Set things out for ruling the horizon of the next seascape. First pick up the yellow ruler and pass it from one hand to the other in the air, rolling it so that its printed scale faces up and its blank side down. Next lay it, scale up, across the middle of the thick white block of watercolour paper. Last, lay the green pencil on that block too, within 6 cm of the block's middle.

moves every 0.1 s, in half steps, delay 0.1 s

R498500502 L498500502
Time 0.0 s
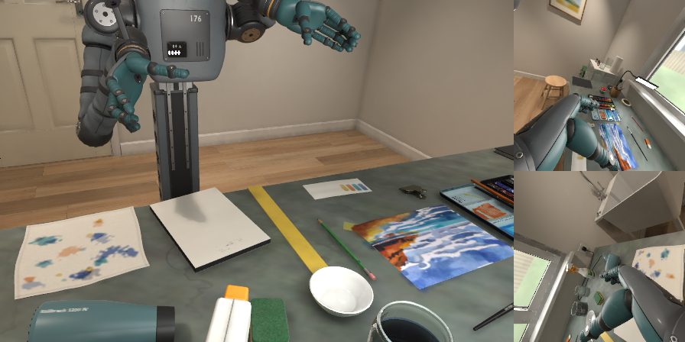C528 R462542394580509441442537427096t515488623i521606624m504606625r487607622l472604602e406585457 L539524441541549423411503455096t515512623i521394624m504394625r487393622l472396602e546486503

R498504502 L498504502
R500514502e500516498 L498516502e500518498
R500530502e502532496 L500530502e500534500
R498544502e500544502 L500542502e500544498
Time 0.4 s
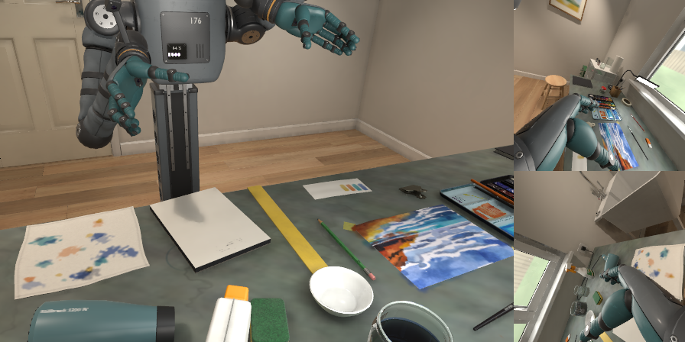C528 R462545394580510441442537427096t515488623i521606624m504606625r487607622l472604602e406586457 L539527441541549423411503455096t515512623i521394624m504394625r487393622l472396602e546487503

R498552502e495546512 L498552502e500546494
R500546502e498544506 L498548502e500544494
R500538502e500540498 L498538502e500540500
R498536502e502538498 L500536502e500540500
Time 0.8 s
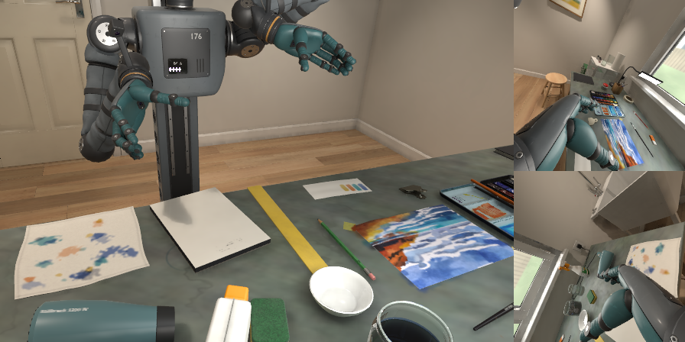C528 R462555394580510441442537427096t515488623i521606624m504606625r487607622l472604602e405596459 L539537441541549423411503455096t515512623i521394624m504394625r487393622l472396602e546497502

R498538502e500538500 L500536502e500540500
R500538502e500538498 L498538502e500540498
R500536500e502538496 L498536502e500540500
R498528500e507536490 L498528502e500536504
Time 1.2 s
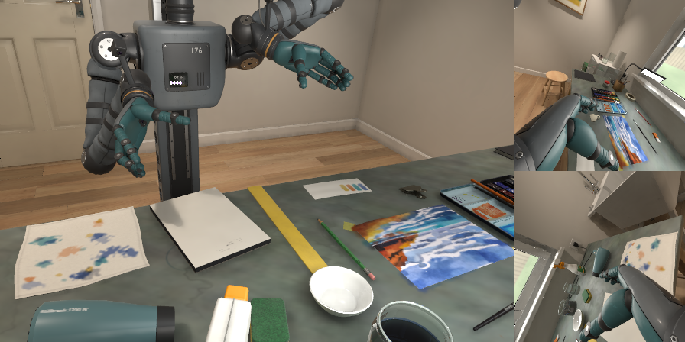C528 R462564394580510441442537427096t515488623i521606624m504606625r487607622l472604602e405605458 L539546441541549423411503455096t515512623i521394624m504394625r487393622l472396602e546505502

R498514502e507522488 L500514502e500524504
hold
hold
hold
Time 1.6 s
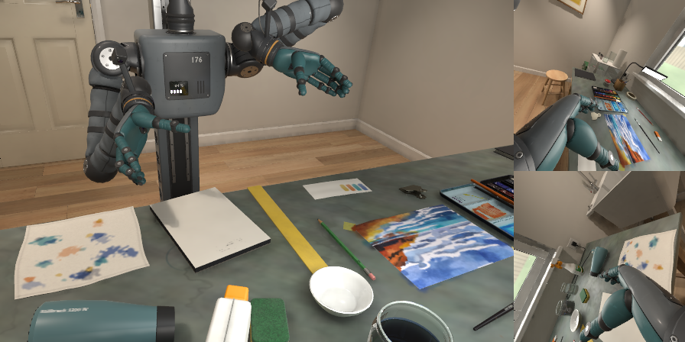C528 R461567394580509441442537427096t515488623i521606624m504606625r487607622l472604602e406610457 L539548441541549423411503454096t515512623i521394624m504394625r487393622l472396602e546511503

hold
hold
L498500502m500503500
Li498500500m500520498r500513502l500503502
Li496500500m500547483r501546492l502524507
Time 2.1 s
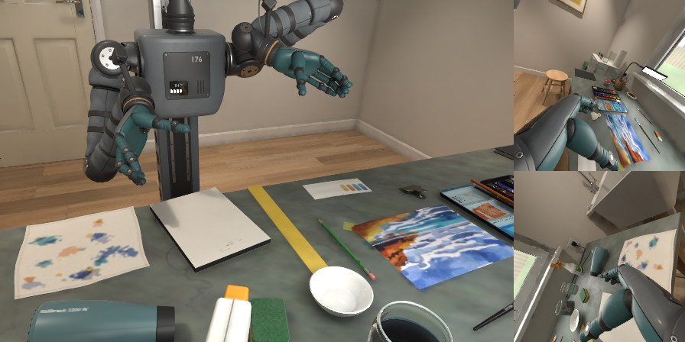C528 R462567394580510441442537427096t515488623i521606624m504606625r487607622l472604602e406610457 L539549441541549423411503454096t515512623i521394624m504396625r487394622l472396602e546511503

Li495500500m502555459r502560468l506556494
Lm503537455r502547450l507560465
Li498500500m502513469r502519457l504535454
Lr501504477l501507468
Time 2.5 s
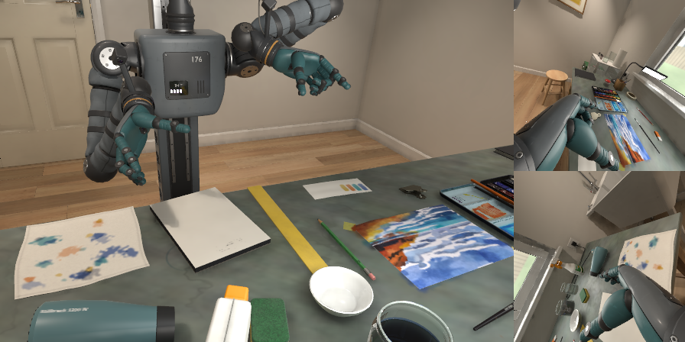C528 R461567394580510441442537427096t515488623i521606624m504606625r487607622l472604602e406610457 L539549441541549423411503454071t515512623i516396624m506456581r490459581l479461583e546511503

Lr500500492l500499487
hold
Rm500497500 Lr500500499l501500498
Ri498500500m500480498r500487501l500497502 Ll501500498
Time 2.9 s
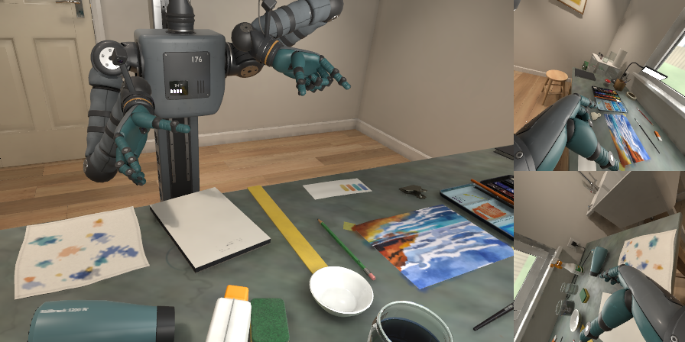C528 R461567394580510441442537427096t515488623i521606624m504606625r487607622l472604602e406610457 L539549441541549423411503455072t515512623i515394624m506456575r490460567l478461561e546511503

Ri496500500m500453483r500460494l502476507
Ri495500500m502445459r502440468l506444494 Ll500500499
Rm503463455r503451451l507440465
Ri498500500m502487469r503478455l504465454
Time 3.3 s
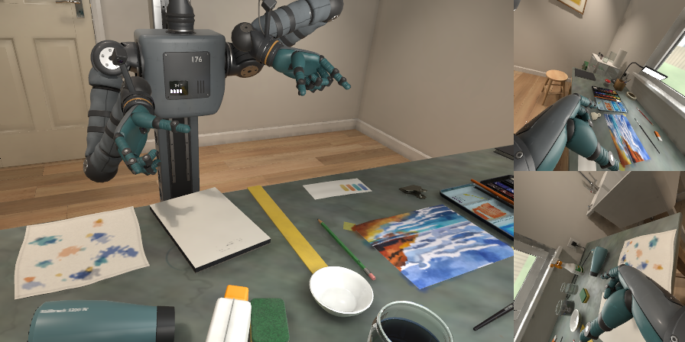C528 R461567394580510441442537427074t515488623i517605624m505549595r488551601l476558604e406610457 L539549441541549423411503455072t515512623i515394624m506456575r490460566l479461560e546511503

Rl501493468
Rl500501487
Rt500501500i500499500r500500497l501501495 Lt500499500i500501500
R500498504498498500500t500506502i500493502 L498504496498496506500t500494502i500506502e494498496
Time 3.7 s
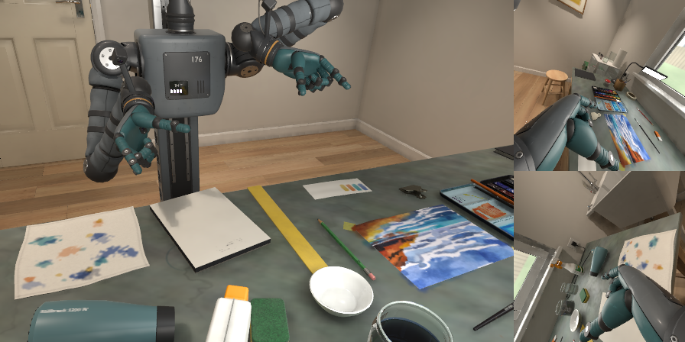C528 R461567394580510441442537427071t515488623i515605624m506544575r490540567l479539561e406610457 L539549441541549423411503455071t515512623i515395624m506456575r490460566l479461559e546511503

R502494506496494500500t500511501i500488501 L501512490495490516500t500489501i500511501e488492493
R504492506494492500500t500514500i500485497 L501516484493486522500t500486500i500515498e487488491
R504490506494492498500t500511498i500489494 L499520482490482525500t500489498i500511496e487490487
R503488508494490498500t500509493i500489487 L499522482490480527500t500491493i500510488e483488487
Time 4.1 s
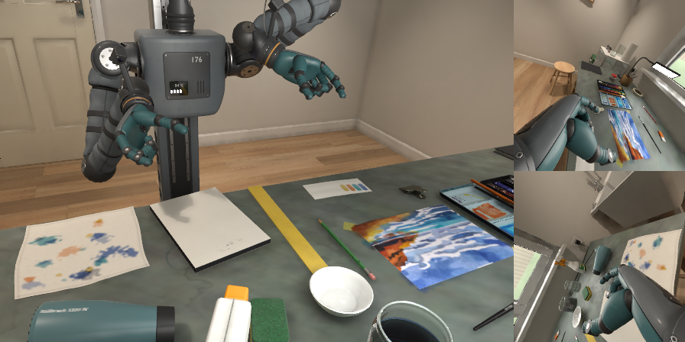C528 R462565395583507445446535424050t515502624i515589623m506544575r490540566l479539560e405610457 L539552438541551424416490447050t515499624i515410624m506456575r490460566l479461559e544509502

R503488508492490499500t500511486i500490486 L499522482490480527500t500489486i500512485e485490487
R503488508492490499500t501510485i500496492 L497520482488478527500t500490485i500507489e493500484
R505486508492488499500t500504491i501497495 L497520484490478529500t500496491i501503494
R505486508492488499500t499500499i500500499 L497520484490478527500t500499498i500499500
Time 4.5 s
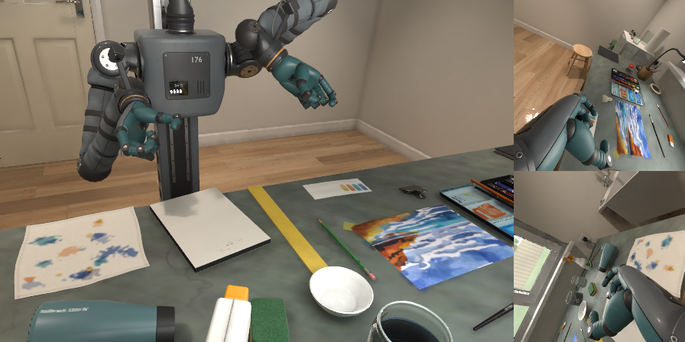C528 R464562397588504452453531417031t516515608i516578609m506544575r490540566l479539560e401610457 L539557433542555427432466435031t516485608i516422608m506456575r490460566l479461559e541508498

R505486510490488497500t500506500i501494498m500500498r500500499l500500498 L497520484490476525500t500494499i501505498m500500498r500499498l500499499
R505486510490488497500t500503498i500499500m500500499r499500500l500500499 L493520484492476526500t500498498i500501499m500500499r500499500l500499500
R505486510492486499500t500506498i501494498m500500499r500500499l500500499 L493518485492476526500t500500498
R507486509492486499500t500499498i500502500m500500501r500500501l500500501 L493518485490476525500t500501499l500500501
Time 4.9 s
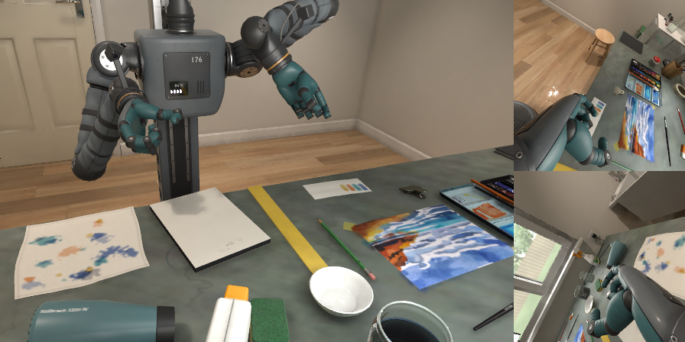C528 R465560399591500459461526412026t516518608i516575608m506544574r490540565l479539559e399609457 L539561430544558431451451428027t516482607i516425607m506456574r490459566l479460559e541510494

R505486508490488497500 L491518485490476525500
R505486508490488497500 L491518487492474526500
R505486508492488499500 L491516487492474524500
R505488508492488499500 L489518487492474524500
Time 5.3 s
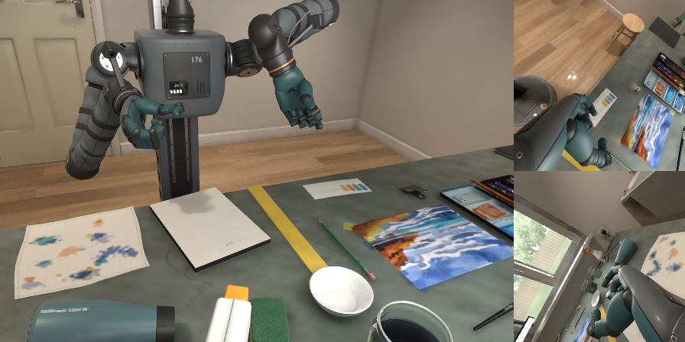C528 R467557401595497469470521407028t516517607i516576608m506544574r490540566l479539560e395608457 L537566426546562437477439424028t516483607i516424607m506456574r490459566l478461560e541514490

R505488508490488497500 L489518487492472524500
R505488508490486499500 L489516487492472524500
R505486508492486499500 L487516487495472522500
R505486508492488497500 L487516487495472522500
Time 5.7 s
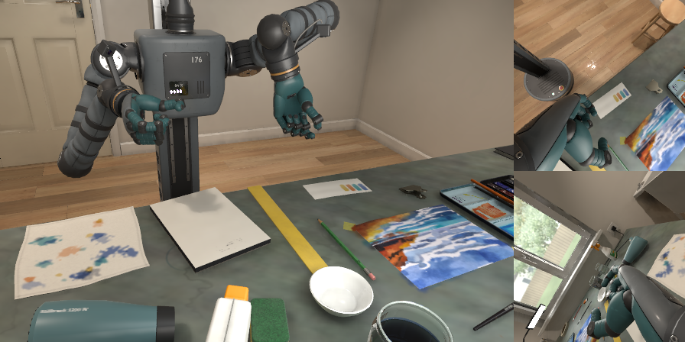C528 R469554403598494479480514403028t516517606i516576608m506544574r490540566l479539560e391607456 L535570423547567443505434425028t516483607i516424607m506456574r490459566l478461560e541517487

R506488506490488497500 L487516487495472522500
R506490506490488499500e476486492 L487516487495472522500
R505490508492488499500 L487516487497472522500
R505488508492488499500 L487516487497470522500
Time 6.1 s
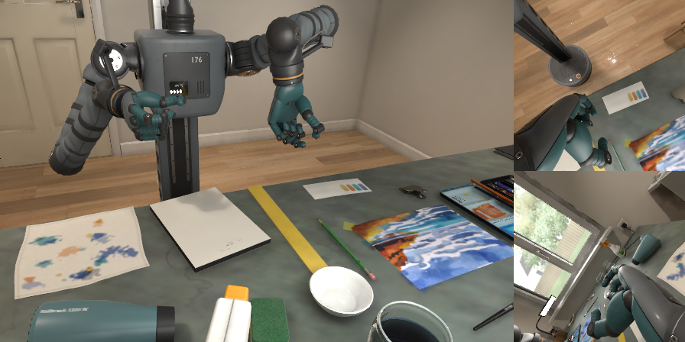C528 R470551404599492488489508401028t516517606i516576608m506544574r490540566l479539560e387605455 L532574420547574451532434432028t516483607i516424607m506456574r490459566l478461560e540520483

R506488506490488499500 L485516487497470522500
R506490506490486497500 L485516487497470520500
R504490506492486497500 L487516487497470520500
R504492506492488499500 L487516485499470520500
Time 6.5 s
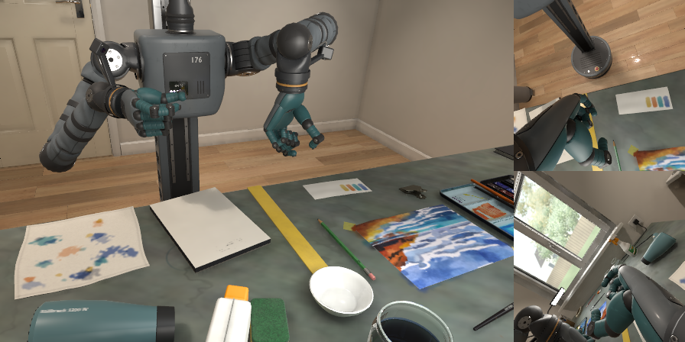C528 R471549406600490499499501400028t516517606i516576608m506544574r490540566l479539560e383602454 L528578417545580461557440444028t516483607i516424607m506456574r490459566l478461560e540524480

R506492506492488499500 L485516485499470520500
R504492506492488499500 L485516487499470520500
R504490506490488499500 L487516487501470520500
R504492506490488497500 L487516485501470520500
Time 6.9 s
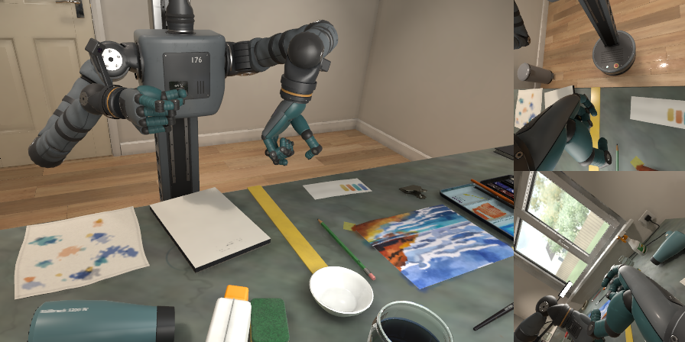C528 R472547407599490510509494401028t516517606i516576608m506544574r490540566l479539560e377597451 L525582413539588472579452462028t516483607i516424607m506456574r490459566l478461560e539529477

R504494504492488497500 L487516485501470520500
R504492504492486499500 L487516485501468520500
R504492504490486499500 L489516485501468520500
R504494504490488499500 L489516485503470520500
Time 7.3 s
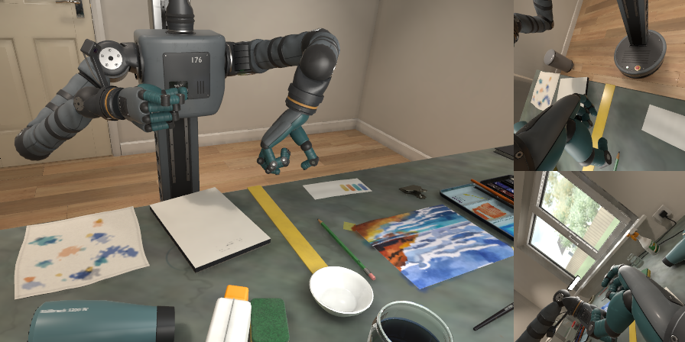C528 R473546408598490519518488402028t516517606i516576608m506544574r490540566l479539560e373592449 L522586410532593481591464480028t516483607i516424607m506456574r490459566l478461560e539532475

R504496504492488499500 L489518485503470518500
R503496508492486499500 L491518483503470518500
R502496504492488499500 L491518483503470520500
R500498496494492500500 L493518484503468520500
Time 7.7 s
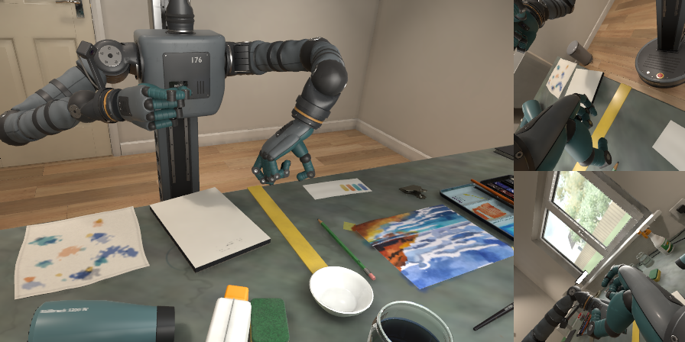C528 R474545409595491530528481406028t516517606i516576608m506544574r490540566l479539560e367581446 L519590406521597490598479502028t516483607i516424607m506456574r490459566l478461560e538537473

R500498498494494500500e512512495 L493520484505468518500
R504496504494492498500e518522497 L495520484505470518500
R502496504494490498500 L497520486505472518500
R502498504494492500500 L497518488503474516500
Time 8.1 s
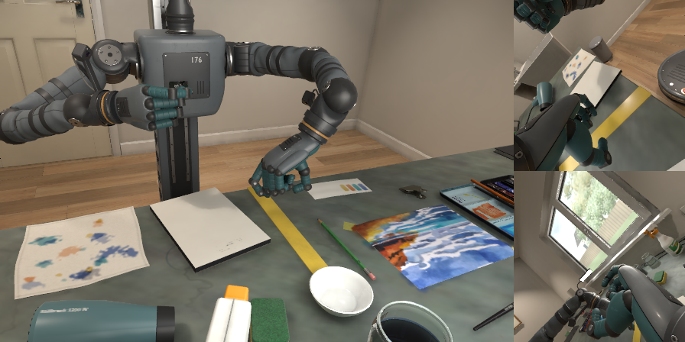C528 R474544408593491535533477408028t516517606i516576608m506544574r490540566l479539560e367579444 L517595402508600497597493525028t516483607i516424607m506456574r490459566l478461560e537542471

R502498504494494500500 L497516490503478514500
R500498504496496500500 L500508494501486508500
hold
hold
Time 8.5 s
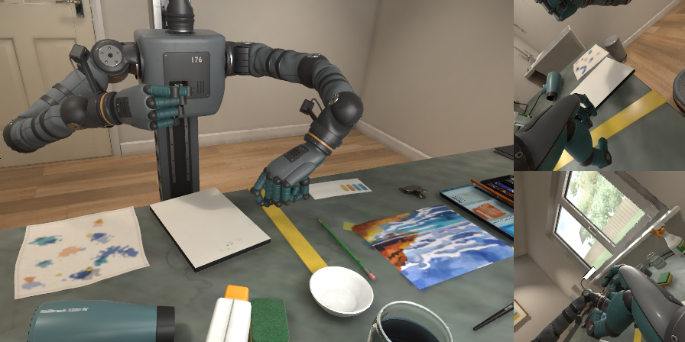C528 R474544408592492539536474411028t516517606i516576608m506544574r490540566l479539560e371585445 L517598400500600500592500538028t516483607i516424607m506456574r490459566l478461560e537546471

hold
L500500504
hold
L498500506
R502498506 L497500508
hold
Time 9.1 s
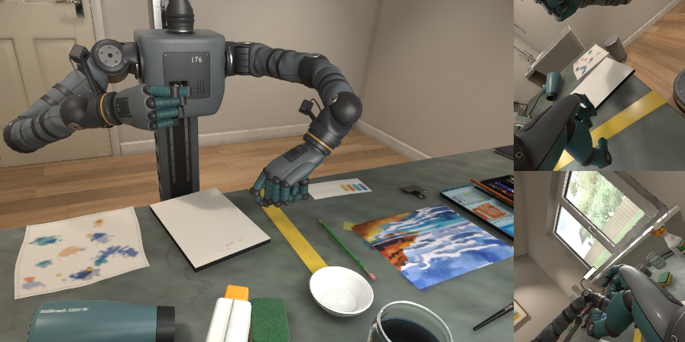C528 R474544409592492539536474410028t516517606i516576608m506544574r490540566l479539560e371585445 L516598400500600500593500538028t516483607i516424607m506456574r490459566l478461560e537546471

hold
R500498502 L500498504
hold
L500502504
L502518502
L502532500
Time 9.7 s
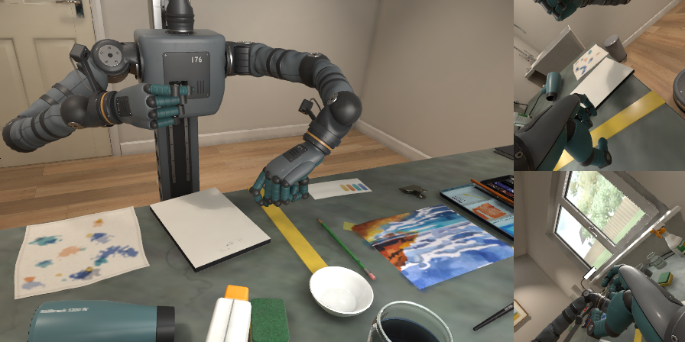C528 R474544409592492539536474410028t516517606i516576608m506544574r490540566l479539560e371584445 L516598400500600500593500538028t516483607i516424607m506456574r490459566l478461560e538546471

L500534500
L500530502
L500524504
L500516504500498500500
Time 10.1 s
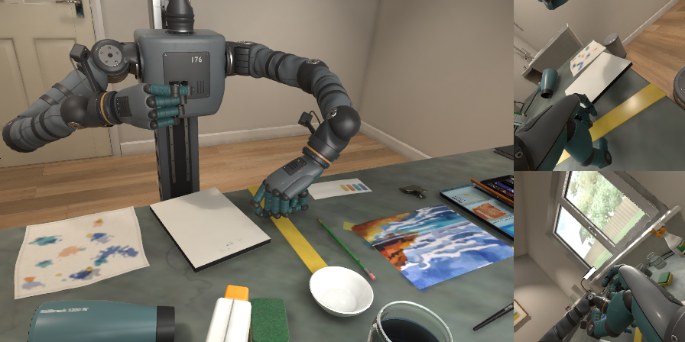C528 R474544409592492539536474410028t516517606i516576608m506544574r490540566l479539560e371584445 L517605400500600500593500538028t516483607i516424607m506456574r490459566l478461560e537549471

hold
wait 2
Lt501501500i500499501
Lt501496500i500503501
Lt501495500i500504501
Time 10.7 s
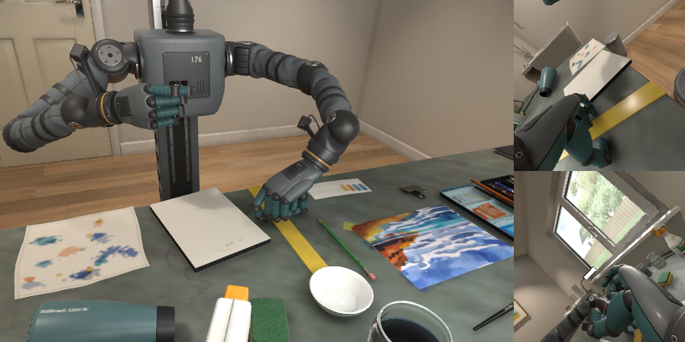C528 R474544409592492539536474410028t516517606i516576608m506544574r490540566l479539560e371585445 L517606400500600500592500539028t516483607i516424607m506456574r490459566l478461560e537550471

Li501505501
Li500505501
Lt500498500i500505501
Li500505501
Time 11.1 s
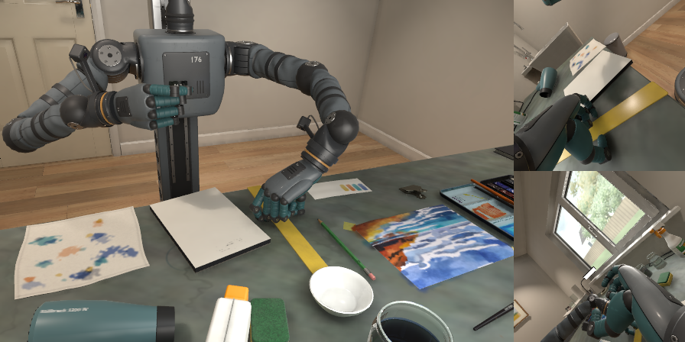C528 R474544409592492539536474410028t516517606i516576608m506544574r490540566l479539560e371585445 L516606399500600500592500539021t517478606i517428607m506456574r490459566l478461560e537550470

Lt500504500i501505500
Li501505500
Li501505500
Li500504501
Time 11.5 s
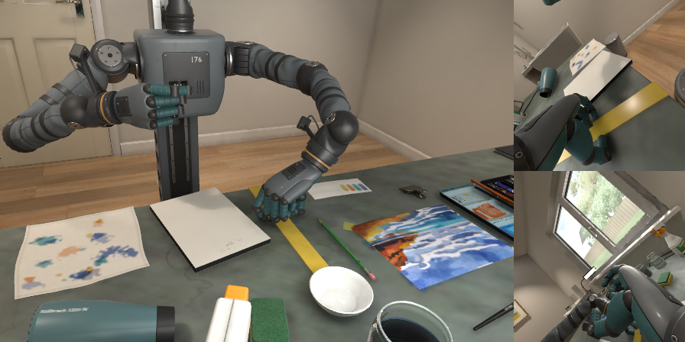C528 R474544409592492539536474410028t516517606i516576608m506544574r490540566l479539560e371584445 L516606399500600500592500539020t516479606i518433607m506456574r490459566l478461560e537550470

Lt500500501i499500500
Lt500497499i500501499m500500499r500500498l501500498
Lt500495499i500502499m500500497r500500497
Li500504499r500500497l501500497
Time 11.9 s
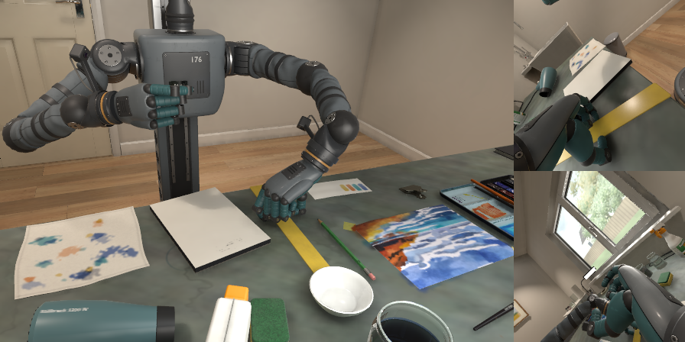C528 R474544409592492539536474410028t516517606i516576608m506544574r490540566l479539560e371584445 L517606400500600500592500539019t516479606i517434607m506456573r490459565l479460559e537550470

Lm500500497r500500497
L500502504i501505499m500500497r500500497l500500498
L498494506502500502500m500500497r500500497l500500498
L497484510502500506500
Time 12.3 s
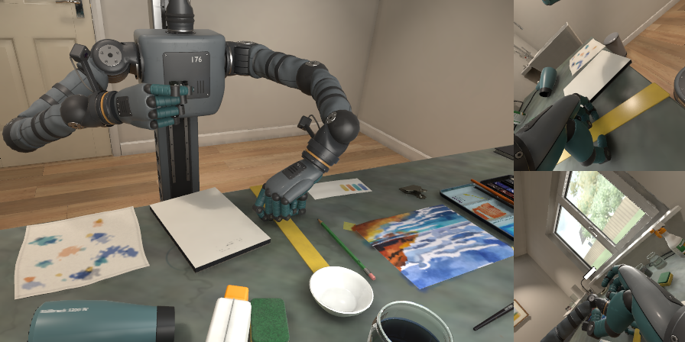C528 R474544409592492539536474410028t516517606i516576608m506544574r490540566l479539560e371584445 L517606400500600500592500538018t516478607i517433608m506456569r490460562l479460556e537550471

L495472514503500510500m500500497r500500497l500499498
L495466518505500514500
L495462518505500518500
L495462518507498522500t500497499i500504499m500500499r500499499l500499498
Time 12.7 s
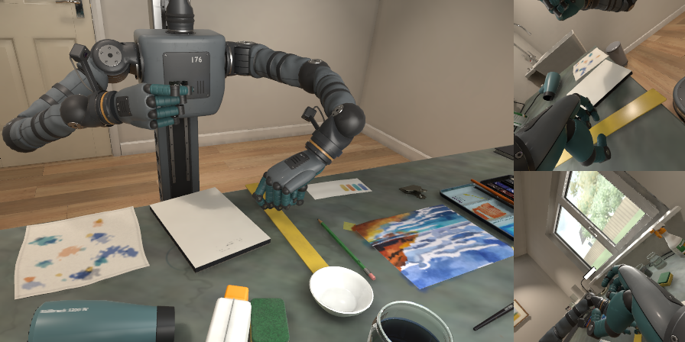C528 R474544409592492539536474410028t516517606i516576608m506544574r490540566l479539560e371584445 L515600402491600503592507539015t516476606i518437607m506456566r490460559l478459554e538549472

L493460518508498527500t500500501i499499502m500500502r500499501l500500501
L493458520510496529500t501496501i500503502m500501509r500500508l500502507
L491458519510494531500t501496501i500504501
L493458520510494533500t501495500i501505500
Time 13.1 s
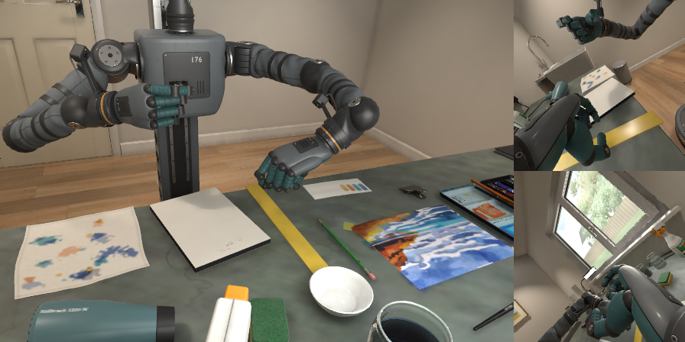C528 R474544409592492539536474410028t516517606i516576608m506544574r490540566l479539560e371584445 L513591406471595509588523542010t517473606i518440608m506457571r490460563l478461557e539549472

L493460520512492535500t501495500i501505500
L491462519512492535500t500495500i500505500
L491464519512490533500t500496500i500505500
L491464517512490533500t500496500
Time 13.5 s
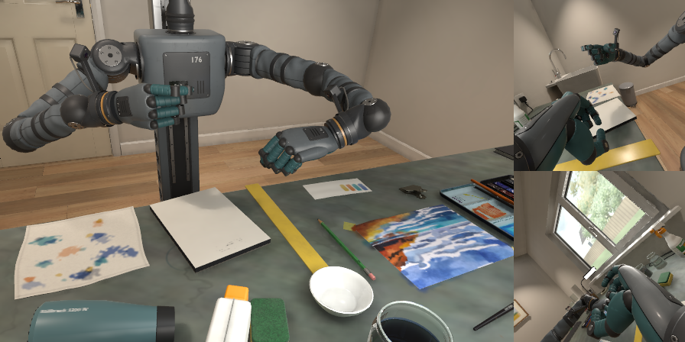C528 R474544409592492539536474410028t516517606i516576608m506544574r490540566l479539560e371584445 L510582409446583514577541549001t518467607i519446608m506457574r490459566l478461560e542551475

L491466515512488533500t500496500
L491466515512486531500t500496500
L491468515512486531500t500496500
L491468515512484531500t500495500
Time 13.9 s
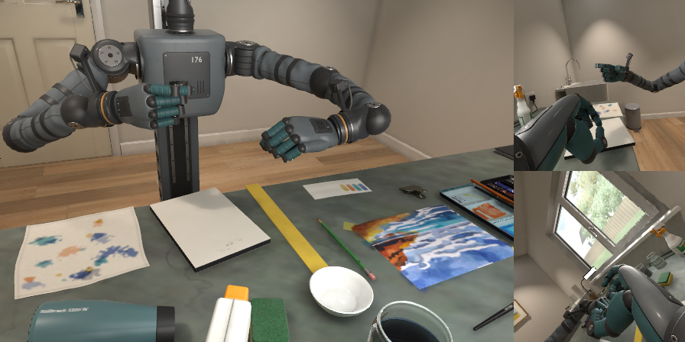C528 R474544409592492539536474410028t516517606i516576608m506544574r490540566l479539560e371584445 L508574412427566514560553561000t518462607i519448608m506457574r490459566l478461560e547555481

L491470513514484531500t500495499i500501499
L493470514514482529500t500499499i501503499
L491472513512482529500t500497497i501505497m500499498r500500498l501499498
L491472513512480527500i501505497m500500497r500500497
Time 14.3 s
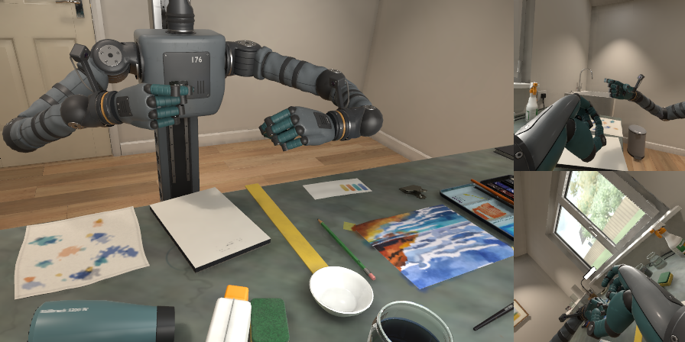C528 R474544409592492539536474410028t516517606i516576608m506544574r490540566l479539560e371584445 L506566414412547510538557573000t517460607i519448608m506457574r490459566l478461560e553558489

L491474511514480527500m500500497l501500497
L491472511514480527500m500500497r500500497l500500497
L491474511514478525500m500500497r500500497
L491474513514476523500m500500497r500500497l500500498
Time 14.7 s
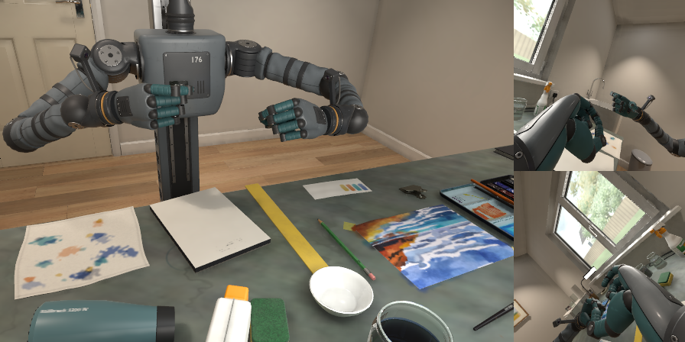C528 R474544409592492539536474410028t516517606i516576608m506544574r490540566l479539560e371584445 L503559416404527499514554583000t517460606i519449608m507456570r490459562l479460556e557561499

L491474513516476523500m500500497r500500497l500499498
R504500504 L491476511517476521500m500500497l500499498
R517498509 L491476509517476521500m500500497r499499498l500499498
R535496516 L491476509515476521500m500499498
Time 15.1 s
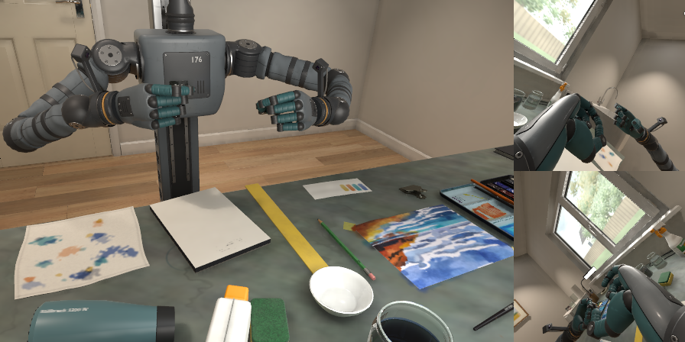C528 R476544410592492540537474411028t516517606i516576608m506544574r490540566l479539560e372584444 L501553418402509481487542590000t517460606i519449608m507456566r490459559l478459553e561562512

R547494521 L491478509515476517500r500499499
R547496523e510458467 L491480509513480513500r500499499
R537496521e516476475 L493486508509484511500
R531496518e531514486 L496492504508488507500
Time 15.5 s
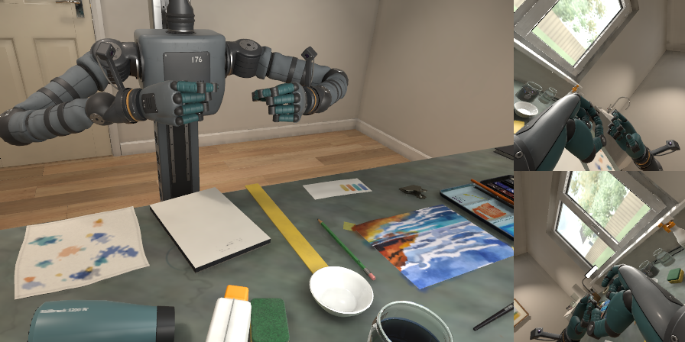C528 R485544414591492540537474411028t516517606i516576608m506544574r490540566l479539560e373578439 L500548419405502468470531590000t517460606i519449608m507456565r490458558l478459553e561563517

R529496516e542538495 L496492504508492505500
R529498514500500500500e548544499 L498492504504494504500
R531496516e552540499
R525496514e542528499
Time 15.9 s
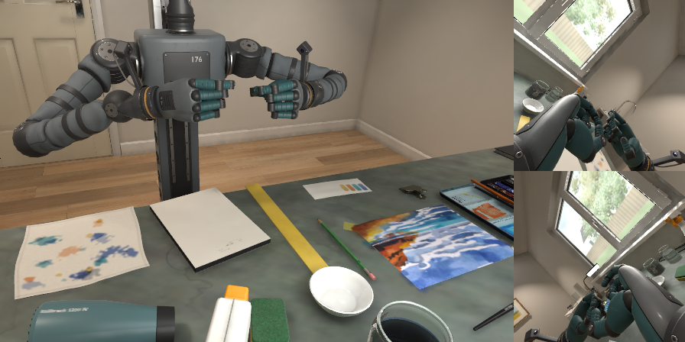C528 R491543417591492540537474411028t516517606i516577608m506544574r490540566l479539560e381584437 L500547419408500462463526589000t517460606i519449608m507455565r490458558l478459553e561564519

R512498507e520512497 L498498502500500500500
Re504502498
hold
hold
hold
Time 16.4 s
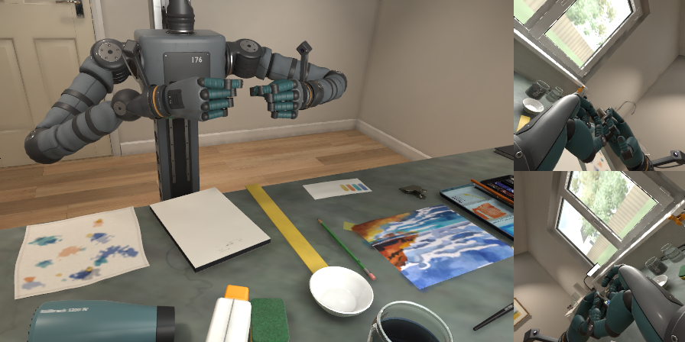C528 R494543418591492540537474411028t516517606i516576608m506544574r490540566l479539560e386587437 L500547419408500462463526589000t517460606i519449608m507455565r490458558l478459553e561564519

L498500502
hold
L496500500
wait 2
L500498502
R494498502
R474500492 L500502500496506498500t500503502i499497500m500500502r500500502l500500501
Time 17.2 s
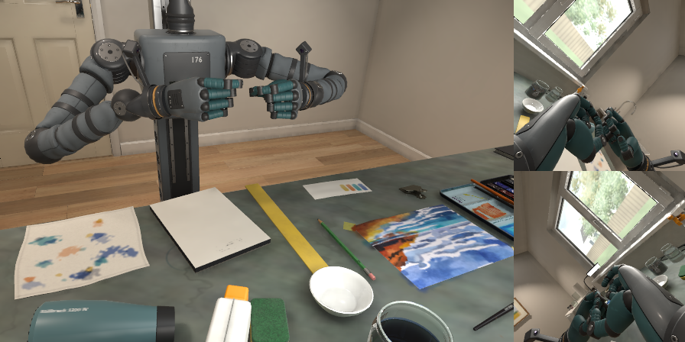C528 R494543418591492540537474411028t516517606i516576608m506544574r490540566l479539560e386587437 L499547419408500462463526589000t517460606i519449608m507455565r490458558l478459553e561565518

R457502487 L502506498492512493500t499514502i498484501m500501505r500500504
R453504483 L502506498491512491500t498520501i497480500m500503506r500503505l501502505
R459504481e459472509 L502506498491512491500t498518500i498480500m500500507r500502506l500501503
R461502481e489524521 L502506498493512491500i499488499r500501505
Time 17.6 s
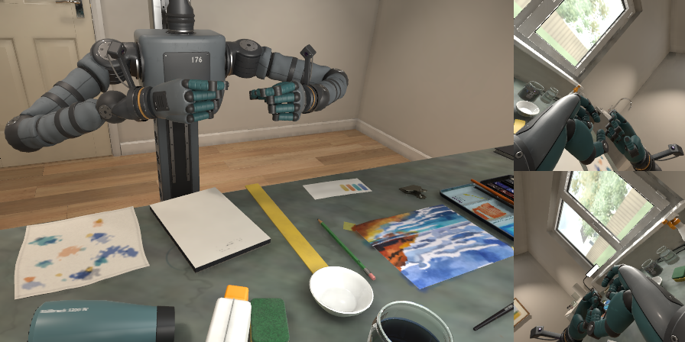C528 R487543415591492540537474411028t516517606i516576608m506544574r490540566l479539560e376578437 L500548418405502468470532590011t516472608i517435608m507457569r490459561l478460555e561563517

R463502489e498542526 L504508496491514489500t499504499r500500502l500500502e499484478
R459502489 L506512494485520485500t501502499r500499501
R467500490 L509512493483524481500
R484500495 L507516492485524479500l501500501
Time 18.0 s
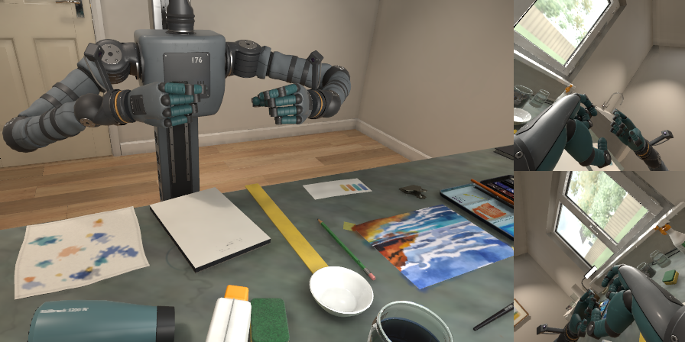C528 R477544410592492540536474411028t516517606i516577608m506544574r490540566l479539560e373585443 L501551417402510482488543589028t516483607i516423607m507456574r490460566l478461558e561559510

L507516492485524479500
L507516492484522477500l500500501
L506518494484522477500
L506518494486522477500
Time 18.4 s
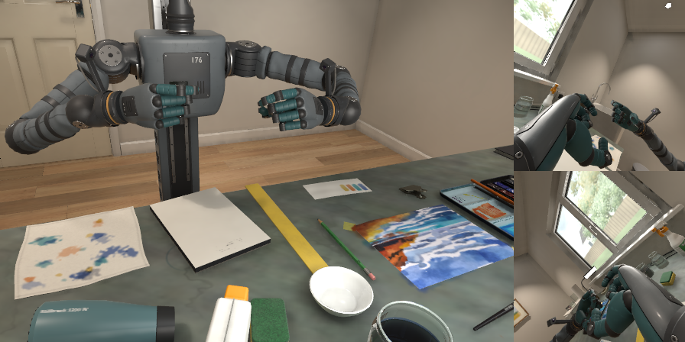C528 R476544410591492540537474411028t516517606i516577608m506544574r490540566l479539560e373585444 L503555416403523495509552585028t516483607i516423607m507456574r490459566l479461559e559558503

L509518493486520475500
L507518492486520473500
L507520492488520473500
L507520490488518473500
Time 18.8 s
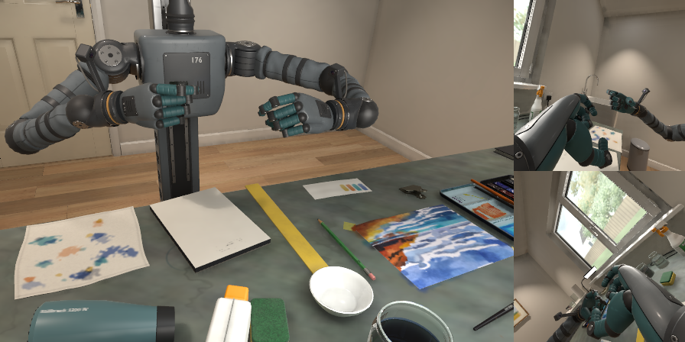C528 R476544410591492540537474411028t516517606i516577608m506544574r490540566l479539560e373585444 L505560415409541507532557575028t516483607i516423607m507456574r490459566l478461559e555556493

L507520490486516471500
L507522492486516471500
L507522492488516471500
L505524490488514469500
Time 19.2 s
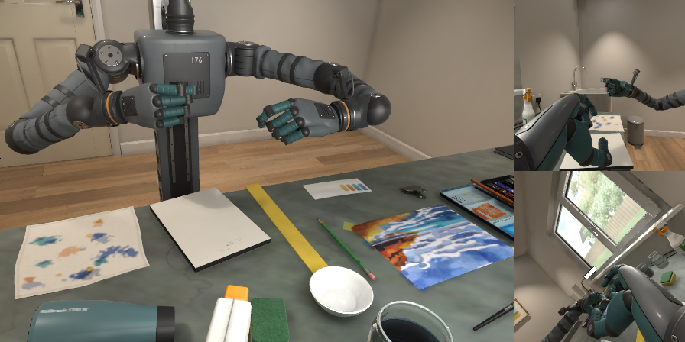C528 R476544410591492540537474411028t516517606i516577608m506544574r490540566l479539560e373585444 L507565412422561514554555564028t516483607i516423607m507456574r490459566l478461559e549552483

L505526490488512469500
L507526490488512467500
L507528490488512467500
L507530490488510467500
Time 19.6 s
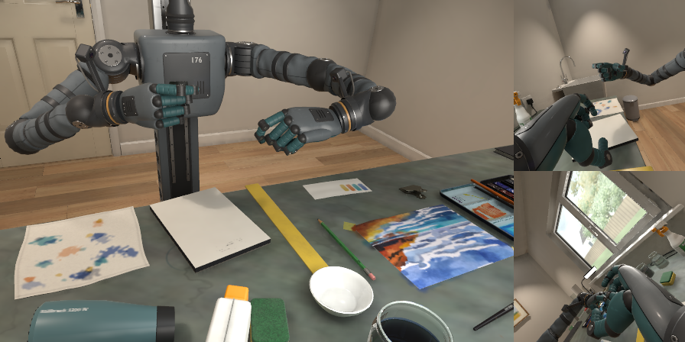C528 R476544410591492540537474411028t516517606i516577608m506544574r490540566l479539560e373585444 L510572409440579515572545553028t516483607i516423607m507456574r490459566l478461559e543548476

L507532490488508467500
L507534490488508467500
L505536488488506467500
L507540486488506467500
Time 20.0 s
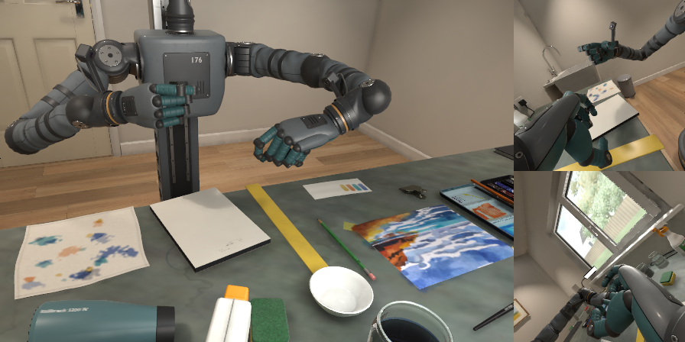C528 R476544410591492540537474411028t516517606i516577608m506544574r490540566l479539560e373585444 L512580406463592511585529544028t516483607i516423607m507456574r490459566l478461559e539546472

L507542486488504467500
L507546486490502467500
L509548487492502471500
L507548484492502475500
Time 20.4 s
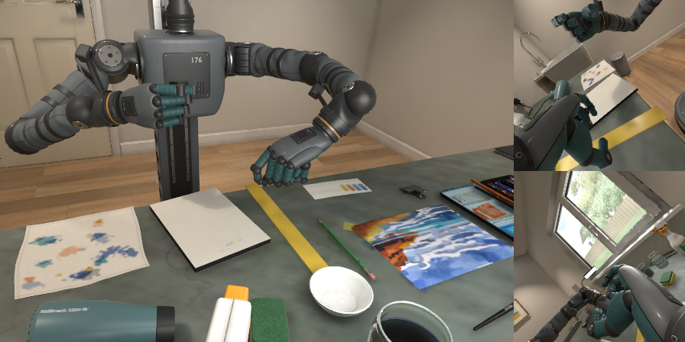C528 R476544410591492540537474411028t516517606i516577608m506544574r490540566l479539560e373585444 L515590402487599504591510539028t516483607i516423607m507456574r490459566l478461559e538544471

L505536488493500484500
L502516496
L500502502
hold
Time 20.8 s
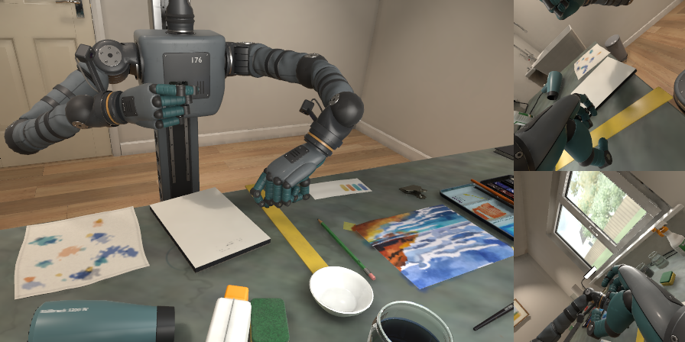C528 R476544410591492540537474411028t516517606i516577608m506544574r490540566l479539560e373585444 L517598399500600500592500538028t516483607i516423607m507456574r490459566l478461559e536546470

hold
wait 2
R502498504 L500498506
hold
hold
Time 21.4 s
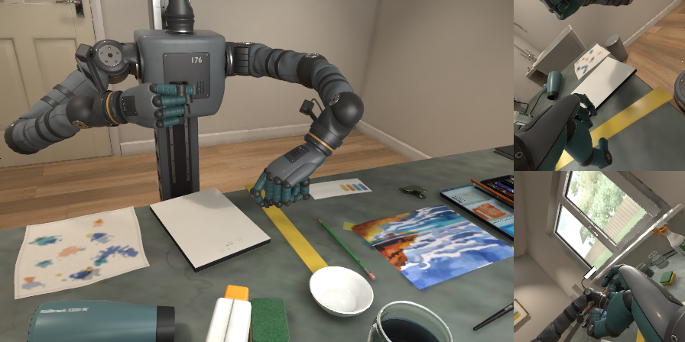C528 R476544410591492540537474411028t516517606i516576608m506544574r490540566l479539560e373585444 L517598399500600500592500539028t516483607i516423607m507456574r490459566l478461559e537546470

hold
L500514504
L500530506
L500536506
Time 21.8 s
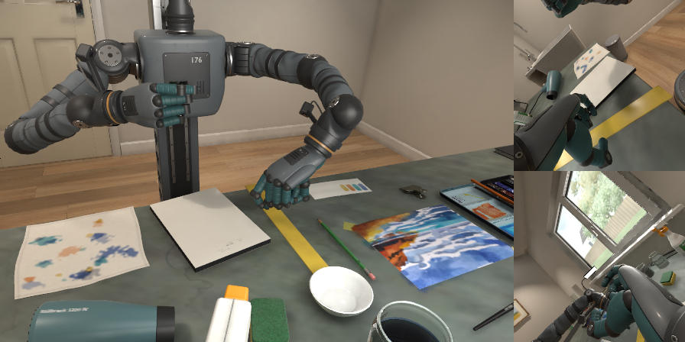C528 R476544410591492540537474411028t516517606i516576608m506544574r490540566l479539560e373585444 L517600399500600500592500539028t516483607i516423607m507456574r490459566l478461559e537546470

L500532504
L498524504
L498518504
L500508504
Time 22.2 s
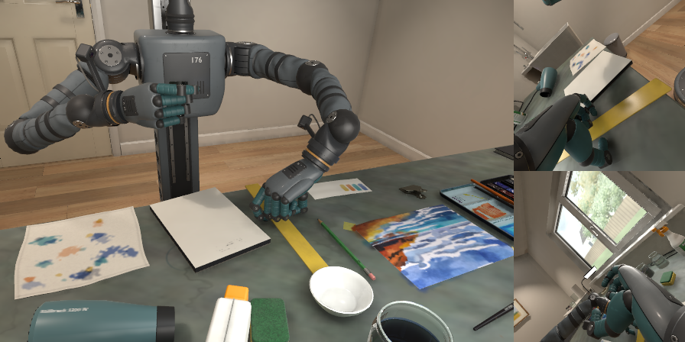C528 R476544410591492540537474411028t516517606i516577608m506544574r490540566l479539560e373585444 L516606399500600500592500539028t516483607i516423607m507456574r490459566l478461559e537550470

hold
hold
Lt500495500i500505501
hold
Li500505500
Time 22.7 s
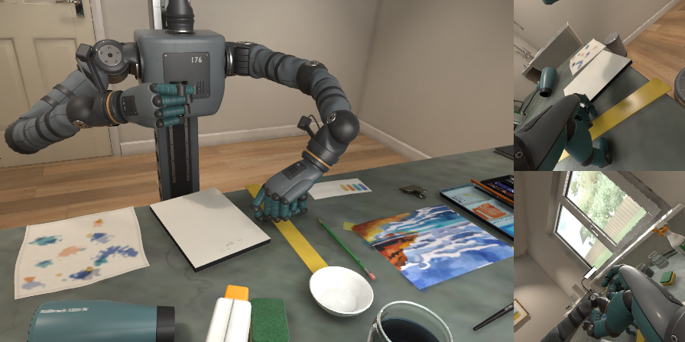C528 R476544410591492540537474411028t516517606i516576608m506544574r490540566l479539560e373585444 L516606399500600500592500539025t516481606i516425607m507456574r490459566l478461559e537550470

Lt501498500i501505500
Lt501498500
Li500504501
Lt500497500i500504501
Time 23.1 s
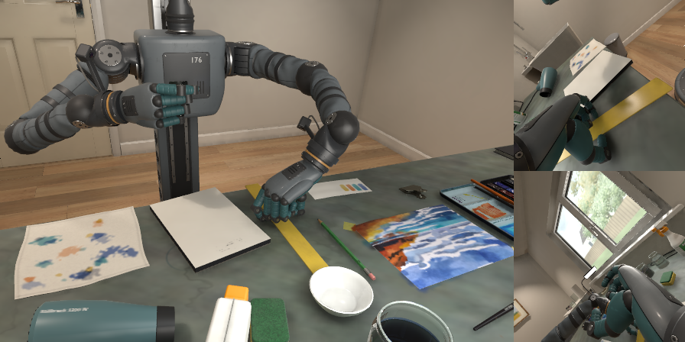C528 R476544410591492540537474411028t516517606i516576608m506544574r490540566l479539560e373585444 L516606399500600500592501539019t517477606i517430607m507456574r490459566l478461559e537550470

Lt500497500i500504501
Lt500501500i500501500
Lt500498499i500503499m500501499r500500498l501500499
Lt500497499m500500497r500500497l501500497
Lt500496499i500504499r500500497
Lm500500497r500500497l500500497
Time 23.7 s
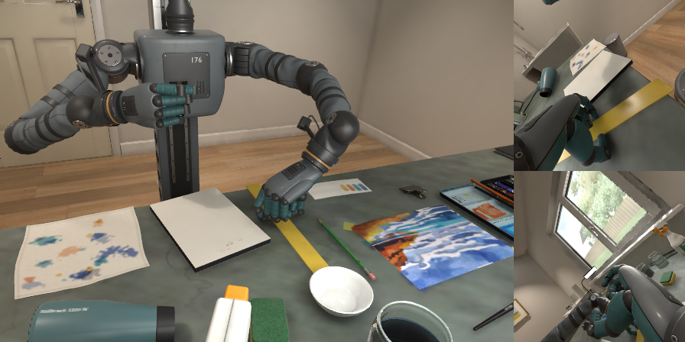C528 R476544410591492540537474411028t516517606i516577608m506544574r490540566l479539560e373585444 L516606399499600500592501539017t517476606i517432607m507456573r490459564l479461558e537550470

Li501505499m500500497r500500497
Lm500500497r500500497l500500498
L500500506m500500497r500500497l500499498
L499490510502500502500
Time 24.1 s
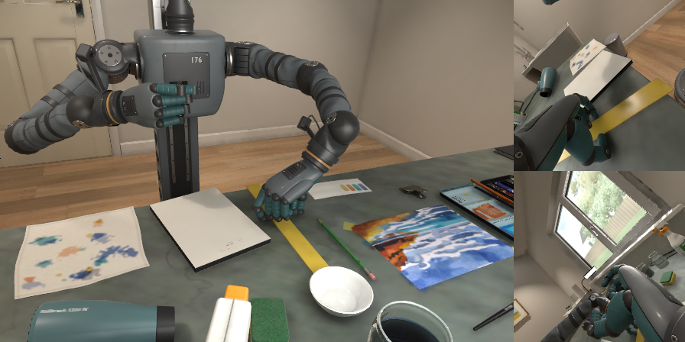C528 R476544410591492540537474411028t516517606i516576608m506544574r490540566l479539560e373585444 L516606399499600500592501539017t517476606i517431607m507456568r490460561l479461555e537550470

L497478514504500506500m500500497r500499498l500499498
L495468514503498512500
L495474512501500510500
L497488508502500506500m500499499r499499499
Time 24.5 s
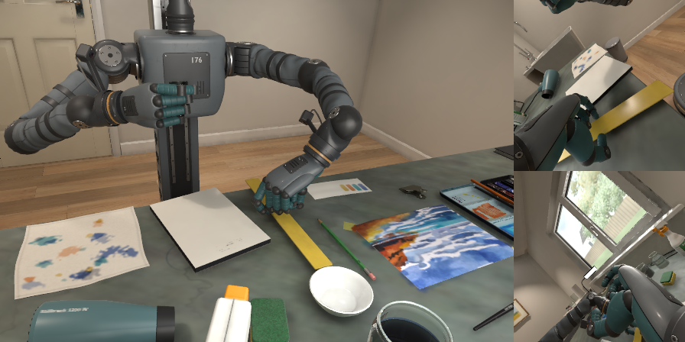C528 R476544410591492540537474411028t516517606i516576608m506544574r490540566l479539560e373585444 L516602401495600502592504539017t517476607i517432608m507456565r490459558l478459552e538549471

hold
L500500504500500500500
hold
L500498504
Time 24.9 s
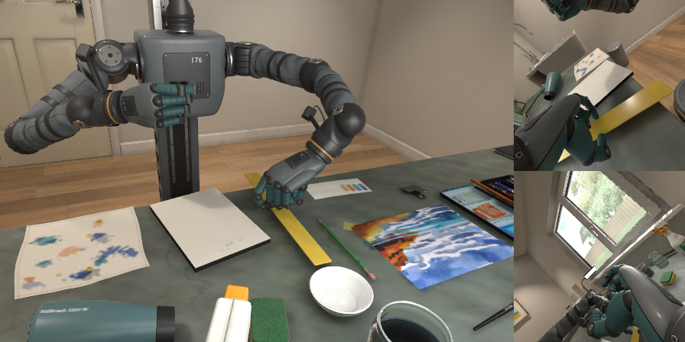C528 R476544410591492540537474411028t516517606i516576608m506544574r490540566l479539560e373585444 L515601402492600503592506539018t517476607i517432608m507455564r490458557l478459552e538549472

L498494506500500502500
L497488508502500506500
L497480510503500510500
L495474512505498514500
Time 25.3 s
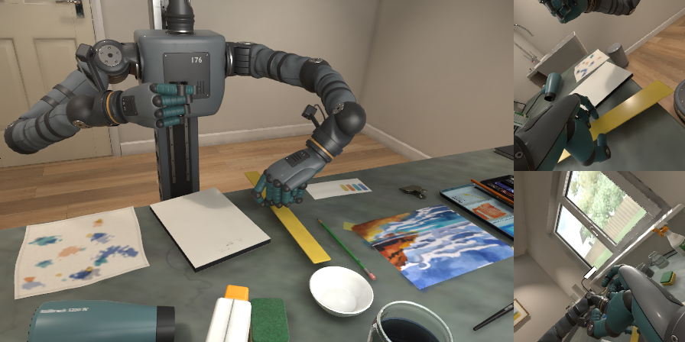C528 R476544410591492540537474411028t516517606i516577608m506544574r490540566l479539560e373585444 L515600402490599503592508539018t517476607i517432608m507455564r490458557l478459552e539549472

L495470516507498518500
L495468518507498522500
L493464518506496526500
L493462518510494531500
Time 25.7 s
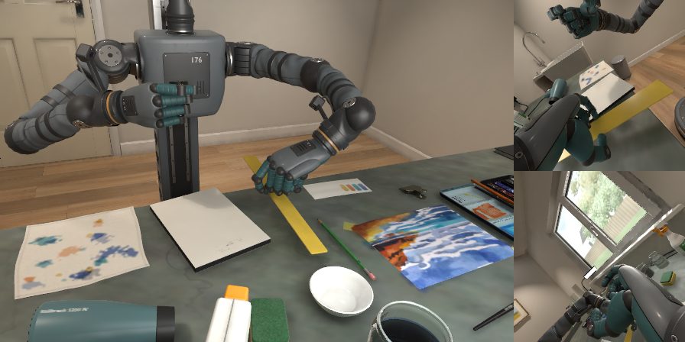C528 R476544410591492540537474411028t516517606i516577608m506544574r490540566l479539560e373585444 L514593405477597507589519541018t517476607i517432608m507455564r490458557l478459552e540549473

L493460518512494533500
L491460517510494533500
L491462519510492533500
L491464519512490533500
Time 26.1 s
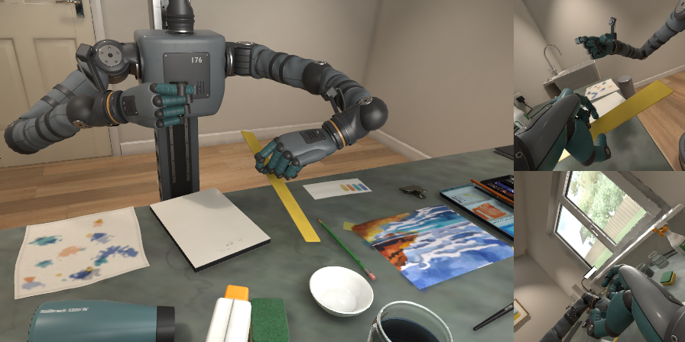C528 R476544410591492540537474411028t516517606i516577608m506544574r490540566l479539560e373585444 L511584408454588512581536547018t517476607i517432608m507455564r490458557l478459552e541551474

L491464517512488533500
L491466515512488533500
L493466516512486533500
L491468515512486531500e522510528
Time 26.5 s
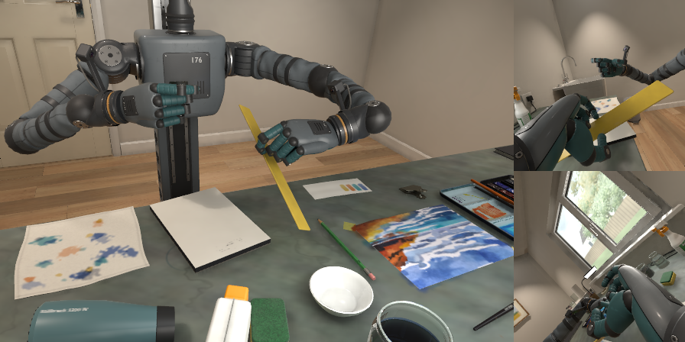C528 R476544410591492540537474411028t516517606i516577608m506544574r490540566l479539560e373585444 L509576411432572515565550557018t517476607i517432608m507455564r490458557l478459552e546554479

L491468513512484531500
L491470513514482531500
L493472514514482529500
L491470513514482527500
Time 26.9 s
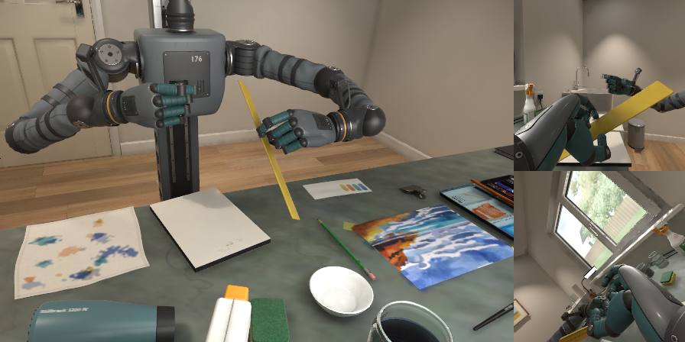C528 R476544410591492540537474411028t516517606i516576608m506544574r490540566l479539560e373585444 L506568414416552511545557569018t517476607i517432608m507455564r490458557l478459552e552556488

L491470513514482527500
L491472513512480527500
L491474511514478525500
L491474511514478525500
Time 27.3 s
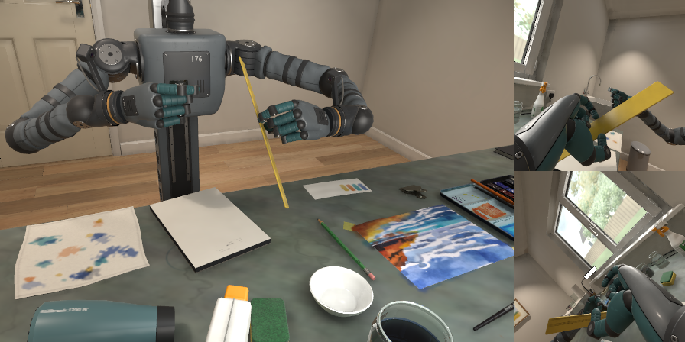C528 R476544410591492540537474411028t516517606i516577608m506544574r490540566l479539560e373585444 L504561416406533503522556580018t517476607i517432608m507455564r490458557l478459552e557559498

L491474511514478525500
L491474511516476523500
R508498505 L491474511517476521500
R521498511 L491476511515476521500
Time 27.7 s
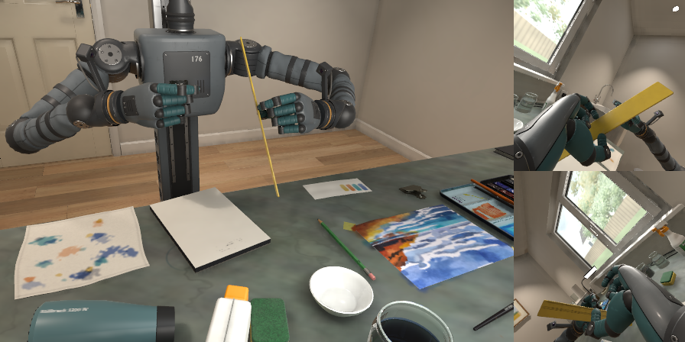C528 R476544410591492540537474411028t516517606i516577608m506544574r490540566l479539560e373585444 L502555417402515488497547588018t517476607i517432608m507455564r490458557l478459552e560560508

R533498516 L491476511515476519500
R541496519 L491478509515476517500
R545494523e522482471 L491480507515478513500
R546494525e543518481 L493484508513482511500
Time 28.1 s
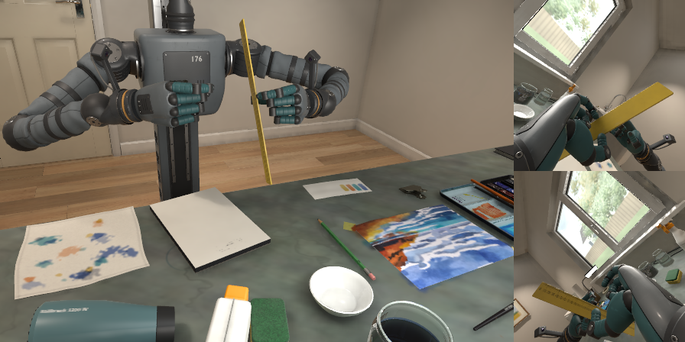C528 R484543413591493540537474411028t516517606i516577608m506544574r490540566l479539560e376580438 L500549419405502469472533590018t517476607i517432608m507455564r490458557l478459552e561562517

R543496523 L495488508509488509500
R537496517 L498494504504494504500
R525496512 L498498502
hold
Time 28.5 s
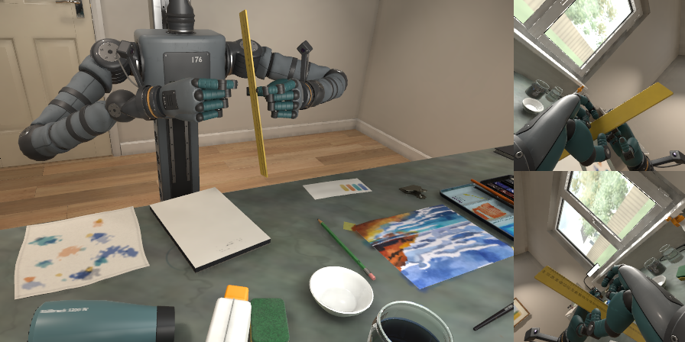C528 R493543417591492540537474411028t516517606i516577608m506544574r490540566l479539560e385587437 L500547419408500462463526589018t517476607i517432608m507455564r490458557l478459552e561564519

hold
hold
hold
hold
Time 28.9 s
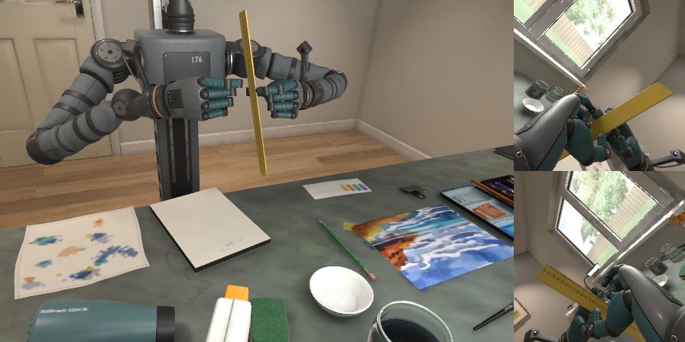C528 R494542418591492540537474411028t516517606i516577608m506544574r490540566l479539560e387588437 L500547419407500462463526589018t517476607i517432608m507455564r490458557l478459552e561564519

R498500502 L496500500
hold
hold
hold
R509498509504500500500
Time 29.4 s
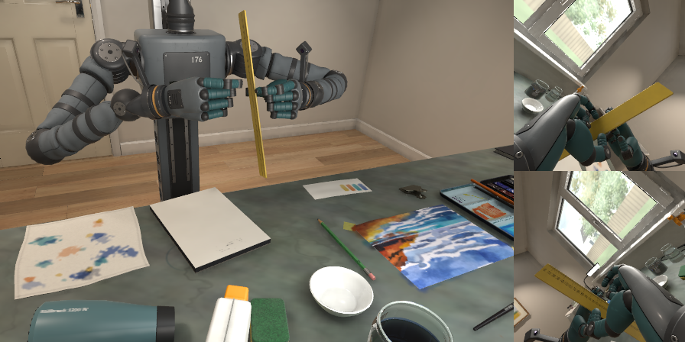C528 R494543418591492540537474411028t516517606i516576608m506544574r490540566l479539560e387588437 L499547419407500462463526589018t517476607i517432608m507455564r490458557l478459552e561564518

R521498513506500500500
R525496516504500498500
R523496514504500498500
R517496511502500500500
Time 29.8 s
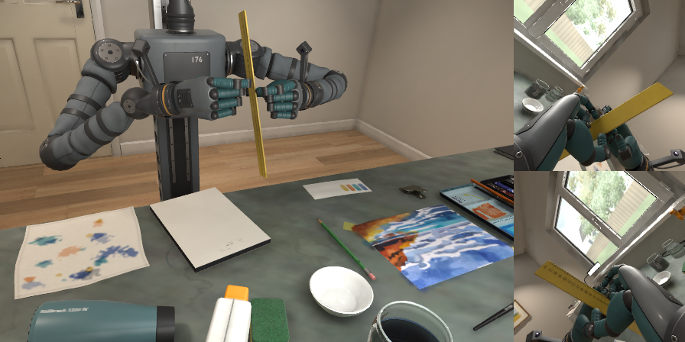C528 R499542420591490540537477410028t516517606i516576608m506544574r490540566l479539560e395593438 L499547419407500462463526589018t517476607i517432608m507455564r490458557l478459552e561564518

R512498507
R506498504
hold
hold
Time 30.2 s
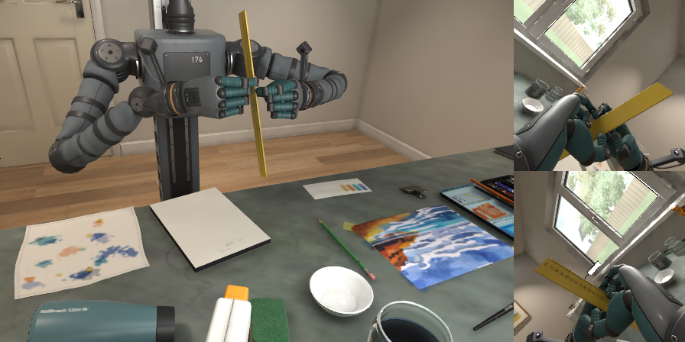C528 R501542421591491540537478410028t516517606i516577608m506544574r490540566l479539560e397594438 L499547419407500462463526589018t517476607i517432608m507455564r490458557l478459552e561564518

Rt500503500i500497500
Rt501505500i501495500
Ri500495500
Rt501503500i501495500
Ri500495500
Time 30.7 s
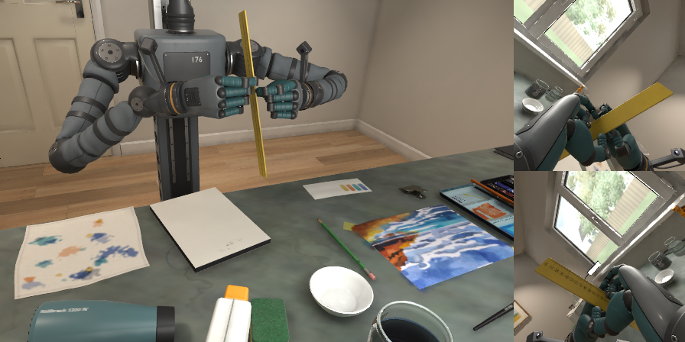C528 R501542421591491540537478410021t517521606i517572608m506544574r490540566l479539560e398594438 L499547419407500462463526589018t517476607i517432608m507455564r490458557l478459552e561564518

Rt500501500i500495500
Rt500503500i500495500
Rt500504500i500501500
Rt500501499i500498499m500500499r500500499
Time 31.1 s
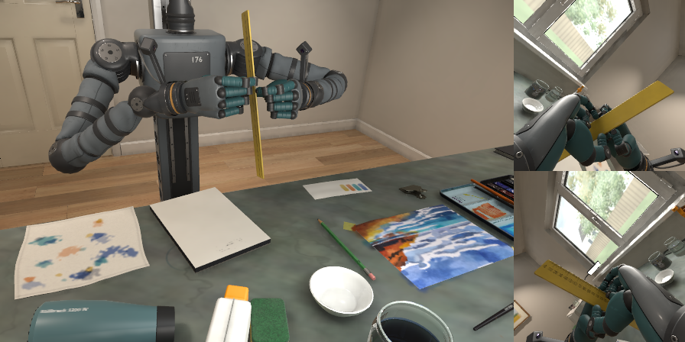C528 R501542421591491540537478410018t517523607i517568608m506544574r490540566l479539560e397594438 L499547419407500462463526589018t517476607i517432608m507455564r490458557l478459552e561564518

Rt500503498i501495498m500500497r500500497l500500497
Rl501500497
Rt500504499m500500497r500500497
Rm500500497r500500497l501501498
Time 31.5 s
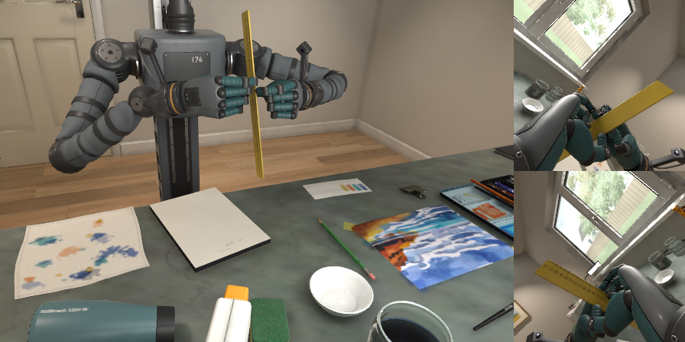C528 R501542421591491540537478410017t517524607i517568608m506544572r490540564l479539557e397594438 L499547419407500462463526589018t517476607i517432608m507455564r490458557l478459552e561564518

Rm500500497r500500497l500500498
Rm500500497r500500497l500500498
Rm500500497l500500498 Lt501497499i500505498
hold
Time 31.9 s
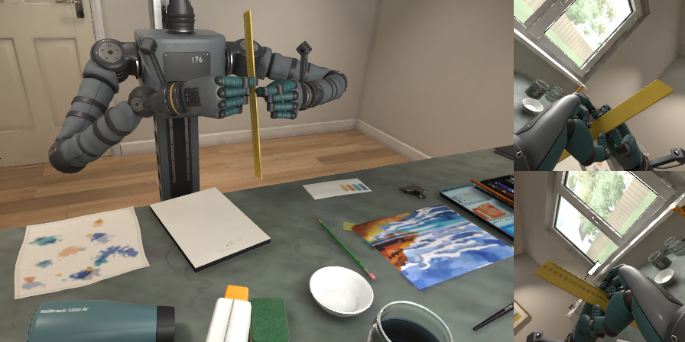C528 R501542421591491540537478410017t517524607i517568608m506544568r490540560l479540555e397594438 L499547419407500462463526589018t517476607i517432608m507455564r490458557l478459552e561564518

Rm500500497r500501499l500501498
hold
hold
Rr499501499 Lt500499500i500502499
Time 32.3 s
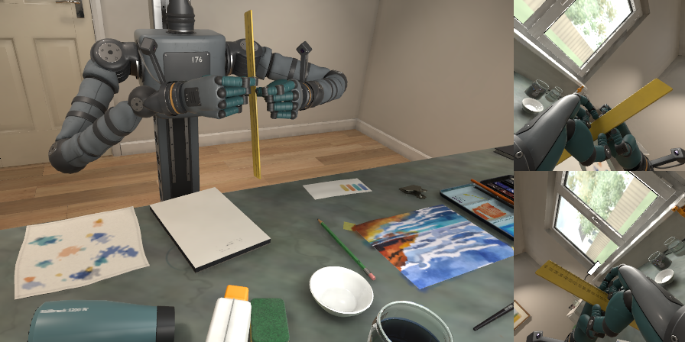C528 R501542421591491540537478410017t517524607i517568608m506544564r490540559l479541552e397594438 L499547419407500462463526589018t517476607i517432608m507455564r490458557l478459552e561564518

Lt499500500i500501500
Lt500501500i500499500
Rr500501499 Lt500502500i500498500
Lt500503500i500497500
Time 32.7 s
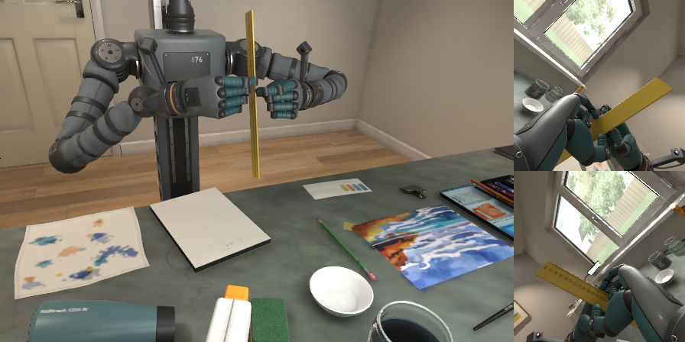C528 R501542421591491540537478410017t517524607i517568608m506544564r490541558l478541552e397594438 L499547419407500462463526589018t517477607i517431608m507455564r490458557l478459552e561564518

Lt499507500i499492500m500501504r500501504l500501503
Lt499505500m500501507l500501504
Lm500501507l500501502
Lm500500505r500500502l501500502
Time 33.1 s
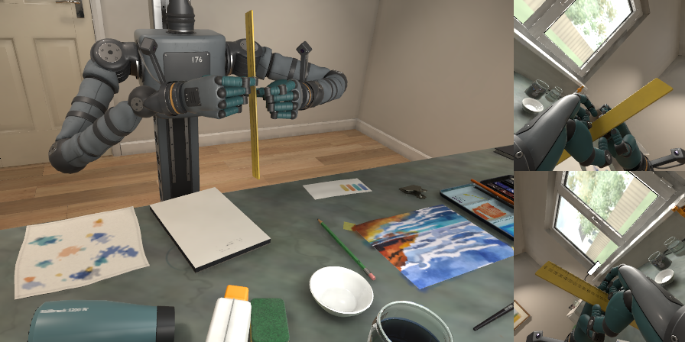C528 R501542421591491540537478410017t517524607i517568608m506544564r490542557l478541552e397594438 L499547419407500462463526589028t516483607i516424608m507456569r490459561l478460555e561564518

Lm499500503r500500502
hold
Lm500500501r500500502l500500502
Lm500500501r500500502
Lr500500502l500500502
hold
Rt500504498i501493498r500501499l500501499 L510498507r500501501
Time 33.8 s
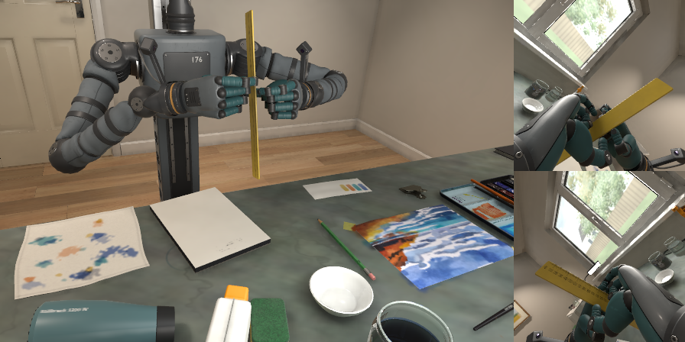C528 R501542421591491540537478410017t517524607i517568608m506544564r490542557l478541552e397594438 L499547419407500462463526589028t516483607i516423608m506456574r490459565l478460558e561564518

Rt500505498m500501499 L527498512500500498500l501501501
R498498500500500502500r500501499 L549500517498500494500
R496498496497500508500 L565500518495502490500
R495498490495500514500i501493497m500500499 L571500515491504481500
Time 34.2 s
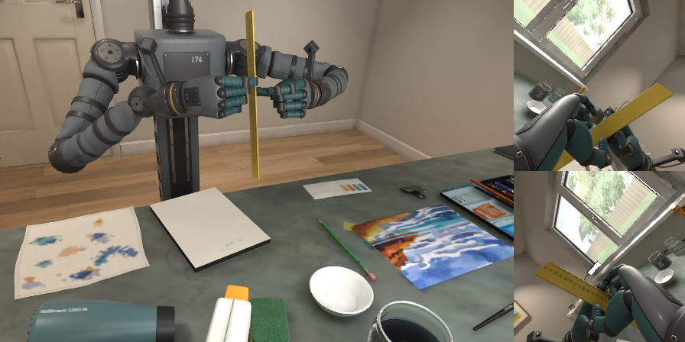C528 R501542421591491540537478410017t517524607i517568609m506545564r490543557l478542551e397593438 L506547421407502462464527589028t516483607i516423608m506456574r490460566l479461560e562560523

R491500485493500518500 L568502509490506473500
R489500483491500519500 L558504500490508467500
R489500483491502521500 L545506493488508465500
R489502479488502525500 L535506490488508467500
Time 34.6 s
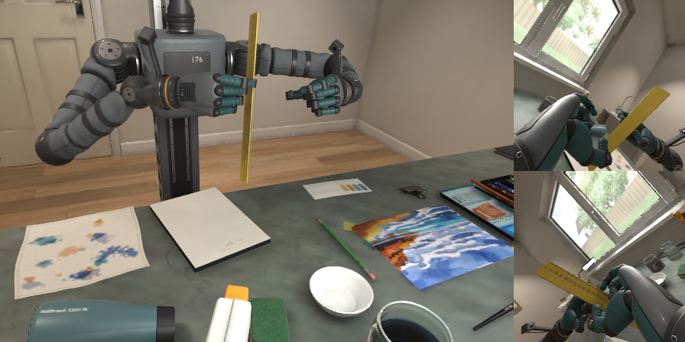C528 R500542418592505540540478411017t517524607i517568609m506545563r490543556l478542551e393585433 L521548423408516466474539588028t516483607i516423608m506456574r490460566l479461560e563553526

R490506477488500529500 L529508488488508467500
R488508477488500531500 L525508486488506467500
R488512477486500533500 L521508485488506467500
R488516477486500535500 L519508485488508467500
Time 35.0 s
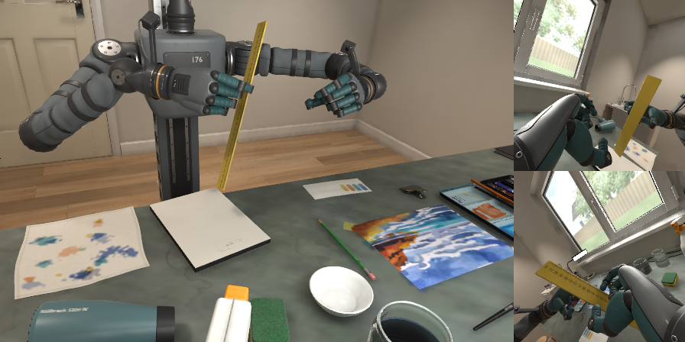C528 R498545412588528538544479412017t517524607i517568609m506545563r490543556l478542551e390575429 L529551420412536468491552585028t516483607i516423608m506456574r490460566l479461560e563552520

R487518479486502535500 L515508483486508467500
R489522479486502533500 L513510483486506467500
R491526481486500533500 L513510483488506467500
R491530483486500533500 L511512483488506467500
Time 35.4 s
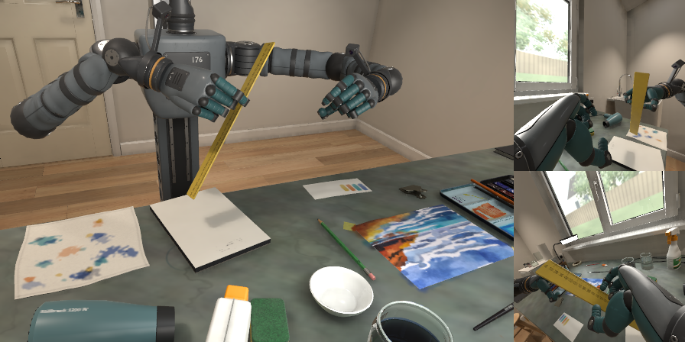C528 R495550407578554533548482414017t517524607i517568609m506545563r490543556l478542551e391566426 L533554416422554469510560579028t516483607i516423608m506456574r490460566l479461560e562550513

R491532483486502533500 L509512481488506465500
R491536483486502533500 L509514481488508465500
R493540485486502533500 L507516480486508467500
R493542485486500533500 L507516480486506467500
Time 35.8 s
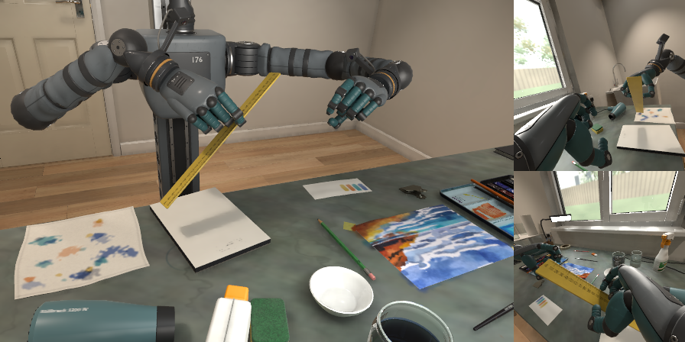C528 R493559402561575525552486416017t517524607i517568609m506545563r490543556l478542551e394561424 L537558411437570467530561573028t516483607i516423608m506456574r490460566l479461560e560548506

R493546487486500533500 L505516480488506467500
R493550489486502533500 L505516480488508467500
R495554490486502535500e526484494 L505518480488508467500
R497558492488500533500 L503520480488506467500
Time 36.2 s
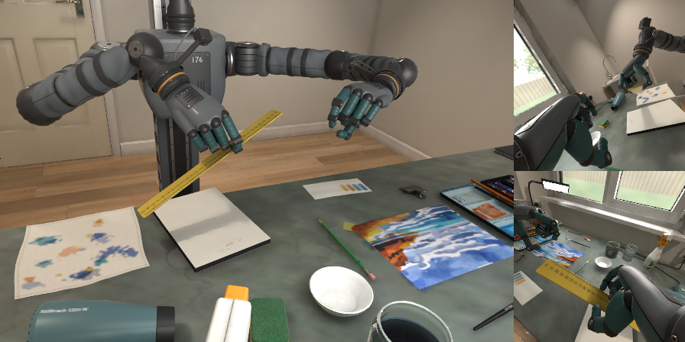C528 R491570399540590516554491417017t517524607i517568609m506545563r490543556l478542551e398558422 L540562406454581463549558565028t516483607i516423608m506456574r490460566l479461560e559547500

R494562494488500533500 L503522478486506467500
R496564496486502531500 L501524478486508467500
R496564496486502527500 L501526478488508467500
R496564498490500523500 L501526478488506467500
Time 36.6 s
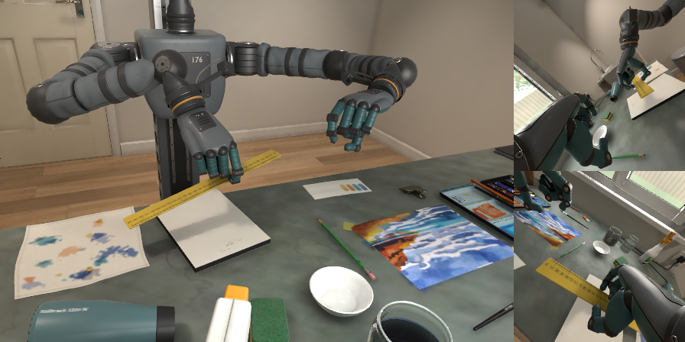C528 R490584396515599506556497417017t517524607i517568609m506545563r490543556l478542551e404557421 L542567401473586457567549556028t516483607i516423608m506456574r490460566l479461560e557546496

R498560500493500520500 L500526476488506467500
R498552500495500514500 L500530476488506467500
R498544502 L500534474488506465500
R498536502498500500500 L498538474486508465500
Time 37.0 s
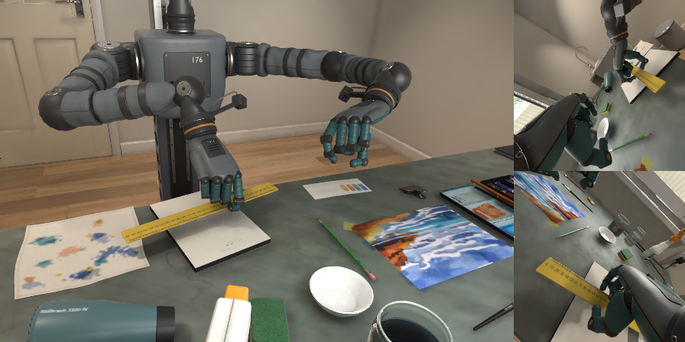C528 R489597396500600501556501417017t517524607i517568609m506545563r490543556l478542551e408561422 L543574395492586450580535549028t516483607i516423608m506456574r490460566l479461560e555546492

R498526502 L496542472486508467500
R498514502 L498550468488506469500
L496560464488506469500
L494564464490506473500
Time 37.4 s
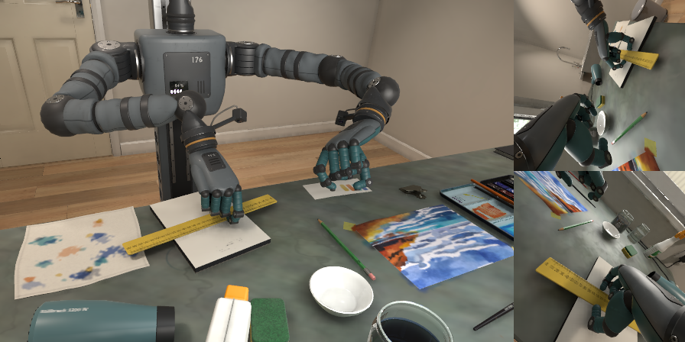C528 R489603396500600500556500417018t517524607i517568608m506545563r490543556l478542551e408564422 L544584388511581442589518541028t516483607i516423608m506456574r490460566l479461560e552549488

L494560470495504484500
L495542482497500492500
L496518494
R498504502
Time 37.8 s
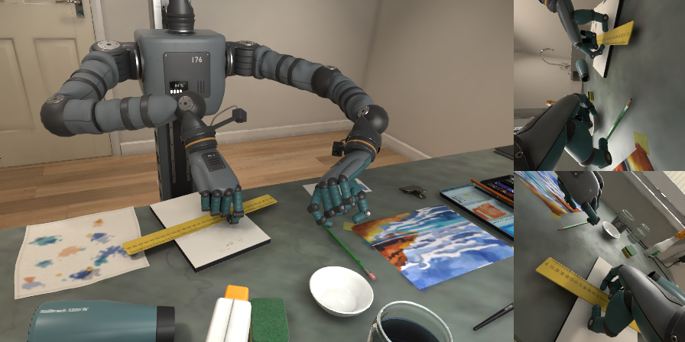C528 R489603396500600500556500417018t517524607i517568608m506545563r490543556l478542551e408564422 L544596380520576438592507538028t516483607i516423608m506456574r490460566l479461560e548555482

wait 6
Rt500502499i501496499
Rt500501500i500499500
Rt500499500i500501500
Rt500498500i500502500
Rt500497500i500503500
Rt499496500i499504500
Rt497493500i498509500m500499504r500499502l501498502
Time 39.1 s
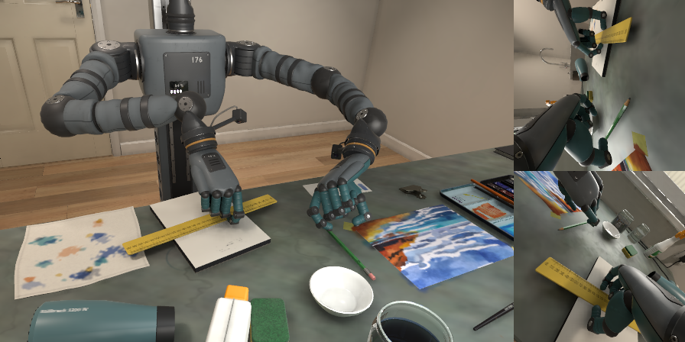C528 R489603396500600500556500417019t517522607i517569608m506545563r490543556l478542551e408564422 L544597380520575437592507538028t516483607i516423608m506456574r490460566l479461560e548555482

Rt497493500i498509500m500499506r500497504l501498503
Ri499508500m500500506r500498506l500498506
Rt500496500m500500506
Rt501501500i500499500m500500506r500500505l500500505
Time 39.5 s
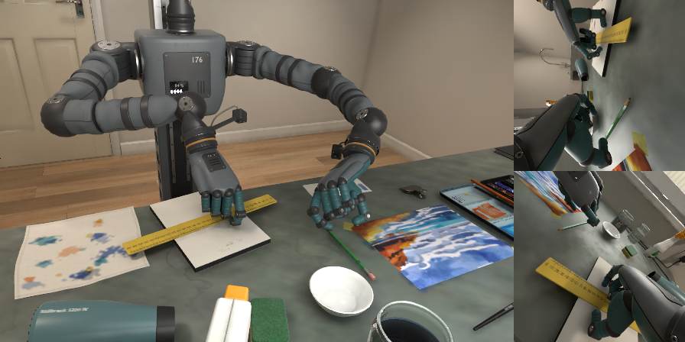C528 R489603396500600500556500417029t514516607i516578607m506544568r490540561l479539555e408564422 L544597380520575437592507538028t516483607i516423608m506456574r490460566l479461560e548555482

Rt502507499i501491499m500499502r500500502l501500501
Rt502513497i502485496m500500497r500501498l501501498
Rt502516496i502484495m500500497r500500497
Rt500495501i499505502m500500503r500500502l500500502
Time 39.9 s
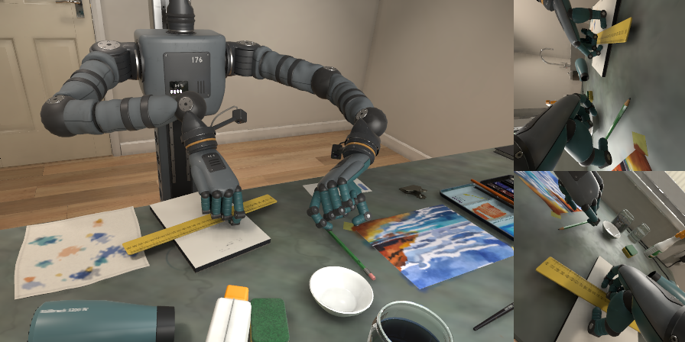C528 R489604396500600500556500417019t516523606i517570606m506544572r490541564l479539558e408564422 L544597380520575437592507538028t516483607i516423608m506456574r490460566l479461560e548555482

R498492502t500492501i499508502r500500502l500500502 Lt501494499i501505499
R496478502t500491501i498509502r500500502l500500502e502482496
R492458499t500496501i499504501r500500502l500500501 Li501505500
R484444499t500501500i500500501 Lt500498500i500505500
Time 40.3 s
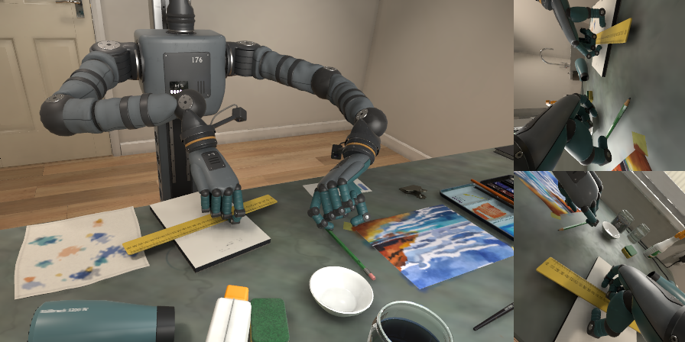C528 R489602396500600500556500417028t516517607i516576607m506543574r490541565l479540559e407562422 L544597380520575437592507538022t517479606i517427607m506456574r490460566l479461560e548555482

R472436498i500498500 Li500505500
R456430497
R438432494 Lt500497500
R424436493 Lt500499500
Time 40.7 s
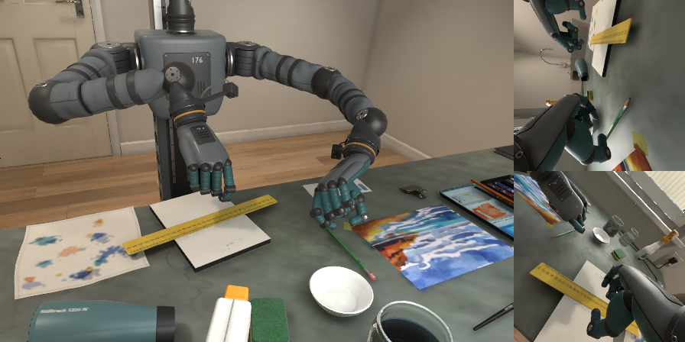C528 R483588395500600500556500417027t516518607i516576608m506544574r490541566l479540560e403556421 L544597380520575437592507538017t517477606i517432607m506456574r490460566l479461560e548555482

R416444492 L498506502t500499499i500503499m500500499r500500499l500500499
R410452492 L500520502t500499500i500501500m501500500r501500500l500499500
R406458490 L500530502i500501500m501500500
R404464490e432488528 L500530502t501496499i501503499m500500498r500499499l500500499
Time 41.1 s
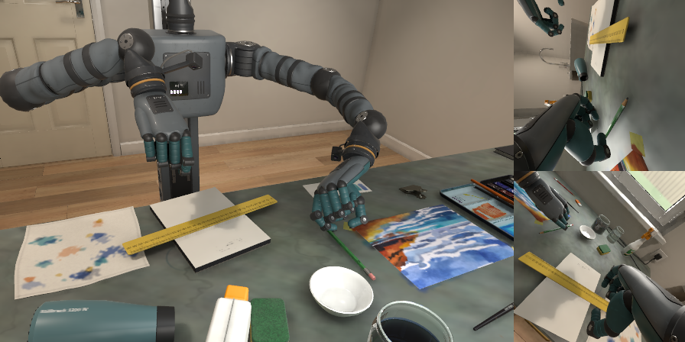C528 R465575393501600500556499417027t516518607i516576608m506544574r490541566l479540560e388551424 L544599380520575437592507538014t517475606i517434607m506457574r490460565l479461559e548556482

R404470490e436488532 L500526504t501499500i500499500m499500501r499500500l500501500
R406476490e440494534 L500518504
R414480492e448494535 L500512504r500500501l500500501
R424484493
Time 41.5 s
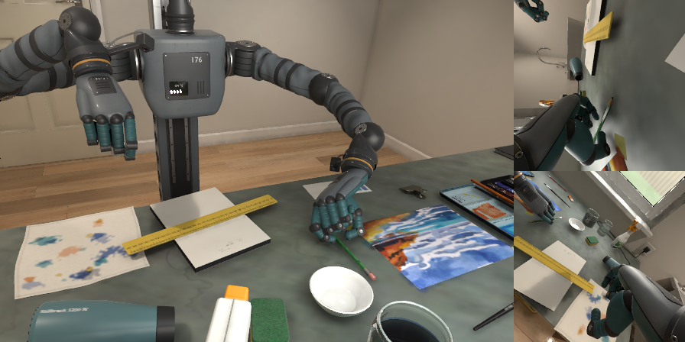C528 R444569390501600500556499417027t516518607i516576608m506544574r490541566l479540560e373549432 L544605380520575437592507538012t517473606i518434607m506457574r490460565l478461559e547560481

R448488495
R478496499
Lt501501501
hold
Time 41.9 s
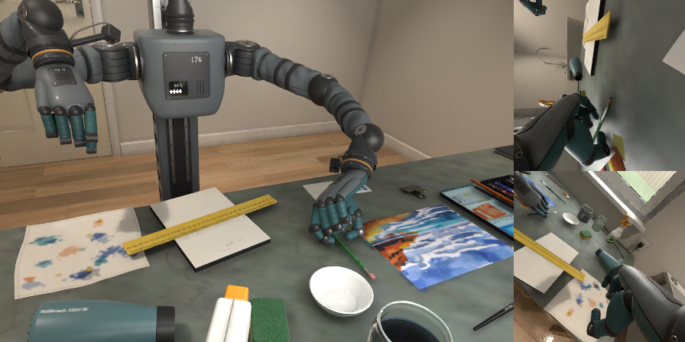C528 R432566389501600500556499417027t516518607i516576608m506544574r490541566l479540560e366549437 L544605380520575437592507538013t517473606i518433607m506457575r490460566l478461560e547560481

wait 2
Lt501501502
R502498502
hold
L500504502
hold
Lt502501501
Lt501498501i500502501
Lt501496500i500504500
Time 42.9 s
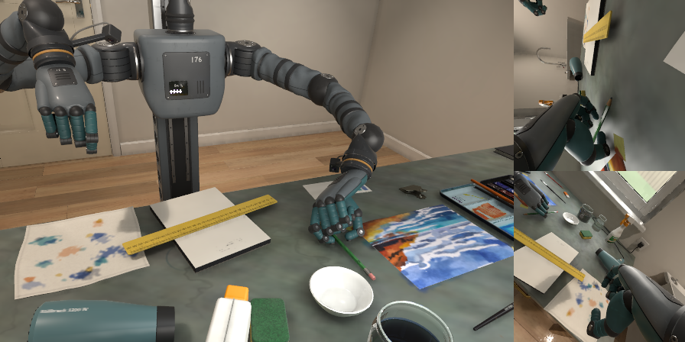C528 R432566389500600500556500417027t516518607i516576608m506544574r490541566l479540560e366549437 L544605380521575437592507538013t517473606i517433607m506457575r490460566l478461560e547560481

Lt501496500i501505500
Lt501497500i501505500
Li500505500
Lt501498500i500505500
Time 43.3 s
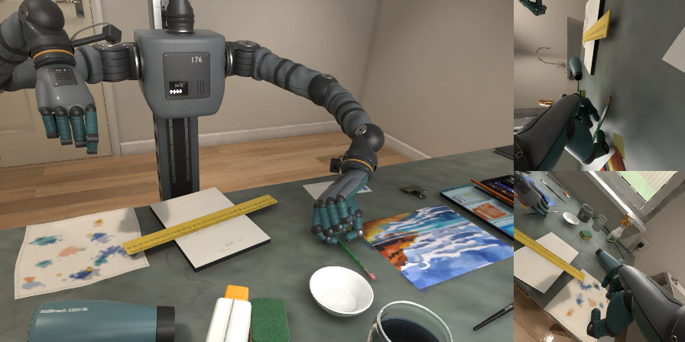C528 R432566388500600500556500417027t516518607i516576608m506544574r490541566l479540560e366549437 L545605380521575437592507538007t516469606i518438608m506457575r490460566l478461560e547560481

Lt501497500i500505500
Lt501497500i500505500
Lt501496500i501505500
Li501505500
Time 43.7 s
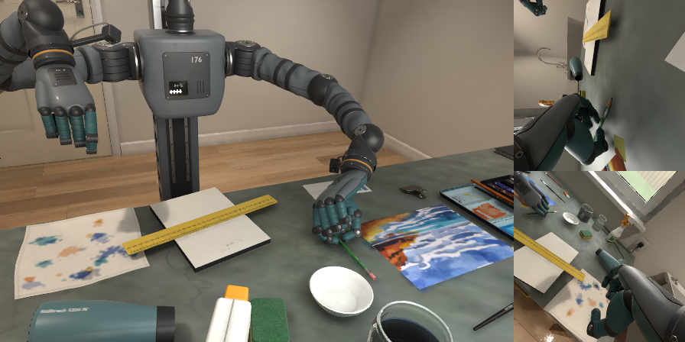C528 R432566388500600500556500417027t516518607i516576608m506544574r490541566l479540560e366549437 L544605380520575437592507538002t517466606i518443608m506457575r490460566l478461560e547560481

Lt501497500i501506499
Lt500497500
Lt500502500i500501499
Lt500499499i500503498m500500499r500500499l501500499
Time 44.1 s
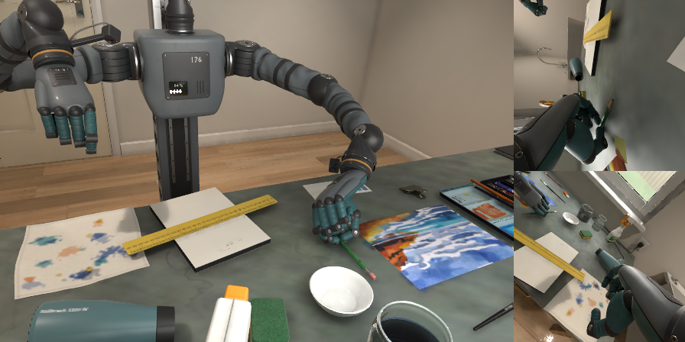C528 R432566388500600500556500417027t516518607i516576608m506544574r490541566l479540560e366549437 L544605380520575437592507538000t517464606i519446608m506457575r490460566l478461560e547560481

Lt501498498i501504497m500500497r500500497l501500497
Li501504498
Lm500500497r500500497l501500497
Lm500500497r500500497l501500497
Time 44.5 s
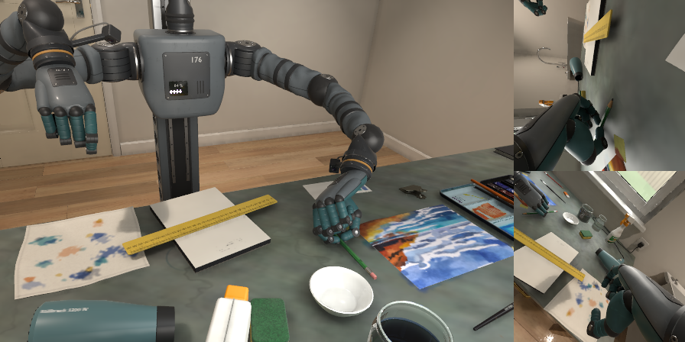C528 R432566388500600500556500417027t516518607i516576608m506544574r490541566l479540560e366549437 L544605380520575437592507538000t518464605i519446607m506457572r490460563l479461557e547560481

R502498502 Lt500497499m500500497r500500497
Lm500500497r500500497l500500498
hold
L502502506m500500497r500499498l500499498
L500492506
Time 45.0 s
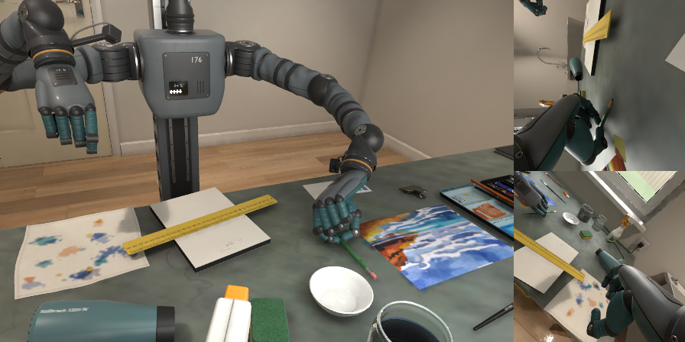C528 R432566388500600500556500417027t516518607i516576608m506544574r490541566l479540560e366549437 L544605380520575437592507538000t517464606i519446608m506456568r490460559l479461554e547560481

L498480506
L487464507500504500500m500499499r499499499l500499499
L479458511500506500500t500499499i500502499m500499500r499499500l500499500
L485472509m500500501r500499501l500500501
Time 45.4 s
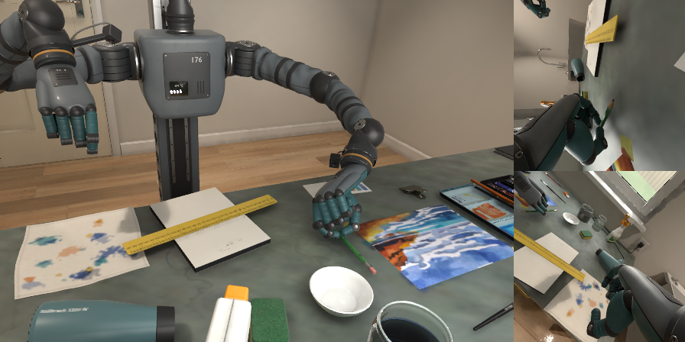C528 R433566388500600500556500417027t516518607i516576608m506544574r490541566l479540560e366549437 L543601380519575437593507537000t517464606i519446608m506456565r490459558l479460553e548557482

L496492506m500500502r500500502l500500502
hold
Lm500500502
L496496506500502500500
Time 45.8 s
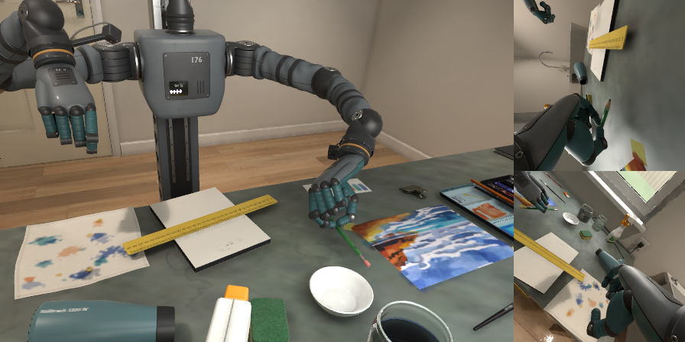C528 R432566388500600500556500417027t516518607i516576608m506544574r490541566l479540560e366549437 L541598381519575437593507536000t517464606i519447607m506456567r490459560l478459554e549555483

L475482512500512500500
L454468521500524500500r500500501
L442468526500530500500
L436474526500534500500
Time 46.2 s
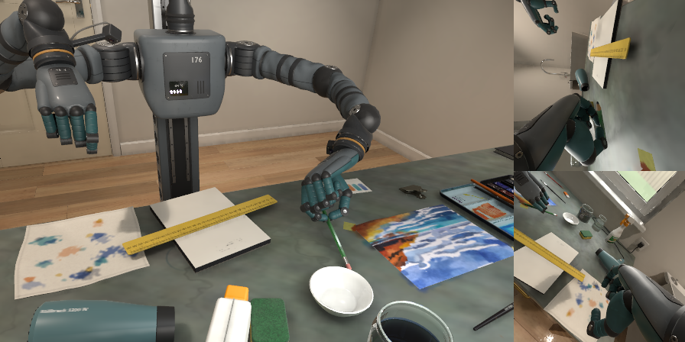C528 R432566388500600500556500417027t516518607i516576608m506544574r490541566l479540560e366549437 L535594383513575436596507527000t517464605i519447607m506456568r490459560l478459554e550554484

L434482526500536500500
L434488528500538502500
L436490526500538502500l501501500
L436494526500538500500
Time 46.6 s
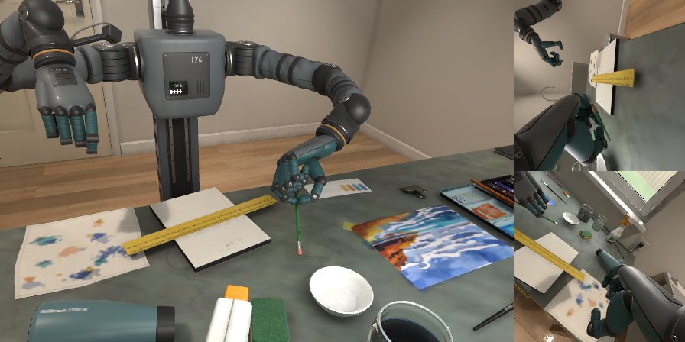C528 R432566388500600500556500417027t516518607i516576608m506544574r490541566l479540560e366549437 L521590389495575434600507500000t517464605i519447607m506456568r490459561l478459554e549553483

L438496524500536500500e480494475
L440498524500536500500e476498470
L442498524500538500500e472504472
L440502524500538500500t500499500i500502500
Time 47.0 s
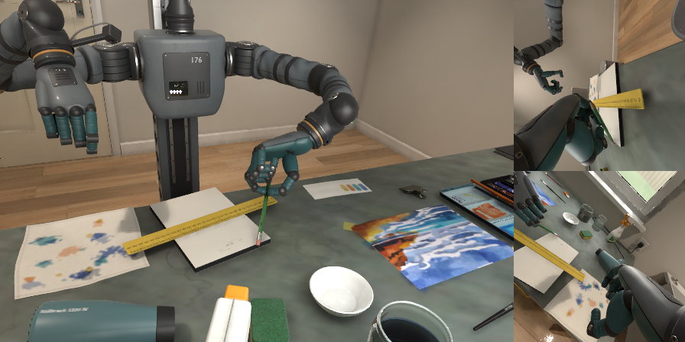C528 R432566388500600500556500417027t516518607i516576608m506544574r490541566l479540560e366549437 L506589394477575438596506472000t517464605i519448607m506456568r490459561l479460555e545553478

L442504522500536500500
L444508522502536500500t500496502i500501501m500500507r500501505l500501505
L447510520502536500500t500496501
L449514519500534500500t500496501m500500505
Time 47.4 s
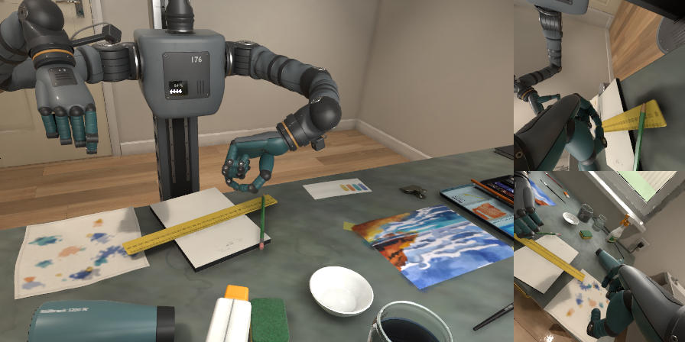C528 R432566388500600500556500417027t516518607i516576608m506544574r490541566l479540560e366549437 L492590398460576448584507446000t517462606i519449608m506457570r490459562l479461556e538554472

L455520519500532500500t500500499i500502499
L463526518500526500500t501497498i501504497m500500498r500500499l500500499
L471532514500518500500t501496497i501505497m500500497r500500497l501500497
L479536511500512500500m500500497
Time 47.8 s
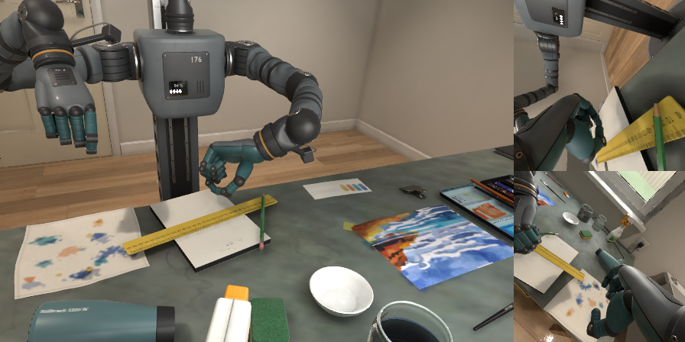C528 R432566388500600500556500417027t516518607i516576608m506544574r490541566l479540560e366549437 L482595402449576459568507427000t517461606i519449608m506457574r490460565l478461559e530556466

L489532507m500500497r500500497l501499497
L498526506m500500497r500500497
L500512504m500500497l500500498
L500502504m500500497r500500497l500500498
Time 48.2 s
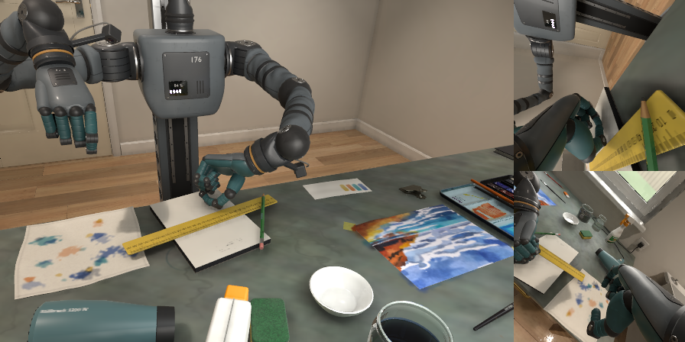C528 R432566388500600500556500417027t516518607i516576608m506544574r490541566l479540560e366549437 L479602403447576462564507424000t518460606i519449607m506457570r490460561l479460555e526559464

Lm500500497r500499498l500499498
Lm500500497r500499498
L502498504
L502486502t500500499i500499499m500500501r500500501l500500501
L506470500t500507501i499490500m500499504r500502503l501502503
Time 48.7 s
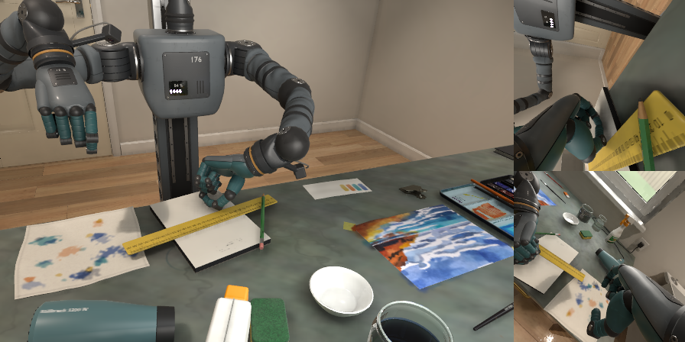C528 R432566388500600500556500417027t516518607i516576608m506544574r490541566l479540560e366549437 L479602403447576462565507424000t518460606i519450607m507456565r490459558l479459553e526559464

L514460499500492500500t500510500i498485501m500500504r500501506l500501506
L524458498500484500500t500511501i498487501m500502505
L532466496500478500500m500502504r500499503
L537476492500472500500m500499504r500500502
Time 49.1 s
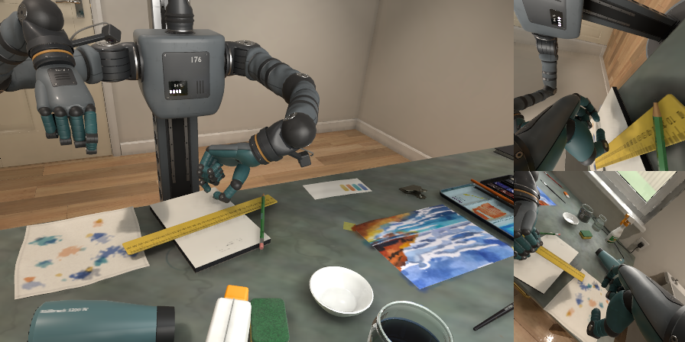C528 R432566388500600500556500417027t516518607i516576608m506544574r490541566l479540560e366549437 L482595402449576459569507428008t517470606i518436608m507457570r490460564l479461558e530556466

L539486491502468500500
L539492491502468500500
L537494490502468500500
L537496490502466498500
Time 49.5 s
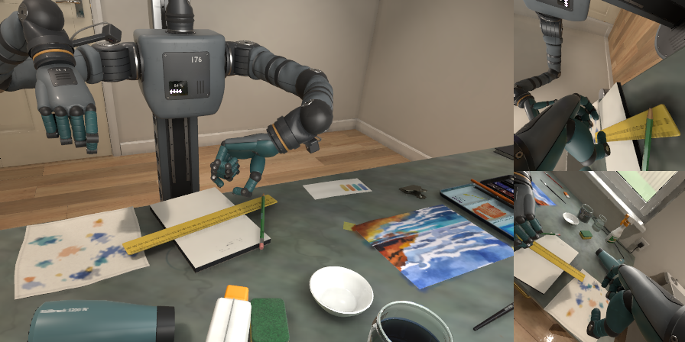C528 R432566388500600500556500417027t516518607i516576608m506544574r490541566l479540560e366549437 L490591399460577449584507446013t518473607i517433608m507456574r490460566l478460559e538554471

L537500490502466498500
L537502492500466500500
L535502492500466500500
L531504492502468500500
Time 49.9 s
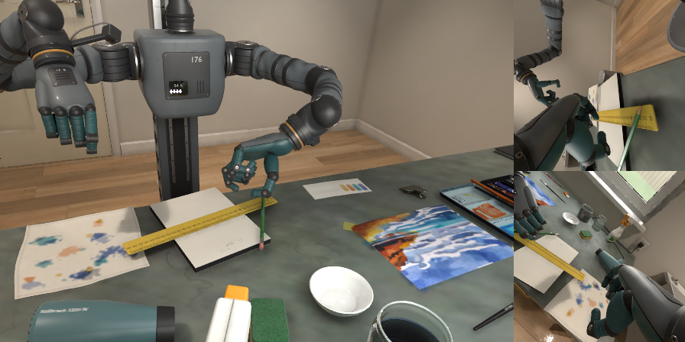C528 R432566388500600500556500417027t516518607i516576608m506544574r490541566l479540560e366549437 L499591396475578442595507469013t518473607i517433608m507456574r490460566l478460559e545554478

L527508492502472498500
L522512493500478498500
L518518497500484500500
L514522499500488500500
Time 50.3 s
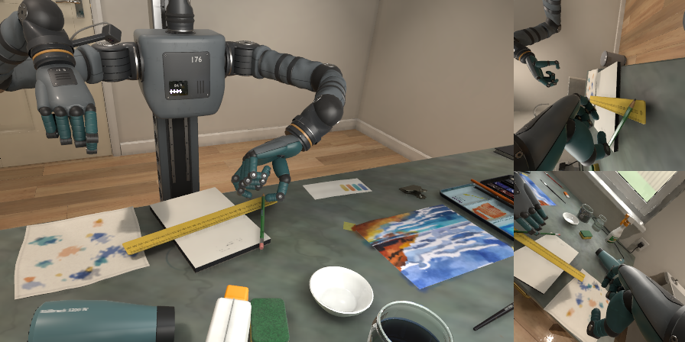C528 R432566388500600500556500417027t516518607i516576608m506544574r490541566l479540560e366549437 L506593394489579439599507491013t518473607i517433608m507456574r490460566l478460559e548553482

L508516501
hold
hold
hold
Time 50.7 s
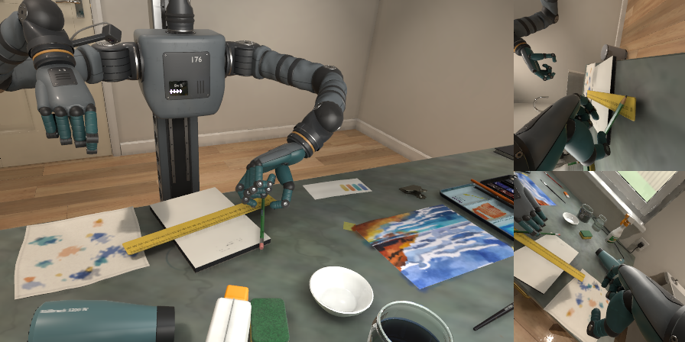C528 R432566388500600500556500417027t516518607i516576608m506544574r490541566l479540560e366549437 L508596393492579439600507496013t518473607i517433608m507456574r490460566l478460559e549555483

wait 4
L502510504
L502522504
L502526502
L502522502
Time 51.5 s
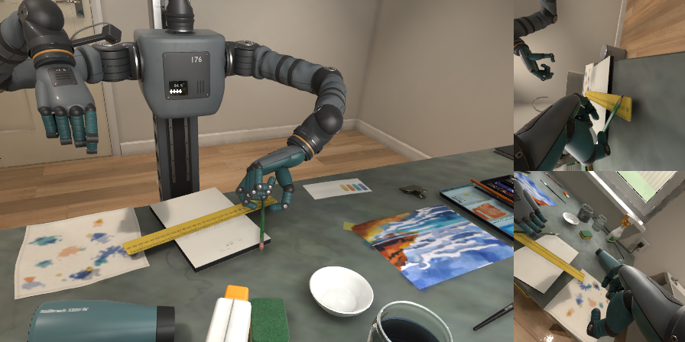C528 R432566388500600500556500417027t516518607i516576608m506544574r490541566l479540560e366549437 L508599393492579439600507496013t518473607i517433608m507456574r490460566l478460559e549556483

L502518502
L500514502
hold
hold
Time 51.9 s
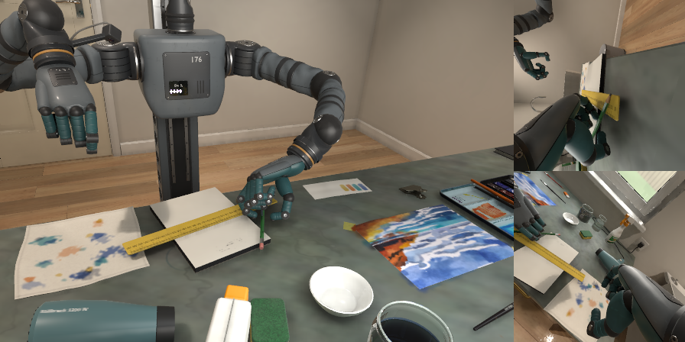C528 R432566388500600500556500417027t516518607i516576608m506544574r490541566l479540560e366549437 L508603393492579439600507496013t518473607i517433608m507456574r490460566l478460559e548558483

hold
Lt500495500i501505500
hold
Li501505500
Lt500498500i500505500
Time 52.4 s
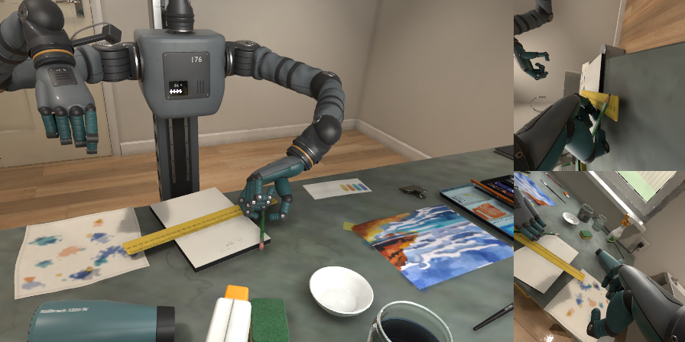C528 R432566388500600500556500417027t516518607i516576608m506544574r490541566l479540560e366549437 L508603393492579439600507496007t518469607i518438608m507456574r490460566l478460559e548558483

Li500505500
Lt500498500i500505500
Lt500497500i501505500
Lt500497500i501505500
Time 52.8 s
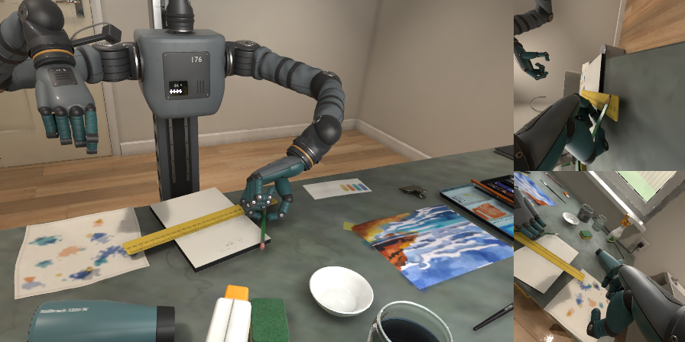C528 R432566388500600500556500417027t516518607i516576608m506544574r490541566l479540560e366549437 L508603393492579439600507496001t518466607i518444608m507456574r490460566l478460559e548558483

Lt500497500i501505500
Lt500500499i500501499
Lt500498497i500503497m500500498r500499498l500500499
Lm500500497r500500497l501500497
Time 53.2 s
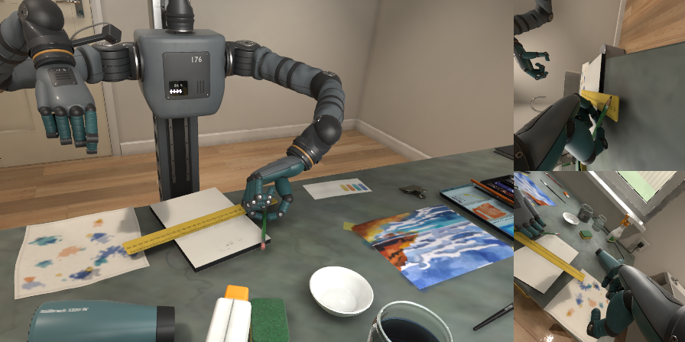C528 R432566388500600500556500417027t516518607i516576608m506544574r490541566l479540560e366549437 L508603393492579439600507496000t517465607i519446608m507456574r490460566l478460559e548558483

Lt501496498i501504498m500500497
Lm500500497r500500497l501500498
Lm500500497r500500497l500500498
Lm500500497l500500498
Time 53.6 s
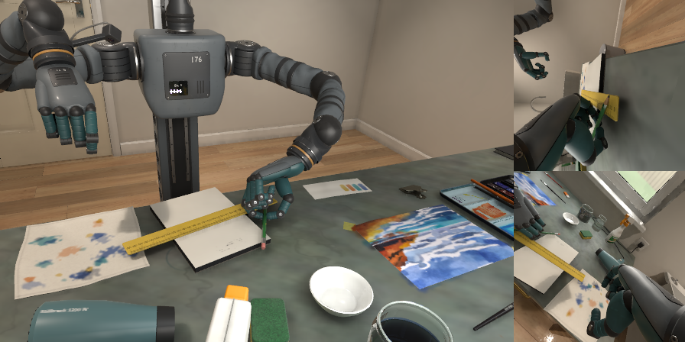C528 R432566388500600500556500417027t516518607i516576608m506544574r490541566l479540560e366549437 L508603393492579439600507496000t518464605i519447607m507456570r491460562l479460556e548558483

Lm500500497r500499497l500500498
hold
Lm500500497l500499498
hold
Lr499499499
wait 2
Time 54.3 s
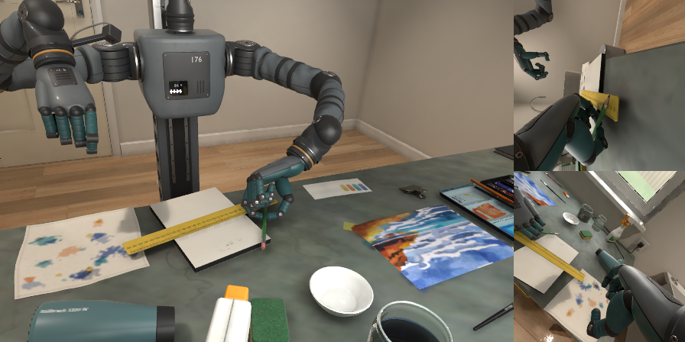C528 R432566388500600500556500417027t516518607i516576608m506544574r490541566l479540560e366549437 L508603393492579439600507496000t518464605i519447607m507456564r490459558l479459552e548558483

L498488504t500497500r500499500
L496478506t500498500i500503499m500500501
L487474507500506500500l500500501
L477476510500514500500i500502499m500500502r500500501
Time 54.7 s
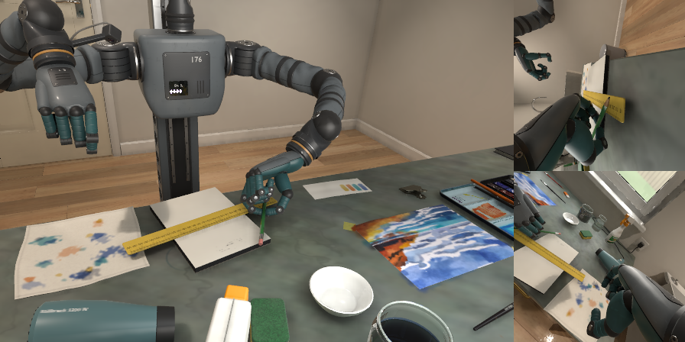C528 R432566388500600500556500417027t516518607i516576608m506544574r490541566l479540560e366549437 L507600394492579439600507495000t517465606i519447608m507456565r490458558l479459552e549557483

L471480512500520500500t501498499
L469484512502524500500r500501501
L465488514502528500500l501500501
L461492515500530500500m500500501r500500501
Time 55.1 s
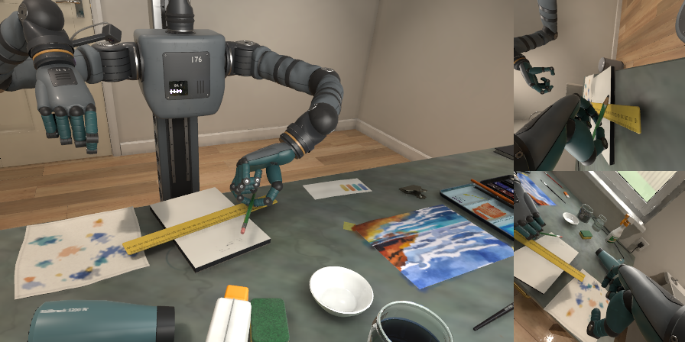C528 R432566388500600500556500417027t516518607i516576608m506544574r490541566l479540560e366549437 L500596396482579442598507479000t518465606i519447608m507456566r490458559l478459553e547556480

L459494515500532500500
L459496515502534498500
L459498515502534498500
L461500515502534500500
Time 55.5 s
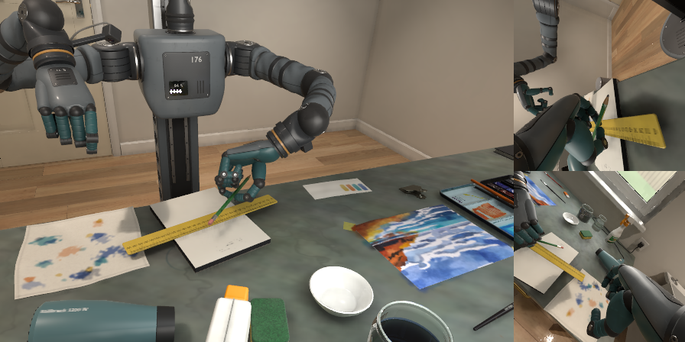C528 R432566388500600500556500417027t516518607i516576608m506544574r490541566l479540560e366549437 L491595399469580449589506455000t518465606i519447608m507456567r490458560l479459554e541556474

L465502514502532500500
L467504514502530500500
L471506512500526500500
L475510510500522498500
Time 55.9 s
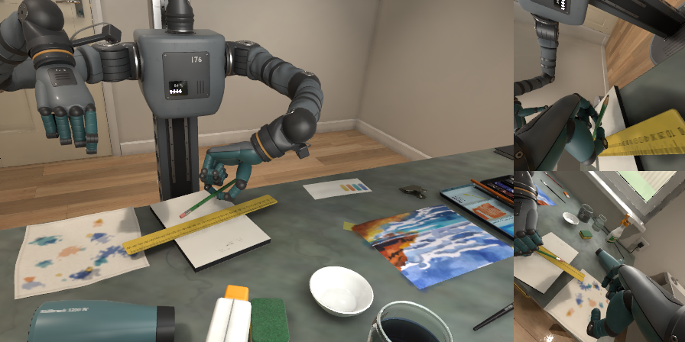C528 R432566388500600500556500417027t516518607i516576608m506544574r490541566l479540560e366549437 L482596402457580459576507435000t518465606i519447608m507456567r490458560l479459554e532556467

L481518509500518498500
L485522507500514500500
L492522505500508500500
L498518506
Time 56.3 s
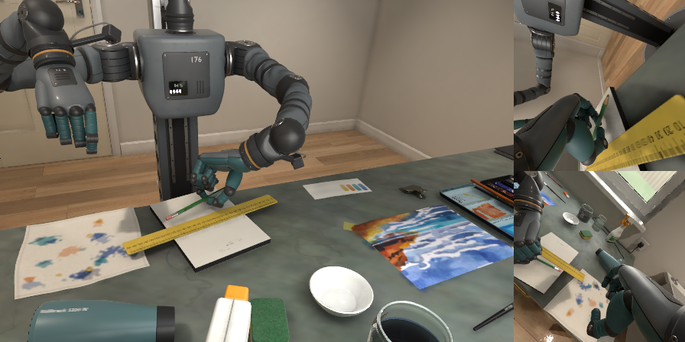C528 R432566388500600500556500417027t516518607i516576608m506544574r490541566l479540560e366549437 L478600403453581465567507426000t518465606i519447608m507456567r490458560l479459554e525557463

L500510506
hold
hold
Lt500499500i500501499
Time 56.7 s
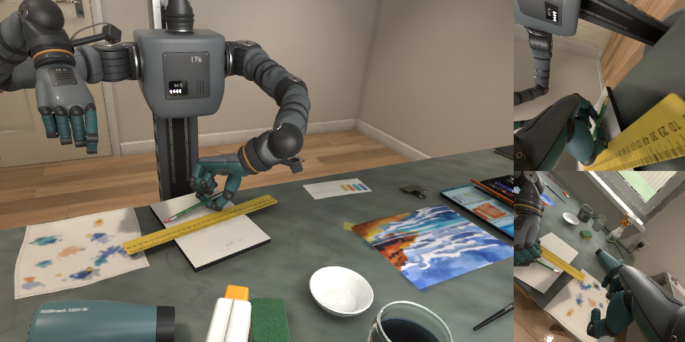C528 R432566388500600500556500417027t516518607i516576608m506544574r490541566l479540560e366548437 L478602403453581465567507426000t518465606i519447608m507456567r490458560l479459554e524558463

Lt501500500i500500501
Lt500501500i500499500
Lt500502500i500498500
Lt500503501i499497500
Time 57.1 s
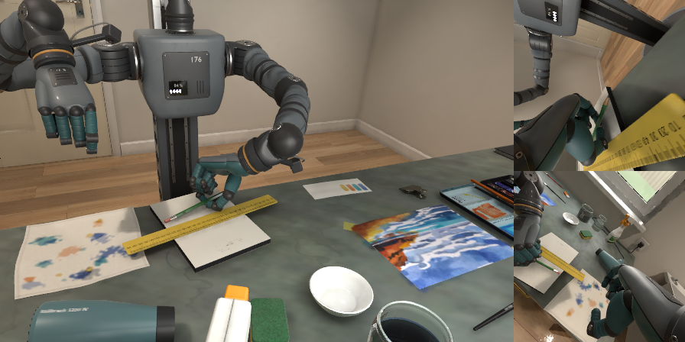C528 R432566388500600500556500417027t516518607i516576608m506544574r490541566l479540560e366549437 L478602403453581465567507426000t518465606i519447608m507456567r490458560l479459554e524558463

L500502504t500504501i499497500
Lt500508501i498489500m500500502r500500502l500500502
Lt500509501i498488500m500501504r500502503
Lt500509501i499492500r500502503
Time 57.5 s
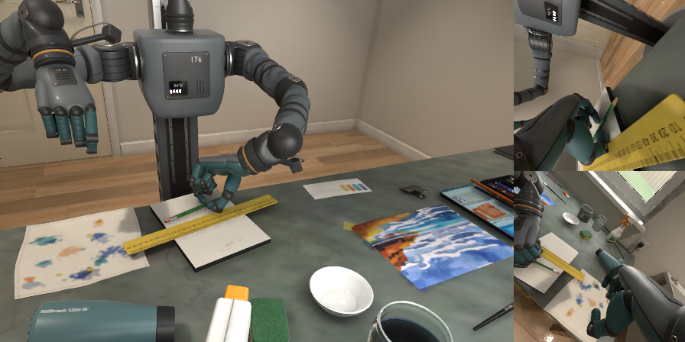C528 R432566388500600500556500417027t516518607i516576608m506544574r490541566l479540560e366549437 L478602403453581465567507426010t517472605i518436607m507456569r490459562l479459556e524558463

Li500499500m499500504r500501503l500500502
Lt501504501m499500503
Lr500500502
Li500501500l500501501
Lt502501501r500500501
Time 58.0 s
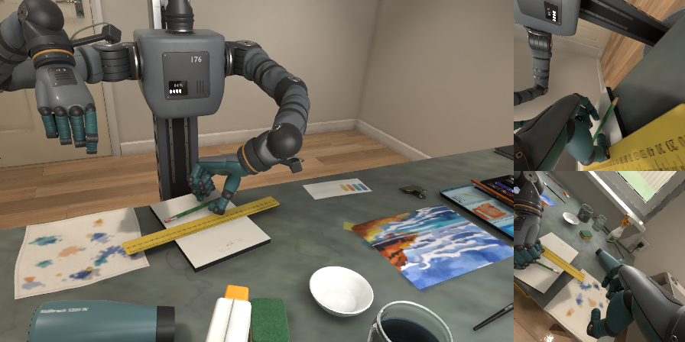C528 R432566388500600500556500417027t516518607i516576608m506544574r490541566l479540560e366549437 L477602403453581465567507426015t516476606i518435607m506457573r490460565l478460558e524558463

hold
Lt502500501l500500501
hold
L504494504t503499501
L504478504l501501501
L505458508500498502500m500499501
L511444515500496500500t499498500
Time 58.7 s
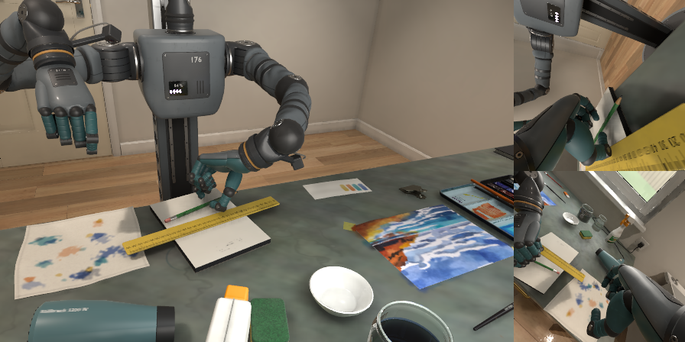C528 R432566388500600500556500417027t516518607i516576608m506544574r490541566l479540560e366549437 L478599403453581465567507426013t519474607i518435607m506457573r490460566l479461560e524557463

L524436524500492500500t499496500
L538432535500488500500e562466536
L549432545500484500500e569464549
L557436554500482502500
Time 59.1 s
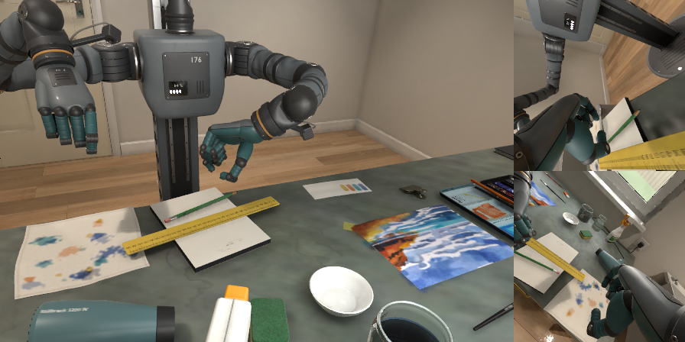C528 R432566388500600500556500417027t516518607i516576608m506544574r490541566l479540560e366549437 L485585408456581461572506431010t518471607i518435608m506456574r490460566l479461560e535551469

L562442560500480502500
L568448563500478500500
L570454563500476500500
L572460565502478500500
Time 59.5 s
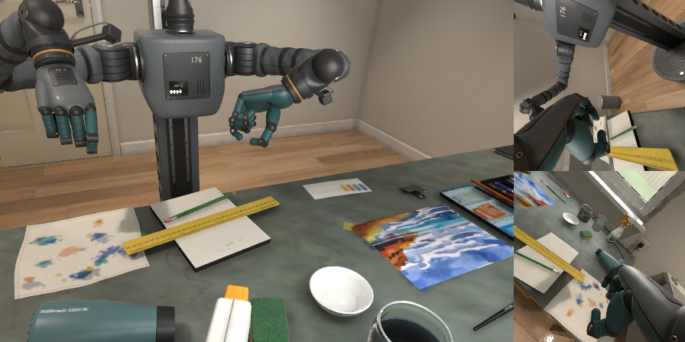C528 R432566388500600500556500417027t516518607i516576608m506544574r490541566l479540560e366549437 L499573421463581454583506444010t518471607i518435608m506456574r490460566l479461560e551545486

L572464563502478502500
L570468561500478500500
L562474558500480500500
L555478552502482500500
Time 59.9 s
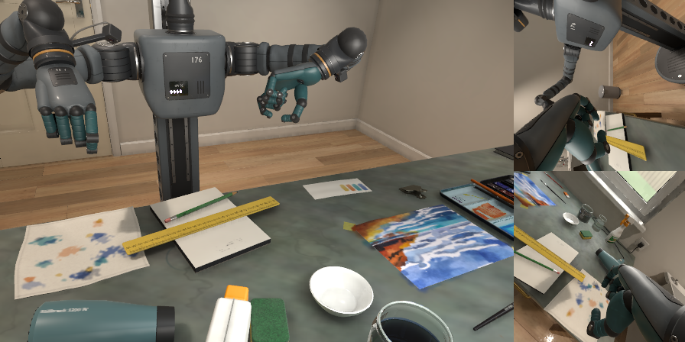C528 R432566388500600500556500417027t516518607i516576608m506544574r490541566l479540560e366549437 L515565434471580448591506460010t518471607i518435608m506456574r490460566l479461560e560544505

R500500502 L538484535502486500500
L517494515
hold
hold
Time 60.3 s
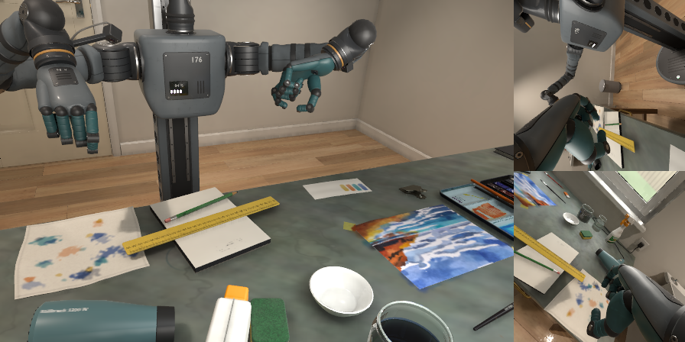C528 R433566389500600500556500417027t516518607i516576608m506544574r490541566l479540560e366549437 L522562440475581446594507467010t518471607i518435608m506456574r490460566l479461560e562544516

L498500502
hold
hold
hold
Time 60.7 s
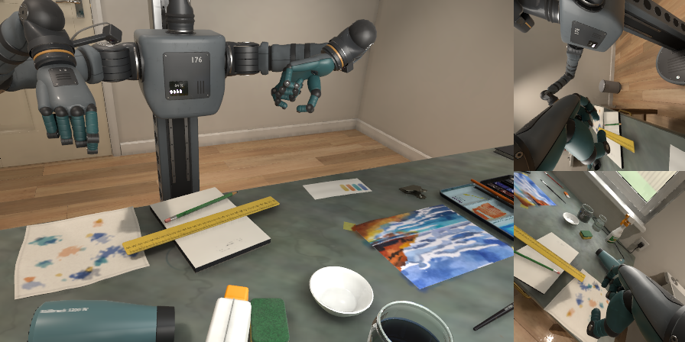C528 R433566388500600500556500417027t516518607i516576608m506544574r490541566l479540560e366549437 L522562440475581447594507467010t518471607i518435608m506456574r490460566l479461560e562544516

hold
hold
hold
hold
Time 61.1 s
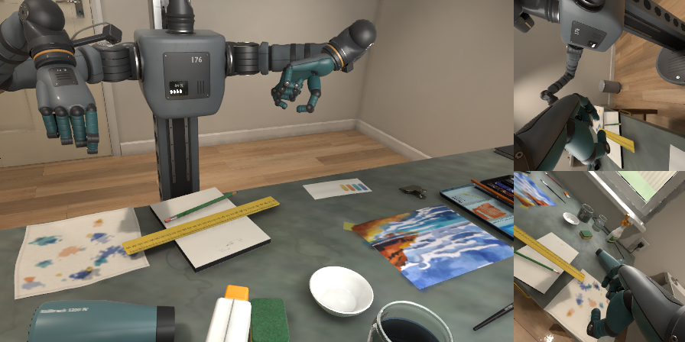C528 R433566388500600500556500417027t516518607i516576608m506544574r490541566l479540560e366549437 L522562440475581447594507467010t518471607i518435608m506456574r490460566l479461560e562544516

done
